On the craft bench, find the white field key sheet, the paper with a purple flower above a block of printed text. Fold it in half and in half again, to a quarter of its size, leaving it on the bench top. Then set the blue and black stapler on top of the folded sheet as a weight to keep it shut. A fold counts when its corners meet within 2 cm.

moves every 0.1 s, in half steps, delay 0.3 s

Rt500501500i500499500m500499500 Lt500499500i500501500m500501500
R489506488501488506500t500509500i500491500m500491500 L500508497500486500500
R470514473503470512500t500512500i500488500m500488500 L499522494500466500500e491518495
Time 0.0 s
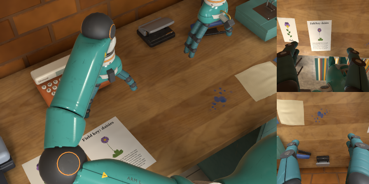C549 R539699470500600501415500447126t500425646i512574647m488574647e611661473 L468696417499600501585500553126t500575645i512426647m488426647e452665348

R457520461503458518500t500511499i500489499m500489499 L498532493500454500500
R451522456504452521500t500508499i500490499m500490499 L499536492500450500500
R449522454504450521500t500506500i500489500m500489500 L501534493500450500500e489520491
R449522454504450521500t500506500i500488500m500488500 L501532493498450499500e491518492
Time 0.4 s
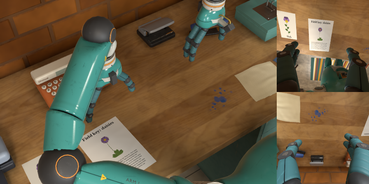C549 R533702465492600502427495432108t500437646i512562647m488562647e610663474 L468700416499600501571500570126t500574645i512427647m488427647e451668347

R448524456504450521500t500506500i500488500m500488500 L498534493498450499500
R451526456504450521500t500507500i500488500m500488500e482520506 L499534492500450500500
R451524456502450522500t500508500i500495500m500495500 L499532492500450500500
R451524456502450522500t500509500i500495500m500495500 L499532492500452500500
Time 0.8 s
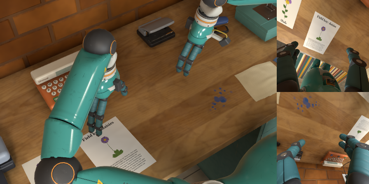C549 R522707455476597499460489409086t500445646i512548647m488548647e605667476 L467707415500600500540500592126t500574645i512427647m488427647e449671345

R450522457504452521500t500509500i500496500m500496500 L501534493500452500500
R450524457504452521500t500509500i500496500m500496500 L501536493500450500500
R448524456502450520500t500501500i500496500m500496500e466534504 L499536492500450500500
R445526456504450521500t500512499i500488499m500488499e463536501 L499538492500450500500
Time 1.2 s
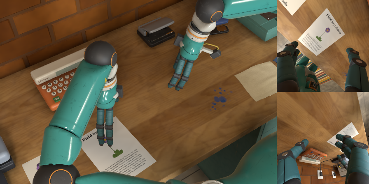C549 R511712445463592490498488401069t500455646i512541647m488541647e600673477 L467715413499600500504500600126t500574645i512427647m488427647e448673342

R444530455502450522500t500504500i500497500m500497500e462540500 L499540492498450499500
R442534451502450522500t500514498i500493499m500493499 L499544492498450499500
R441538452502456520500t500497500i500506500m500506500 L499550494500454500500
R441546452502466514500 L499558494500460500500
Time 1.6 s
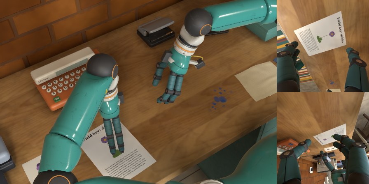C549 R499717435456587476537493407051t500464645i512532646m488532646e592681477 L467723411500600500466500594126t500574645i512427647m488427647e447676339

R449548459501480508500 L499560494500474500500e498508493
R460542470 L501554496500488500500
R477528484 L503534500
R492514494
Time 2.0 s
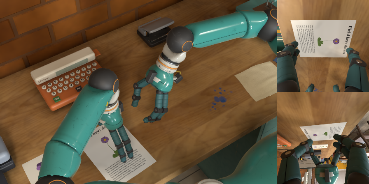C549 R486726424455582465560499420058t500462645i512537646m488537646e580691474 L467736410500600500441500581126t500574645i512427647m488427647e447678338

L500502500
hold
hold
L499502502
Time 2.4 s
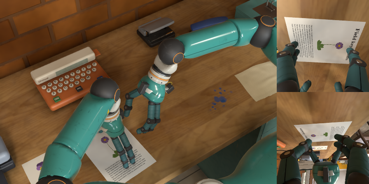C549 R483730422454582465560500420060t500461645i512538646m488538646e577693473 L467740410500600500440500580126t500574645i512427647m488427647e446679338

L500506503
L502510504
L503512503
L503512503
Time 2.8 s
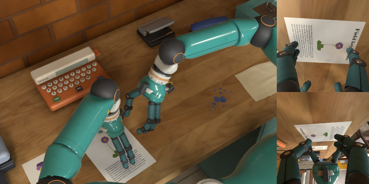C549 R483730422454582465560500420060t500461645i512538646m488538646e577693473 L467741410500600500440500580126t500574645i512427647m488427647e446679338

L502510501
L500510503
L500510503
L500510500
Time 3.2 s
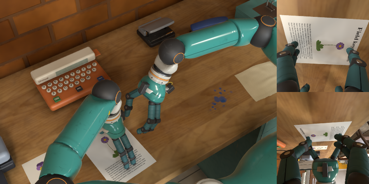C549 R483730422454582465560500420060t500461645i512538646m488538646e577693473 L468743411500600500440500580126t500574645i512427647m488427647e446680339

L500510500
L500510500
L500500500
hold
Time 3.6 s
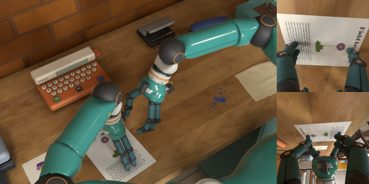C549 R483730422454582465560500420060t500461645i512538646m488538646e577693473 L468745411500600500440499580126t500574645i512427646m488427646e446680339

hold
hold
hold
hold
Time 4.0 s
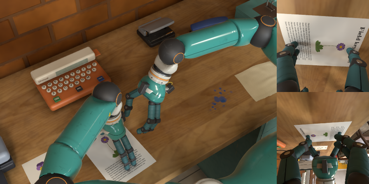C549 R483730422454582465560500420060t500461645i512538646m488538646e577693473 L468745411500600500440500580126t500574645i512427646m488427646e446680339

L498502499500502500500t500492500i500508500m500508500
Lt500487500i500512500m500512500
Lt500488500i500512500m500512500
Lt500490500i500511500m500511500
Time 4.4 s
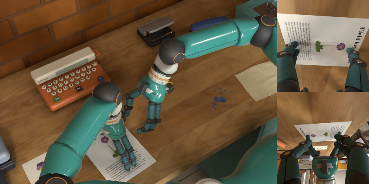C549 R483730422454582465560500420060t500461645i512538646m488538646e577693473 L468745411500600500440499580126t500573645i512429647m488429647e446680339

L500504500t500492500i500505500m500505500
Lt500493500i500505500m500505500
Lt500501501
Lt500498502i500507501m500507501
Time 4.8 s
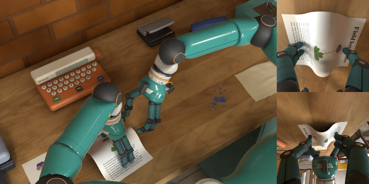C549 R483730422454582465560500420060t500461645i512538646m488538646e577693473 L468745411500600500440499580102t500561645i512441646m488442646e446680339

Lt500496502i500508501m500508501
Lt500494501i500508501m500508501
Lt500494500i500507500
Lt500494500i500506500m500506500
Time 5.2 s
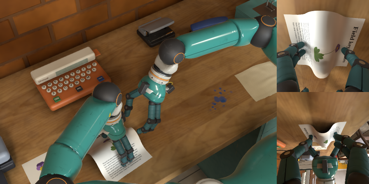C549 R483730422454582465560500420060t500461645i512538646m488538646e577693473 L468744411500600500440499580096t500559646i512445647m488446647e446680339

hold
Lt500497500i500503500
Li500503500
R494510495 Lm500503500
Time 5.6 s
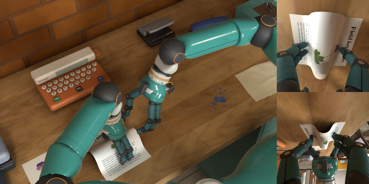C549 R483730422454582465560500420060t500461645i512538646m488538646e577693473 L468744411500600500440500580087t500555646i512451647m488451647e446680339

R483530486 Li500503500
R473544479 Lm500503500
R473546479
R480536484 Li500503500m500503500
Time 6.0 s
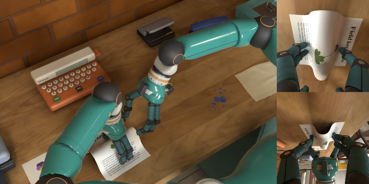C549 R482733421454582465560500420060t500461645i512538646m488538646e575694472 L468744411500600500440500580085t500554646i512452646m488452647e446680339

R491518492
hold
hold
Rt500503500i500497500m500497500 Lt500498499
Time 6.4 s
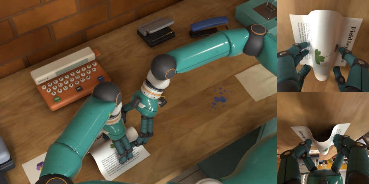C549 R478740417454582465560499420060t500461645i512538646m488538646e571698469 L468745411500600500440500580083t500554646i512454646m488454646e446680339

Rt500512500i500488500m500488500 Li500501500m500501500
Lt500498500i500498501m500498501
Rt500512500i500488500m500488500 Li500496500m500496500
Rt500512500i500488500m500489500 Lt500499500
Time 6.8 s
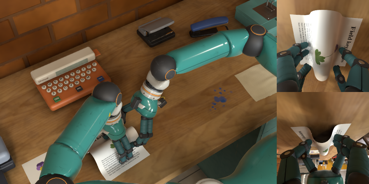C549 R478740417454582465560500420052t500465645i512535646m488535646e571698469 L468745411500600500440500580081t500552645i512454646m488454646e446680339

Rt500512500i500489500m500489500 Lt500499500i500496500m500496500
Rt500511500i500489500m500489500
Rt500509497i500493498m500493498 Lt500499500m500497500
Rt500519491i500485494m500485494
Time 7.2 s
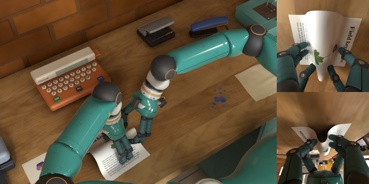C549 R478740417454582465560500420022t500481645i512520646m488520646e571698469 L468745411500600500440500580083t500552645i512451646m488451646e446680339

Rt500526486i500479491m500480491
R500498500t500520489i500483493 L501502498i500499501
R500488500t500515492i500488495m500488495 L498488499m500498501
R500476500t500512494i500491497m500490497 L498470499m500499501
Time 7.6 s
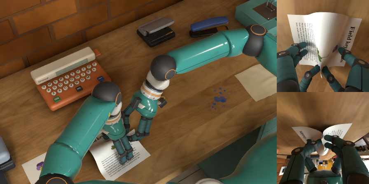C549 R478740417454582465560500420000t500495641i512507643m488508643e571698469 L468745411500600500440500580083t500550645i512450646m488450646e446680339

R500470500t500510495i500493497m500492497 L499452502m500501500
R500468500t500508497i500494498m500493498e503474497 L502442501i500501500
R500470500t500506498i500496499m500495499e503474497 L502444501
R500472500t500503499i500498500m500497500e500486497 L500452500
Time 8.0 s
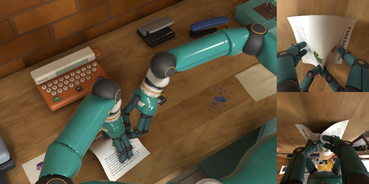C549 R478736417454582465560500420000t500495642i512506644m488508644e571696469 L467739411500600500440500580085t500551645i512449647m488448647e446679339

R500482500t500501500i500499500m500498500 L500472500
Rt500500501m500499500 L499488502
Rt500499501i500501501m500500501
Rt500498501
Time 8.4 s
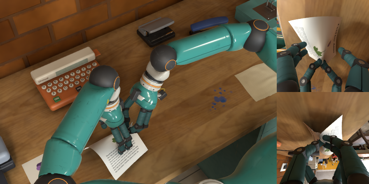C549 R478730417454582465560499420000t500495643i512507645m488508645e571693468 L468729411500600500440500580084t500551645i512449647m488450647e447677339

Rt500498501i500501501
Rm500501500 Lt500494500i500506500m500507500
Rt500499501i500501501 Lt500489500i500511500m500512500
Li500511500m500512500
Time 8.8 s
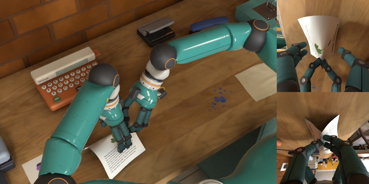C549 R478730417454582465560500420000t500493644i512508646m488508646e571693468 L468728411500600500440500580084t500551645i512449647m488450647e447677339

Lt500493500i500511500m500512500
Rt500499500 Lt500496500i500512500m500512500
Lt500489500i500512500m500512500
Lt500489500i500506500m500505500
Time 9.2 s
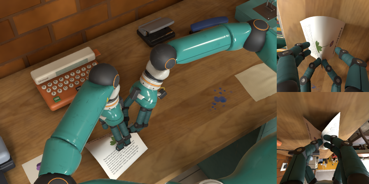C549 R478730417454582465560500420000t500492645i512509646m488509646e571693468 L468728411500600500440500580059t500540645i512463647m488464647e447677339

Lt500494500i500506500m500504500
Lt500495499i500507499m500506499
Lt500498500i500503500m500502500
Lt500494499i500505499m500504499
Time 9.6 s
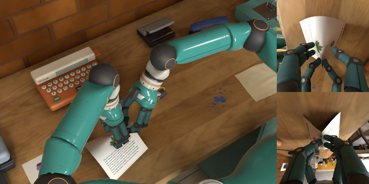C549 R478730417454582465560500420001t500491645i512509647m488509646e571693468 L468728411500600500440500580041t500530646i512471647m488472647e447677339

Lt500499500i500499500m500499500
hold
hold
Lt500496500i500505500m500504500
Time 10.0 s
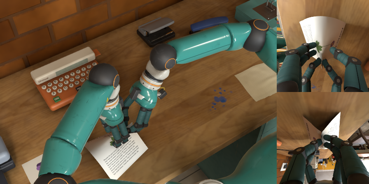C549 R478730417454582465560500420001t500491645i512509647m488509646e571693468 L468728411500600500440500580033t500526645i512476647m488476646e447677339

Li500505500
Li500505500
Lt500496501i500505500m500504501
Li500505500m500504501
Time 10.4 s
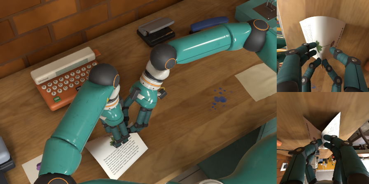C549 R478730417454582465560500420001t500491645i512509647m488509646e571693468 L468728411500600500440500580029t500524645i512478647m488477646e447677339

Lt500496500i500505500m500504500
Lt500495500i500505500m500506500
Lt500494500i500505500m500506500
Lt500495500i500505500m500505500
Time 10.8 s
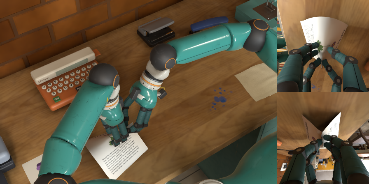C549 R478730417454582465560500420001t500491645i512509647m488509646e571693468 L468728411500600500440500580020t500520646i512483647m488482647e447677339

Lt500495500i500505500m500506500
Lt500495500i500505500m500506500
Lt500495500i500505500m500506500
Lt500495500i500506500m500506500
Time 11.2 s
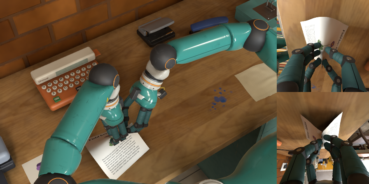C549 R478730417454582465560500420001t500491645i512509647m488509646e571693468 L468728411500600500440500580008t500514646i512489647m488488647e447677339

Lt500495500i500506500m500506500
Rt500496501i500502500m500502501 Lt500494500i500506500m500507500
Lt500494499i500505499m500506499
Ri500502500 Lt500497499i500502499m500504498
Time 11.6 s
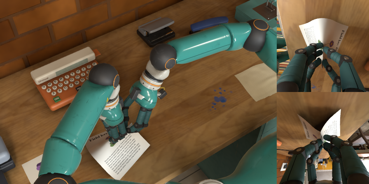C549 R478730417454582465560500420001t500491645i512509647m488509646e571693468 L468728411500600500440500580000t500508646i512495647m488494648e447677339

Rm500501500 Lt500496498i500503498m500505497
Li500503499
hold
hold
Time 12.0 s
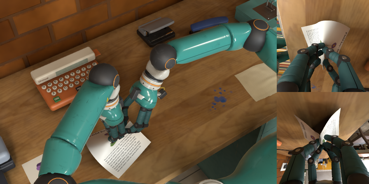C549 R478730417454582465560500420007t500488646i512511647m488511647e571693468 L468728411500600500440500580000t500506646i512498647m488495648e447677339

hold
hold
Rt500504500i500497500m500497500 Lm500505498
Rt500505500i500495500m500495500 Lt500504500i500495500m500498499
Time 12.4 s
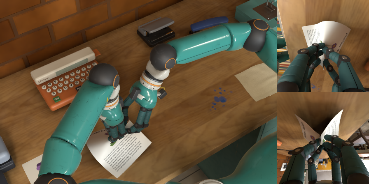C549 R478730417454582465560500420007t500487646i512512647m488511647e571693468 L468728411500600500440500580000t500506646i512498647m488495648e447677339

Rt500506500i500495500m500495500 Lt500518500i500484500m500482500
Rt500506500i500495500m500495500 Lt500523500i500473500m500471499
Rt500506500i500495500m500495500 Lt500526499i500471499
Rt500506500i500494500m500494500 Li500479499m500483499
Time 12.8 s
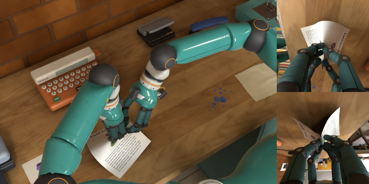C549 R478730417454582465560500420000t500493646i512507647m488507647e571693468 L468728411500600500440500580011t500516646i512489647m488487648e447677339

Rt500503499i500493499m500493499
Rt500506497i500495498m500495498 Lm500496500
Rt500508497i500495498m500494498
hold
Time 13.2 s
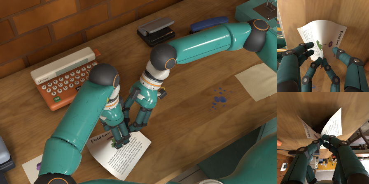C549 R478730417454582465560500420000t500493648i512505648m488506649e571693468 L468728411500600500440500580053t500536645i512466646m488466647e447677339

Rm500494498
Rm500494497
hold
hold
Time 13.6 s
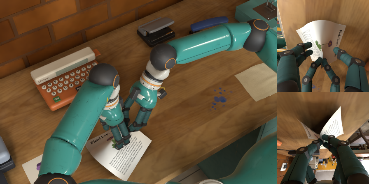C549 R478730417454582465560500420000t500494648i512505648m488506649e571693468 L468728411500600500440500580056t500537645i512464646m488465647e447677339

hold
R502502501499500502500 L503504500500496500500t500503500i500497500m500496500
L503508500500490500500t500512500i500488500m500488500
R502504501497500503500 L503508500500488500500t500520500i500480500m500480499
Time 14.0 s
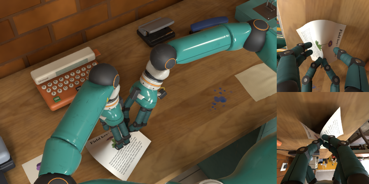C549 R478730417454582465560500420000t500494648i512505648m488506648e571693468 L468728411500600500440500580056t500537645i512464646m488464647e447677339

R502504501 L503508500500488500500t500522500i500476500m500475499
R503504503497500503500 L504508501500488500500t500517500i500481500m500479500
R502502501 L504510501500490500500t500511500i500488500
R502504501496500502500 L503512500500494500500t500508500m500495500
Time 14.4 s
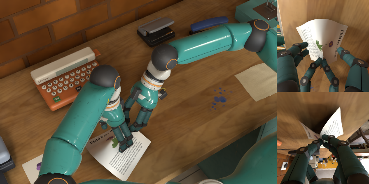C549 R478731418453581464560500420000t500494648i512505648m488506648e572694470 L468730411500600500434500575093t500556646i512445647m488446647e447677339

R502504501 L501514498t500505500
R502504504497500503500 L500516500t500502500
L500516500
R502504501497500503500 L500516500
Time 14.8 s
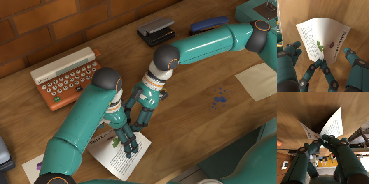C549 R478732418452579462560499420000t500494648i512505648m488506648e573696471 L469733411500600500430500572118t500568646i512433647m488433647e447678339

R502504501 L500516500
R503504503499500502500 L500516500
R502502501497500503500 L500516500
R502504501 L500516500
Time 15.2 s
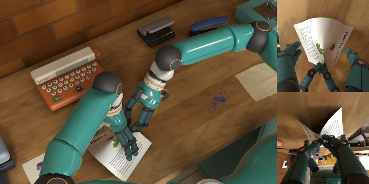C549 R479732418450577461560499420000t500494648i512505648m488506648e575697472 L469736411500600500430500572118t500569646i512433647m488433647e446679339

R502504501496500502500 L500516500
hold
R500502500500500500500
R500500500 L500500500
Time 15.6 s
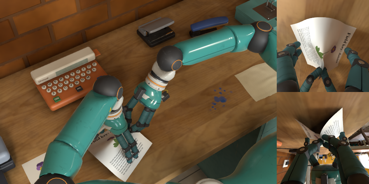C549 R479733418448576460560498420000t500494648i512505648m488506648e576699473 L469740411500600500430500572118t500569646i512433647m488433647e446680339

hold
hold
L500504500
L500508500
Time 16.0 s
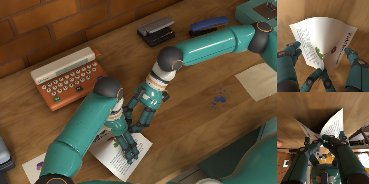C549 R479733419448576460560498420000t500494648i512505648m488506648e576699473 L469740411500600500430500572118t500569646i512433647m488433647e446680339

L500510500
L500510500
L501510498
L501510498
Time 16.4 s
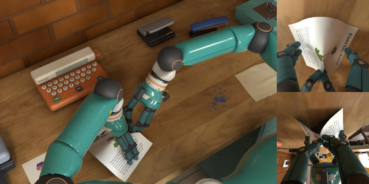C549 R479733419448576460560498420000t500494648i512505648m488506648e576699473 L469742411500600500430500572118t500569646i512433647m488433647e446680339

L500510500
L500510500
L500510500
L500510500
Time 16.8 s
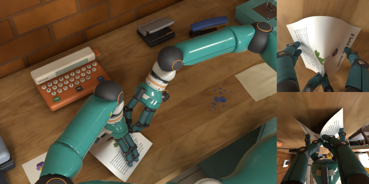C549 R479733419448576460560498420000t500494648i512505648m488506648e576699473 L469744411500600500430500572118t500569646i512433647m488433647e446681339

L500500500
hold
Lt500499500
hold
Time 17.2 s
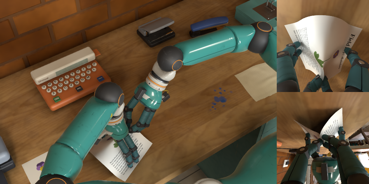C549 R479733419448576460560498420000t500494648i512505648m488506648e576699473 L469745411500600500430499572118t500569646i512433647m488433647e446681339

hold
hold
R502502504499500502500 L500502500t500498500i500501500m500501500
R505502507496500505500t500510496i500493497m500492497 Lt500490500i500510500m500510500
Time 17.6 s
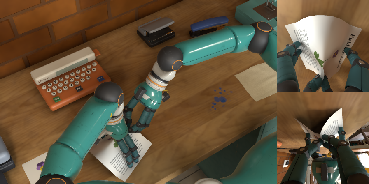C549 R479733419448576460560498420000t500494648i512505648m488506648e576699473 L469745411500600500430500572118t500568645i512433647m488433647e446681339

R505502507495500506500t500511495m500491496 L500502500t500488500i500512500m500512500
R505502507498500506500i500492496 Lt500489500i500511500m500511500
R505504507498500506500 Lt500492500i500512500m500512500
R505504507496500505500 Lt500494500i500512500m500512500
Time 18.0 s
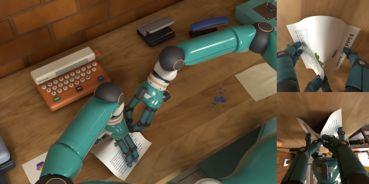C549 R480733420446573458560498420000t500494648i512505648m488506648e578701475 L469745411500600500430499572104t500561645i512441647m488441647e446681339

R505504507496500505500 Lt500494500i500505500m500505500
R505502507495500506500 Lt500493500i500505500m500505500
R505502507495500506500 Lt500497500i500501500m500501500
R505504507498500506500 Lt500500501i500505500m500505500
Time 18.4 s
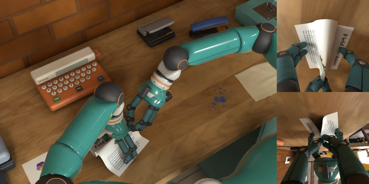C549 R481734421443570457560499420000t500494647i512505648m488506648e581703476 L469745411500600500430500572085t500554645i512452646m488451647e446681340

R505504507498500506500 Lt500497501i500507500m500508500
R505504507496500505500 Li500507500m500508500
R505504507496500505500 Lt500495500i500506500m500507500
R505502507496500505500 Lt500494500i500505500m500506500
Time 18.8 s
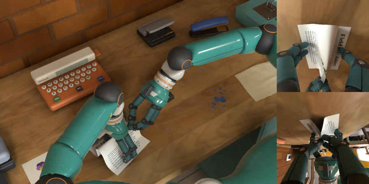C549 R482734422440566455560500420000t500494647i512505648m488506648e584706478 L469745411500600500430500572079t500551646i512456646m488454646e446681340

Li500504500m500506500
Li500503500
Lm500504500
hold
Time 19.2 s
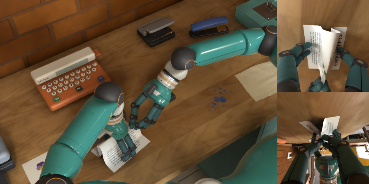C549 R483735423438563453560500420000t500494647i512505648m488506648e587708480 L469744411500600500430500572068t500547646i512463646m488460646e446681339

Lt500497500i500502500m500504500
R500496500t500510496m500492497 L498492499t500496500i500502500m500505500
R500492500i500493497 L500482500t500496500i500503500
R500490500t500509496 L500474503500502500500t500496500i500503500m500505500
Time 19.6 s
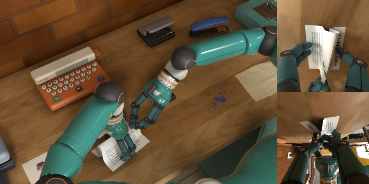C549 R483735423438563453560499420000t500494647i512505648m488506648e587708480 L469744411500600500430500572066t500546646i512465646m488461646e446681339

R500490500 L503472505t500496500i500504500m500504500
R500490500 L505472509500504500500t500496500i500504500m500504500
R500490500 L504474511500504500500t500496499i500504500m500504500
R500490500 L504474511498504499500
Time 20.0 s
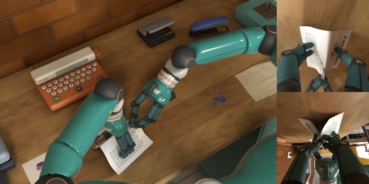C549 R483733423438563453560499420000t500494647i512505648m488506648e586707479 L469740411500600500431500573056t500541646i512468646m488467646e446680340

L502484507t500490500i500504500m500505500
L500496503500502500500t500488500i500504500m500505500
Lt500488500i500504500m500505500
Lt500495500i500504500m500505500
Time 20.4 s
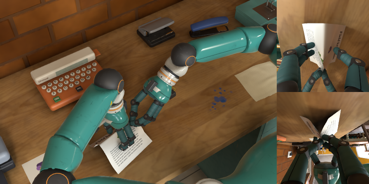C549 R483731423438563453560499420000t500494647i512505648m488506648e586706479 L470735413500600500433501574047t500535645i512472646m488471646e446678342

L502498501t500499500i500500501m500501500
R500494500 L505484507500502500500t500497500i500503500m500503500
R499488502 L507472513502506501500t500498500i500502500m500502500
R499490502 L505478509t500497500
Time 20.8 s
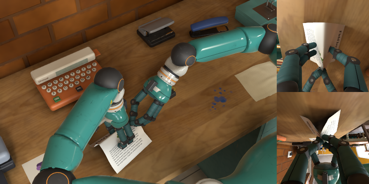C549 R483731423438563453560499420000t500494647i512505648m488506648e586706479 L470735413500600500434500575032t500525645i512476646m488476646e446678342

Lt500501500i500500501m500499500
Lt500500501i500501500m500500501
Lt500501500m500500501
Lt500496500i500505500m500504500
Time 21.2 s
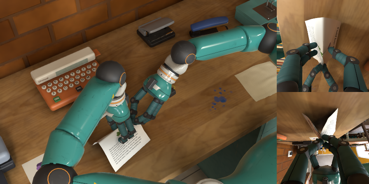C549 R483729423438563453560499420000t500494647i512505648m488506648e586706479 L471730415500600500436500576028t500523645i512477647m488478646e447677344

Lt500494500i500505500m500506500
Li500505500m500506500
Lt500495500i500506500m500506500
Lt500495500i500505500m500506500
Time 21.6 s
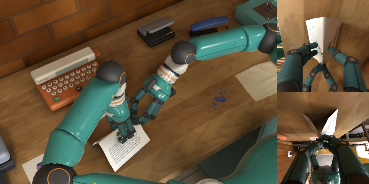C549 R483729423438563453560499420000t500494647i512505648m488506648e586706479 L471731415500600500436500576023t500520646i512481647m488480647e447677344

Lt500495500i500506500m500506500
Lt500495500i500506500m500506500
Lt500495500i500506500m500506500
Lt500494500i500506500m500506500
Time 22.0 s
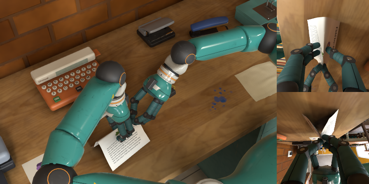C549 R483729423438563453560499420000t500494647i512505648m488506648e586706479 L471731415500600500436500576010t500514646i512487647m488487647e447677344

Lt500494500i500506500m500507500
Lt500494499i500506499m500507499
Lt500494499i500507499m500506499
Lt500497499i500503499m500504499
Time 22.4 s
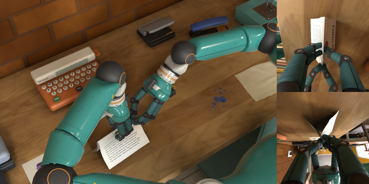C549 R483729423438563453560499420000t500494647i512505648m488506648e586706479 L471731415500600500436500576000t500508646i512493647m488494648e447677344

Lt500496498i500503498m500505498
Lt500495498i500504498
hold
hold
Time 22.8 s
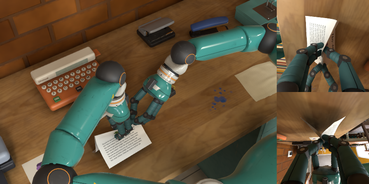C549 R483729423438563453560499420000t500494647i512505648m488506648e586706479 L471731415500600500436500576000t500508647i512495648m488495648e447677344

Rt500508496i500494497m500493497
Rt500497498i500504499m500504499
Rt500478500i500521500m500521500
Rt500473499i500530499m500529499
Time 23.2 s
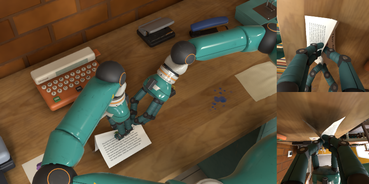C549 R483729423438563453560499420000t500494647i512506648m488506648e586706479 L471731415500600500436500576000t500508647i512495647m488495648e447677344

Rt500475499m500525499
Rt500483499i500516499m500516499
Rt500491499m500508499
Ri500504500
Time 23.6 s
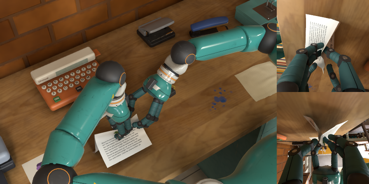C549 R483729423438563453560499420043t500470646i512530647m488530647e586706479 L471731415500600500436500576000t500508647i512495647m488495648e447677344

hold
hold
hold
hold
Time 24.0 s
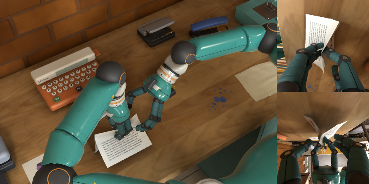C549 R483729423438563453560499420059t500461645i512538647m488538646e586706479 L471731415500600500436500576000t500508647i512495647m488495648e447677344

R505496504
R520476513
R539458528 L502494501498500499500
R555452544504498498500 L505474504498494496500
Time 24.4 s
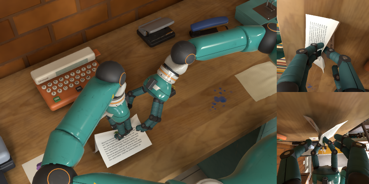C549 R483729424438563453560499420060t500461645i512538647m488538646e586706479 L471731415500600500436500576000t500508647i512495647m488495648e447677344

R563456556505496494500e555474518 L510458510499486492500
R565468563509492489500e554472515 L519466521499470482500
R567480567513490484500e545476511 L530482529498456470500
R567486569515490481500e541474507 L533494532499450466500
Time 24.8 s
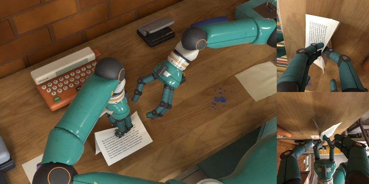C549 R494720433440566454561500421060t500461645i512538647m488538646e596701483 L472726416503600500432502573000t500508647i512495647m488495648e447676345

R567488569515490481500e537472504 L533500532499450466500
R562488563513490484500 L535502530498450468500
R553490553511492486500 L535504530496450466500
R529494531 L535504530499450466500
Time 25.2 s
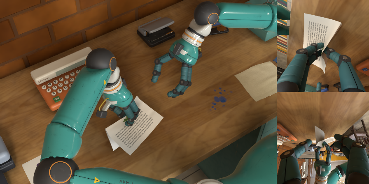C549 R509716448452577458566501425060t500461645i512538647m488538646e606696485 L480723423526596504414521545000t500508647i512495647m488495648e447676348

R508498509503498497500 L533502529499448466500
L534502528499450466500
L536502529499450466500i500503499
L535502530499450466500e499502479
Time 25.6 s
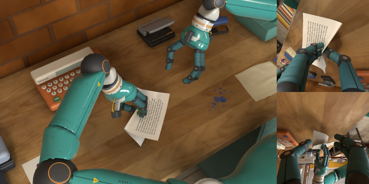C549 R516715455458582460569500428060t500461645i512538647m488538646e610694485 L488724430546587517411545511000t500508647i512495647m488495648e446679347

L536504529498450468500e499502482
L534504528498450468500
L532512523498450468500
L520532513500456472500
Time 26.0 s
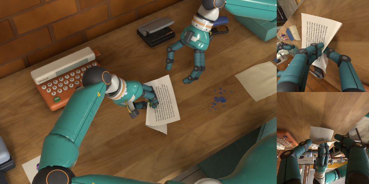C549 R516715455458582460569500428060t500461645i512538647m488538646e610694485 L496724437557575535427565479000t500508647i512495647m488496648e446680343

L504552498500466477500
L487560482499482489500
L473558473498494499500
L471548472497500503500
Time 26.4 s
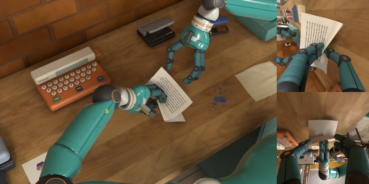C549 R516715455458582460569500428060t500461645i512538647m488538646e610694485 L501731440557563553453578458000t500508647i512495647m488496648e445683338

L478532477497500503500
L487516487
hold
hold
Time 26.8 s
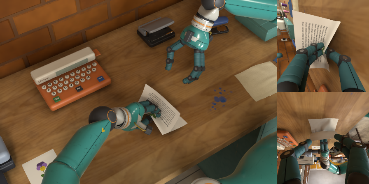C549 R516715455458582460569500428060t500461645i512538647m488538646e610694485 L495741434555564554454577456000t500508647i512495648m488496648e445686332

hold
hold
hold
hold
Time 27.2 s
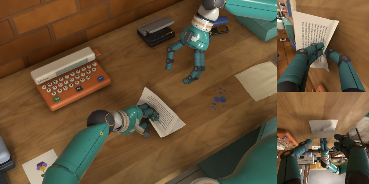C549 R516715455458582460569500428060t500461645i512538647m488538646e610694485 L495741434555564554454577456000t500508647i512495648m488496648e445687332

hold
R481502479501504496500t500494500i500506500m500506500
R460506460501508493500t500486500i500514500m500514500 Lt500495498i500504498m500505498
R444508442500510490500e435480481
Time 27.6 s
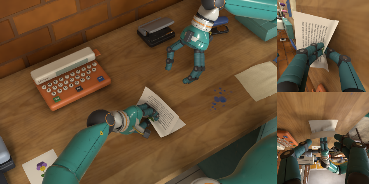C549 R516715455458582460569500428060t500461645i512538647m488538646e610694485 L495741434555564554454577456000t500508647i512495648m488496648e445687332

R436512433502512488500e426476474
R434524432502512491500e423484471
R438542440501510493500e432500473
R454562455500506497500 L500492500
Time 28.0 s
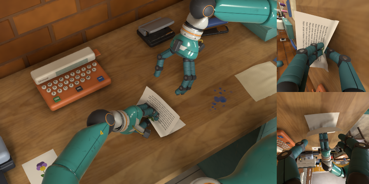C549 R503718442462585464563495422086t500448645i512551647m488551647e596690482 L495742434555564553454577456000t500508647i512495647m488496648e445686332

R472584475 L500492500
R483584486497502503500 L502488501
R488572490 L502488501
R493554492497500503500 L500488500
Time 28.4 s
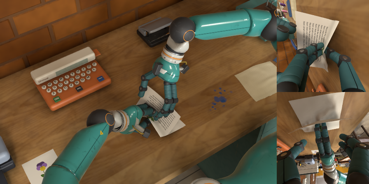C549 R495730434463586465560494420087t500447645i512552647m488552646e585694478 L495740434555564554454577456000t500508647i512495647m488496648e445686332

R495538496e499518502 L500490500
R500522500 L499492502
Rt500499500i500503500
hold
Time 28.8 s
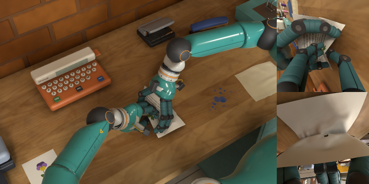C549 R493742432461585464560493420086t500448645i512550647m488552646e585701479 L495738434555564553454577455000t500508647i512496647m488496648e445686331

hold
R505486504t500496500i500504499m500503500 L500504500
R511470509501498498500t500491500i500508499m500506500 L500508500
R516462513504498498500t500491500i500507500m500506500 L501510498
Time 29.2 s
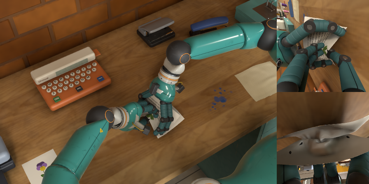C549 R493743432461585464560493420087t500447645i512552647m488552646e585702479 L495738434555564554454577456000t500508647i512496647m488496648e445686331

R516466515505500497500t500497500i500503500 L500510497
R519472518505500494500 L500510500
R524480522509498489500t500502500 L500510500
R527492524514498486500 L500510500
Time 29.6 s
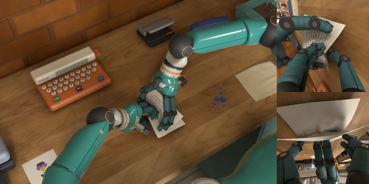C549 R496737434463586466560494420102t500439646i512559646m488557647e587698479 L495739434555564554454577456000t500508647i512496647m488496648e445687331

R527504524518500481500e499472494 L500508500
R524516522520500478500e490468487 L500506500
R519524518522500476500
R509530508522500476500
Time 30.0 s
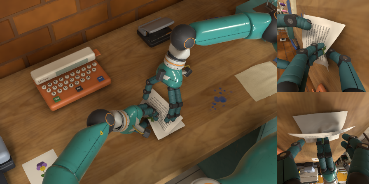C549 R502735440472592474560496420100t500441645i512559646m488558647e588693479 L495741434555564554454577456000t500508647i512496647m488496648e445687332

R501530498522498476500
R497518497513500484500
R498506499505500494500
hold
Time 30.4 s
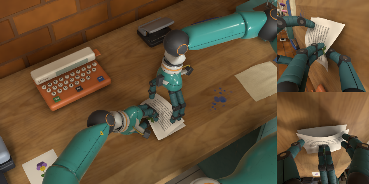C549 R505741442489599489560498420100t500441645i512559646m488558647e581689474 L495742434555564554454577456000t500508647i512496647m488496648e445687332

hold
Rt500497500i500502500m500503500
R500504500
R500508500
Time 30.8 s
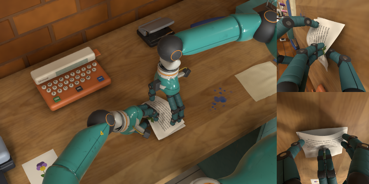C549 R505742442492599491560498420100t500441645i512559646m488558647e579688473 L495742434555564554454577456000t500508647i512496647m488496648e445687332

R500512500
R500512500
R500510500
R500510500
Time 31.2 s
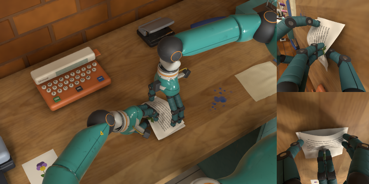C549 R505743442492599491560498420105t500438646i512560646m488560647e579689473 L495742434555564554454577456000t500508647i512496647m488496648e445687332

R500510500
R500512500
R500512500
R500500500
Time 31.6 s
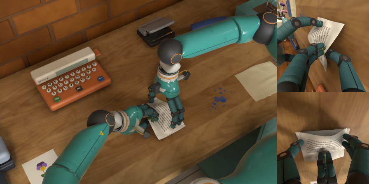C549 R505746442492599491560498420105t500438646i512560646m488561647e579690473 L495742434555564554454577456000t500508647i512496647m488496648e445687332

hold
hold
hold
hold
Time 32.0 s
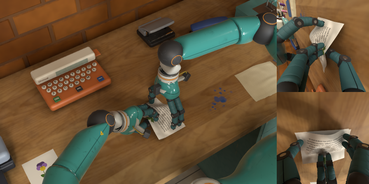C549 R505746442492599491560498420106t500438645i512560646m488561647e579691474 L495742434555564554454577456000t500508647i512496647m488496648e445687332

hold
Rt500502500i500498500m500499500 L500498500
R500502500t500511500i500490500m500491500 L500492500t500492497i500504499m500506498
R500504500t500513500i500487500m500488500 L500486500
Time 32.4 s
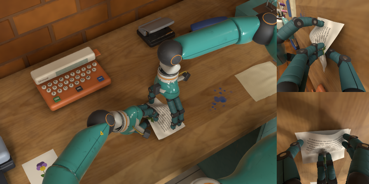C549 R505746442492599491560498420106t500438645i512560646m488561647e579691474 L495742434555564554454577456000t500508647i512496647m488496648e445687332

Ri500487500m500488500 L500486500m500506497
Rt500508500i500487500m500487500 L500488500
Rt500507500i500487500m500487500 L500490500
Rt500507500i500487500m500487500 L500490500i500505498
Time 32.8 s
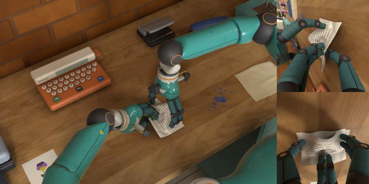C549 R505746442491599492560498420088t500446645i512549646m488553646e579691474 L495739434555564554454577456000t500508647i512496647m488496648e445686332

Rt500508500i500490500m500487500 L500490500
Rt500509500i500495500m500488500 L500492500
Rt500510500i500496500m500489500 L500492500
Rt500512501m500495500 L498492499
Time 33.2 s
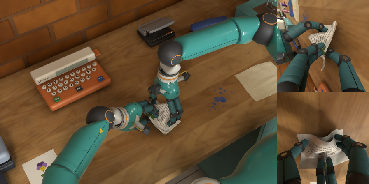C549 R505746442492599491560498420069t500453645i512535646m488542646e579691474 L495737434555564554454577456000t500508647i512496647m488496648e445686331

Rt500511501m500495500 L498494499
Rt500505501m500495500 L500494500
Rt500505500 L500494500
Rt500503499m500498499 L500494500
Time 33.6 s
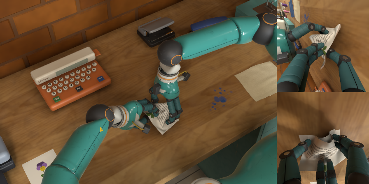C549 R504746442491599491560498420054t500462646i512531646m488537647e579691474 L495736434555564554454577456000t500508647i512496647m488496648e445686331

Rt500506499i500497500m500497499 L500496500
L500496500
Rt500505499i500497500m500497500 L500496500
Rt500504499i500497500m500497500 L499496502
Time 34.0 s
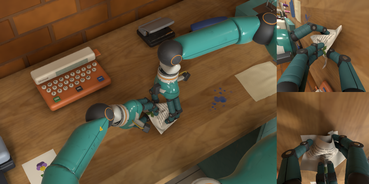C549 R504746442491599492560499420050t500465645i512530646m488534646e579691474 L495735434555564554454577456000t500508647i512496647m488496648e445686331

Rt500504500i500497500m500497500 L499496502
Ri500497500m500497500 L500496500
hold
R500504500500500500500
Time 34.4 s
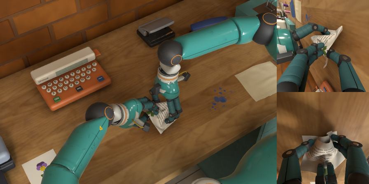C549 R505746442492599491560498420044t500469645i512528646m488532646e579691474 L495734434555564554454577456000t500508647i512496647m488496648e445685331

hold
hold
R502498501497498503500t500501500 L498494499i500504498
R503492503495496506500 L498490499t500493497m500506498
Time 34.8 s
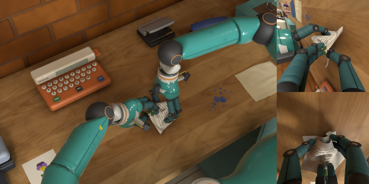C549 R504746442491599491560498420041t500470645i512526646m488530646e579691474 L495733434555564554454577456000t500508647i512496647m488496648e445685331

R503486503495494509500 L500488500m500505498
R503486503495494509500 L500488500t500494497
R503486503494494508500 L500490500
R503484503494494508500 L500490500i500503499
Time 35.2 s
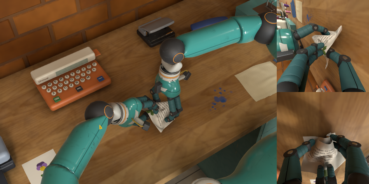C549 R505744442488599489562499422040t500471645i512525646m488530646e581691475 L495732434555564554454577456000t500508647i512496647m488496648e446685330

R502486501495494509500 L500490500
R502486501497494507500 L500490500t500494498
hold
hold
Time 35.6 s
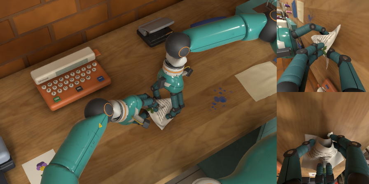C549 R505741443482597484566500425040t500471645i512525646m488530646e585692477 L495729434555564554454577456000t500508647i512496647m488496648e446685330

R500500500 L500500500
hold
R500498500499500502500t500501500i500499500m500499500
Rt500502500i500498500m500498500 Lt500493497i500504498
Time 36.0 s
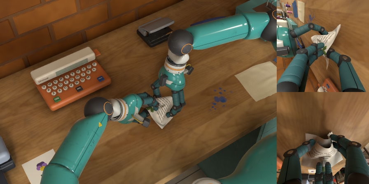C549 R505740443481597483567500426040t500471645i512525646m488530646e586692478 L495729434555564554454577456000t500508647i512496647m488496648e446685330

hold
Rt500503500i500498500m500497500 L499496502
L499494502
Ri500498500m500497500 L499492502
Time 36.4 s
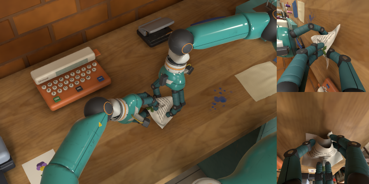C549 R505740443480596483567500426038t500472645i512524646m488529646e586692478 L495728434555564554454577456000t500508647i512496647m488496648e446685330

Rt500502500i500498500m500497500 L499492502
Ri500498500 L499492502
Rt500502500i500498500m500498500 L500492500
Rt500502499i500498500m500498499 L500492500
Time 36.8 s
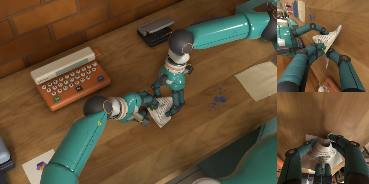C549 R505740443480596483567500426033t500474645i512522646m488526646e586692478 L494727435555564554454577456000t500508647i512496647m488496648e446684330

L499492502
Rt500501500m500499500
hold
Rt500499501i500501501
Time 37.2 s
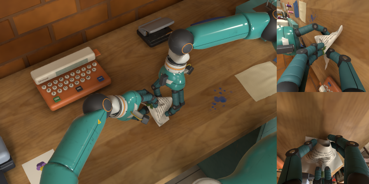C549 R505740443480596483567500426029t500476645i512520646m488525646e586692478 L494725435555564554454577456000t500508647i512496647m488496648e446684330

hold
hold
Rt500494501i500506501m500505501
Rt500484501i500518501m500515501
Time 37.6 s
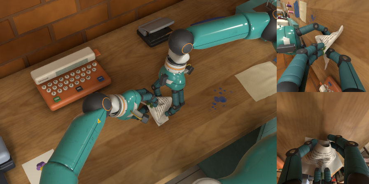C549 R505740443480596483567500426030t500476645i512521647m488525646e586692478 L494725435555564554454577456000t500508647i512496647m488496648e446684330

Rt500478500i500525500m500522500
Rt500482499i500521499
hold
hold
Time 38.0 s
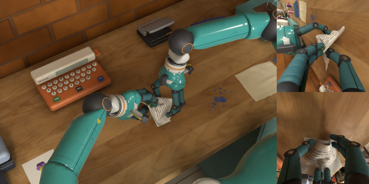C549 R505740443480596483567500426058t500462646i512535648m488537647e586692478 L494725435555564554454577456000t500508647i512496647m488496648e446684330

Rm500502500
hold
hold
hold
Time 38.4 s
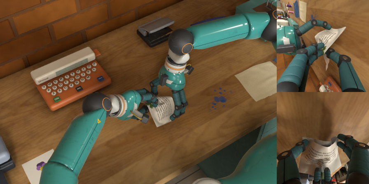C549 R505740443480596483567500426079t500452645i512547647m488547647e586692478 L494725435555564554454577456000t500508647i512496647m488496648e446684330

hold
hold
R498496499497500503500
R497492497495500506500
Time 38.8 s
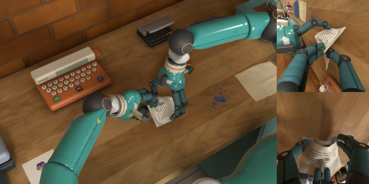C549 R505740443480596483567500426079t500451645i512548647m488548647e586692478 L494725435555564554454577456000t500508647i512496647m488496648e446684330

R498492499493500505500
R498492499493500505500
R497490497494500508500
R498490496494500508500
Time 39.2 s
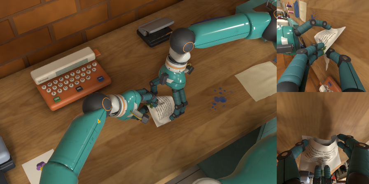C549 R505738442477595480567500426079t500451645i512548647m488548647e588693479 L494725435555564554454577456000t500508647i512496647m488496648e446684330

R497490497494500508500
R497490497495500506500
R498492499495500506500
R497492497492500507500
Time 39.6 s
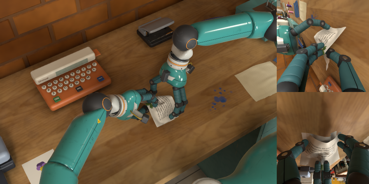C549 R504736442471593475567500426079t500451645i512548647m488548647e590694480 L494725435555564554454577456000t500508647i512496647m488496648e446684330

hold
R500498500
hold
hold
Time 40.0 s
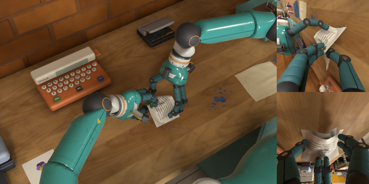C549 R504735441468591472567500426079t500451645i512548647m488548647e591695481 L494725435555564554454577456000t500508647i512496647m488496648e446684330

R501498498503500497500t500505500i500496500m500496500 L500508500501500498500
R501494498506500492500t500513500i500488500m500488500 L500516500504500495500
R503492497508500491500i500488500e488474490 L498520499507500495500
R504494498505500491500t500511500i500488500m500488500 L498518499507500495500
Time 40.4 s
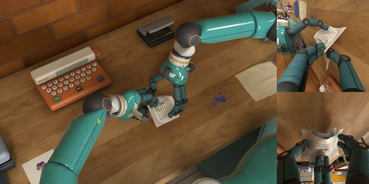C549 R504734441470591473567500426075t500454645i512546647m488546647e591695481 L494726435556563554455578456000t500508647i512496647m488496648e446684330

R503494500505500491500t500511500i500488500m500488500 L500518500504500495500
R503496500505498491500t500502500i500499500m500498500 L499520502504500495500
R504496498506498492500t500504499i500497499m500497499 L499518502505500497500
R504498498508500491500t500502500i500499500m500499500 L498516499505498497500
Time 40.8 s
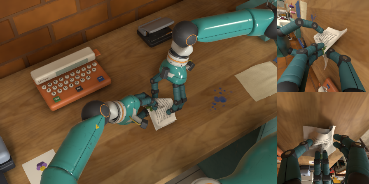C549 R505733441476594476567498425049t500466646i512532647m488533647e588691479 L494730435558559556457581459000t500508647i512496647m488496648e446686329

R504500498506500489500t500505499i500496499m500496499 L498510499503498497500
R501500498505500491500i500497500m500497500
R501502498505500491500t500501500i500500501m500499500
R504504498506500489500t500503500i500499500m500498500
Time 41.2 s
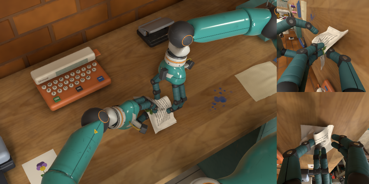C549 R506733441482596481567497426043t500469645i512530646m488530646e585688476 L494733435559556558460583461000t500508647i512496647m488496648e446687328

R504504498506500492500t500502500i500497500m500498500 L500500500
R503504500506500492500i500497500
hold
Rt500503500i500499500m500498500
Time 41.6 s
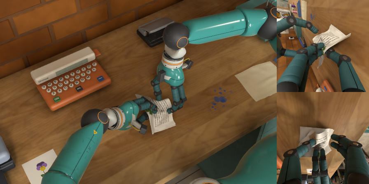C549 R506733441489598484567496426039t500471645i512528646m488527646e582687474 L494733435559556558460583461000t500508647i512496647m488496648e446687328

R501500498t500501500m500499500
Rt500503500i500497500m500498500
Rt500501500i500499500m500501500
Rt500498500i500503500m500503500
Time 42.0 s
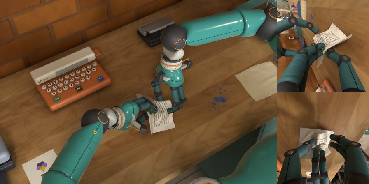C549 R507734441491599486567495426036t500472645i512526647m488526646e581686474 L494733435559556558460583461000t500508647i512496647m488496648e446687328

R499502502t500488500i500512500m500511500
R499506502t500477499i500520500m500519500
R497508500t500476499i500517500m500517500
R497508500t500487500
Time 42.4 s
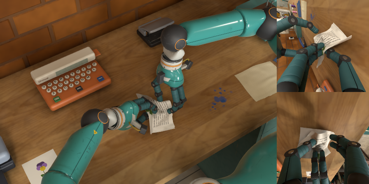C549 R507734441491599486567496426043t500469645i512529647m488529646e581686474 L494733435559556558460583461000t500508647i512496647m488496648e446687328

R499506502502500501500t500499500
R499506502t500504501
R497506503 L502502501
R496506502t500502500 L502504501500502500500
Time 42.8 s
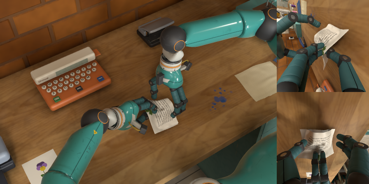C549 R506735441491599486567496426079t500449645i512545647m488545646e581687474 L494733435559556558460583461000t500508647i512496647m488496648e446687328

R497506500 L501506498
R497506500 L501506498
R499506502502500501500 L500506500
R497506503 L500506500
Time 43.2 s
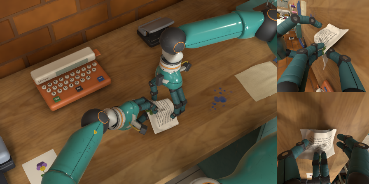C549 R506737441491599487567496426076t500452645i512545647m488546646e581688474 L494734435560556558460583462000t500508647i512496647m488496648e445687329

R499506502 L500506500
R497506500 L501506498
R499506502 L500504500
hold
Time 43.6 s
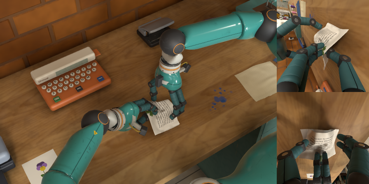C549 R505738442490599487567497426076t500453645i512545647m488546646e580689474 L494735435560556558460583462000t500508647i512496647m488496648e445687329

hold
hold
R500486497500504500500t500505500i500495500m500495500
R501476493500508500500
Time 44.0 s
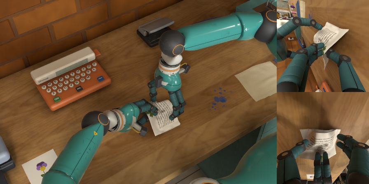C549 R505739442490599487567497426076t500453645i512545647m488546646e580689474 L494736435560556558460583462000t500508647i512496647m488496648e445687329

R501478493500510500500t500505500i500495500m500495500
R499490494500512500500t500501500i500499500m500499500e501482496
R499496494500512500500t500504500i500497500m500497500e504488498
R502500494500510500500t500503500
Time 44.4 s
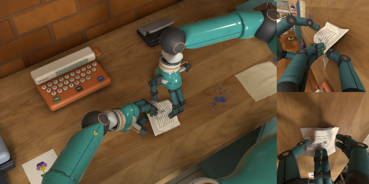C549 R505735441489599488563497422067t500457645i512541647m488541646e580687473 L494736435560556558460583462000t500508647i512496647m488496648e445687329

R501510496501506498500t500503500 L500504500
R498522499t500501500i500499500m500500501 L500508500
R498528499503500497500m500499500 L500510500499500502500
R500528500 L500508500
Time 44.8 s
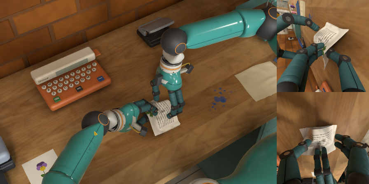C549 R505735440489599489557497418062t500460645i512539647m488539646e580686473 L494736435560556558460583462000t500508647i512496647m488496648e445688329

R500526500503500497500m500499500 L501508498
R500524500 L500508500
R499516502 L500504500499500502500
hold
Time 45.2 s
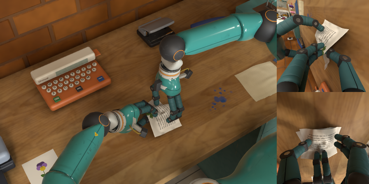C549 R505741440491599490557497418061t500460645i512539647m488538646e579688473 L494738435559556557459583461000t500508647i512496647m488496648e445688329

hold
hold
Rt500492500i500508500m500509500 L500502500
R500502503t500483500i500516500m500517500
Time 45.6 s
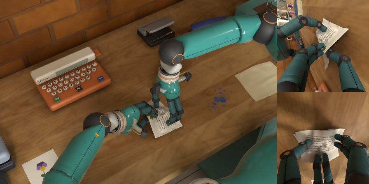C549 R505743440491599491557497418061t500460645i512539647m488538647e579690473 L494738435559557557459582461000t500508647i512496647m488496648e445688329

R499502504t500485500i500515500 L500502500
R499502504
R499502504 L500502500499500502500
R499504504
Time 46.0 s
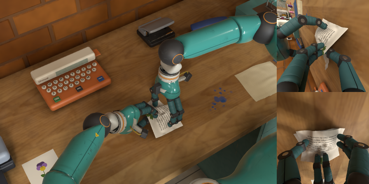C549 R505744440491599491557497418090t500446646i512553647m488553647e579690473 L494739435559557557459582461000t500508647i512496647m488496648e445688330

R499502504 L500502500
R499502504502500501500
R499502504 L500502500
R499502504 L502502501
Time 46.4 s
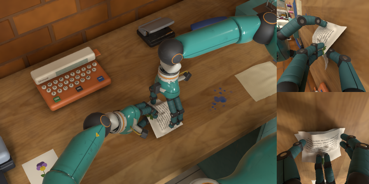C549 R505744441491599491557497418093t500444645i512555647m488555647e579690473 L494739435559558557458582460000t500508647i512496647m488496648e445688330

L502502501497500500500
hold
L500500500500500500500
hold
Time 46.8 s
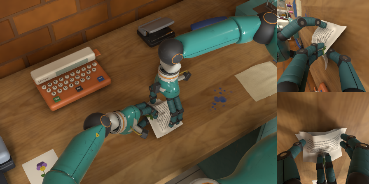C549 R504745442491599491557498418093t500444645i512555647m488555647e579690474 L494739435558558556458581460000t500508647i512496647m488496648e445688330

hold
R501482498t500507500i500496500m500496500
R503464497499500502500t500514500i500489500m500488500e503480497
R503464497i500488500e505474497
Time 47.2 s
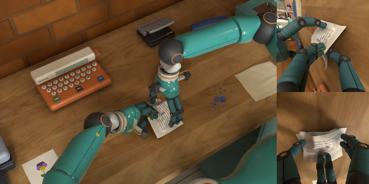C549 R505744442491599491557498418093t500444645i512555647m488555647e579690474 L494739435558558556458581459000t500508647i512496647m488496648e445688330

R503472497497500500500t500507500i500488500m500488500
R500482497497500500500t500503500i500495500m500495500
R500486497t500502500i500496500m500496500
R503490497499500502500t500497500i500497500m500497500
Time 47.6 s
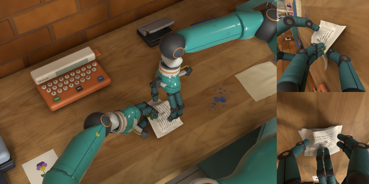C549 R505737441490599490557497418067t500457646i512541647m488542647e580686473 L494739435558558556458581460000t500508647i512496647m488496648e445688330

R503492497497500503500t500509499i500489499m500488499
Rt500504500i500497500m500497500
R500502500t500501500i500502500m500502500
R500512500501500498500
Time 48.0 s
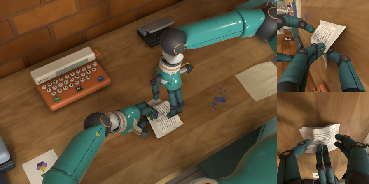C549 R505735441489599489557497418061t500458645i512537647m488537647e581686473 L494739435558558556458581460000t500508647i512496647m488496648e445688330

R500522500t500498500
R500528500503500497500
R500528500
R498526499501500498500
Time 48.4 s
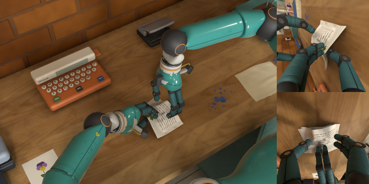C549 R505738441489599489557497418061t500460645i512538647m488538647e581687474 L494739435558558556458581460000t500508647i512496647m488496648e445688330

R500524500501500498500
R500516500
R500506500501500498500
hold
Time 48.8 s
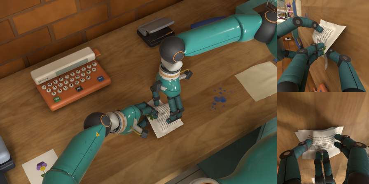C549 R505743441491599490557497418062t500460645i512539647m488538647e579689474 L494739435558558556458581460000t500508647i512496647m488496648e445688330

hold
R500502500
R500508500
R500512500
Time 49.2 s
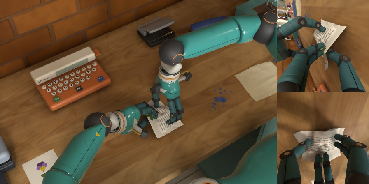C549 R505744441491599491557498418062t500460645i512539647m488538647e579690473 L494739435558558556458581460000t500508647i512496647m488496648e445688330

R500512500
R500512500
R500512500
R500500500
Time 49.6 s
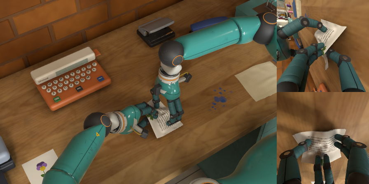C549 R505746441491599491557498418062t500460645i512539647m488539647e579691474 L494739435558558556458581459000t500508647i512496647m488496648e445688330

hold
hold
hold
R500500500
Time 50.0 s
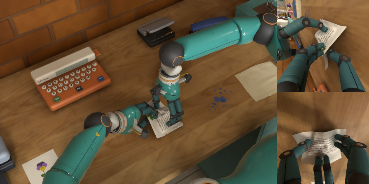C549 R505746441491599491557498418062t500460645i512539647m488539647e579691474 L494740435558558556458581459000t500508647i512496647m488496648e445688330

hold
Rt500491500i500508500m500509500
R499502502t500480500i500517500m500517500
R500504503t500475499i500518500m500518500
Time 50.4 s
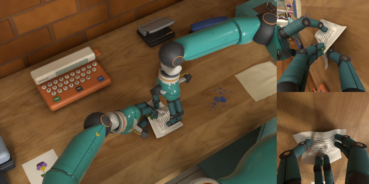C549 R505746441491599491557498418062t500460645i512539647m488539647e579691474 L494739435558558556458581459000t500508647i512496647m488496648e445688330

Ri500514500
R500502503t500487498i500506500
Ri500501500
R497502503t500497499
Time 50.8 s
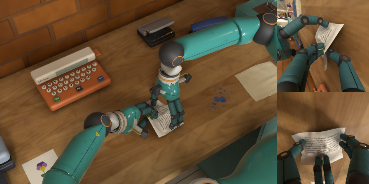C549 R505746441491599491557498418101t500438645i512557647m488556647e579691474 L494739435558558556458581460000t500508647i512496647m488496648e445688330

Rt500505501
Rt500506501
R497500500t500506501
Rt500509501i500497500m500497500
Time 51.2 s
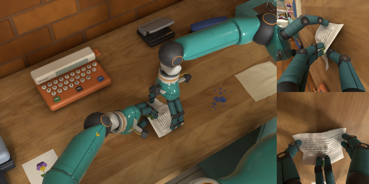C549 R505746441491599491557498418107t500434644i512558647m488558647e579691474 L494739435558558556458581459000t500508647i512496647m488496648e445688330

Rt500511502i500495501m500494501
R500502500t500512502i500493501m500493501
R500502500t500500501i500502500m500502500
Rt500499500i500504499
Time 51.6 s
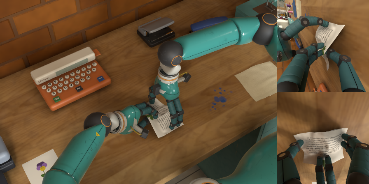C549 R505746441491599491557498418098t500441645i512556647m488556647e579691474 L494739435558558556458581460000t500508647i512496647m488496648e445688330

R500504500t500498499i500505499m500505499
hold
Rt500499500
Rt500499500
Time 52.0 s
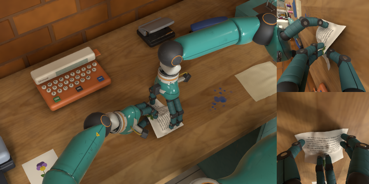C549 R504746441491599492557498418099t500441646i512557647m488557647e579691474 L494739435558558556458581460000t500508647i512496647m488496648e445688330

Lt500498499i500499500m500500499
Lt500519502i500479503m500479503
Lt500538501i500461502m500463502
Lt500541500i500459500m500459500
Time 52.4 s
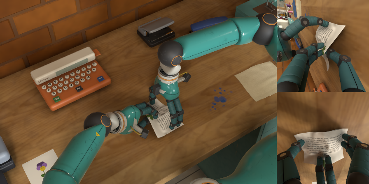C549 R504746441491599491557498418100t500441645i512558647m488558647e579691474 L494739435558558556458581460000t500508647i512495647m488496648e445688330

Lt500532497i500471498
Lt500530496i500480496m500479496
Lt500531496i500489498
Lt500533495
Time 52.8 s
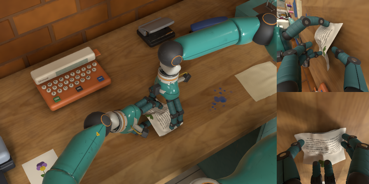C549 R505746441491599491557498418101t500440645i512558647m488558647e579691474 L495738435558558557458582460062t500535647i512455649m488456649e445688330

Lt500535495
Lt500537494m500499500
Lt500539493
Rt500501501 Lt500541492
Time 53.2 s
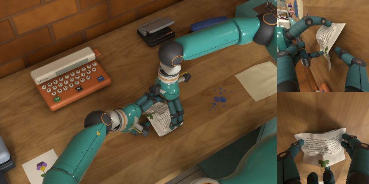C549 R505746441491599491557498418101t500440645i512558647m488558647e579691474 L495737436558558557458582461080t500541645i512445647m488445646e445688330

Lt500542491
Lt500542490
Lt500542490
hold
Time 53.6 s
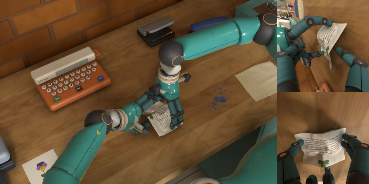C549 R505746441491599491557498418101t500440646i512558647m488558647e579691474 L495737436558557557458582461083t500545645i512444647m488444646e445688330

hold
hold
Rt500502500 L486520486
L473514473t500541490
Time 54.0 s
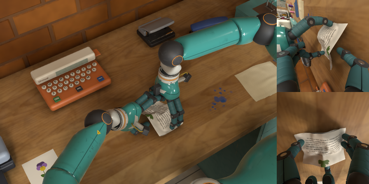C549 R505746441491599492557498418101t500440646i512558647m488558647e579691474 L495736436558557557458582461085t500546645i512444647m488444646e445688330

L462506464498508506500
L461496466500524516500
L466488475504536524500
Rt500502500 L477486487506542528500t500527492
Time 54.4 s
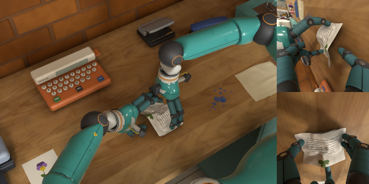C549 R505746442491599492557498418100t500441646i512558647m488558647e579691474 L490734431559559555454580463094t500556644i512444647m488444646e446687326

L487486494507546529500t500518494
L493482499509546530500t500506498
L497478503509546530500t500485506
L500480503509546530500t500476508
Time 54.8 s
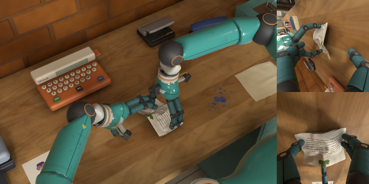C549 R504746442491599492557498418100t500441645i512558647m488558647e579691474 L486731428560568541432571481121t500583637i512444647m488444646e446686329

Rt500501500 L502486504509546530500t500479507
L502492507507544529500t500487503e502480545
L504496508507544529500e504482547
L508498509509544530500
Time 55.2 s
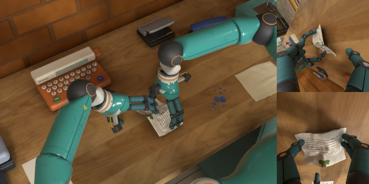C549 R504746442491599492557498418100t500441645i512558647m488558647e579691474 L486727428555580526416554513102t500563644i512444647m488444646e445684338

L510504510509544530500
L511506512507544529500
Rt500500501 L511510512507544529500
L513512513509546530500
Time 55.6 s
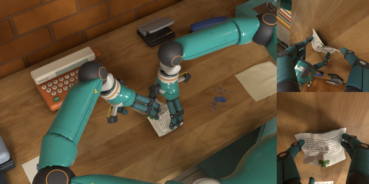C549 R504746442491599492557498418100t500441645i512558647m488558647e579691474 L487727430542589515416532544096t500557645i512444647m488444646e446681348

L513512513509546530500
L513512513507544529500e511484537
L511510509505534522500
L506506505504516511500
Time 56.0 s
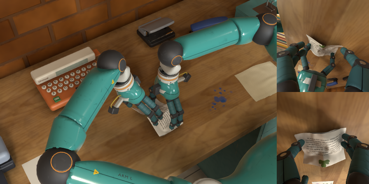C549 R505746442491599492557498418100t500441646i512558647m488558647e579691474 L489729432525596509431511572096t500557645i512444647m488444646e447679357

hold
hold
R500488500t500504500i500496500m500496500
R500470500t500512500i500488500m500488500
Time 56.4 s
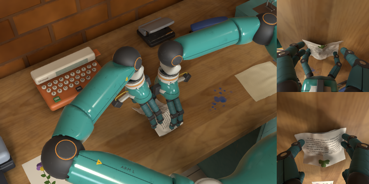C549 R505746442491599492557498418100t500441646i512558647m488558647e579691474 L490731433516598509443502582096t500557645i512444647m488444646e448678361

R500460497m500488500
R500462497i500488500m500488500
R501468498t500504500i500489500m500489500
R501474498498498499500t500504500i500495500m500495500
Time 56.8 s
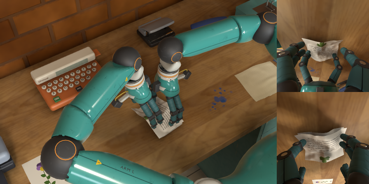C549 R505740441491599491557498418079t500451646i512548647m488547647e579689473 L490731433516598509442502582096t500557645i512444647m488444646e448678361

R500482500t500506500i500495500m500496500
R498490499t500498500i500499500m500499500
R500498497t500507499i500490499m500490499
Rt500503500i500499500m500498500
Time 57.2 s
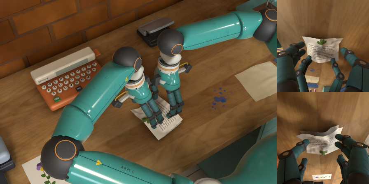C549 R505735441492599491558497418068t500456646i512540647m488540647e579686472 L490731434516598509442502582096t500557645i512444647m488444646e448678361

Rt500504500
Rt500502500
Rm500502500
hold
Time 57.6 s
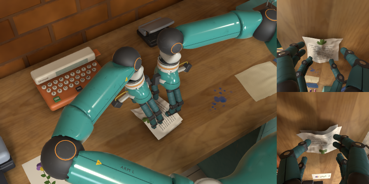C549 R505735441492599490558497418060t500459646i512537647m488536646e578686472 L490731434516598509442502582096t500557645i512444647m488444646e448678361

hold
R500510500
R499518502500498500500
R499522502500496500500
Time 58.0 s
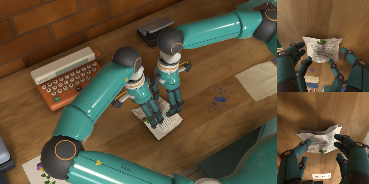C549 R505735441492599490558497418060t500461646i512538647m488538646e578686472 L490731434516598509442502582096t500557645i512444647m488444646e448678361

R499522502e503504503
R499520502500498500500
R497518503500498500500
R497522503500496500500
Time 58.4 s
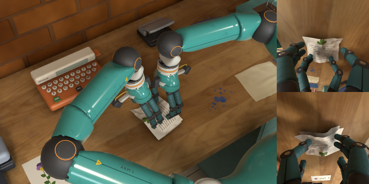C549 R504739441492599490559497419060t500461646i512538647m488538646e578688473 L490731434516598509442502582096t500557645i512444647m488444646e448678361

R499520502
R500512500
hold
hold
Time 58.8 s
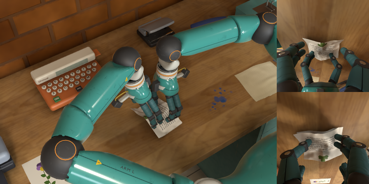C549 R504743442492599490561497421060t500461646i512538647m488538646e578690473 L490731434516598509442502582096t500557645i512444647m488444646e448678361

hold
R500504500
R500510500
R500512500
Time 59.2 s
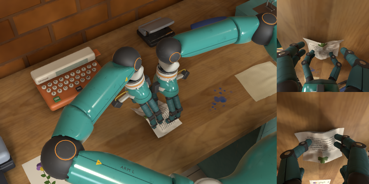C549 R504744442492599490561497421060t500461646i512538647m488538646e578690473 L490731434516598509442502582096t500557645i512444647m488444646e448678361

R500510500
R500510500
R500500500
hold
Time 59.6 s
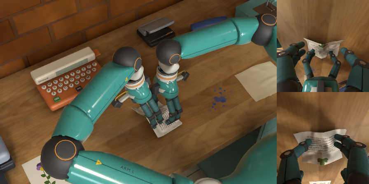C549 R504746442492599490561497421060t500461646i512538647m488538646e578692473 L490731434516598509442502582096t500557645i512444647m488444646e448678361

hold
hold
hold
hold
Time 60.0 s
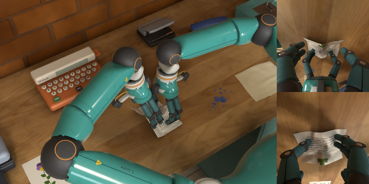C549 R504746442492599490561497421060t500461646i512538647m488538646e578692473 L490731434516598509442502582096t500557645i512444647m488444646e448678361

R500502503t500497500i500502500m500502500
R500504503t500487500i500511500m500511500
Rt500484499i500512500m500512500
R500504500502500501500t500484499i500509500
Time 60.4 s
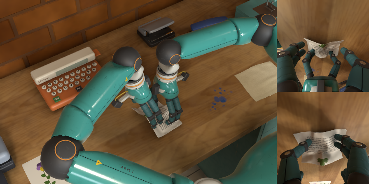C549 R504746442492599490561497421060t500461645i512538647m488538646e578692473 L490731433516598509442502582096t500557645i512444647m488444646e448678361

Rt500489499
hold
Rt500498500
Rt500501500
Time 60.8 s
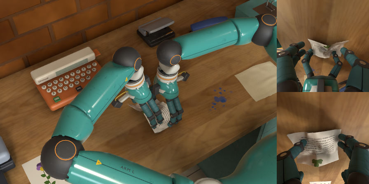C549 R504746442491599491561498421088t500444645i512549647m488549647e578692473 L490731434516598509442502582096t500557645i512444647m488444646e448678361

Rt500503501i500502500
Rt500504501
Rt500504501
Rt500505500
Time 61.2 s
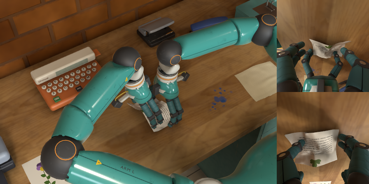C549 R504746442492599491561498421089t500443645i512549647m488550646e578692473 L490731434516598509442502582096t500557645i512444647m488444646e448678361

Rt500505500i500498500m500497500
R499498502492500494500t500508500i500495500m500495500
R497492503480500487500t500510501i500493500m500493500
R497492503482500488500t500501501i500501500m500502500
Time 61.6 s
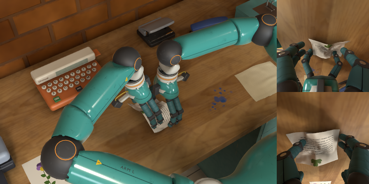C549 R504746442491599491561498421086t500447645i512550647m488550646e578692473 L490731433516598509442502582096t500557645i512444647m488444646e448678361

Ri500504500
Rt500497500
Rt500497500
Rt500501500i500499500m500498500
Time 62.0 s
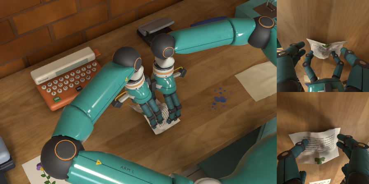C549 R504744442498598482560486421080t500451646i512548647m488548647e576693472 L490731434516598509442502582096t500557645i512444647m488444646e448678361

R497502503498500499500t500505500i500495500m500495500
R496502505497500497500m500495500
R495502506i500495500m500495500
R495504506497500497500i500496500
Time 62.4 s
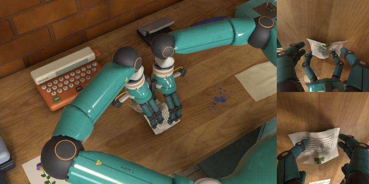C549 R504744442499598481560486421079t500452646i512548647m488547646e576693472 L490731433516598509442502582096t500557645i512444647m488444646e448678361

R496506505500498500500
R499508502506498505500t500498500i500499500
R501508498509500508500t500500499i500499500
R501508498509500508500t500499500
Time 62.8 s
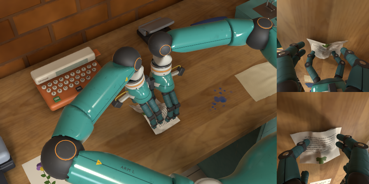C549 R503744444499598481561485422069t500456646i512543647m488543646e575694472 L490731433516598509442502582096t500557645i512444647m488444646e448678361

R500508500509500508500
R500508500511500509500
hold
R500504500502500501500
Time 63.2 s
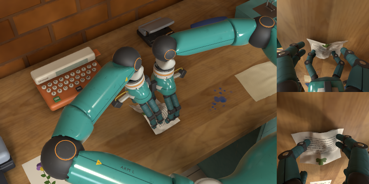C549 R503746443493599488561495421068t500458645i512542647m488543646e577693473 L490731433516598509442502582096t500557645i512444647m488444646e448678361

hold
hold
R500500500509500508500e507484503
R501496498516500513500
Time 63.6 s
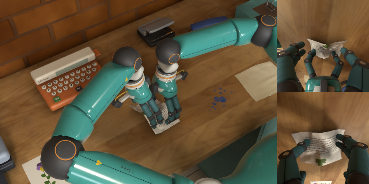C549 R503746443491599491561498421069t500457645i512542647m488543646e578693473 L490731433516598509442502582096t500557645i512444647m488444646e448678361

R501498498512500510500
hold
hold
R496504505500500500500t500496500i500504500m500504500
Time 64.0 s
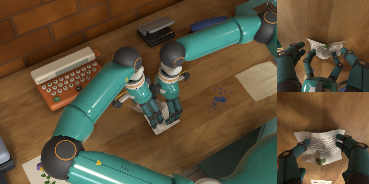C549 R503745443485599498561508421069t500456645i512543646m488543646e580690474 L491731433516598509442502582096t500557645i512444647m488444646e448678361

R494504511498500499500t500491500i500510500m500509500
R493504512497500497500t500492500i500510500
R492504509497500497500i500509500
R496504505495500496500i500507500
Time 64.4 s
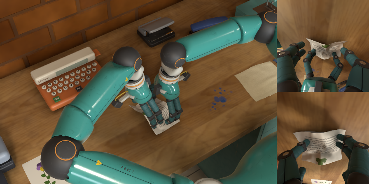C549 R503745444486599498561507421077t500452646i512547646m488546647e579690474 L490731433516598509442502582096t500557645i512444647m488444646e448678361

R499504502493500497500
R497504500493500497500
R499504502494500495500i500501500
Ri500499501
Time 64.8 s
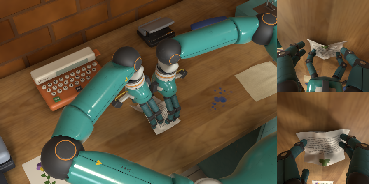C549 R502746445489599493561501421088t500448646i512555646m488551646e578691473 L490731433516598509442502582096t500557645i512444647m488444646e448678361

R500502500i500497500
Ri500496500
Rt500503500i500499500m500498500
Rt500507500i500497500m500494500
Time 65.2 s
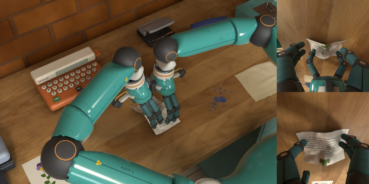C549 R502746445491599491562498421089t500447645i512555647m488551646e577692473 L490731433516598509442502582096t500557645i512444647m488444646e448678361

Rt500510500i500495500m500492500
Rt500508500
hold
Rt500502500m500498500
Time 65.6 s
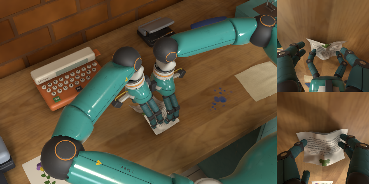C549 R501746445491599491561498421081t500451645i512551647m488547646e577692473 L490731433516598509442502582096t500557645i512444647m488444646e448678361

hold
R500504500 L502508504497498503500i500501500m500502500
R500504500502500501500 L504524514497496507500t500496501i500503500m500505501
R502506501i500499500m500498500 L507538521494496511500t500500501i500501500m500501500
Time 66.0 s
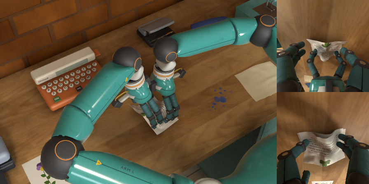C549 R502746445491599491561498421075t500454645i512548647m488545646e577692473 L490731433516598509442502582096t500557645i512444647m488444646e448678361

L507546521493496512500t500496500i500503500m500504500
L504544514495496509500t500499500i500501500m500501500
L499536504t500496500i500504500m500503500
L497524497499498502500t500501500i500499500m500498500
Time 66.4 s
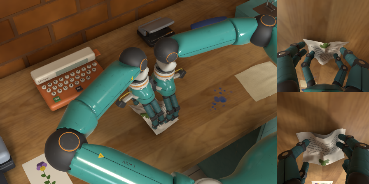C549 R502746445491599491561499421074t500455645i512548646m488544646e578692473 L492739437508600504440501580090t500554646i512447647m488448647e450679368

hold
hold
Li500498500
hold
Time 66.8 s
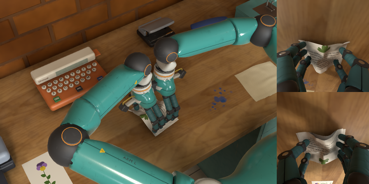C549 R502746445491599491561499421074t500455645i512548646m488544646e578692473 L491743437507600504439501579090t500554646i512447647m488447647e450680370

L499504502
L499508502
L500510500
L498512499
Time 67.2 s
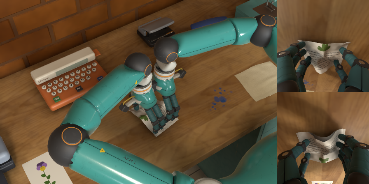C549 R502746445491599491561499421074t500455645i512548646m488544646e578692473 L491744437507600504439501579091t500555646i512446647m488447647e450681370

R500500500500500500500 L500500500
hold
hold
Li500501500
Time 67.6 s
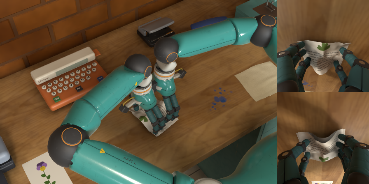C549 R502746445491599491561499421074t500455645i512548646m488544646e578692473 L491744437507600504439501579092t500555646i512445647m488446647e450681370

hold
hold
L497502500500502500500t500495500i500505500m500505500
L494502498t500488500i500512500m500512500
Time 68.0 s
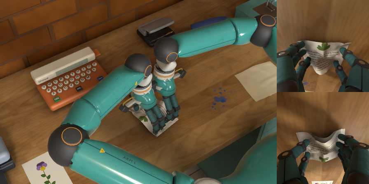C549 R502746445491599491561499421073t500455645i512548646m488544646e578692473 L491744437507600504439501579092t500555646i512445647m488446647e450681370

Li500512500
L498504499497500500500t500491500i500511500m500505500
Lt500494500i500505500m500505500
Lt500505500i500501500m500501500
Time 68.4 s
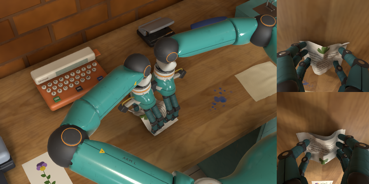C549 R502746445491599491561499421073t500455645i512548646m488543646e578692473 L491744437507600504439501579076t500548646i512453647m488455647e450681370

L498504499500500500500t500501500i500504500m500505500
Lt500495500i500508500m500508500
Lt500492499i500509499m500509499
Lt500491499i500509499m500509499
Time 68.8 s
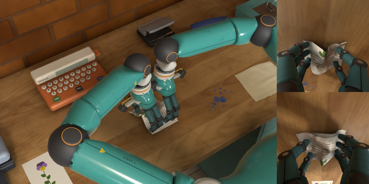C549 R502746445491599491561499421073t500455645i512548646m488543646e578692473 L491744437507600503439501580072t500547646i512458646m488458647e450681370

Lt500491499i500509499m500508499
L500502500t500494500i500507500m500506500
hold
Lm500503500
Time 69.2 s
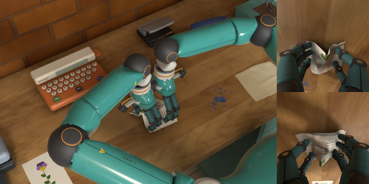C549 R502746445491599491561499421073t500455645i512548646m488543646e578692473 L491744437507600503439501579054t500539645i512467646m488467646e450681370

hold
R500500500503500503500 Lt500499500
R500498500509500508500
R499500502511500509500
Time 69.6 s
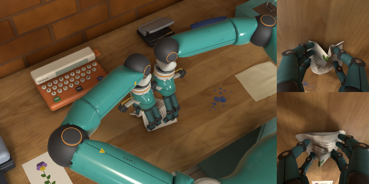C549 R502746445491599491561499421073t500455645i512548646m488543646e578692473 L491744437507600503439501579051t500537645i512470646m488470646e450681370

R496502505
R492504509t500495500i500500501m500506500 Lt500500501
R492504509t500492500i500502500m500508500
R494506508497500497500i500501501
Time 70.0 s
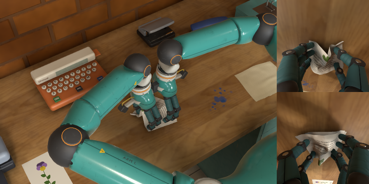C549 R501745445486599497561506421074t500455645i512550646m488543646e579691473 L491744437507600503439501579050t500537645i512470646m488470646e450681370

R495510506491500492500 Li500501501
R496510505491500492500i500498501
R499506502495500496500
Ri500496500
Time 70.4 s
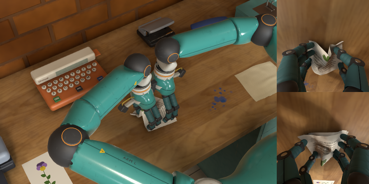C549 R500746447490599493561501421087t500448645i512554646m488550646e577692473 L491744437506600503439501579050t500537646i512470646m488470646e450681370

Ri500497500
Rt500502500i500498500m500499500
Rt500510500i500492500m500490500
R499506502t500512500i500488500m500488500
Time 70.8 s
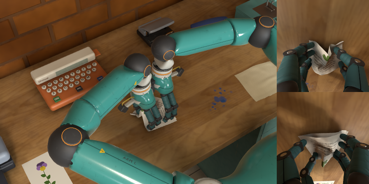C549 R500746447491599491561498421087t500447645i512552647m488551646e577693473 L491744437506600503439501579050t500537646i512470647m488470646e450681370

Rt500511500i500488500m500488500
Rt500508500i500488500m500490500
Rt500506500i500488500m500495500
Rt500507500i500495500m500495500
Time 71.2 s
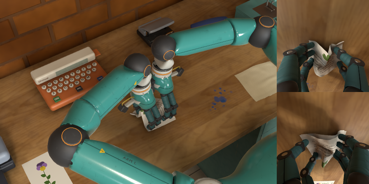C549 R500746447491599491561499421069t500456645i512544646m488540647e577693473 L491744437506600503439501579050t500537646i512470647m488471646e450681370

Rt500505500i500495500m500496500
Rt500505500i500495500
Rt500505500
Ri500495500
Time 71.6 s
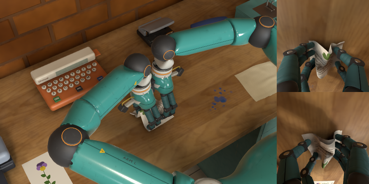C549 R500746447491599491561498421060t500460645i512539646m488536647e577693473 L491744437506600503439501579050t500537646i512470647m488471646e450681370

Rt500501500i500499500m500499500
Rt500504500i500497500m500496500
Rt500508499i500495500m500494499
hold
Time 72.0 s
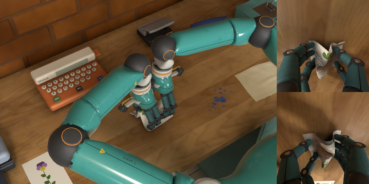C549 R500746447491599491561499421057t500462645i512536646m488534647e577693473 L491744437506600503439501579050t500537646i512470647m488471646e450681370

Rt500507499i500495500m500494499
Rt500506499i500495499m500494499
Rt500504500i500495500
Ri500497500m500496500
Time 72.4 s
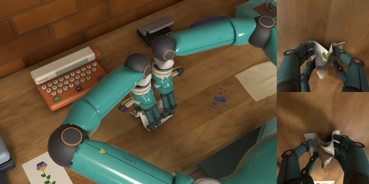C549 R500746447491599491561498421048t500467645i512533646m488531646e577693472 L491744437506600503439501579050t500537646i512470647m488471646e450681370

Rt500501500i500499501
Rt500501500i500500501
hold
Rm500498500
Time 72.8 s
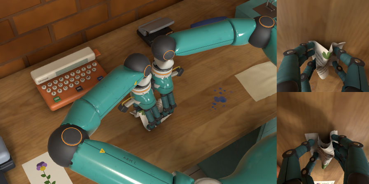C549 R500746447491599491561499421044t500468645i512529646m488529646e577693473 L491744437506600503439501579049t500537646i512471647m488471646e450681370

hold
Rt500500501i500501500
Rm500499500
hold
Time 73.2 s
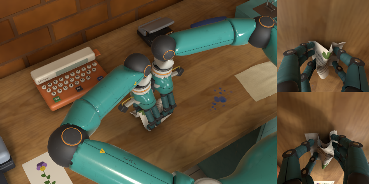C549 R500746447491599491561498421044t500468645i512529646m488529647e577693472 L491744437506600503439501579049t500537646i512471647m488471646e450681370

Rm500498500
Ri500501501
hold
L497500503498500496500t500496499i500503499m500503500
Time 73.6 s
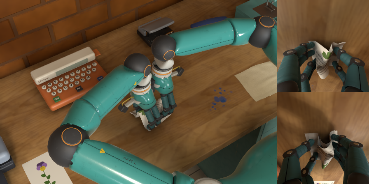C549 R500746447491599491561499421044t500468646i512529646m488529647e577693473 L491744437506600503439501579049t500537646i512471647m488471646e450681370

L495496506493500492500t500492499i500506499m500506500
Rt500501500 L494492508492500488500t500491498i500507499m500507499
L492488509492498488500t500492499i500507499m500507499
L495490506495498491500t500493499i500507499m500507499
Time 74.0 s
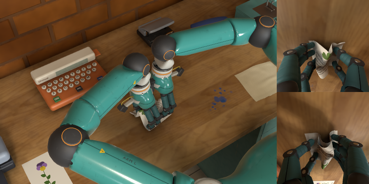C549 R500746447491599491561499421043t500468646i512529646m488529647e577693473 L490744438509600501439505579044t500534645i512473646m488473646e450681371

Ri500500501 L497496503t500494499i500506499m500506499
Lt500494499i500505499m500506499
Lt500495499i500504499m500505499
Lt500496500i500504500m500505500
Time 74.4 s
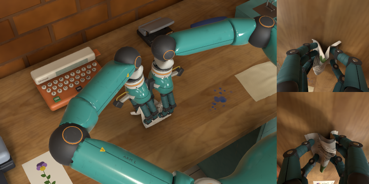C549 R500746447491599491561499421043t500469646i512530646m488528647e577693473 L489742439516599497439512579027t500525644i512481645m488480645e450682372

Rm500499500 Lt500497500i500504500m500504500
Lt500497500m500504500
Lt500496499i500504500m500505499
Ri500499500 Lt500496499
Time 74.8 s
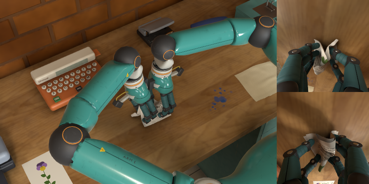C549 R500746447491599491561498421042t500469646i512529647m488527647e577693472 L489742439516599497439512579019t500521644i512485645m488485645e450682371

Li500503500m500504500
Lt500497500i500503500m500504500
hold
Lt500499500i500501500m500502500
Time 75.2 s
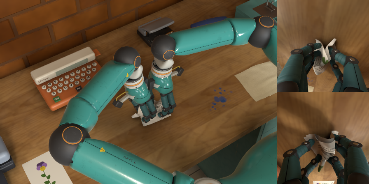C549 R500746447491599491561498421042t500469646i512529647m488526647e577693472 L489742439516599497439512579012t500518643i512489645m488488645e450682371

Lt500500501i500500501
R500506500i500500501 Lt500499500i500501500
R500500500t500497500i500503500m500504500 Lt500496499i500503499m500504499
R501494498499500502500t500492500i500509500m500511500 Lt500495499i500504499m500505499
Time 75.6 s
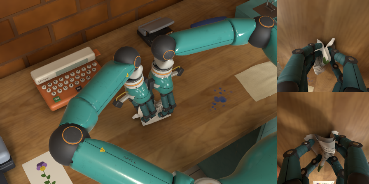C549 R500746447491599491561499421042t500469646i512529646m488526647e577693472 L489742439516599497439512579009t500517644i512490645m488490645e450682371

R504482498497500507500t500490500i500511500m500514500
R508474499494500511500t500492500i500509500 Lt500496499i500503499
R507476501494500511500 Lt500496499i500503499m500503499
R504482501495500506500 Lm500503499
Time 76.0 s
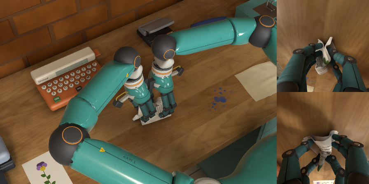C549 R500744447489599490561499421056t500462646i512536647m488535647e578692473 L489742439516599497439512578003t500514643i512493645m488493645e450682371

R503490500497502503500 Lm500503499
L500500500i500503500m500503499
R500500500500500500500 L501496498503500503500t500497499
L501490498508500506500m500503499
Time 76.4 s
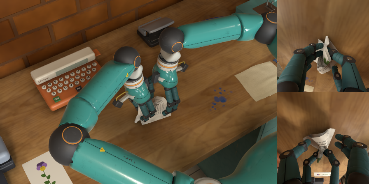C549 R502740447483598487561500421066t500458646i512541647m488541647e582692476 L489742439516599497439512578001t500512643i512494644m488494645e450682371

L501488498509500508500i500503499
L503490500508500506500t500496499m500503499
L503490500508500506500
L500490500508500506500i500503499
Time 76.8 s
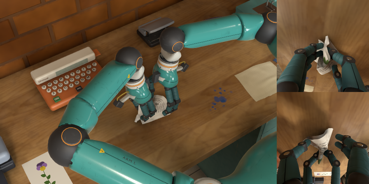C549 R502740447484598487561500421066t500458646i512541647m488541647e582692476 L489740439512599502439506579000t500512643i512495645m488495645e450681370

Lm500504499
hold
Lt500496499i500504499
hold
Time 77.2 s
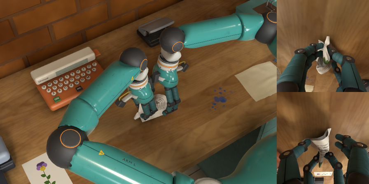C549 R502740447484598487561500421066t500458646i512541647m488541647e582692476 L490738439508599507439500579000t500512644i512495645m488495645e450680368

Rt500506500i500494500m500494500 Li500503499m500503499
R499502502t500512500i500488500m500488500 L500504500t500499500i500499500m500499500
R495502503t500512500i500488500m500488500 L500508500t500503501i500493501m500492501
R495504503t500512500i500488500m500488500 L500508500t500505501i500489501m500489501
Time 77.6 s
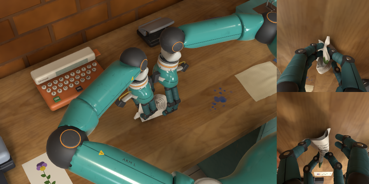C549 R502740447484598487561500421064t500459646i512540647m488540647e582692476 L490738439508599506439500579000t500511644i512495645m488495645e450680368

R495504503t500502500i500499500m500499500 L499508502t500506501m500490501
R495504503t500505499i500496499m500496499e497494497 L500508503t500503501m500494501
R496502502t500508498i500493499m500494499 L502508501m500498500
Rt500510497i500492498m500492498
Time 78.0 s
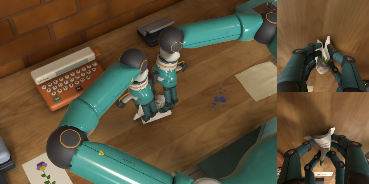C549 R500741448484598487561500421039t500472646i512528647m488528647e581692475 L489740439508599506439500579014t500517645i512485646m488485646e450680369

Rt500508498i500494499m500493499
R503500500t500506499i500495499m500494499
hold
Rt500504500i500496500m500496500
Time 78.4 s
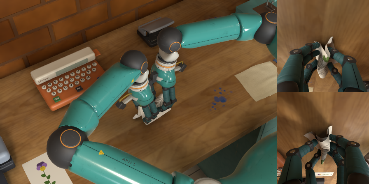C549 R500741448484598487561500421023t500481643i512521645m488521645e581691475 L490741439508599506439500579016t500517646i512484647m488484646e450681369

R502500501
Rt500501500i500499500
Rt500499501i500500501
Rm500499500
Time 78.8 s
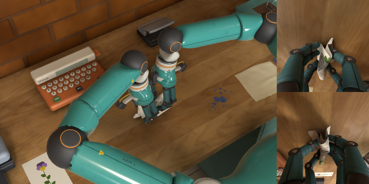C549 R501741448484598487561500421015t500485643i512516645m488518645e581691475 L490741439508599506439500579016t500517646i512484647m488484646e449681369

Rt500498501i500501501m500500501
hold
hold
hold
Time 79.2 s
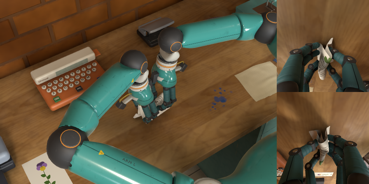C549 R501741448484598487561500421017t500483645i512517646m488518646e581691475 L490741439508599506439500579016t500517646i512484647m488484646e449681369

R498506499500500497500
R497510500501500493500t500498501i500502501m500501500
R496512499502500491500t500494501i500505501m500504500
R494512501503500493500t500491501i500508500m500508500
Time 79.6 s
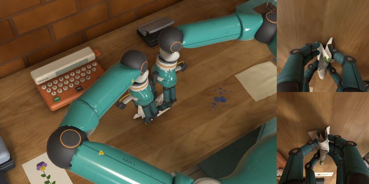C549 R501741448484598487561499421018t500483645i512517646m488518647e581692475 L490741439508599506439500579016t500517646i512484647m488484646e449681369

R497512500503500493500t500492500i500508500m500507500
R497510500501500493500m500505500
R497506500501500496500
Ri500501500
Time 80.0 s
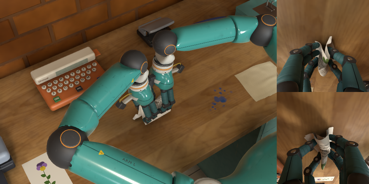C549 R500744448491599489561497421034t500474646i512525647m488525647e577692473 L490741439508599506439500579016t500517646i512484647m488484646e450681369

hold
hold
R498500499502492504500t500496500i500504500m500504500
R497502497505484507500
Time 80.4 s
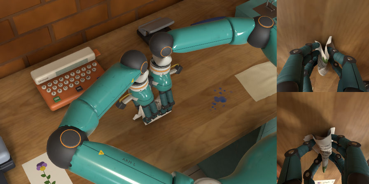C549 R500745448492599489561496421037t500473645i512526647m488526647e576692472 L490741439508599506439500579016t500517646i512484647m488484646e449681369

R496504499507482508500
R496504499504482508500
R497502497504482508500
R497502497505484509500
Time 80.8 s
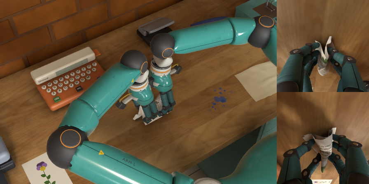C549 R499745448489599491568501427044t500469645i512530647m488530647e577693472 L490741439508599506439500579016t500517646i512484647m488484646e449681369

R498504499503490505500
hold
hold
R496504502500494500500t500496500i500503500m500504500
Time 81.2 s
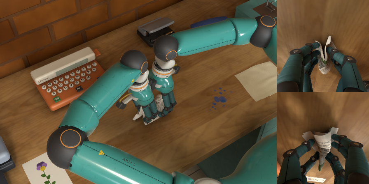C549 R498745447485599493576507435045t500469645i512531647m488530647e578693473 L490741439508599506439500579016t500517646i512484647m488484646e449681369

R494506501500488497500t500495500i500504500
R493506499498486496500t500496500i500504500m500504500
R493506499499486494500i500503500
R494508501498492490500
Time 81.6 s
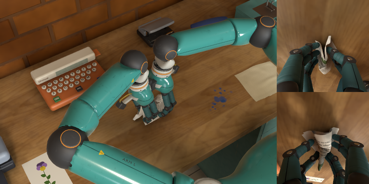C549 R498745447486599492579506438050t500466645i512533646m488533647e577694473 L490741439508599506439500579016t500517646i512484647m488484646e449681369

R497508500494498488500i500502501
R499506502495500491500i500501501
R500506500
Ri500499500
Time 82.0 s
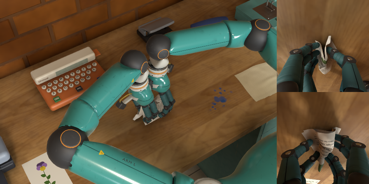C549 R497746447494599489583499444054t500464645i512536646m488535647e573695470 L490741439508599506439500579016t500517646i512484647m488484646e450681369

hold
Rt500504500i500496500m500496500
R500506500500500500500t500511500i500488500m500489500e504494501
R503506500502500501500i500488500
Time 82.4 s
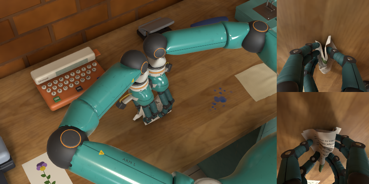C549 R497746447495599488583498444054t500464645i512536647m488535647e572695470 L490741439508599506439500579016t500517646i512484647m488484646e449681369

R503508500502502501500t500503500i500497500m500498500
R502508501500506500500t500506499i500493499m500495499
R502508501500506500500t500509498i500490498m500493498
R503506500499506502500
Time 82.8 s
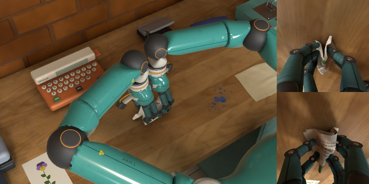C549 R497746447494599489582499443037t500473645i512530647m488526647e573693470 L490741439508599506439500579016t500517646i512484647m488484646e449681369

R503506500499506502500i500492499m500494499
R503506500500506500500t500504499i500494500m500496500
R503504500500504500500t500501500i500497500m500498500
R502504501500504500500t500499501i500498501m500500501
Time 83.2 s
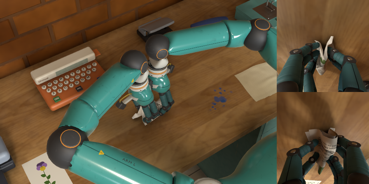C549 R498746447493599488580498440022t500481643i512522645m488518645e574694471 L490741439508599506439500579016t500517646i512484647m488484646e449681369

R502504501i500500501
R502504501500502500500t500498501m500501501
hold
Ri500501501
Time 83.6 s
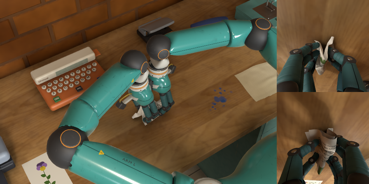C549 R498746446493599489578498438020t500481644i512520645m488518646e574693471 L490741439508599506439500579016t500517646i512484647m488484646e449681369

Rt500498501
R502502501502500510500
R503500500506500518500
R503502500504500514500i500501501m500501500
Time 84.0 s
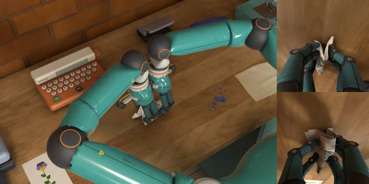C549 R498746446493599489578498438021t500481644i512519645m488518646e574693471 L490741439508599506439500579016t500517646i512484647m488484646e449681369

hold
hold
R495504503
R492504507500500500500t500497500i500503501m500503500
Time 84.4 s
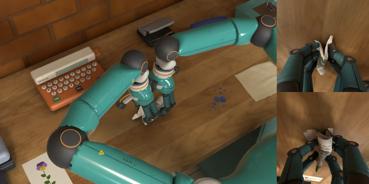C549 R498745446484598491578507438023t500479645i512520646m488519646e578693474 L490741439508599506439500579016t500517646i512484647m488484646e449681369

R489504507501498498500t500493501i500506501m500507501
R489504507t500491500i500508500m500510500
R492506504t500492500i500507500
R496506502502500501500i500506501m500505500
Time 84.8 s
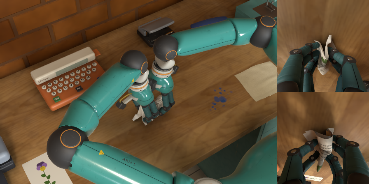C549 R497745447485599491579507439029t500476645i512524646m488522646e577693473 L490741439508599506439500579016t500517646i512484647m488484646e449681369

Rt500498500
Ri500504501
R500506500500498500500t500498500i500507501m500502500
R496506499500492497500
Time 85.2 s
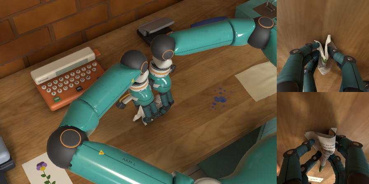C549 R496745448485599492579507439043t500469645i512528646m488530647e576693472 L490741439508599506439500579016t500517646i512484647m488484646e449681369

R494508498498486493500i500508502m500502500
R496510499494490488500 Lt500500499
R497514497494496485500
R498512499496500489500
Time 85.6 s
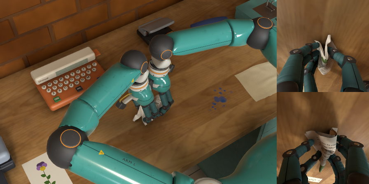C549 R495746448489599490583504445047t500467645i512531646m488531647e574694471 L490741439508599506439500579016t500517646i512484647m488484646e449681369

Ri500506502
hold
hold
R504512498498504499500t500508500i500492500m500491500 Lt500500501
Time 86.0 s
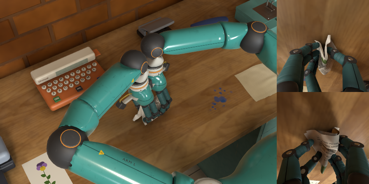C549 R495746448495599488584497445048t500467645i512533647m488532647e571694468 L490741439508599506439500579016t500517645i512484647m488484646e450681369

R505512497500506497500t500502500i500498500m500498500 Lt500499500i500502500m500501500
R507512498498508496500t500509498i500493498m500494498 Lt500495499i500505499m500504499
R507512498498508496500t500516496i500487497m500490497 Lt500494497i500506498m500505498
R508512496498508496500t500518495i500487497m500488497 Lt500496499i500504499m500504499
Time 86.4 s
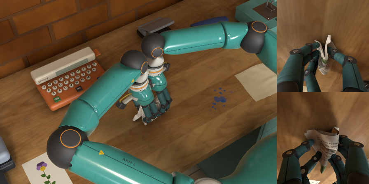C549 R496746448495599488583497444043t500469645i512531647m488527647e571694469 L490741439508599506439500579016t500517645i512484647m488484646e449681369

R508510496498508496500t500514497i500489498m500490498 Lt500499500i500501500m500501500
R507508498497508497500t500509498i500491499m500492499 Lt500501501m500499501
R506506499498506499500t500506499i500491499m500493499
R502506501498504499500t500505499m500494499 Lt500501501
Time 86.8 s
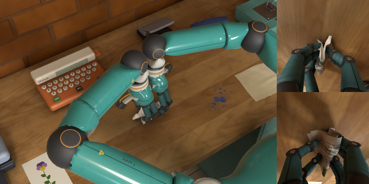C549 R497747447497599488579495439016t500485641i512520644m488517644e571694469 L490741439508599506439500579007t500512644i512489646m488489645e449681369

Rt500502501i500496501m500497501 Lt500501501i500499501
Rt500499502i500500501m500501501 Lt500501501
Rt500497503i500501502m500502502
Rt500496502i500502502m500503501 Lt500499499i500502499m500501500
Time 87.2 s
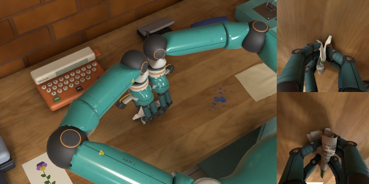C549 R498747447497599487578494437004t500490641i512513643m488511644e572695469 L490741439508599506439500579009t500514645i512488646m488488646e449681369

R500502500t500485506i500513505m500513504 Lt500495498i500504498m500504499
R500500500t500466506i500531506m500534505 Lt500492497i500507497m500506498
R502498501t500451503i500537503m500541502
R502500501t500456500i500541498m500537498 Li500504499
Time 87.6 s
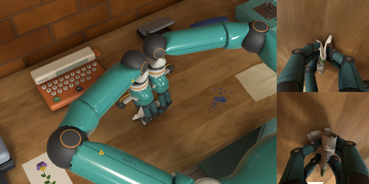C549 R498746447497599487578494437011t500487643i512515645m488515646e572694469 L490741439508599506439500579007t500513644i512489646m488489646e449681369

R500502503t500461495i500526497m500523497 Lm500502500
Rt500472493i500514498 Li500503499
R501498498t500489497i500504499 Lt500496499i500503499m500502500
R504494501t500504501
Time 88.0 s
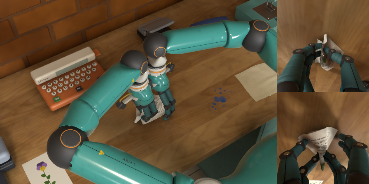C549 R498745447497599487578494437110t500434645i512561647m488560647e572694469 L490741439508599506439500579000t500509643i512492645m488493644e450681369

R514488514t500509503e514486508 Li500504499
R529482528t500508503 Lm500503499
R547474543499498502500 Lt500496498
R560468556496496505500
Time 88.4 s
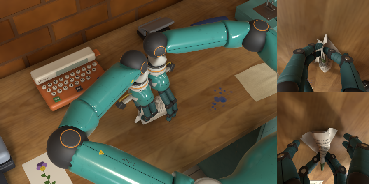C549 R499744448497599487577494437114t500432644i512563647m488563647e573693470 L490741439508599506439500579000t500508644i512492645m488493645e450681369

R567466567490492510500e583494546
R570464569486486514500 L500496500
R570462572485484516500 L500480500
R570462572485484516500 L502460501498500499500
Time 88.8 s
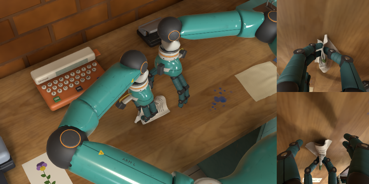C549 R511738459494598483580495440110t500436646i512563647m488563647e588691478 L490741439509599506439500579000t500508644i512493645m488493645e449681369

R566464568485486516500e576506520 L513448500492492488500
R555468559486488514500e560502512 L528446500483482479500
R534482535492492507500e531500507 L537462499477476471500
R511494512 L544480497474472466500e508502522
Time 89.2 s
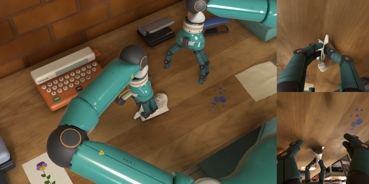C549 R527728476483594470587500450110t500436646i512563647m488563647e607693485 L492732439514599503436507576000t500508644i512493645m488493645e450679369

L545490495472470462500
R498498499500500500500 L547490496472470462500
L547494496473470463500
L547494496473470463500
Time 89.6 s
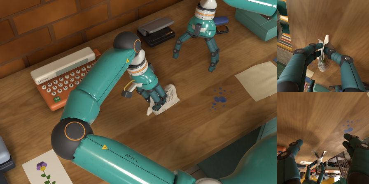C549 R530727479482593468588500453110t500436646i512563647m488563647e611693485 L501727438536593491428534560000t500508643i512493645m488493645e452679373

L545494495473470463500
L547492496473470463500
L545492495472472465500
L541494494475474467500
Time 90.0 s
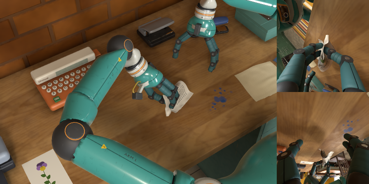C549 R530727479482593467588500453110t500436646i512563647m488563647e611693485 L512726437563576484431564533000t500508643i512493645m488493645e451684375

L525498497485484480500
hold
L502500501501500498500
hold
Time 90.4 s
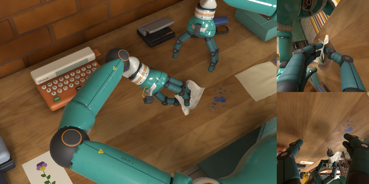C549 R530727479482593467588500453110t500436646i512563647m488563647e611693485 L520724436580558486443582510000t500508643i512493645m488493645e449688373

L498500499
hold
L495512496
L485530493500500497500
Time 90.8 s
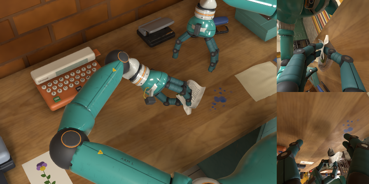C549 R530727479482593467588500453110t500436646i512563647m488563647e611693485 L520724436581557486444582510000t500508643i512493645m488493645e449689373

L474540487
L465538482
L461532482499500502500e492502475
L458528482499500504500e493498477
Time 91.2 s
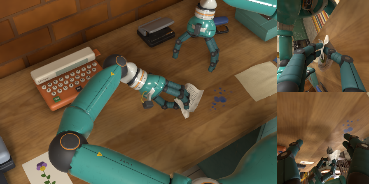C549 R530727479482593467588500453110t500436646i512563647m488563647e611693485 L516730434582556486445583510000t500508643i512493645m488493645e447691371

L457526481501500506500
L455526479502500507500
L457524483501500508500
L463520486501500508500
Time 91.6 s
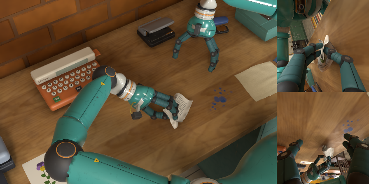C549 R530727479482593467588500453110t500436646i512563647m488563647e611693485 L508736430580558486443582510000t500508643i512493645m488493645e445692365

L475514490502502507500
hold
L497500500499500502500
hold
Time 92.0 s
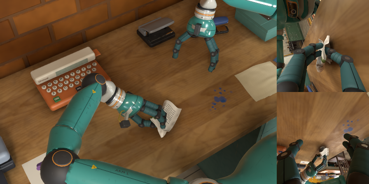C549 R530727479482593467588500453110t500436646i512563647m488563647e611693485 L500740427577562487439578511000t500508643i512493645m488493645e444693361

hold
R498502496 L496502502503500512500t500499500i500501500m500501500
R499502492 L492504501504500524500t500512502i500487502m500487502
R499502489 L492502501505500529500t500530502i500470502m500470502
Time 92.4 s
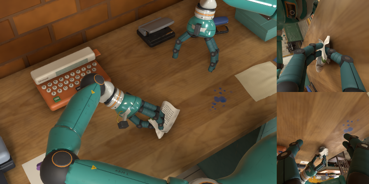C549 R530727479482593467588500453110t500436646i512563647m488563647e611693485 L500740427576564487437577511000t500508643i512493645m488493645e444693361

R499502489 L493502502505500529500t500534502i500466501m500472502
R500502487 L493500502506500528500t500525500i500475500m500475500
R500502487 L492504501506500528500t500518500i500487499m500486499
R498502486 L490508500503500525500t500518500
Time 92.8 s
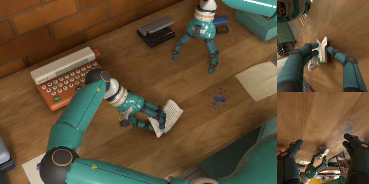C549 R530727476482593467588500453110t500436646i512563647m488563647e611693485 L498740428561579490423562514048t500531645i512465647m488467648e445688361

R497504485 L489508501502500522500t500518500
R497504485 L489508501502500520500t500518500
R497504488 L490508500502500520500t500518500
R497502488 L490508500502500517500t500517500
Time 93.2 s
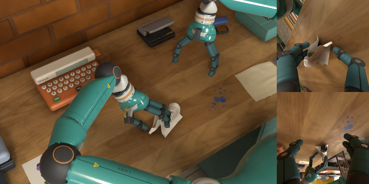C549 R530728473482593468588500453110t500436646i512563647m488563647e611693486 L496740428547588492413548515064t500538645i512456647m488457647e446684361

R497502488 L490508500502500514500
R499502489 L489508501502500514500
R499502489 L489508501500502513500
R499502489 L490508500500502510500t500507500
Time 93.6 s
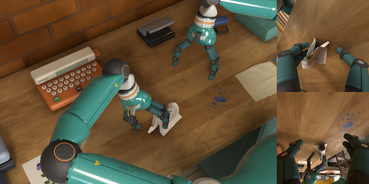C549 R529728470482593467588500453110t500436646i512563647m488563647e611694486 L494740428533594495407534516076t500549645i512456647m488456647e447682361

R499502492 L490506500501500508500t500503500
R499502492 L490504500501500508500t500501500
R499502492 L492504501501500508500t500498500
R498502493 L492502501501500508500t500496500
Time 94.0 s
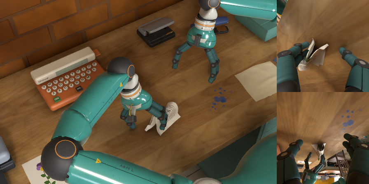C549 R529729468482593467588500453110t500436646i512563647m488563647e611694486 L492741429526597496405526517081t500554645i512456647m488456647e448681362

R499500494 L492500501501500508500t500494500e504488501
Lt500493500
hold
hold
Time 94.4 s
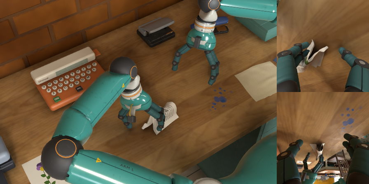C549 R529729466482593467588500453110t500436646i512563647m488563647e611694486 L489742429519598497403520517077t500550645i512456647m488456647e448679362

hold
hold
Rt500498500i500502500m500502500
Rt500494500i500505500m500505500
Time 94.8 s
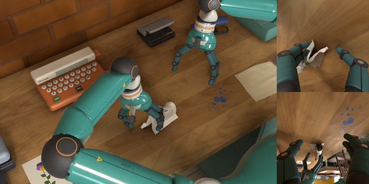C549 R529729466482593467588500453110t500436646i512563647m488563647e611694486 L489742429519598497403519517072t500546645i512456647m488456647e448679362

Rt500491500i500509500m500509500
Rt500492500i500509500m500509500
hold
hold
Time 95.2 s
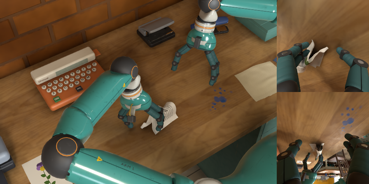C549 R529729466482593467588500453125t500428646i512571647m488571647e611694486 L489741429519598497403519517072t500546645i512456647m488456647e448679362

Rt500499500
hold
R498500499t500504500i500495500m500495500
R492502494t500512500i500488500m500488500
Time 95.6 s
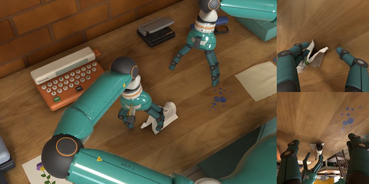C549 R529729466482593467588500453126t500425646i512574647m488574647e611694486 L489742429519598497403519517072t500546645i512456647m488456647e448679362

R487502487i500489499
R484500482500502497500t500509499i500490499m500490499
R482500481t500507499i500489499m500490499e483494496
R478502480498502499500t500506499i500488500m500489499e478492495
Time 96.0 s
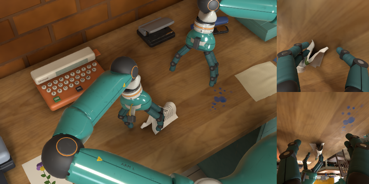C549 R528729465482593467588500453111t500435646i512564647m488564647e610694486 L489742429519598497403519517072t500546645i512456647m488456647e448679362

R476502478t500506500i500487501m500488500
R474500474500502500500t500507500i500487500m500487500
R473502470500502497500t500508500i500488500m500487500
R471502472500502497500t500508500i500495500m500490500
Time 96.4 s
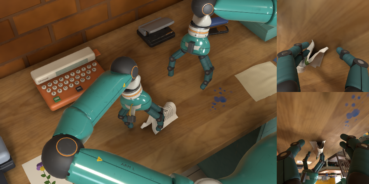C549 R523729461483593467587499451090t500443645i512550646m488551646e605693484 L489742429519598497403519517072t500546645i512456647m488456647e448679362

R471504472498504499500t500508500i500495500m500495500 L499500502
R471504472t500509500i500496500m500497500
R471506472500502500500t500509500 L500500500
R474508472t500502500i500496500m500496500e476498491
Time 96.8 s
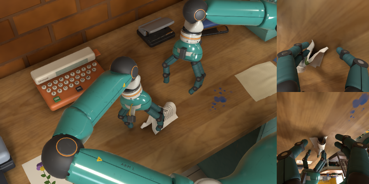C549 R517730454484593466586497450070t500452646i512540647m488538646e598693483 L489741429519598497403519517072t500546645i512456647m488456647e448679362

R476512473t500510499i500489499m500489499e476498491
R480512477498502499500t500503500i500498500m500498500e476500491
R482514481i500503500m500503500
R484514482
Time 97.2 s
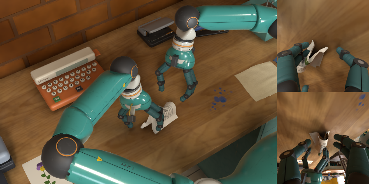C549 R511731448483593467586497449056t500460645i512534646m488534646e592693481 L489742429519598497403519517072t500546645i512456647m488456647e448679362

R487518484
R490516487
R492514488
R492510491
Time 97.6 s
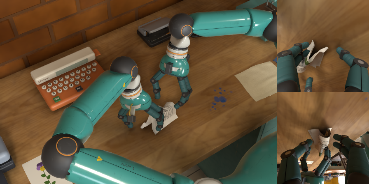C549 R508735444484593466585496448056t500463646i512536646m488536646e589694479 L489742429519598497403519517072t500546645i512456647m488456647e448679362

R493508492
hold
R498502499
hold
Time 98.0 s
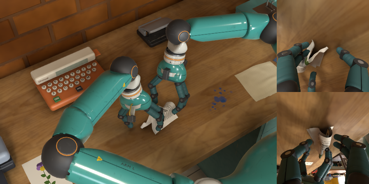C549 R506737442484593466585496448057t500463646i512536646m488536646e587696479 L489741429519598497403519517072t500546645i512456647m488456647e448679362

hold
R503502497500502500500t500496500i500504500m500504500 L500500500500502500500t500504500i500495500m500496500
R504502495498506499500t500487500i500513500m500513500 L500500500502506501500t500512500i500487500m500487500
R505504497498508499500t500480500i500520500m500520500 L502500504502510504500t500515500i500484500m500484500
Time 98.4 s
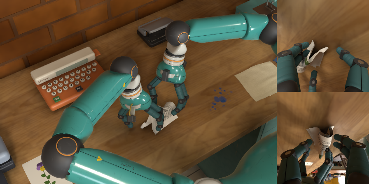C549 R506737442484593466585496448057t500463646i512536646m488536646e587696479 L489741429519598497403519517072t500546645i512456647m488456647e448679362

R505504494498508499500t500480500i500520500m500520500 L504500508503512505500
R505504494497508500500 L505498509504516508500t500506500
R504504495497508500500 L506498512505522509500
R504504495497506500500i500502500 L507498516505524509500
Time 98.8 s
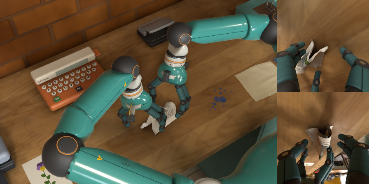C549 R507738440483592466583495444093t500444646i512555647m488554647e588696479 L490741430516599497404517523101t500559645i512441647m488442647e449679363

R505504494498506499500 L507498516505524509500
R505504494498508499500 L509496518505524509500
R503504493497508500500 L511496519507526511500
R502504494496508499500 L511496522506526512500
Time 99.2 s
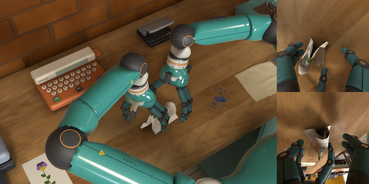C549 R508739439481592465580494440105t500438646i512561647m488560647e589697480 L491741433509600498409509540105t500562645i512440647m488440647e450678368

R502502494497506497500 L509496520504526511500
R502502494498506499500 L511496519505524509500
R503504493497508500500e506496502 L510498516507522508500
R504504495497508500500 L510498513505518507500
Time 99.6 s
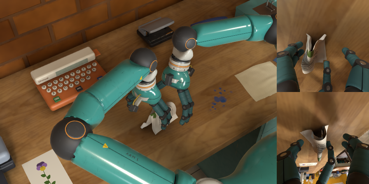C549 R508740438480591464576492436105t500438646i512561647m488560647e590697481 L493740438500600501418500557105t500562645i512440647m488440647e453677373

R502502494497506500500 L508498512502514507500
R502504494498506499500 L504498511503510505500
R501504496498508499500 L501498508503506503500
R500502497 L500500503502504501500
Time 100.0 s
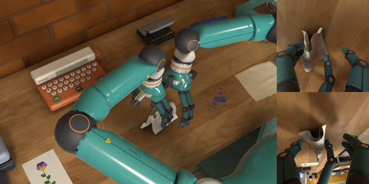C549 R509740436478590464573491432105t500438646i512561647m488560647e592697481 L495739441495600505427493568105t500562645i512440647m488440647e454676377

hold
L500500500
hold
hold
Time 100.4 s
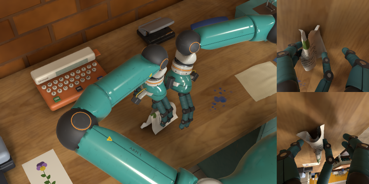C549 R509741436477590464570490429105t500438646i512561647m488560647e592697481 L495739442494600506430491570105t500562645i512440647m488440647e455676377

R500506500
R500512500
R500516500 L499504502
R500516500 L497510503
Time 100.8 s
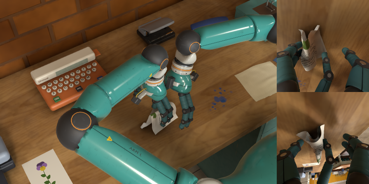C549 R509741436477590464570490429105t500438646i512561647m488560647e592698481 L495739442494600506430491570105t500562645i512440647m488440647e455676377

R500512500 L496512505
R500506500 L495512503
R500504500 L496510502
R500506500 L499508502
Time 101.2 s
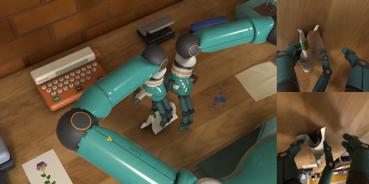C549 R509744436477590464570490429105t500438646i512561647m488560647e592699482 L495741442494600506430491570105t500562645i512440647m488440647e454677378

L499508502
Rt500501500 L499508502
L500508500
L500506500e503494500
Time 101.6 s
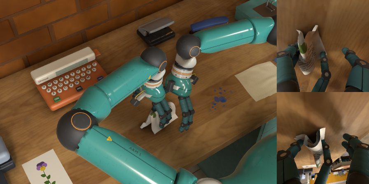C549 R509745436476590464570491429105t500438646i512561647m488560647e592700482 L494743443494600506429491570105t500562645i512440647m488440647e454678378

hold
L500506500
Rt500501500
hold
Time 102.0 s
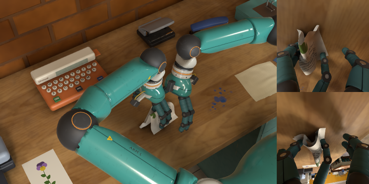C549 R509745436476590464570491429105t500438645i512561647m488560647e592700482 L494743443494600506430492570105t500562645i512439647m488440647e455677378

hold
R500498500 L499506502500500500500
R500492500 L499508502498500499500i500501500
R496490502 L499508502498500499500i500501500
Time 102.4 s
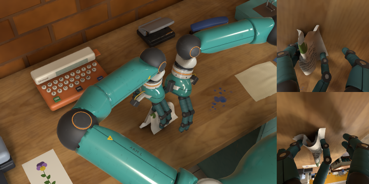C549 R509745436476590464570491429105t500438645i512561647m488560647e592700482 L494743443495600506430492570105t500562645i512439647m488440647e455677378

R492494504 L499508502498500499500
R493502502 L499508502498498499500
R497510500 L499508502498498499500
R499512502
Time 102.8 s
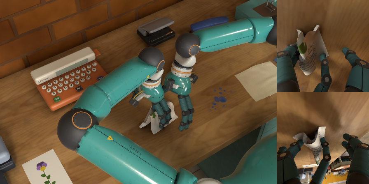C549 R508743436477590464570490429105t500439645i512561647m488560647e591699481 L494744443497600504430495571106t500562645i512439646m488439646e455678378

R499508502 L500506500i500502501
R500506500t500499500e504496501
Li500503501
R506506499
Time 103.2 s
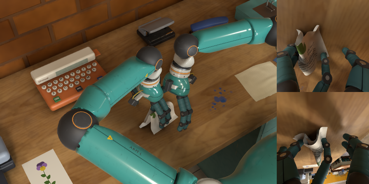C549 R508745436476590464570490429104t500439645i512561647m488560647e591700481 L494744443498600503429497570106t500562645i512439646m488439646e454678379

R511506496 Lm500501501
R514506496
R515504494 Li500503501
R515504494t500503501
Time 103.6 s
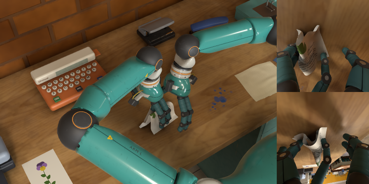C549 R509745436476590464570491429107t500437645i512561647m488560647e592699482 L494744443498600503429497570106t500562645i512439646m488439646e454678379

R514504496 Li500503501m500502500
R515504497t500504501
R517504495t500505501
R515504494
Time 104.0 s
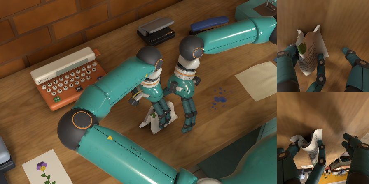C549 R512745434476590464570491429108t500436645i512561647m488560647e594699482 L494744443498600502429497570106t500562645i512439647m488439647e454678379

R514504496t500505501 Li500504501
R510504498
Rt500505501
hold
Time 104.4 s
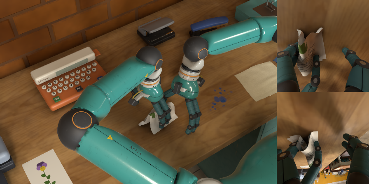C549 R514745433476590464570491429106t500437645i512561647m488560647e597699483 L494744443498600502429497570105t500562645i512439647m488439646e455678379

hold
R501498498t500495502i500508500m500509500 Lm500501501
R501490498t500492502i500510500m500511500
R499486502505500494500t500492501
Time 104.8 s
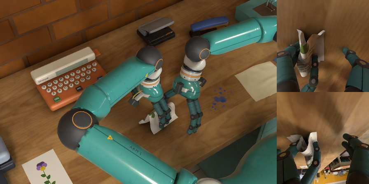C549 R515745433476590464570491429106t500438645i512561647m488560647e597699483 L494744443498600502429497570105t500562645i512439647m488440646e455678379

R495488503512500492500t500495499
R493494505515498491500
R493498505515498491500
R495500503513498490500t500499499 Lm500502500
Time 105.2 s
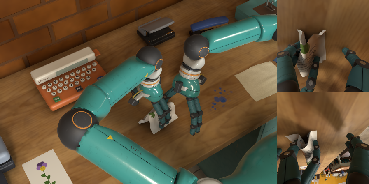C549 R514742434480593469570492429125t500429647i512571647m488571646e594696482 L494744443498600502429497570105t500562645i512439647m488439647e455678379

R495500503513500490500
R497500503509500495500e483480492
hold
R499500502
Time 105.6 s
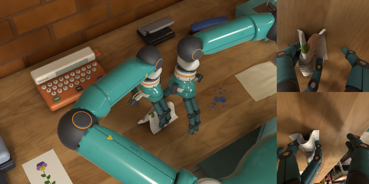C549 R514742435486596478570493429126t500428646i512571647m488571646e589692479 L494744443498600502429497570105t500562645i512439647m488440647e455678379

Li500504500
hold
R496502505
R491504511499500502500
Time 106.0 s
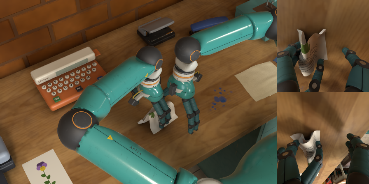C549 R513742435487597479570494429126t500428645i512571647m488571646e588691479 L494744443498600502429497570105t500562645i512440646m488440646e455678379

R490504512 Li500503501
R491504511497500500500
R494508508
R497512503 Li500503501
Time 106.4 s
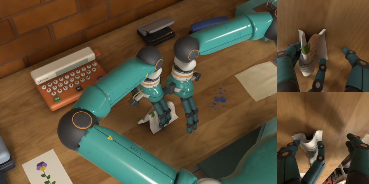C549 R512743437486597479570494429126t500428645i512571647m488571646e588692479 L494744443498600502429497570105t500562645i512440646m488440646e454678379

R500514500
R500512500
hold
R502504501 Lm500501501
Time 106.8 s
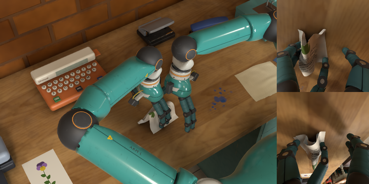C549 R511745437486597478570494429126t500428645i512571647m488571646e588693479 L494744443498600502429497570105t500562645i512440646m488440646e454678379

R504504498500500500500 Li500502501
R508504496
R509502495
R511502493t500502501
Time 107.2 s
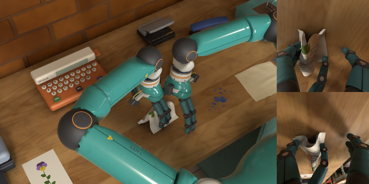C549 R512745437486597478570495429126t500427645i512571647m488571646e588694479 L494744443498600502429497570105t500562645i512440647m488439647e455678379

R511502493t500503501
R511502493
R511502493
R511502493t500504502 Lm500502500
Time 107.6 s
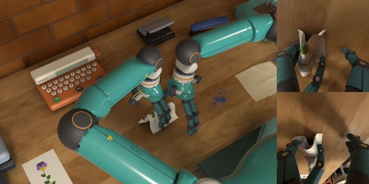C549 R514746436485597478570495429126t500426645i512571647m488571646e590694480 L494744443498600502429497570105t500562645i512440647m488439647e454678379

R509502492
R509502492
R511502493t500505501
R511502493t500505501
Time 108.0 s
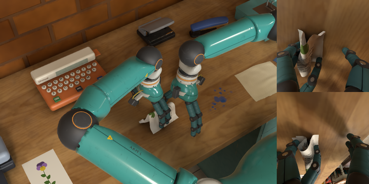C549 R516745434485597478570495429126t500426645i512571647m488571646e591694480 L494744443498600502429497570105t500562645i512440647m488440647e454678379

R509502492
R509504492e503492500
R507504495e503492500
Re500500500 Li500502501
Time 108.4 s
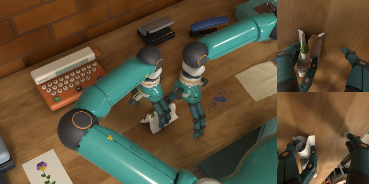C549 R518745433485597478570495429126t500428645i512571647m488571646e592693481 L494744443498600502429497570105t500562645i512440647m488440646e455678379

Rt500504502
hold
Rt500507501i500496500m500495500
R499504502498500499500t500513500i500488500m500488500 Li500501500
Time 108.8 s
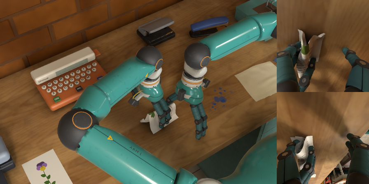C549 R519745432485597478570495429126t500428645i512571647m488571646e593692481 L494744443498600502429497570105t500562645i512440647m488440646e455679379

R496504505t500512500i500488500m500488500
R496504505498502499500t500511500i500489500m500488500
R495504503497502500500t500508500i500489500m500488500
R495504503t500508500i500489500m500488500
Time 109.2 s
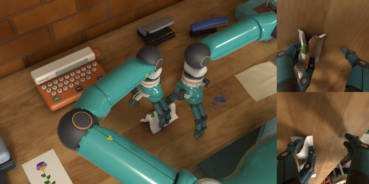C549 R519745433485596479570495429106t500436645i512559647m488559647e593692481 L494744443498600502429497570105t500562645i512440647m488440646e455679379

R495502503t500508501i500489500m500488500 Lm500502501
R495502503t500509501i500489500m500488500
R495502503496502499500t500510501i500488500m500488500
R495502503t500511500i500488500m500488500 Li500501501
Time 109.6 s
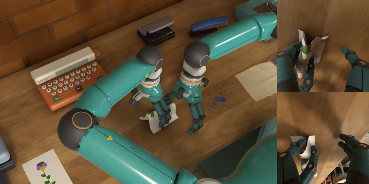C549 R518745433484596478570495428088t500442645i512548647m488547647e593693481 L494744443498600502429497570105t500562645i512440646m488439646e454679379

R495502503t500512500i500488500m500488500
R495502503t500512500i500488500m500488500
R493502505497502500500t500511500i500488500m500488500
R493500505t500512500i500487500m500488500
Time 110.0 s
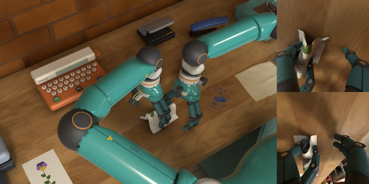C549 R517745434484596477569494428064t500452646i512534647m488533647e592693481 L494744443498600502429497570105t500562645i512440647m488439647e454679379

R496500505t500512500i500494500m500495500
R496500505498500499500t500512500i500494500m500495500
R496500505497502500500t500512500 Li500501500
R495500503t500513500
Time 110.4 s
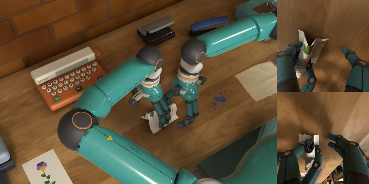C549 R516745435483596476568494427040t500463646i512520647m488520647e592694481 L494744443498600502429497570105t500562645i512440647m488439647e454679379

R495500503t500513500
R495500503498500499500t500507498i500493498m500493498
R496500505497502500500t500515494i500484495m500484495
R496500505497502500500t500520491i500480493m500480493
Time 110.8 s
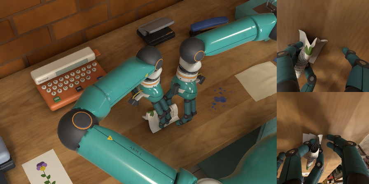C549 R514745436483595475568493427024t500476646i512517647m488517647e592694481 L494744443498600502429497570105t500562645i512440647m488438647e454679379

R496500505t500514494i500487496m500488496 Lm500504500
R496500505498502499500t500496504i500513504m500513504
R496500505t500494504i500517504m500517505 Li500500501m500505501
R496500505497500500500t500493504i500518504m500516504
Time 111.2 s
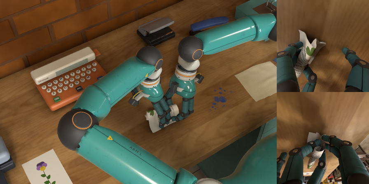C549 R514745437483595474567492426000t500487642i512503643m488502642e592695481 L494744443498600502429497570105t500562645i512440647m488438646e454679379

R496502505497500500500t500495502i500506501m500506501
R496502505497502500500i500499500m500501500
R496500505t500499500m500498499
R495502506498502499500t500501500m500499500 Li500500499
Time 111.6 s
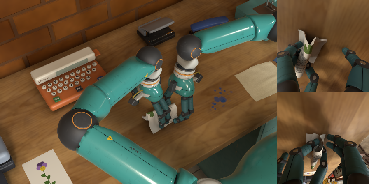C549 R513745438483595472566490426021t500481646i512520647m488518647e592696481 L494744443498600502429497570105t500562645i512440647m488440647e454679379

R495502506m500499500
R496502505497502500500t500501499
R496500505496502499500
R495500506
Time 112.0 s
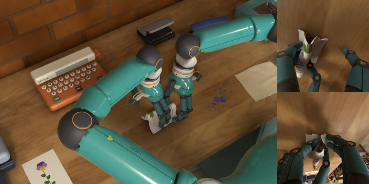C549 R512745439483594471565489425018t500482646i512517647m488517647e592696481 L494744443498600502429497570105t500562645i512440646m488440647e455679379

R496500505497500497500 Li500500501m500503501
R496500505496500499500
R496502505496502499500t500501500 Lm500502501
R496502505494502498500
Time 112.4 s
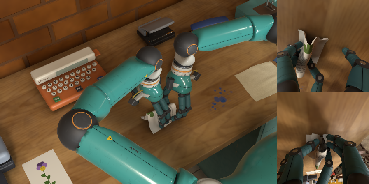C549 R511745440484594469564486425018t500482645i512517647m488517647e591697481 L494744443498600503429497570105t500562645i512440646m488440647e454679379

R495500506495502496500
R496500505495500496500
R497500503497500497500
Rt500499500
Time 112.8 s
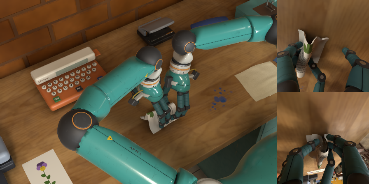C549 R511745441485593466563483424017t500483645i512517647m488517647e591698481 L494744443498600503429497570105t500562645i512439647m488440647e454679379

hold
Lm500502500
hold
Rt500503501i500495500m500496500
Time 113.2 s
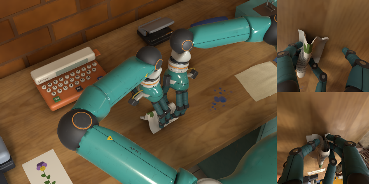C549 R510745441486592465563481425017t500483645i512517647m488517647e590698481 L494744443498600502429497570105t500562645i512439647m488440647e454679379

R499502502t500504501i500494500m500495500
R497502503t500505500i500494500m500495500
R497502503t500506500i500494500m500495500
R497500503t500506500i500494500m500495500
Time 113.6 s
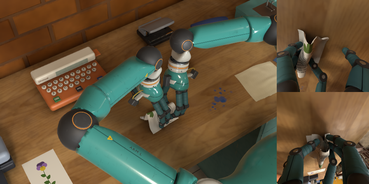C549 R510745441486592465563481425012t500485646i512514647m488514647e590698481 L494744443498600502429497570105t500562645i512439647m488440647e454679379

Rt500505500i500493499m500495500
Rt500506500i500493499m500494500
R499500502t500506499i500493499m500494499
Rt500507499i500493499m500493499 Lm500500501
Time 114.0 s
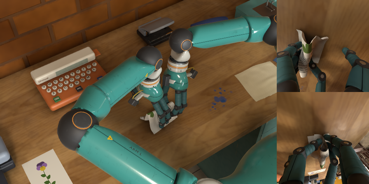C549 R510745442486592465563481425001t500491646i512508648m488509647e590699481 L494744443498600502429497570105t500562645i512439647m488441647e455679379

Rt500502499m500492499
Rt500505498i500495498m500496498
Rt500507497i500493497m500495497 Li500501500m500499500
Rt500508497
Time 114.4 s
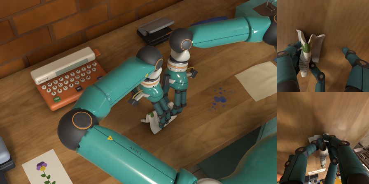C549 R510745442486592465563481425000t500491647i512507649m488507648e590699481 L494744443498600503429497570105t500562645i512439647m488441647e454679379

hold
hold
L506496492500502500500t500508500i500492500m500489500
L514484483500504497500t500513500i500485499m500482499
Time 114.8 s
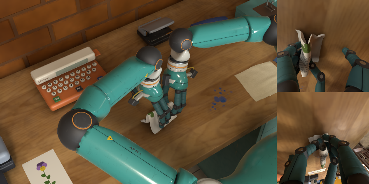C549 R510745442486592465563481425000t500492647i512506648m488508648e590699481 L494744443498600503429497570105t500562645i512439647m488441647e454679379

L524480476498508493500i500487500m500486499
L529484470497510488500i500495500m500496500
L532490467496510486500
L535490466494510485500
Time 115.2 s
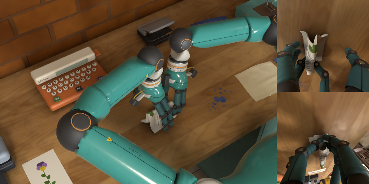C549 R510745442486592465563481425000t500492647i512506648m488508648e590699481 L498741439502600501432501573126t500574645i512424646m488424646e454678377

L540492473495508483500
L542496480497506482500
L537500489497502485500
L534502496499500489500
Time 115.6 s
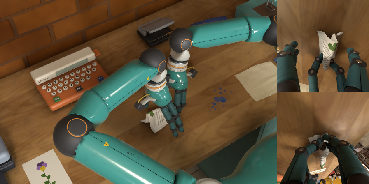C549 R510745442486592465563481425000t500492647i512506648m488508648e590699481 L505739433512599498437509577126t500575645i512426647m488425647e452678374

L521502499499500494500
hold
hold
hold
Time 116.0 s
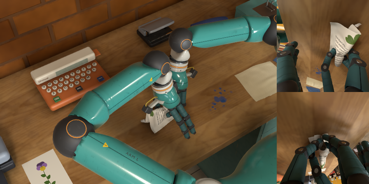C549 R510745442486592465563481425000t500492647i512506648m488508648e590699481 L512740431520598497439515578126t500575645i512426647m488425647e452679375

hold
Ri500494498
Rt500506498
Rm500495499
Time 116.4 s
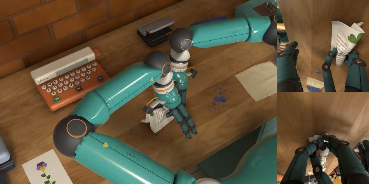C549 R510745442486592465563481425000t500492647i512506648m488508648e590699481 L512740431520598497439515578126t500575645i512426647m488425647e452680375

hold
hold
L500506500e502496501
L500512500e500498500
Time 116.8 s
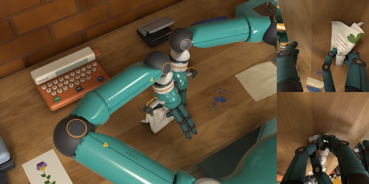C549 R510745442486592465563481425000t500492647i512506649m488508648e590699481 L512740431520598497439515578126t500575645i512426647m488425647e452680375

L502512501
L500512500
L500508500
L500508500
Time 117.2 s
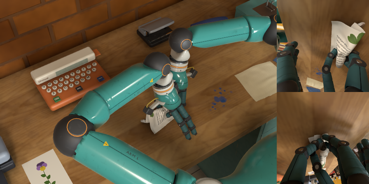C549 R510745442486592465563481425000t500492647i512506649m488507648e590698480 L512741431520598497439516578126t500575645i512426647m488425647e452679375

L500508500498500499500
hold
L501506498
L504506495
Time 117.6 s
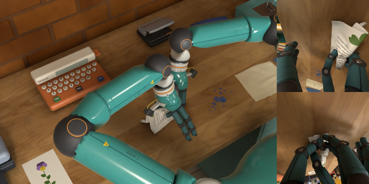C549 R510745442486592465563481425000t500492647i512506649m488507648e590698480 L512742431520598497439514578126t500575645i512426647m488425647e452680375

L505506494
L506506492
L506504492t500497502
L506504492
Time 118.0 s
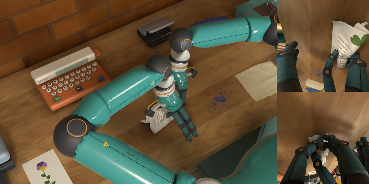C549 R510745442486592465563481425000t500492647i512506649m488507648e590698480 L513742431520598498439514578126t500577644i512426647m488425647e452680375

L506504492t500494503
L508504491t500492504
L508504491t500491504
L508504491t500490504
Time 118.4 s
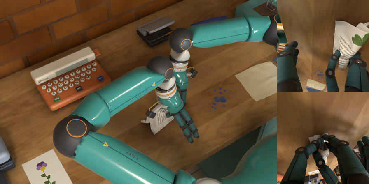C549 R510745442486592465563481425000t500492647i512506649m488508648e590698480 L514742430520598498439514578126t500580643i512426647m488425647e452679375

Lt500489504
Lt500489504
Lt500488505
hold
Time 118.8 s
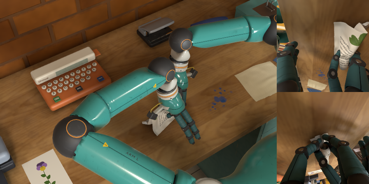C549 R510745442486592464563481425000t500492647i512506649m488508649e590698480 L514742429520598498439514578126t500579644i512426647m488425647e452679375

R500500500500500500500 Lt500488505
Lt500488504
hold
L504506495
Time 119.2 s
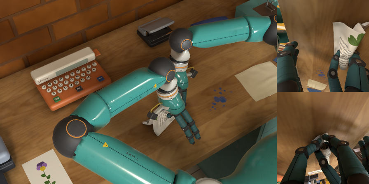C549 R510745442486592464563480425000t500492647i512506649m488509649e590698481 L514742429520598498439514578126t500577645i512426647m488425647e452679375

hold
Rt500504498i500496498m500496498 Lt500489504
Rt500500498i500501498m500499498
Rt500496498i500504498m500502498
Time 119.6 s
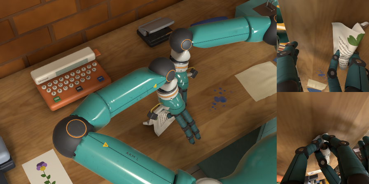C549 R510745442486592464563480425000t500492647i512506649m488509649e590698481 L514742429520598498439514578126t500575645i512426647m488425647e452679375

Ri500504498 Lt500490503
Rt500496499i500504499
Ri500502500m500500499
Lt500492503
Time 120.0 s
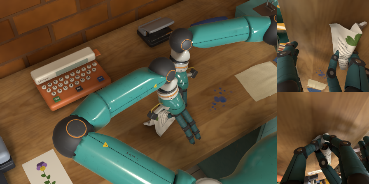C549 R510745442486592464563481425003t500490645i512509647m488511647e590698481 L515742429520598498439514578126t500574646i512426647m488425647e452679375

Rt500498501m500499499 Lt500493503
Rt500498501
Rt500502499i500497499m500496498 Lt500494502
Rt500506498i500495498m500493498
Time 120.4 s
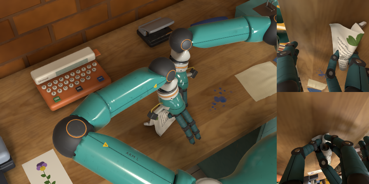C549 R510745442486592464563481425007t500487645i512511647m488513647e590698481 L515742429519598498439513578126t500573646i512426647m488425647e452679375

Rt500508496i500493497m500492497
Rt500507497i500495498 Lt500495502
Rt500504499m500494498
Rt500502500i500498500m500495499
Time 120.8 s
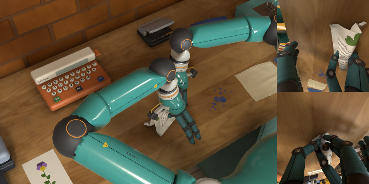C549 R510745442486592464563481425000t500492643i512507645m488510646e590698481 L515742429520598498439514578126t500573646i512426647m488425647e452679375

Rt500501500i500499500m500496499 L500504500t500491500i500508500m500509500
L497498503497500497500t500489500i500512500m500513500
L493494505498500499500t500489500i500511500
Rt500500501i500499500m500497499 L489490507501500498500t500491499i500511499m500510499
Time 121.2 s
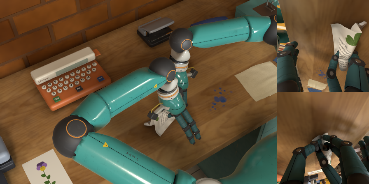C549 R510745442486592464563481425000t500492644i512508645m488510646e590698481 L515742429520598498439514578126t500573646i512428647m488428647e452679375

L488490508503500500500t500493500i500511500m500511500
L487494507504498501500t500494500i500511500m500511500
Rm500498500 L487498507506498502500t500494500i500512500m500512500
Rt500501499 L487500507506498502500t500493500i500512500m500511500
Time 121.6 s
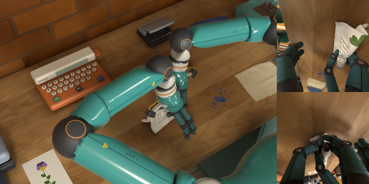C549 R510745442486592464563481425000t500492645i512507646m488508646e590698481 L513740430520598499439514578099t500560646i512444647m488444647e452679374

Ri500498500 L487500507506498502500t500492500i500512500m500511500
L485500506507498501500t500492500i500512500m500512500
L486500504509498502500t500491500i500512500m500512500
L488498506507498503500t500491500i500505500m500510500
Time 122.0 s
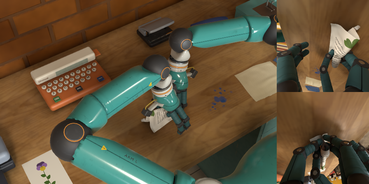C549 R510745442486592464563481425000t500491644i512507646m488507646e590698481 L510740432519598503437509577077t500552646i512458647m488457647e451679372

L488498506506500502500t500491500i500505500m500505500
L488500506506500502500t500489500i500504500m500504500
L489500504506498502500t500492500i500501500m500501500
L491500505504498501500t500497499i500504499m500505499
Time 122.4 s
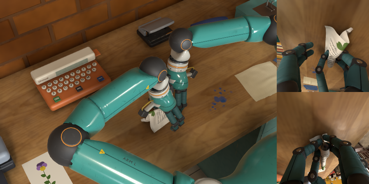C549 R510745442486592464563481425000t500491644i512507646m488507646e590698481 L507740433517598509437504577056t500541646i512468647m488469647e450679369

L492500504503498500500t500496500i500501500m500501500
L493500505503500500500t500497500i500502500m500502500
L495500503t500496500i500502500m500502500
L496500505i500499500m500499500
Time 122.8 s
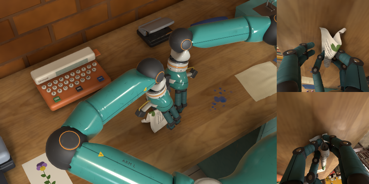C549 R510745442486592464563481425000t500491644i512507646m488507646e590698481 L505740434516598513436501576045t500534646i512471646m488472646e449680367

L496500505i500499500
L497500503
L499500502
L499500502
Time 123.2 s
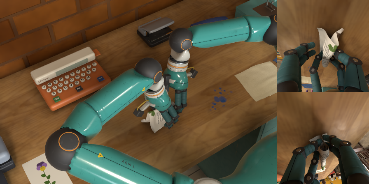C549 R510745442486592464563481425000t500491644i512507646m488507646e590698481 L504740435516598513436500577042t500530646i512471647m488472647e449680367

L497500503
hold
L499500502
hold
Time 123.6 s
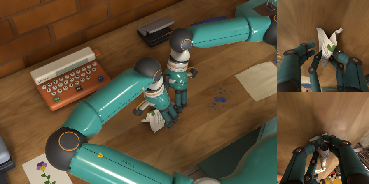C549 R510745442486592464563481425000t500491644i512507646m488507646e590698481 L503740436516598513436500577042t500530646i512471647m488471647e449680367

L499500502
hold
hold
hold
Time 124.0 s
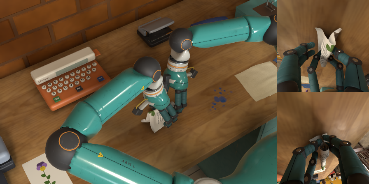C549 R510745442486592464563481425000t500491644i512507646m488507646e590698481 L503740436516598513436500577042t500530646i512471647m488471647e449680367

L499500502
hold
hold
hold
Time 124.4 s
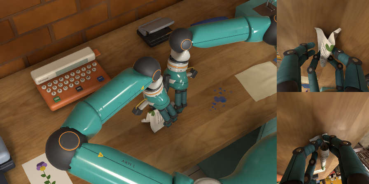C549 R510745442486592464563481425000t500491644i512507646m488507646e590698481 L503740436516598513436500577042t500530646i512471647m488471647e449680367

L497500503495500496500t500495500i500505500m500505500
L495500506489500491500
L494502508486500489500t500495500i500505500m500505500
L494500508486500489500t500495500i500505500m500505500
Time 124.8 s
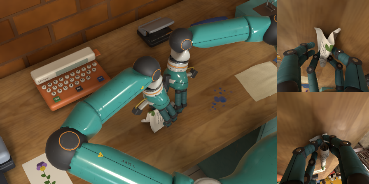C549 R510745442486592464563481425000t500491644i512507646m488507646e590698481 L503740436517598512436502577040t500529646i512472647m488472647e449680368

L496500505491500492500t500495500i500505500m500505500
Lt500495500i500505500m500505500
Lt500495500i500505500m500505500
Lt500495500i500505500m500505500
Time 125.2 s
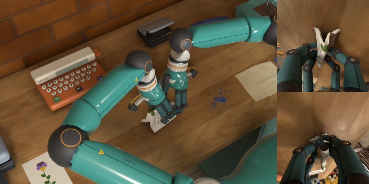C549 R510745442486592464563481425000t500491644i512507646m488507646e590698481 L502740438525597503437514576027t500522646i512478647m488478647e450682371

Lt500495500i500505500m500506500
Lt500495500i500505500m500506500
Lt500495500i500505500m500507499
Lt500494500i500505500m500507499
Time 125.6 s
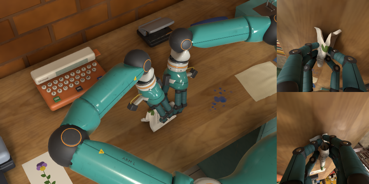C549 R510745442486592464563481425000t500491644i512507646m488506646e590698481 L502740438525597502437514576017t500517646i512484647m488482647e450682371

Lt500494500i500506500m500508499
Lt500494500i500506500
Lt500494500i500506500m500508499
Lt500493499i500507499m500509498
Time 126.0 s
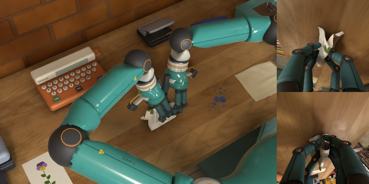C549 R510745442486592464563481425000t500491645i512507646m488506646e590698481 L502740437525597502437514576007t500511646i512489647m488486648e450682371

Li500507499m500509498
Lt500497498i500508498m500509498
L500500500m500509498
Lm500509498
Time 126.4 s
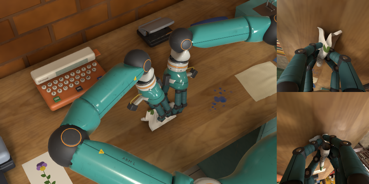C549 R510745442486592465563481425000t500491644i512507646m488506646e590698481 L502740438525597502437514576000t500508647i512493648m488489648e450682371

Li500503499m500507498
Lt500493497i500505498m500506497
Lt500492497m500506497
hold
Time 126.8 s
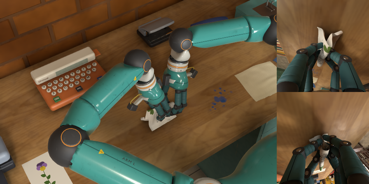C549 R510745442486592464563481425000t500491644i512507646m488506646e590698481 L502740437525597503437514576000t500510647i512495648m488492648e450682371

Rt500502500 Lt500493498
hold
Rt500501500i500500499m500501500 L501500498
Rt500499500i500502500m500503501 L501500496
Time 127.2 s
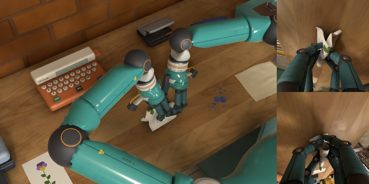C549 R510745442486592464563481425000t500491645i512507646m488506646e590698481 L501740437525597503437514576000t500509647i512495648m488492648e450682371

Rt500497501i500503501m500504501 L501500496t500494497
Ri500503501m500504501
hold
Rt500499500
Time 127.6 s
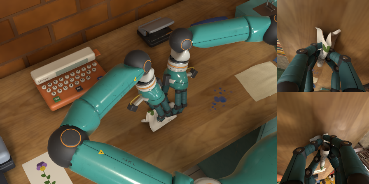C549 R510745442486592464563481425001t500490645i512508646m488508646e590698481 L502740437525597503437514576000t500508647i512495648m488492648e449682370

R499498502 L500496500
R499496502 L500490500
R499494502 L500486500
R500492500 L500486500
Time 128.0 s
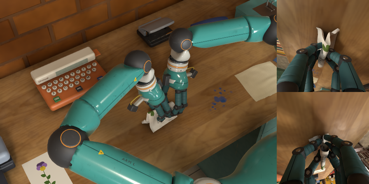C549 R510745442486592464563481425005t500488645i512510647m488510647e590698480 L502739437525597503437514576000t500509646i512495648m488493648e449682370

R500492500 L499486502
R500492500 L499486502
R500492500i500501500 L500486500e503488497
R501492498 L500486500
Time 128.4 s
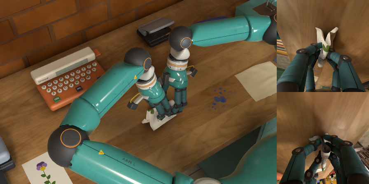C549 R510743442486592464563481425005t500488645i512510647m488511647e590698480 L502736437525597503437514576000t500509646i512495648m488493648e450681370

R501494498 L499486502
R500494500 L499488502t500493497i500506497
R500492500 L499486502t500492497m500506497
R500492500 L500486500i500507497m500507497
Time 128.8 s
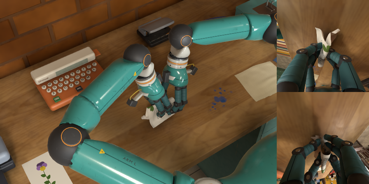C549 R510741442486592465563481425005t500488645i512511647m488511647e590697480 L501734437525597503437514576000t500509646i512495648m488493648e450679370

R500494500 L500490500
hold
hold
Rt500501500i500498500m500498500
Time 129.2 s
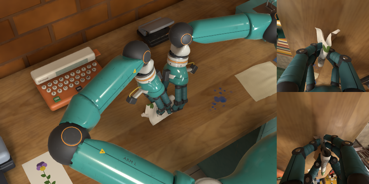C549 R510740442486592464563481425006t500488645i512511647m488511647e589696480 L501731437525597503437514576000t500508646i512495647m488493648e451678370

Rt500505500i500494500m500495500
hold
Rt500505500i500494500m500494500
Rt500506500i500494500m500494500
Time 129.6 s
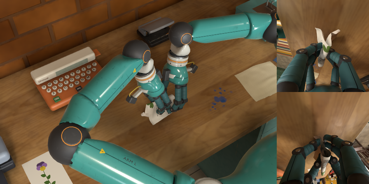C549 R510740442486592464563481425003t500489645i512510647m488509647e589696480 L501731437525597503437514576000t500508646i512495647m488493648e451678370

Ri500493499m500493499 L500498500
Rt500504498i500496498m500496498
Rt500505498i500495498m500494498
hold
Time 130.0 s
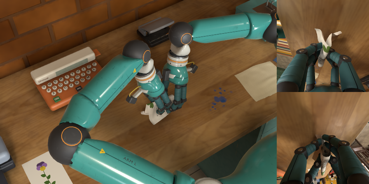C549 R510740442486592464563481425000t500492647i512505648m488507648e589696480 L501731437525597502437514576000t500508646i512495647m488493648e451678370

hold
Ri500496498m500495498
Rt500489503i500512503m500512503
Rt500462505i500543505m500543505
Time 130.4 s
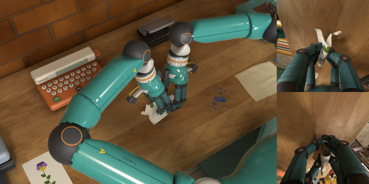C549 R510739442486592464563481425000t500491647i512505648m488506648e589696480 L501731437525597502437514576000t500508646i512495647m488493648e451678370

Rt500441500i500561500m500559499
Rt500449495i500550496m500551495
Rt500469493i500532493m500531493
Rt500486496
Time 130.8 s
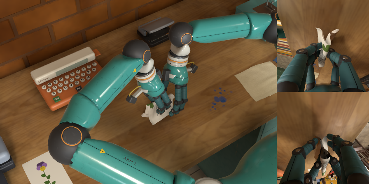C549 R510740442486592464563481425067t500457652i512541654m488542654e589696480 L501731437525597503437514576000t500508646i512495648m488494647e451678370

Rm500506498
hold
hold
hold
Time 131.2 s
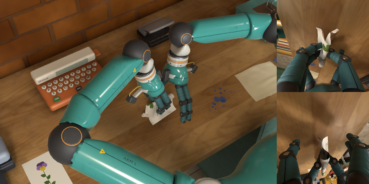C549 R510740442486592464563481425126t500426646i512572647m488572647e589696480 L501731437525597503437514576000t500508646i512495648m488494647e451678370

hold
R503498503
R516494515
R532490531
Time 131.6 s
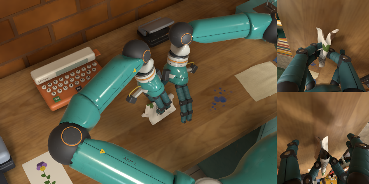C549 R510740442486592464563481425126t500425646i512572647m488573647e589696480 L501731437525597503437514576000t500508646i512495648m488494647e451678370

R543486545
R546482555502496501500e552494516 L500498503502500501500
R539480560503492503500e542488511 L501490511509500508500
R530478565505488504500e531490507 L501480521520502513500
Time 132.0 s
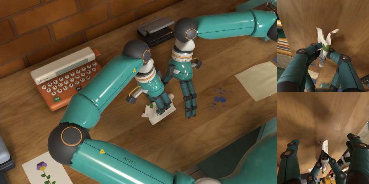C549 R516738448486592465563481425126t500425646i512572647m488573647e596696482 L501731437525597503437514576000t500508646i512495648m488494647e451678370

R525478568505486504500e520490503 L501484531526502518500
R525478568506486502500 L500494538531502522500
R525480568507486503500 L499502540534504525500
R522480569507486503500 L499502540534504525500
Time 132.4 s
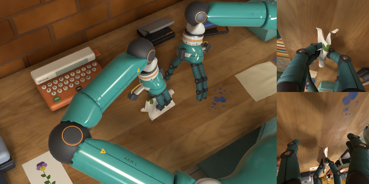C549 R523733462486593466569485429126t500425646i512572647m488573647e604694484 L501728442516598515437499577000t500508646i512495648m488494647e452676370

R521480563507488503500 L500502538534502525500
R519482553506490502500 L500502538534502525500
R511490532503494503500 L499502540534502525500
L499504540534502525500e510494516
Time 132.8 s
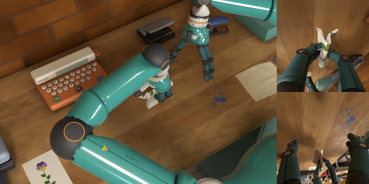C549 R528729477487594470576490436126t500425646i512572647m488573647e607692485 L501728451499592539441468574000t500508646i512495648m488494647e453674371

L499504540532504523500e511498519
R500500500 L499502540532504523500
L500508538534502525500
L502512532534502525500
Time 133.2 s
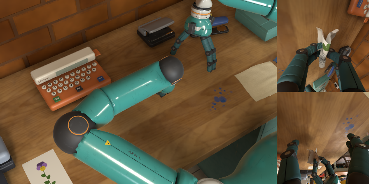C549 R529727481487595471578492438126t500425646i512572647m488573647e607692485 L500728461484578561452440564000t500508646i512495648m488494647e454674375

L507526516527502521500
L515540497519502515500
L521544481509502505500e505522522
Re500492497 L521540473498500496500e504512514
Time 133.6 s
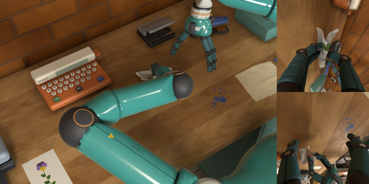C549 R529727481487595471578492438126t500425646i512572647m488573647e607692485 L501731467473558577465420548000t500508646i512495648m488494647e456679382

L517532475492500494500
L512524482489500494500
L508512491
hold
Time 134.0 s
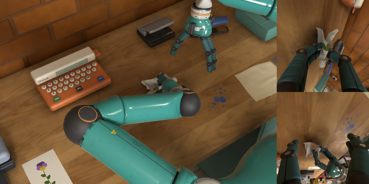C549 R529727481487595471578492438126t500425646i512572647m488573647e607691485 L505740463474557578465419547000t500508646i512495647m488494647e456683385

L500502500
hold
hold
hold
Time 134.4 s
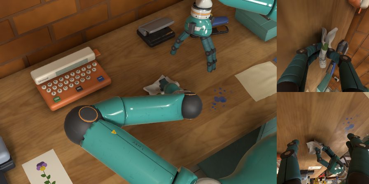C549 R529727481487595471578492438126t500425646i512572647m488573647e607691485 L506741462475560576464421550000t500508646i512495647m488494647e456684385

L504502495
L506502489498500499500
L507502488
L509500489
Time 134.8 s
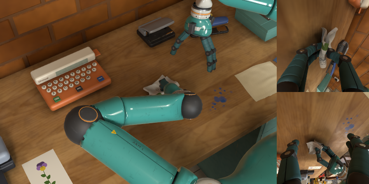C549 R529727481487595471578492438126t500425646i512572647m488573647e607691485 L506741461474560576464421550000t500508646i512495647m488494647e456684386

L509502489498500499500
L509502489
L509502489
L509502489
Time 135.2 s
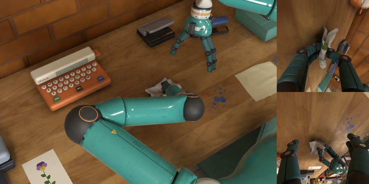C549 R529727481487595471578492438126t500425646i512572647m488573647e607691485 L508742459475561576463422550000t500508646i512495647m488494647e457684386

hold
hold
L500500500
hold
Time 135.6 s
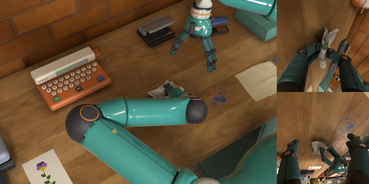C549 R529727481487595471578492438126t500425646i512572647m488573647e607691485 L509742457475561575463422551000t500508646i512495647m488494647e457684387

L501500498497500497500m500505498
L501500498480498489500t500499498i500499499m500499499
L503500497464494481500t500512500i500486500m500486500e504468488
L504500495456494475500t500521499i500477499m500479499
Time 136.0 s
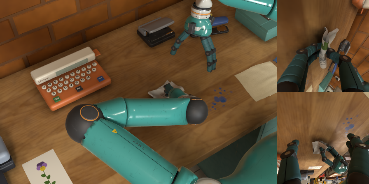C549 R529727481487595471578492438126t500425646i512572647m488573647e607691485 L510742456476562575462423551000t500508646i512495647m488494647e457684386

L507500495453494472500t500521500i500479500m500479500
L507502495452496474500t500512500i500483500m500487500
L507504495453498475500t500505500i500485501
L505506494456498478500t500501500i500486501m500496500
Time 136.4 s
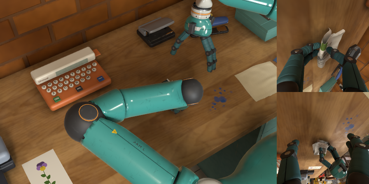C549 R529727481487595471578492438126t500425646i512572647m488573647e607691485 L510742455485584552449449569029t500526646i512482645m488477646e457679384

L505508494459498480500i500487502
L504508495464498484500m500499500
L504508495469498488500m500501500
L505506494473500492500m500501500
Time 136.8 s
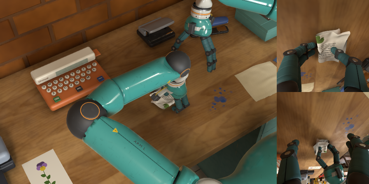C549 R529727481487595471578492438126t500425646i512572647m488573647e607691485 L512743453500598521442483580043t500530646i512470646m488470646e459680388

L506504492478500495500i500500501e515500520
L505506494487500497500i500505500
L504506495493500497500i500507499
L502506494
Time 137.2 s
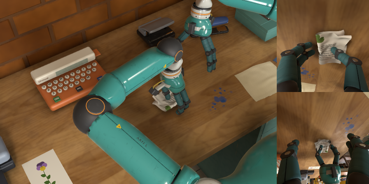C549 R529727481487595471578492438126t500425646i512572647m488573647e607691485 L514744451507600501441504581046t500530646i512464647m488471646e462682392

hold
hold
hold
R498508483501484498500i500502500m500501500 L501508498
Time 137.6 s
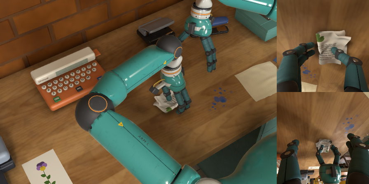C549 R529727481487595471578492438126t500425646i512572647m488573647e607691485 L514744451509600498441507581043t500531646i512470646m488471646e462682393

R498514465504470498500 Lt500498499
R497518456506464499500i500501500m500501500
R498518458504464501500 Lt500499500
R498520455503464500500
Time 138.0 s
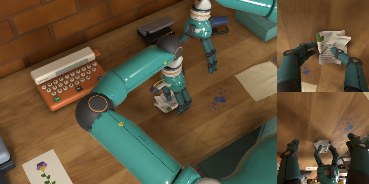C549 R529729477491595471585492447126t500425646i512574647m488574646e606692484 L514744451509600498441506580043t500530645i512471646m488471646e462682393

R496522453504466498500
R494524459504476498500
R494524469503488500500e491504498 Lt500500501
R497516482500494500500
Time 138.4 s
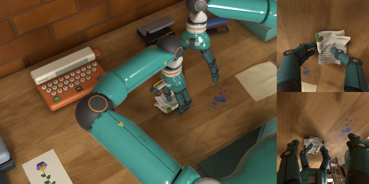C549 R529733467499596473596493472126t500425646i512574647m488574646e602694484 L514744451509600498441507580042t500530645i512471646m488471646e462682393

hold
hold
hold
hold
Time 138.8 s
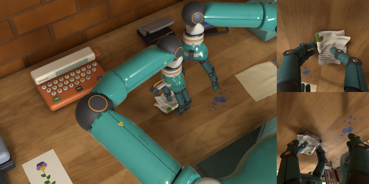C549 R528737463501596474597493478126t500425646i512574647m488574646e600695484 L514744451509600498441507580042t500530645i512471646m488471646e462681393

hold
R499504502
R499508502 Lt500501501
R499512502
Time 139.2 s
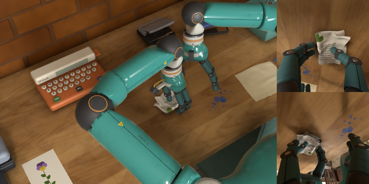C549 R528737463501596474597493478126t500425646i512574647m488574646e600695484 L514744451509600498441506580042t500530645i512471646m488471646e462681393

R499512502
R500510503
R500510503
R499512504
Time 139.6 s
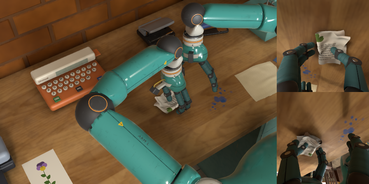C549 R528739463501596474597493477126t500425646i512574647m488574646e600696484 L514744451509600498441506580042t500530646i512471646m488471646e462681393

R497512503
R499512502
R499512502 Lt500501500
R500512503
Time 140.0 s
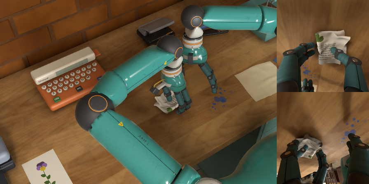C549 R528741464501596474597493478126t500425646i512574647m488574646e600697484 L514744451509600498441506580042t500530646i512471646m488471646e462681393

R500510503
R500510503
R499510502
R500508500
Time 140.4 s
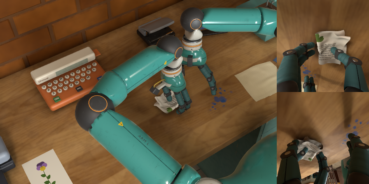C549 R528743464501596474597493478126t500425646i512574647m488574646e600699484 L514744451509600498441507580042t500530645i512471646m488471646e462681393

R500508500
R499508502
R499508502
R500500500 L500500500500500500500
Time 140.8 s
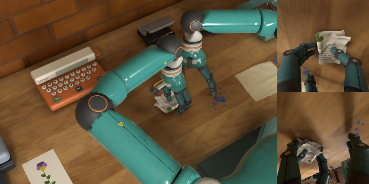C549 R528745464501596474597493477126t500425646i512574647m488574646e601700484 L514744451509600498441507580042t500530645i512471646m488471646e462681393

Rt500499500
Lt500501500
Rt500500499
hold
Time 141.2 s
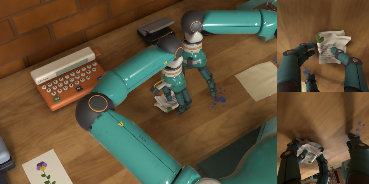C549 R528745464500596474597493478126t500425646i512574647m488574646e601700484 L514743451509600498441506580043t500530646i512471646m488471646e462681393

hold
R500504500 L503500505507500503500t500497500i500503500m500503500
L507496508518500507500t500490500i500510500m500510500
R500504500t500500501 L514496511521500506500t500493498i500505499m500505499
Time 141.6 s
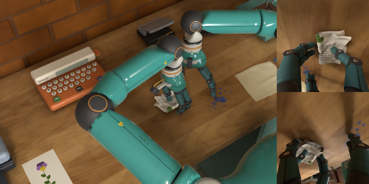C549 R528745464501596474597493478126t500425645i512574647m488574646e601700484 L514744451509600498441506580043t500531645i512471646m488471646e462681393

L517496514519500505500t500498500i500502500m500502500
L513498516513502503500t500496500i500504500m500504500
L504500514509502502500t500491498i500507499m500508499
L498502512t500480492i500516495m500516495
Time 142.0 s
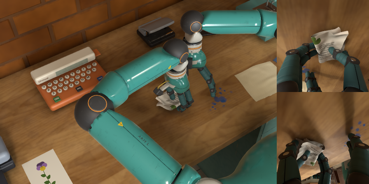C549 R528746464500596474597494478126t500424645i512574647m488574646e601700484 L517743453504599512441493580029t500523644i512477646m488477646e463679392

Rt500501500 L497502507504500501500t500474488i500521492m500521492
L495502506t500483493i500514495m500515494
L495502503t500493499i500506499m500509498
Rt500502501 L496502502t500499501i500501501m500504500
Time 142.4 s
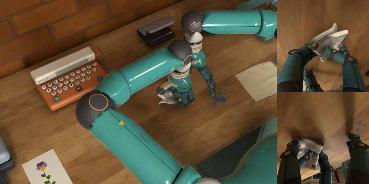C549 R528746464500596474597494477126t500424645i512574647m488574646e601700484 L517743456503599517442488581002t500508640i512489643m488488643e463679392

Lt500502502i500499502m500503501
Rt500503501 Lt500503502m500502500
Lt500503502i500498501m500501500
Rt500503501 Lt500503502i500498501m500501500
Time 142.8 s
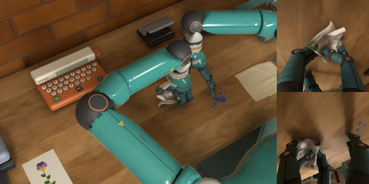C549 R528746464500596474597494478126t500424645i512574647m488574646e601700484 L517743456503598517442488580001t500507641i512490644m488488645e463680392

Lt500503502
Rt500503502 L500500500502500501500i500498501m500500501
L501500498509500508500t500503501
Rt500504502 L503500497517500514500t500502501
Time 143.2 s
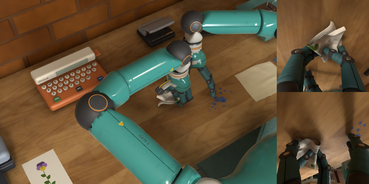C549 R527746464500596474597494477126t500424645i512574647m488574646e601700484 L517743456503598517442488580005t500511643i512489645m488488646e463680392

L503500497522500515500t500502501
L503500497522500515500
L504498495522500515500i500499501
L504500495522500518500e512480502
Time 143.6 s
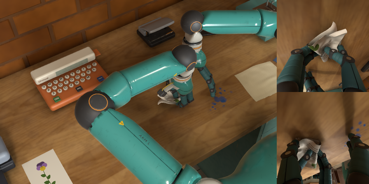C549 R527746464500597474597494477126t500424646i512574647m488574646e601700484 L517743456495596528443474578009t500513645i512487646m488487647e463678391

L503500497522500518500
L503500497520500516500
L503502497522500515500
L504502495522500515500t500507500i500495500m500493500
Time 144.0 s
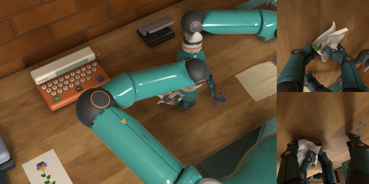C549 R527746464500597474597494477126t500425646i512574647m488574646e601700484 L517742455484589543448455572010t500513645i512486647m488487647e464674391

L503500497519500515500m500492500
Rt500504501 L501500498511500509500
Li500497500m500498500
Li500497500
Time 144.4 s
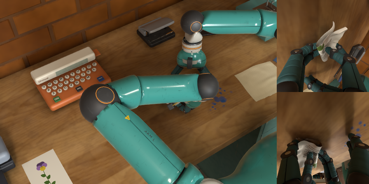C549 R527746464500597474597494477126t500425646i512574647m488574646e601700484 L518742455474578557454438564018t500518645i512484646m488483646e467674394

R500500500500500500500t500503501 L500500500500500500500m500501500
Li500496501
hold
Rt500501500 Li500496501
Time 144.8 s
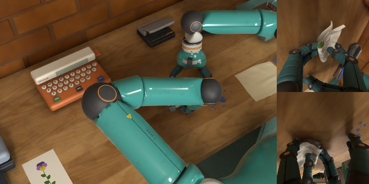C549 R527745464500597474597494477126t500426646i512574647m488574646e601700484 L518742455473577558454437563022t500520645i512483646m488481646e467674394

hold
R500502500t500500499 L499500502497500497500t500507500i500487501m500493500
R500504500t500499500 L496496505492498494500t500508500i500485501m500492500
L494494508484494487500i500484501m500493500
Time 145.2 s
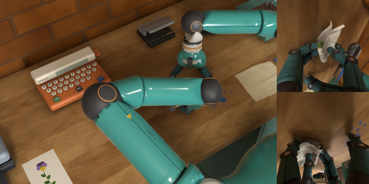C549 R527745464500597474597494477126t500427646i512574647m488574646e601700484 L518742455473577558454437563022t500521645i512482646m488481646e467674394

L494496508477492481500i500486501
L494500508472492480500
L494502508471490479500i500492501
Rt500499500 L495504506471488479500i500494501
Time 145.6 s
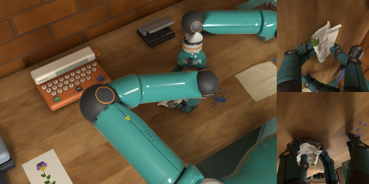C549 R527746464499597474597495478126t500426646i512574647m488574646e601700484 L517741456478585548447449567039t500528645i512471646m488473647e465674392

L495504503472490480500i500496501
L496506502474490482500i500499501
L497506503474492482500i500501501
L497506503474496482500t500497500i500501500m500503500e504512511
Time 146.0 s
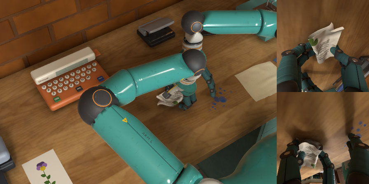C549 R527746464499597474597495478126t500425646i512574647m488574646e601700484 L516742456490596526436473572042t500528645i512466647m488473647e465677393

L497506503477498481500t500491498i500508498m500507498
L497506503481498482500t500485496i500513497m500512497
L496506502484500485500t500489497i500510498m500509498
L496504502487500487500t500496500i500505500m500505500
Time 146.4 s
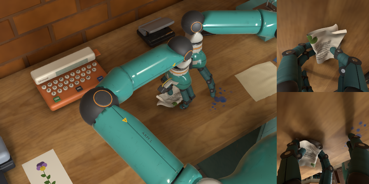C549 R527746464499597474597495478126t500425646i512574647m488574646e601700484 L516743456503600507431497572036t500525645i512468647m488475646e465680395

Lt500501502
Lt500502502i500500501m500501501
Rt500501500
hold
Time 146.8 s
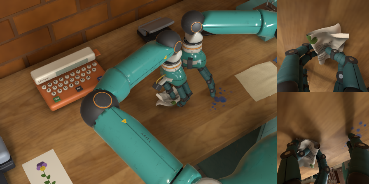C549 R527746464499597474597495477126t500424645i512574647m488574646e601700484 L515744456512599498431510572019t500516643i512477646m488482645e465683396

Lt500504502i500492501m500488501
hold
hold
Rt500502501
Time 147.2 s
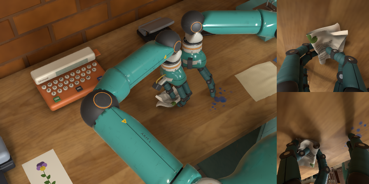C549 R527746464499597474597495477126t500424645i512574647m488574646e601700484 L515744456512599498431510572022t500517644i512475646m488480646e465683396

hold
hold
hold
hold
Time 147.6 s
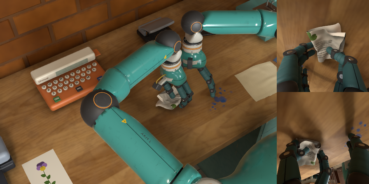C549 R527746464499597474597495477126t500424645i512574647m488574646e601700484 L515744456512599498431510572031t500518645i512469647m488471647e465683396

Rt500502501
hold
hold
L501498498514498508500
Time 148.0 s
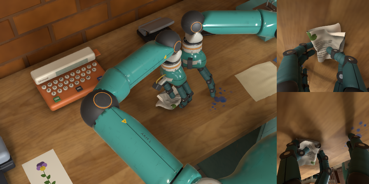C549 R527746464499597474597495477126t500424645i512574647m488574646e601700484 L515744456512599498431510572031t500518645i512469647m488471647e465683396

Rt500503501 L505492497527496517500
L505488497536492519500
L504488501537490514500t500501500
L501492506531490509500
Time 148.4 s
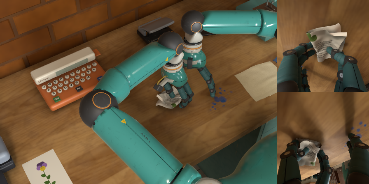C549 R527746464499597474597495477126t500425645i512574647m488574646e601700484 L516743456505600508429498571032t500519645i512469647m488471647e464680394

L498494509523490506500
L495498509513492500500
L497500507505496497500
L496500505
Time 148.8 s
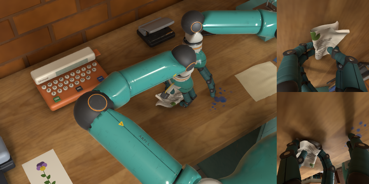C549 R527746464499597474597495477126t500425645i512574647m488574646e601700484 L516741458496595532425476562033t500520645i512469647m488471647e462677390

hold
Rt500502501 L499500502498498499500
hold
L500502500500500500500
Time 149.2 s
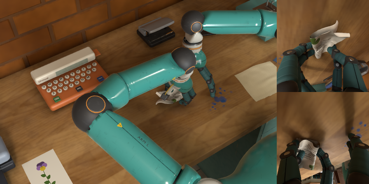C549 R527746464499597474597495477126t500425645i512574647m488574646e601700484 L515741459496594534424476560034t500520645i512469647m488470647e461677389

hold
hold
Rt500501500 L499502502493500492500
L496504502487500484500
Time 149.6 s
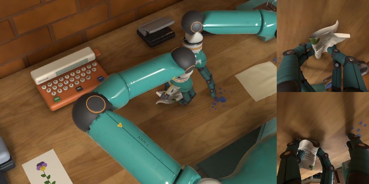C549 R527746464499597474597495477126t500425646i512574647m488574646e601700484 L515741459497594533423476560034t500520645i512469647m488470647e462677389

L496506502484500482500
L499506502483500483500
L500506503484500485500
Rt500502501 L499506502483500486500
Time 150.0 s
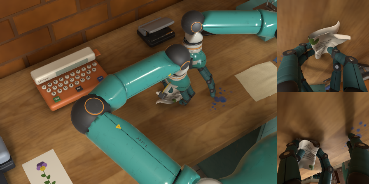C549 R527746464499597474597495477126t500425645i512574647m488574646e601700484 L515742459507597524422490561034t500520645i512469647m488470647e460680389

L497506500486500486500
L499504502488500486500
L499506502490500487500e499506502
L500506503492500491500
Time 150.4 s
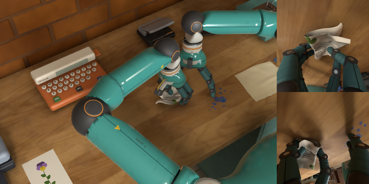C549 R527746464499597474597495477126t500425645i512574647m488574646e601700484 L515743459518598513421506562034t500520645i512469647m488470647e460683391

L500504503497500495500
hold
L500504500498500499500t500502501
Lt500504502
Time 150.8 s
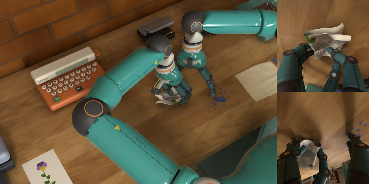C549 R527746464499597474597495477126t500425645i512574647m488574646e601700484 L515744459523597508422514561033t500519645i512469647m488470647e460685391

Lt500505502
Lt500506502
R499498502 Lt500506502
R499492504
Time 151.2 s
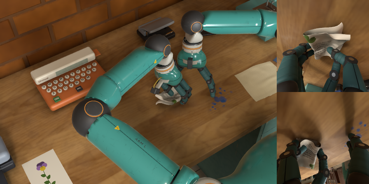C549 R527746464499597474597495477126t500425645i512574647m488574646e601700484 L515743459524597508422514561033t500520645i512469647m488470647e460685391

R499486504 Lt500507501
R499484504t500499500
R501482506
R502482504 Lt500504501
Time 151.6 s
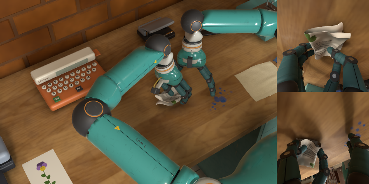C549 R527744465500597474597494477126t500426646i512574647m488574646e601700484 L515743459524597508422514561034t500521646i512469647m488470647e460685391

Lt500503501
Lt500501501
R499500502 Lt500500501
Lt500499501
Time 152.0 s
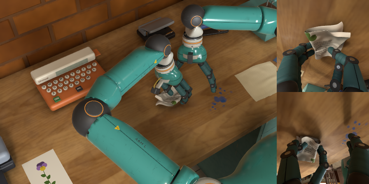C549 R528741466500597474597494477126t500425646i512574647m488574646e601698484 L515743459524597508422514561035t500522645i512469647m488470647e460685392

R500500500
R500506497
R500512497
R501514496 Lt500501500
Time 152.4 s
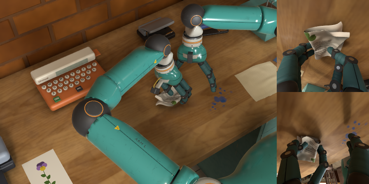C549 R527741466500597474597494477126t500425646i512574647m488574646e600698484 L515743459524597508422514561034t500520646i512469647m488470647e460685391

R501510496
R503508497
R503508497 Lt500502500
R504508498 Lt500503500
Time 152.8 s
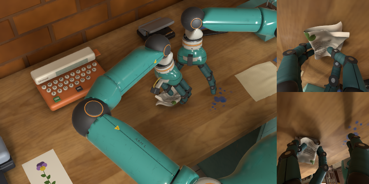C549 R528743465500597474597494477126t500425646i512574647m488574646e601699484 L515743459524597508422514561034t500520646i512469647m488470647e460685391

R504506498
R504506501
R503506500
R503506500 L498504499t500502502
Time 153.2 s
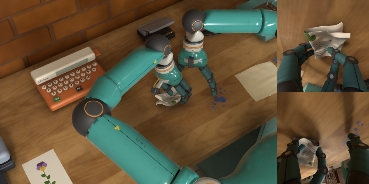C549 R528745464500597474597494477126t500425646i512574647m488574646e602700485 L515743459524597508422514561034t500521645i512469647m488470647e460685391

Rt500501500 Lt500501502
hold
R500504500 Lt500500502
Rt500502501
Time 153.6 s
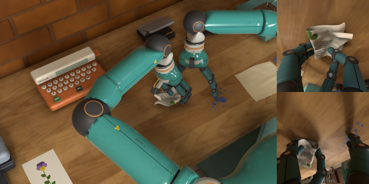C549 R529745464499597474597494477126t500424645i512574647m488574646e602701485 L515743459524597508422514561034t500521646i512469647m488470647e460685391

Lt500501501
R500502500t500503501 Lt500502499
R499496502 Lt500502498
R497490503t500503501 Lt500503497
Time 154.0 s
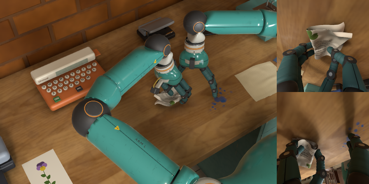C549 R529746464499597474597495477126t500423645i512574647m488574646e603701485 L515743459524597508422514561033t500520647i512469647m488470647e460685391

R496486502
R496486502t500500501
R497486503t500499500 Lt500501502
R500486503 Lt500500504
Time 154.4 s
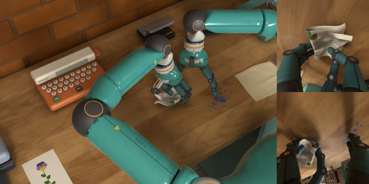C549 R529744465500597474597494477126t500426646i512574647m488574646e602700485 L515744459524597508422514561035t500521643i512469647m488470647e460685391

Lt500498505
R500498500 Lt500497505
Lt500498503
Lt500499501
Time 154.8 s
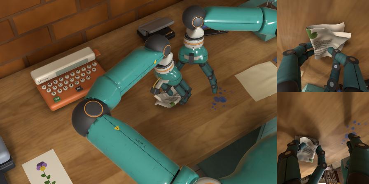C549 R528741465500597474597494477126t500425646i512574647m488574646e601699484 L515743459524597508422514561034t500521646i512469647m488470647e460685391

Lt500501497
R505500497 Lt500508496
R513502493 Lt500509496
R515504491 L503504500t500509496
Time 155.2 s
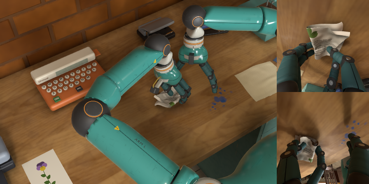C549 R528741465500597474597494477126t500425646i512574647m488574646e601699484 L515743459523597508422513561032t500519648i512469647m488470647e460684391

R512506492 Lt500506498
R509508495e513498503 Lt500499500
R505512497 L500498500t500494503
R501510498 Lt500492505
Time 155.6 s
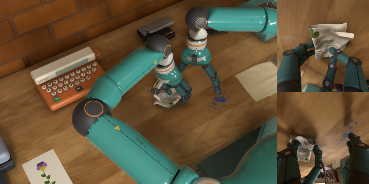C549 R531742463500597474597494477126t500425646i512574647m488574646e604699485 L515744459524597508422514561041t500527642i512469647m488470647e460685392

Lt500492504
Lt500491504
Lt500491501
L500500500500500500500t500495499
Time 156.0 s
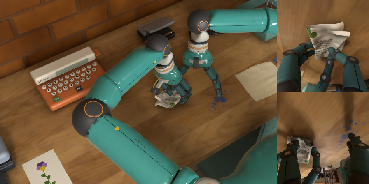C549 R532744463500597474597494477126t500425646i512574647m488574646e605699485 L515743459524597508422514561034t500521647i512469647m488470647e460685391

L500502500t500501496
Lt500509497
Lt500507498
Lt500504500
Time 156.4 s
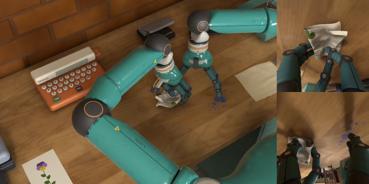C549 R532744463500597474597494477126t500425646i512574647m488574646e605700485 L515743459523597508422514561028t500514647i512468647m488470647e460685391

hold
Lt500509501i500503500m500501500
R500504500 L500498500t500517500i500494500m500493500
R498506499 L500496500t500517500m500492500
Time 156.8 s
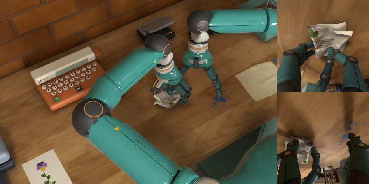C549 R532744463500597474597494477126t500425646i512574647m488574646e605700485 L515743459524597508422514561035t500521645i512468647m488470647e460685391

R498508499 L503490500t500512500
R500508500 L504482498t500505500
L501474498501496508500
L497470500499490517500m500499500
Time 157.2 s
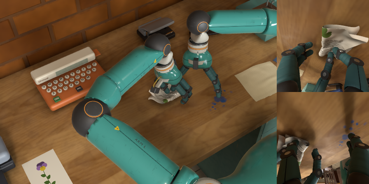C549 R532745463500597474597494477126t500425646i512574647m488574646e605700485 L515742459524597508422514561057t500538646i512464647m488464647e460684391

R499502502 L495472503498488522500
R496502502 L489478507500488523500
R495502503 L485486509500488523500
R495502503 L482490509500488523500
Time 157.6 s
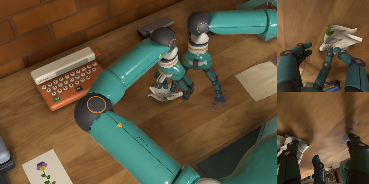C549 R532745463500597474597494478126t500425646i512574647m488574646e605700485 L514736459513599509418506556060t500540646i512463647m488463647e463679393

R495502503 L489496507
R495502503 L496500502501498506500
R493502502
R495502503 L500500500500500500500
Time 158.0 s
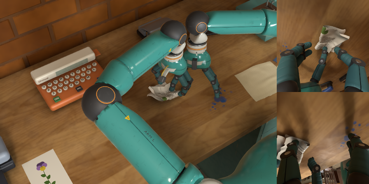C549 R530745464499597474597495478126t500425646i512574647m488574646e604701485 L511734461498600509414493550060t500540646i512463647m488462647e467675395

hold
hold
hold
Lt500517500i500514500m500514500
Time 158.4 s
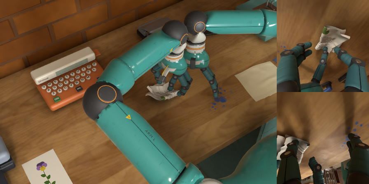C549 R529745464499597474597495478126t500425646i512574647m488574646e603701485 L511734461497600510413493550060t500540646i512463647m488462647e467675395

Lt500508502i500517498m500515499
Lt500508501i500518496m500518497
Lt500505501i500517496m500517496
Lt500507501i500515497m500516497
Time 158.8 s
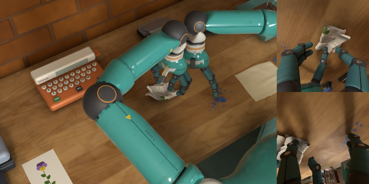C549 R529745464499597474597495478126t500425646i512574647m488574646e603701485 L511734461498600510414493550060t500550647i512473647m488472647e467675395

Lt500507501i500514497m500514497
Lt500507500i500513496m500514496
Lt500507500i500511496m500512496
Lt500508499
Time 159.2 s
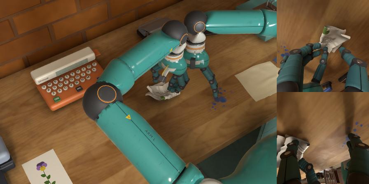C549 R529745464499597474597495478126t500425646i512574647m488574646e603701485 L511734461498600510414493550048t500556648i512492642m488491643e467675395

Lt500507500
Lt500507499
Lt500507499
L500500500500502500500t500509498
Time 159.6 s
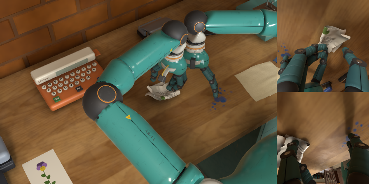C549 R529745464499597474597495478126t500425646i512574647m488574646e603701485 L511734461498600510414493550047t500566647i512502639m488502639e467675395

L502500494501512496500t500508497
Rt500501499 L503502490500520490500t500510496
L503504487500524487500t500507497
L503504487502526488500t500504498
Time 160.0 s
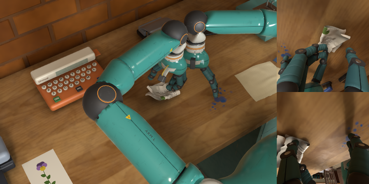C549 R529745464499597474597495478126t500425646i512574647m488574646e603701485 L511734460499600510415494553056t500576645i512502639m488502639e467675394

R500500500 L503502487502526488500t500499500
Rt500500501 L503504487502526488500t500499500
L504506488502526488500t500501500
L508510491502524488500
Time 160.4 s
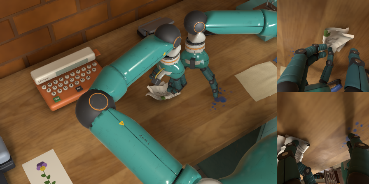C549 R529745464500597474597494477126t500425644i512574647m488574646e603701485 L512734457511599509428501570062t500581643i512502639m488502639e462678391

L510516498502518491500t500500499
R500502500500500500500 L509522502501510496500t500498500
L506514502
Lt500501500
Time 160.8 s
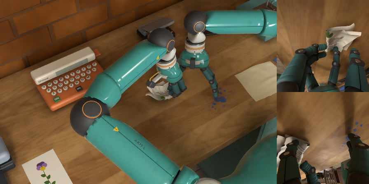C549 R529745464500597474597494477126t500425645i512574647m488574646e603701485 L514737456519598509440505580063t500583643i512502639m488502639e459682389

hold
hold
L499508502
Rt500500501 L499516502
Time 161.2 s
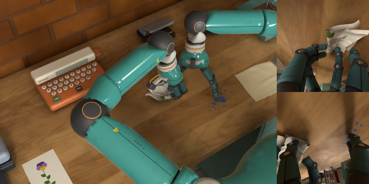C549 R529745464499597474597495477126t500425645i512574647m488574646e603701485 L515738456520598508441505581063t500583642i512502639m488502639e459683390

L500518500
L500516500e502498501
L499514502
L500512503
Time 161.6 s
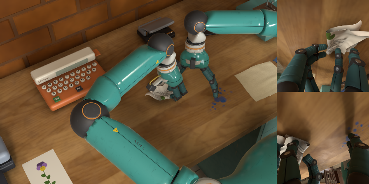C549 R529745464499597474597495477126t500424646i512574647m488574646e603701485 L515741456520598508441505581063t500583643i512502639m488502639e459685390

Rt500501500 L500512500
L500510500
Rt500501499 L500506500498500499500
L500506500
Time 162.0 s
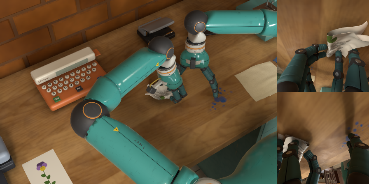C549 R529745464499597474597495477126t500425646i512574647m488574646e603701485 L515744456520598508441505581063t500583643i512502639m488502639e459685390

hold
hold
R500494500 L500506500497500500500
R499488502t500501501 L500506500497500503500
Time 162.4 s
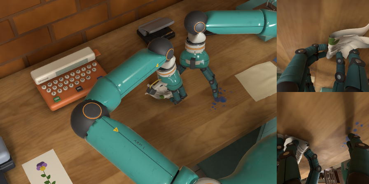C549 R529745464499597474597495477126t500425645i512574647m488574646e603701485 L515744456520598508441505581064t500583642i512502639m488502639e459685390

R496482505 L500506500498500506500
R495480506 L501506498498502506500
R495482509 L501506498
R494486511t500499500 L501506498497500503500
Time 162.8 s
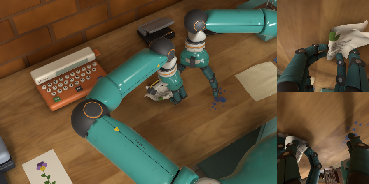C549 R529743464500597474597494477126t500425645i512574647m488574646e602700485 L515745456517598508441503581064t500583642i512502639m488502639e460685391

R494492508
R497498503
hold
hold
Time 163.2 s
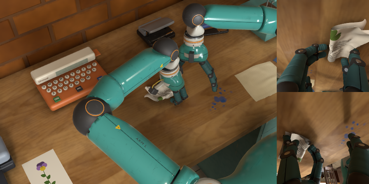C549 R528740466500597474597494477126t500424646i512574647m488574646e601698484 L515745456514599508441502581065t500584642i512502639m488502639e461684392

Lt500495502i500506494m500506494
hold
hold
hold
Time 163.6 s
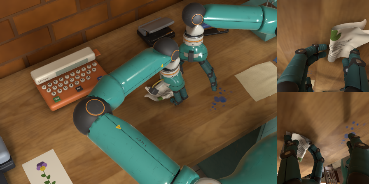C549 R528740466500597474597494477126t500424646i512574647m488574646e601698484 L515745456514599508441502581063t500584642i512504637m488504638e461684392

hold
hold
Lt500495503
Lt500494503
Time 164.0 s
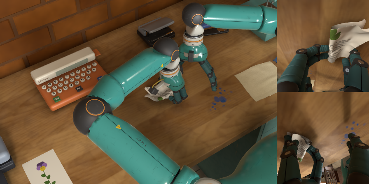C549 R528740466500597474597494477126t500424646i512574647m488574646e601698484 L515745456514599508441502581057t500582642i512508633m488508633e461684392

hold
hold
hold
R497506500
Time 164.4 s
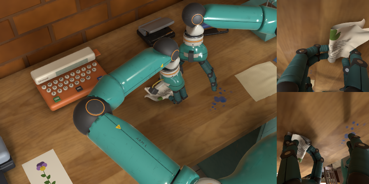C549 R528740466500597474597494477126t500424646i512574647m488574646e601698484 L515745456514599508441501581056t500581643i512508633m488508633e461684392

R496514502
R495516503
R495514503
R493514502 Lt500493503
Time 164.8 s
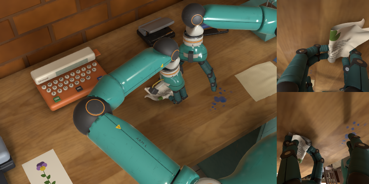C549 R528742466500597474597494477126t500424646i512574647m488574646e601699484 L515745456514599508441501581056t500581643i512508633m488508633e461684392

R494512501 Lt500494503
R497510500 Lt500495502
R499512502 Lt500494503
R499510502 Lt500495502
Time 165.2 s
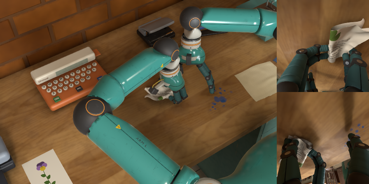C549 R526744467499597474597494477126t500425646i512574647m488574646e600701484 L515745456514599508441501581055t500581643i512508633m488508633e461684392

Lt500494503
Lt500490504
Lt500491504
Lt500487505
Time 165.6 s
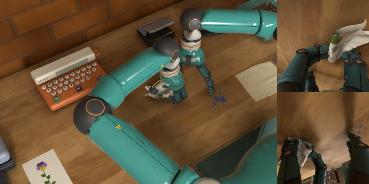C549 R526745467499597474597495478126t500425646i512574647m488574646e600701484 L515745456514599508441501581055t500581643i512508633m488508633e461684392

Lt500485506
Rt500499499 Lt500485506
Lt500485506
Lt500487505
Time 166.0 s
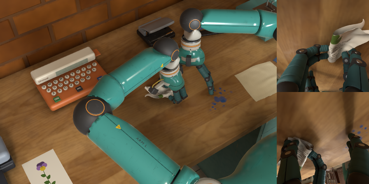C549 R526745467499597474597495478126t500425646i512574647m488574646e600701484 L515745457514599509441501581053t500578644i512508633m488508633e461684392

Lt500490504
L501504496t500493503
R499504502 L500494497t500495502
L497482497t500496501
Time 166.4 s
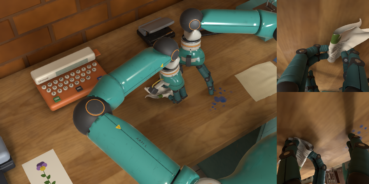C549 R526745467499597474597495478126t500425645i512574647m488574646e600701484 L515745457513599509441501581051t500577645i512508633m488508633e461684392

R500504500 L496470499t500499500
L492460501t500502499
R500504500t500499500 L488452503500500500500
L478450508500500503500
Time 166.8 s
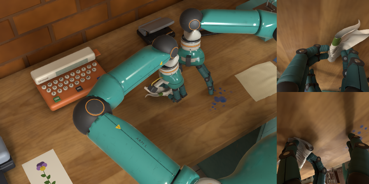C549 R526746467499597474597495478126t500425645i512574647m488574646e600701484 L514741456514599507441502581048t500573646i512508633m488508633e461683391

L468454521499496507500
L474470520
Rt500501501 L488490508
hold
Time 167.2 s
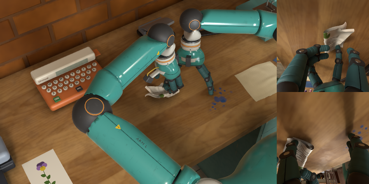C549 R526746467499597474597495478126t500423645i512574647m488574646e600701484 L509731458512599508440501580051t500576645i512508633m488508633e462678391

Rt500502501
R500500500500500500500
hold
Rt500502500
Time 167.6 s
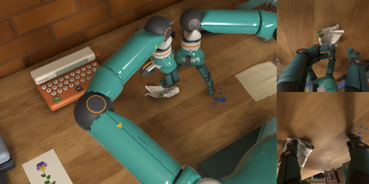C549 R526746467499597474597495477126t500424645i512574647m488574646e600701484 L508729459511599507440501580051t500576645i512508633m488508633e462678391

hold
hold
Lt500485502i500453514m500453514
Lt500486500i500440515m500440515
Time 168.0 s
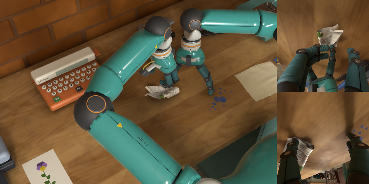C549 R526746467498597474597496477126t500425645i512574647m488574646e600701484 L508729459511599507440501580051t500576645i512508633m488508633e462678391

Lt500498499i500438510m500438510
Lt500511499i500459502m500460502
Rt500500501 Lt500509499i500475498m500475498
Lt500503500
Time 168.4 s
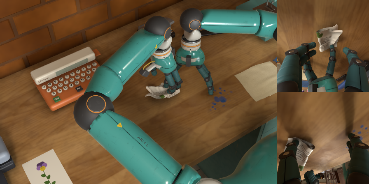C549 R526746467498597474597496477126t500425645i512574647m488574646e600701484 L508729459511599507440501580092t500564647i512455649m488455649e462678391

Lt500502500i500491498m500490498
hold
hold
R500504500500500497500 L482492513499498504500
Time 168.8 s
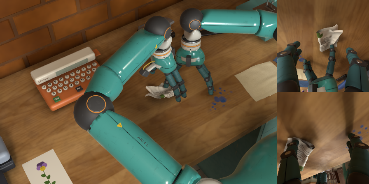C549 R526745467498597474597496477126t500425646i512574647m488574646e600701484 L508729459511599507440501580126t500574646i512430647m488430648e462678391

R500506500 L463484527500494510500
Rt500501500 L455484533498494512500t500499500
L455490533498494512500
R500506500 L455496533499494514500
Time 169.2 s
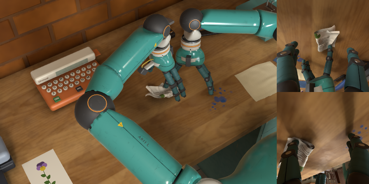C549 R526746467499597474597495477126t500425646i512574647m488574646e600701484 L504727462507599507438499579126t500576646i512426647m488426647e464677392

Rt500501500 L458502530500494513500
L473514517499496507500
R500506500498500496500t500501500 L489528504
L495532496
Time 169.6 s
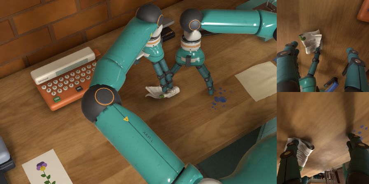C549 R526746467498597474597496477126t500425645i512574647m488574646e600701484 L494726469498600506435494576126t500575646i512426647m488426647e467677396

L496530492
L497526488
L497524488
L499524489
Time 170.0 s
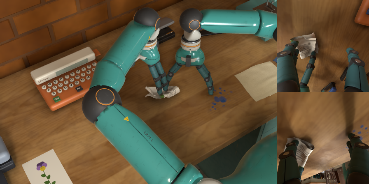C549 R526746467499597474597495478126t500424645i512574647m488574646e600702484 L492732469497600506434494575126t500575646i512426647m488426647e466679396

L499520492
Rt500502501 L499512494
hold
hold
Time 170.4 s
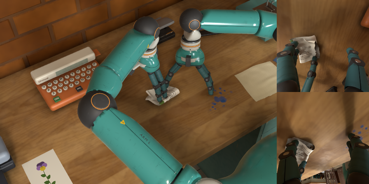C549 R526746467499597474597495478126t500424645i512574647m488574646e600702484 L492737466497600506434494575126t500575646i512426647m488426647e463681394

hold
L500508500
L501516496
Rt500502502 L501520496
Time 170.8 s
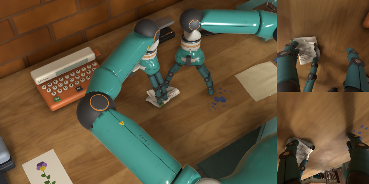C549 R526746467499597474597495478126t500425645i512574647m488574646e600702484 L492738466497600506434494575126t500575646i512426647m488426647e463682394

L499518494
L501518496
L500516497
L500516497
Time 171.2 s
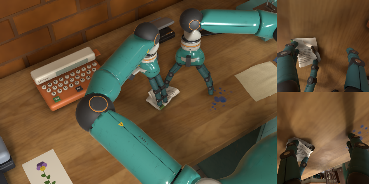C549 R526746467499597474597495478126t500425646i512574647m488574646e600701484 L492741465497600506434494575126t500575646i512426647m488426647e462683393

Rt500502500 L498514499m500500499
hold
hold
L500508500m500501500
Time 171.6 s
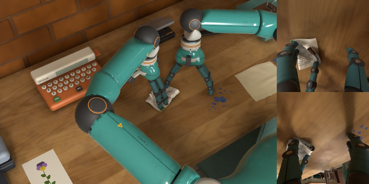C549 R526746467498597474597496478126t500425646i512574647m488574646e600702484 L492743465498600506434494575126t500575646i512426647m488426647e462684393

hold
Lm500502501
Rt500503501
L497504500i500501500
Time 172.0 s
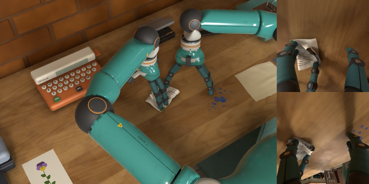C549 R526746467499597474597495478126t500424645i512574647m488574646e600702484 L492743465498600506434495575126t500575646i512426646m488425646e462684393

L498498499
L500490497e501488496
L504488495m500502501e502482494
L508492493m500501501e499490494
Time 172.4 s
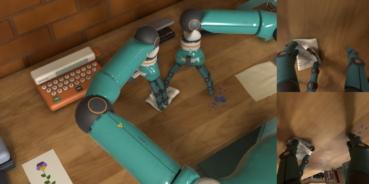C549 R526746467499597474597495478126t500425645i512574647m488574646e600702484 L492743464498600505434495575126t500575646i512426647m488426646e462684393

L507504495m500499500
L501514498
L500516500i500499500
L500514500
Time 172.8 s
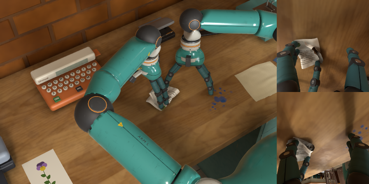C549 R526746467499597474597495478126t500425645i512574647m488574646e600701484 L493742463497600506434494575126t500575646i512427647m488427647e462682392

hold
L500506500
Rt500503502 L500492500
L502474504
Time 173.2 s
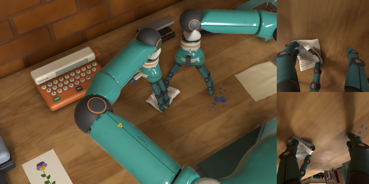C549 R526746467499597474597495478126t500425645i512574647m488574646e600701484 L494743463498600506434494575126t500575646i512426646m488426646e461683393

L507460516
R502506501t500503501 L515458530
L521470540
L525486546
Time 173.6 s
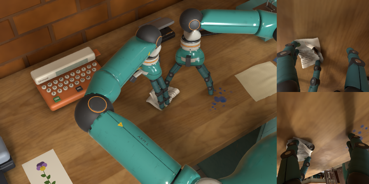C549 R526746467499597474597495478126t500425646i512574647m488574646e600701484 L494738464497600506434494575126t500575646i512426647m488426646e463681393

L522506536
L515520523
L507526511
L503526503
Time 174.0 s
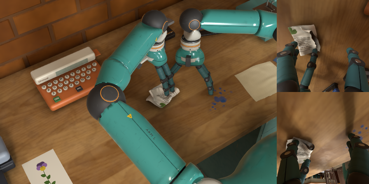C549 R526746467499597474597495478126t500425646i512574647m488574646e600701484 L500736473497600506435494575126t500575646i512426647m488426646e470681401

L504522498
L503520497
L503518497
Rt500502501 L503516497
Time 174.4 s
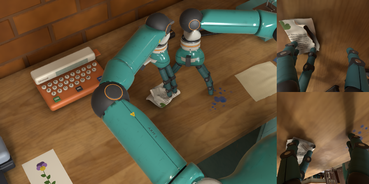C549 R526746467499597474597495478126t500425646i512574647m488574646e600701484 L501740474497600506434494575126t500575646i512426647m488425646e470683402

L501514498i500501500
L500514500
Lm500501501
hold
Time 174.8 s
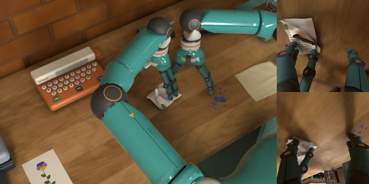C549 R526746467499597474597495478126t500425646i512574647m488574646e600701484 L501742473498600506434494575126t500575646i512426646m488425646e470684402

Rt500502500 Li500501501m500502501
hold
hold
hold
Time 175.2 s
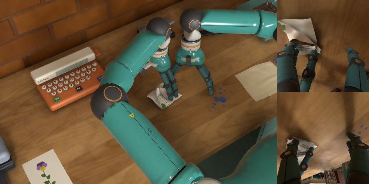C549 R526746467499597474597495478126t500425646i512574647m488574646e600701484 L501743473498600505434495575126t500575646i512426646m488426647e470685402

L501496498
L503488497m500502500
Rt500503502 L505488494
L508492491m500499500
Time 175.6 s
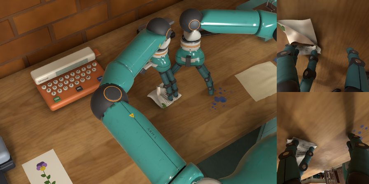C549 R526746467499596474597495478126t500425645i512574647m488574646e600701484 L501743473498600505434495575126t500575646i512427647m488426647e470684402

L505504494
L503514497m500499500
L501516498
L500512500i500499500
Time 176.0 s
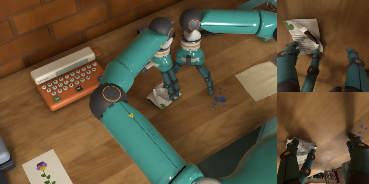C549 R526746467499597474597495478126t500425646i512574647m488574646e600701484 L502741472497600506435494575126t500575646i512427647m488426647e469683401

hold
Li500499499
L500492500m500500499
L498478499
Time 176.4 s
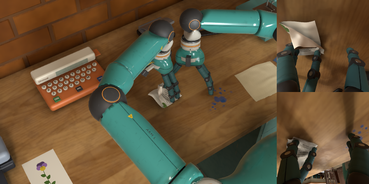C549 R526746467499597474597495478126t500425646i512574647m488574646e600701484 L503743471498600506434494575126t500575646i512426647m488426647e469684401

L494466495e500474490
Rt500502500 L489462494m500499500e498474486
L485464493
L485472493i500500501
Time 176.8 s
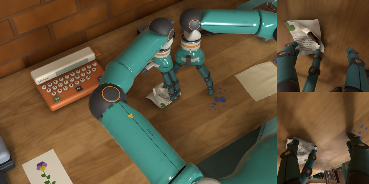C549 R526746467499597474597495478126t500425646i512574647m488574646e600701484 L502739471497600506434494575126t500575646i512426646m488427646e469682400

Rt500502501 L491482495
hold
Li500501500
hold
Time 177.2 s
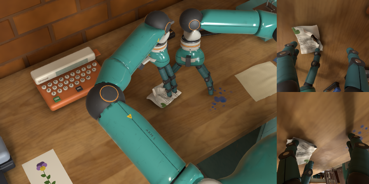C549 R526746467499597474597495478126t500425645i512574647m488574646e600702484 L499733469497600506434494575126t500575646i512425647m488426646e468679398

hold
hold
L481502511
L464502520
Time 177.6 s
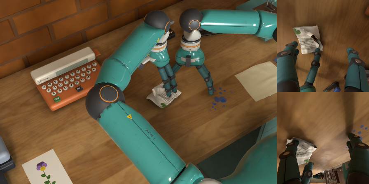C549 R526746467499597474597495478126t500425645i512574647m488574646e600702484 L500733469497600506434494575126t500575646i512426647m488426646e468679398

L459506519
Rt500503502 L466510514
L468518511
L469526506
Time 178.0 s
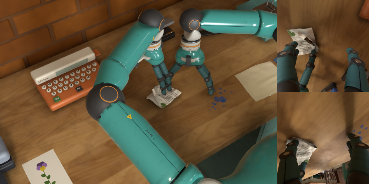C549 R526746467499597474597495478126t500425645i512574647m488574646e600702484 L494734472497600506434494575126t500575646i512426647m488426646e468680399

L472528503
Rt500502501 L476528501
L484526500
L490522500
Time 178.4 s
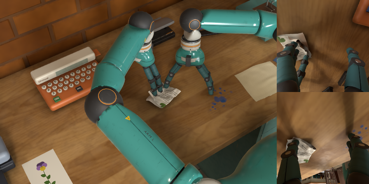C549 R526746467499597474597495478126t500425646i512574647m488574646e600702484 L487739473497600506434494575126t500575646i512426647m488426646e467683398

Rt500502500 L493518499
L496516499
Li500502501
hold
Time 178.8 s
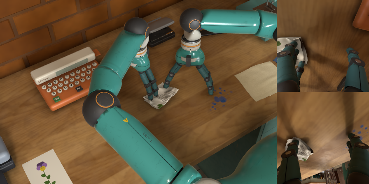C549 R526746467499597474597495478126t500425646i512574647m488574646e600702484 L485743474497600506434494575126t500575646i512425646m488426646e465686398

hold
R502496501 L498506499i500503501
R502484501 L501506498
R500468500 L501506498m500501501
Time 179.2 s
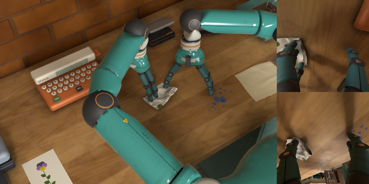C549 R526746467499596474597495478126t500424645i512574647m488574646e600702484 L485743473498600506434494575126t500575646i512425646m488425646e465686398

R500458500 Li500503502
R503450505500500500500t500499500 Li500503502
R510446510e503468497 Lm500501500
R516446515e514468498 Li500504501
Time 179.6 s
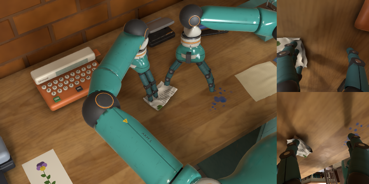C549 R526740467500596474597494477126t500427646i512574647m488574646e599699484 L485744473498600505434495575126t500575646i512425646m488426647e465686398

R519456515t500499500
R512476510
hold
hold
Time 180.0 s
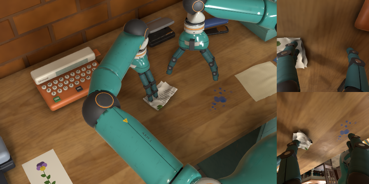C549 R530729470500596474597494477126t500425646i512574647m488574646e601693484 L485744473498600505434495575126t500575646i512426647m488427647e465686398

hold
hold
hold
hold
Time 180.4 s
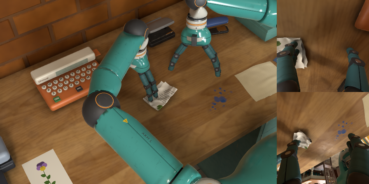C549 R530728470500596474597494477126t500425646i512574647m488574646e601693484 L485744473498600505434495575126t500575646i512426646m488426647e465686398

Lm500499500
Li500504502
hold
hold
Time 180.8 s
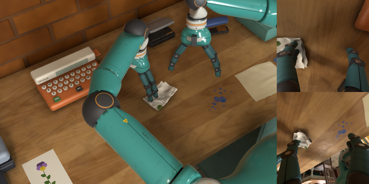C549 R530728470500596474597494477126t500425646i512574647m488574646e601693484 L485744473498600505434495575126t500575646i512426646m488426647e465686398

hold
hold
R507488526503510500500t500509500i500491500m500491500
R513478554507522501500t500512500i500488500m500488500
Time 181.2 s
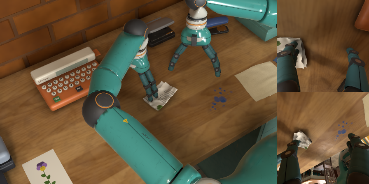C549 R530728470500596474597494477126t500425646i512574647m488574646e601693484 L485744473498600505434495575126t500575646i512426647m488426647e465686398

R520470575510532500500t500511499i500489499m500489499
R524466586513536500500t500508499i500490499m500489499
R525466594514538498500t500507500i500489500m500488500
R525472597514540498500t500506500i500488500m500487500e517470495 Li500505502
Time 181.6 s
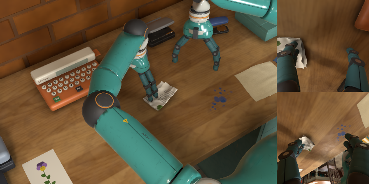C549 R532724480496598478593495463109t500436646i512562647m488562647e604690484 L485744473498600505434495575126t500575646i512426647m488426647e465686398

R526480598514542498500t500506500i500488500m500487500
R528488599516542500500t500507500i500489500m500489500
R527500601516542500500t500508500i500495500m500494500
R525510600516542500500t500509500i500496500m500497500 Lm500500499
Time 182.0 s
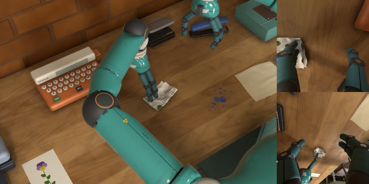C549 R538717502492599490578500437087t500444646i512549647m488548646e608685483 L485744473498600505434495575126t500575646i512426647m488426647e465686398

R524518598514540498500t500509500
R523522593514538498500t500501500i500496500m500496500
R519520579514532498500t500509499i500488499m500489499
R514516562511526499500t500503500i500499500m500500501
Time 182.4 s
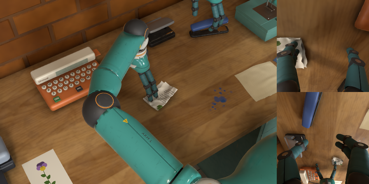C549 R544719524492600503555507416071t500454646i512542647m488542646e607685483 L485744473498600505434495575126t500575646i512426647m488426646e465686398

R508508535506516499500t500511499i500495500m500496500 Li500505501
R501502511t500499500i500505500m500505500
Ri500504500m500504500 Lm500500501
Li500505502
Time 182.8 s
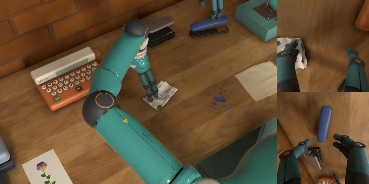C549 R548722537494599511537513408059t500460645i512537646m488537647e604686483 L485744473498600505434495575126t500575646i512426647m488426646e465686398

hold
hold
R503524503499518502500t500503500i500498500m500498500
R506544505497534503500t500509499i500493499m500493499
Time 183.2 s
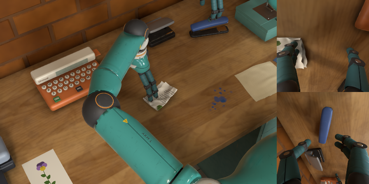C549 R548722538494599512537513408065t500459645i512540646m488541647e603686482 L485744473498600505434495575126t500575646i512426646m488426647e465686398

R506556505497530503500t500504500i500497500m500497500e527524508
R503554503500518503500t500499500i500500501e522520510
R502546501i500502501
R500534500500502500500i500501500m500501500
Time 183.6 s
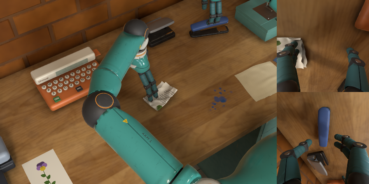C549 R548729538494599512521513403055t500464645i512536646m488536646e607689484 L485744473498600505434495575126t500575646i512426646m488426647e465686398

R499516502
Li500505503
R500500500
R500500500 Lm500499500
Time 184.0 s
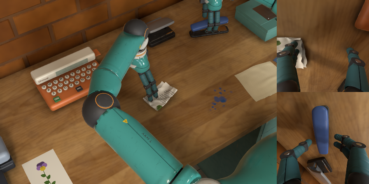C549 R549737538494599512517513402060t500461645i512538647m488538647e609693485 L485744473498600505434495575126t500575646i512426646m488426647e465686398

Rt500503500i500497500m500497500
Rt500505500i500495500m500495500
Ri500495500m500495500 Li500504501
Rt500505500i500495500m500495500 Lm500500499
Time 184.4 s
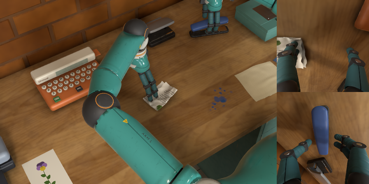C549 R549737538494599512517513402057t500462645i512537647m488537647e609693485 L485743473498600505434495575126t500575646i512426647m488425647e465686398

Rt500505500i500495500m500495500
Rt500505500i500495500m500495500
Rt500505500i500495500m500495500
Rt500505500i500495500m500495500
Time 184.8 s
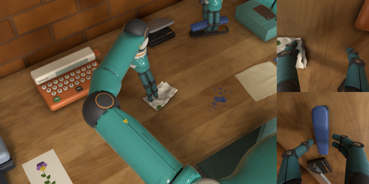C549 R549737538494599512517513402047t500468645i512532647m488532647e609693485 L485744473498600505434495575126t500575646i512426647m488426646e465686398

Rt500505500i500495500m500495500
Rt500499500i500495500m500495500 Lm500501500
Ri500495500m500495500 Lm500501501
Ri500495500m500495500
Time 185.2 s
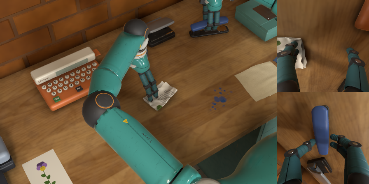C549 R549737538494599512517513402036t500473645i512526647m488526647e609693485 L485744473498600505434495575126t500575646i512426647m488426646e465686398

Ri500495500m500495500
Rt500505499i500497499m500497499 Li500504501
Rt500517495i500490496m500490496
Rt500527490i500482493m500482493
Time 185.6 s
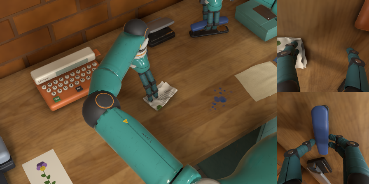C549 R549737538494599512517513402034t500470645i512521647m488521647e609693485 L485744473498600505434495575126t500575646i512426647m488426647e465686398

Rt500528488i500479491m500479491
Rt500528489i500478491m500478491
Ri500477491
Rt500527489 Li500504502
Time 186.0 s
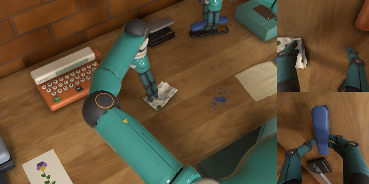C549 R549737538494599512517513402030t500474645i512521646m488520646e609693485 L485744473498600505434495575126t500575646i512426646m488426647e465686398

hold
R500498500
R500478500 L499494502
R498454499 L499478502
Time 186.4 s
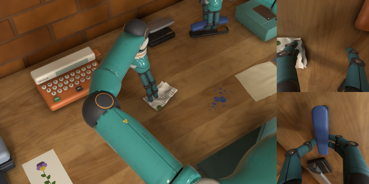C549 R549737538494599512517513402029t500474645i512521646m488520646e609693485 L485744473498600505434495575126t500575646i512426646m488426647e465686398

R490430487500498500500 L500458500
R483418471500494500500 L500444497i500498500
R469434447500488500500 L496438492i500497499
R454458427500484500500e495478493 L490436484
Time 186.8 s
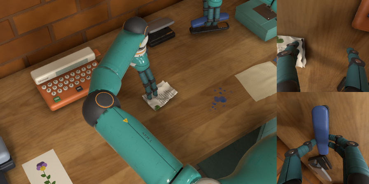C549 R548728537494599512518513402029t500474645i512521646m488520646e607689484 L485739473497600505434494575126t500575646i512429648m488426647e466684398

R445476415500482500500e494482495 L481442469
R443486408498482499500e488486493 L475454454
R443492408498482499500 L468470444
R442490410500482500500 L464478440
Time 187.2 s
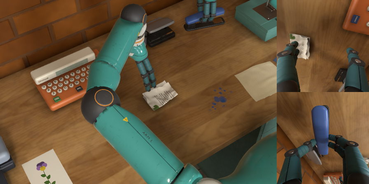C549 R539717523492599512528514405029t500474645i512521646m488520646e605683482 L482726470497600506434494575126t500575646i512427647m488426647e465678394

R443488411500482500500 L463484437
R445488409500482500500 L466488437
R445488409499482502500 L463488437
R443490411497482500500e455488479 L463488437e474494436
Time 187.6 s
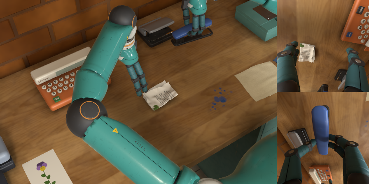C549 R526716503491599511541513410029t500474645i512521646m488520646e600682480 L475720457497600506434493575126t500575646i512427647m488426647e457676381

R443490411498482499500e450486476 L463490437e479496437
R443490411500482500500e449488472 L465490438e480500438
R445492412500482500500e449490472 L467490442e485502442
R448492417500482500500e449490467 L472490449
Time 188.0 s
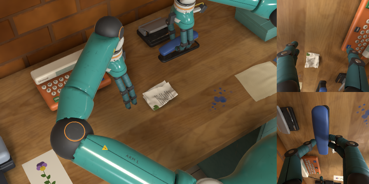C549 R514714483490599509553513416029t500474645i512521646m488520646e590680476 L467718443497600506434493575126t500575646i512426647m488426647e451675367

R457496432500486500500 L475492457
R467502448499490502500 L479494465
R483502471499494502500 L488496480
hold
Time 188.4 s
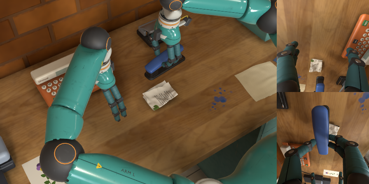C549 R503713465489599508563513423029t500474645i512521646m488520646e579678469 L460716431497600506434493575126t500575646i512426647m488426647e448676356

hold
hold
R498514499500508500500
R498530499500516500500
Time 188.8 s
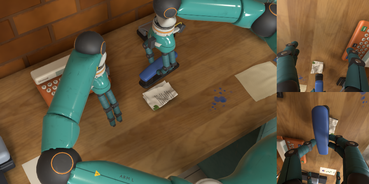C549 R500713462488599507565513425029t500474645i512521646m488520646e577678468 L459715429497600506434494575126t500575646i512426647m488426647e448676353

R498538499500518500500
R499536502500516500500
R500536500501512498500
R500536500500510500500
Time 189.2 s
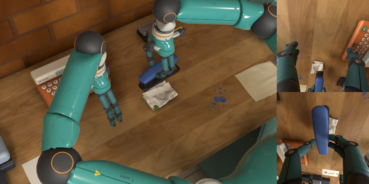C549 R500718461489599508558513419029t500474645i512521646m488520646e577681469 L459715429497600506434494575126t500575646i512426647m488426647e448676354

R498536499500506500500e501514506
R500536500e505512507
R500534500500502500500
R500530500
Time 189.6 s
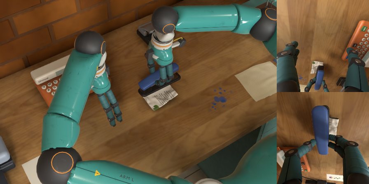C549 R500727461490599509552513415029t500474645i512521646m488520646e577685471 L459715429497600506434494575126t500575646i512426647m488426647e448676354

R500516500
hold
hold
hold
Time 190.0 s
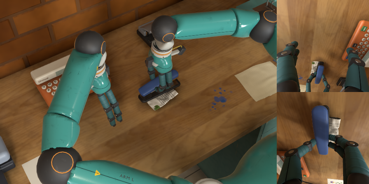C549 R500733461490599509551513415029t500474645i512521646m488520646e577688472 L459716429497600506434494575126t500575646i512426647m488426647e448676354

R500502500
R500508500
R500510500
R500510500
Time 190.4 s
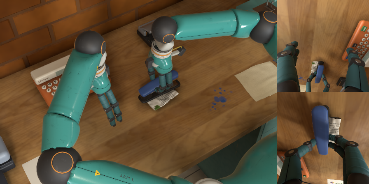C549 R500733461490599509551513415029t500474645i512521646m488520646e577688472 L459715429497600506434494575126t500575646i512426647m488426647e448676354

R500510500
R500510500
R502512501
R502516501
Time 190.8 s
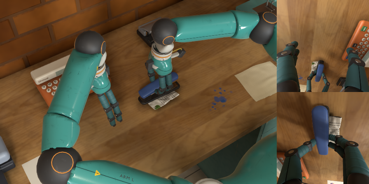C549 R500735461490599509551513415029t500474645i512520646m488520646e577689472 L459715429497600506434494575126t500575646i512426647m488426647e448676354

R500516500
R500516500
R502496501
hold
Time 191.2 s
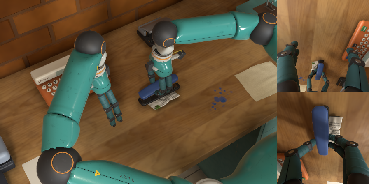C549 R500737461489599509551513415029t500474645i512520646m488520646e577690473 L459715429497600506434494575126t500575646i512426647m488426647e448676354

hold
hold
hold
R500502500
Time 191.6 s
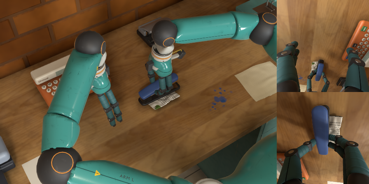C549 R500736461490599509551513415029t500474645i512520646m488520646e577690472 L459715429497600506434494575126t500575646i512426647m488426647e448676354

R500498500
hold
R500500500
hold
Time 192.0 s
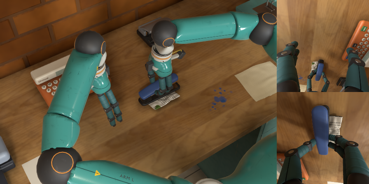C549 R500736461490599509551513415029t500474645i512520646m488520646e577690472 L459715429497600506434494575126t500575646i512426647m488426647e448676354

R500502500t500519494i500484495m500485495
Rt500506499i500495499m500495499
Rt500499500i500501500m500501500
Rt500498500i500502500m500502500
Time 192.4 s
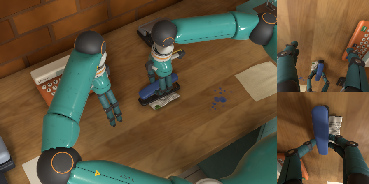C549 R500736461490599509551513415029t500474645i512520646m488520646e577690472 L459715429497600506434494575126t500575646i512426647m488426647e448676354

Rt500498500i500503500m500503500
Rt500497500i500505500m500505500
Rt500486500i500516500m500516500
Rt500485500i500517500m500517500
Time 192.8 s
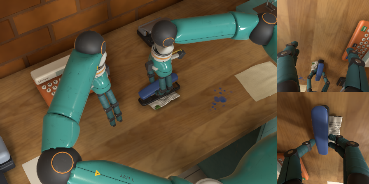C549 R500736461490599509551513415035t500470645i512523646m488522646e577690472 L459715429497600506434494575126t500575646i512426647m488426647e448676354

Rt500490500
Rt500498500
hold
hold
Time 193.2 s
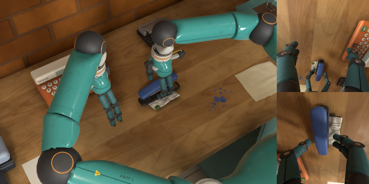C549 R500736461490599509551513415064t500457645i512538647m488538646e577690472 L459715429497600506434494575126t500575646i512426647m488426647e448676354

hold
hold
hold
hold
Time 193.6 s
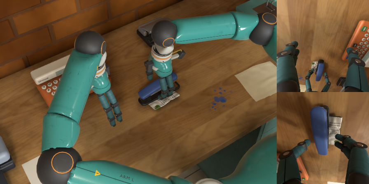C549 R500736461490599509551513415066t500458645i512541646m488540646e577690472 L459715429497600506434494575126t500575646i512426647m488426647e448676354

R500494500
R500474500
R500450500
R503428503
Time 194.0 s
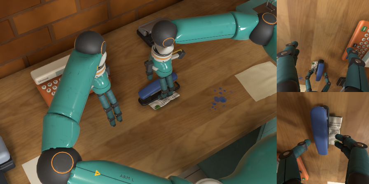C549 R500736461490599509551513415066t500458645i512541646m488540646e577690472 L459715429497600506434494575126t500575646i512426647m488426647e448676354

R507418513
R518428538
R530446562
R535460577e536480513
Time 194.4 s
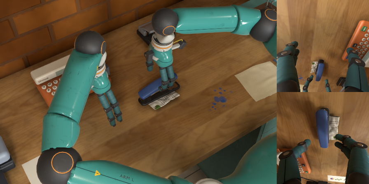C549 R500722463490599509551513415066t500458645i512541646m488540646e577683470 L459715429497600506434494575126t500575646i512426647m488426647e448676354

R534468579e534482512
R531474571500498500500
R526482557
R515490533
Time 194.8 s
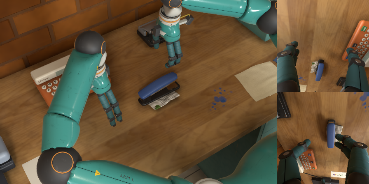C549 R507712478490599509551513415066t500458645i512541646m488540646e583678472 L459715429497600506434494575126t500575646i512426647m488426647e448676354

hold
hold
hold
hold
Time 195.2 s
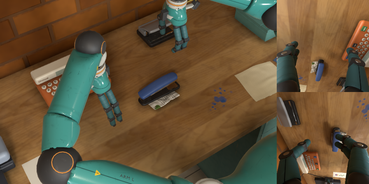C549 R511709486490599509552513415066t500458645i512541646m488540646e586678473 L459715429497600506434494575126t500575646i512426647m488426647e448676354

R500500500
hold
hold
hold
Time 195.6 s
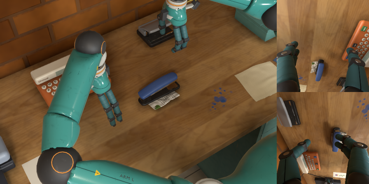C549 R511709486490599509551513415066t500458645i512541646m488540646e586678473 L459715429497600506434494575126t500575646i512426647m488426647e448676354

hold
hold
hold
hold
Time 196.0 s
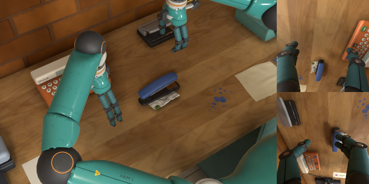C549 R511709486490599509551513415066t500458645i512541646m488540646e586678473 L459715429497600506434494575126t500575646i512426647m488426647e448676354

hold
hold
hold
hold
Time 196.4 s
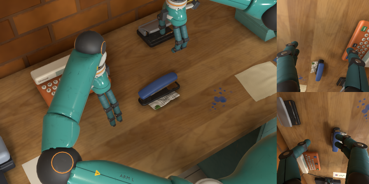C549 R511709486490599509551513415066t500458645i512541646m488540646e586678473 L459715429497600506434494575126t500575646i512426647m488426647e448676354

hold
hold
hold
hold
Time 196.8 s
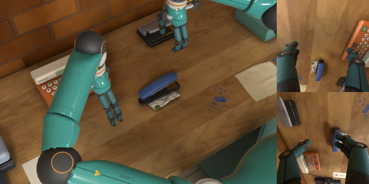C549 R511709486490599509551513415066t500458645i512541646m488540646e586678473 L459715429497600506434494575126t500575646i512426647m488426647e448676354

done
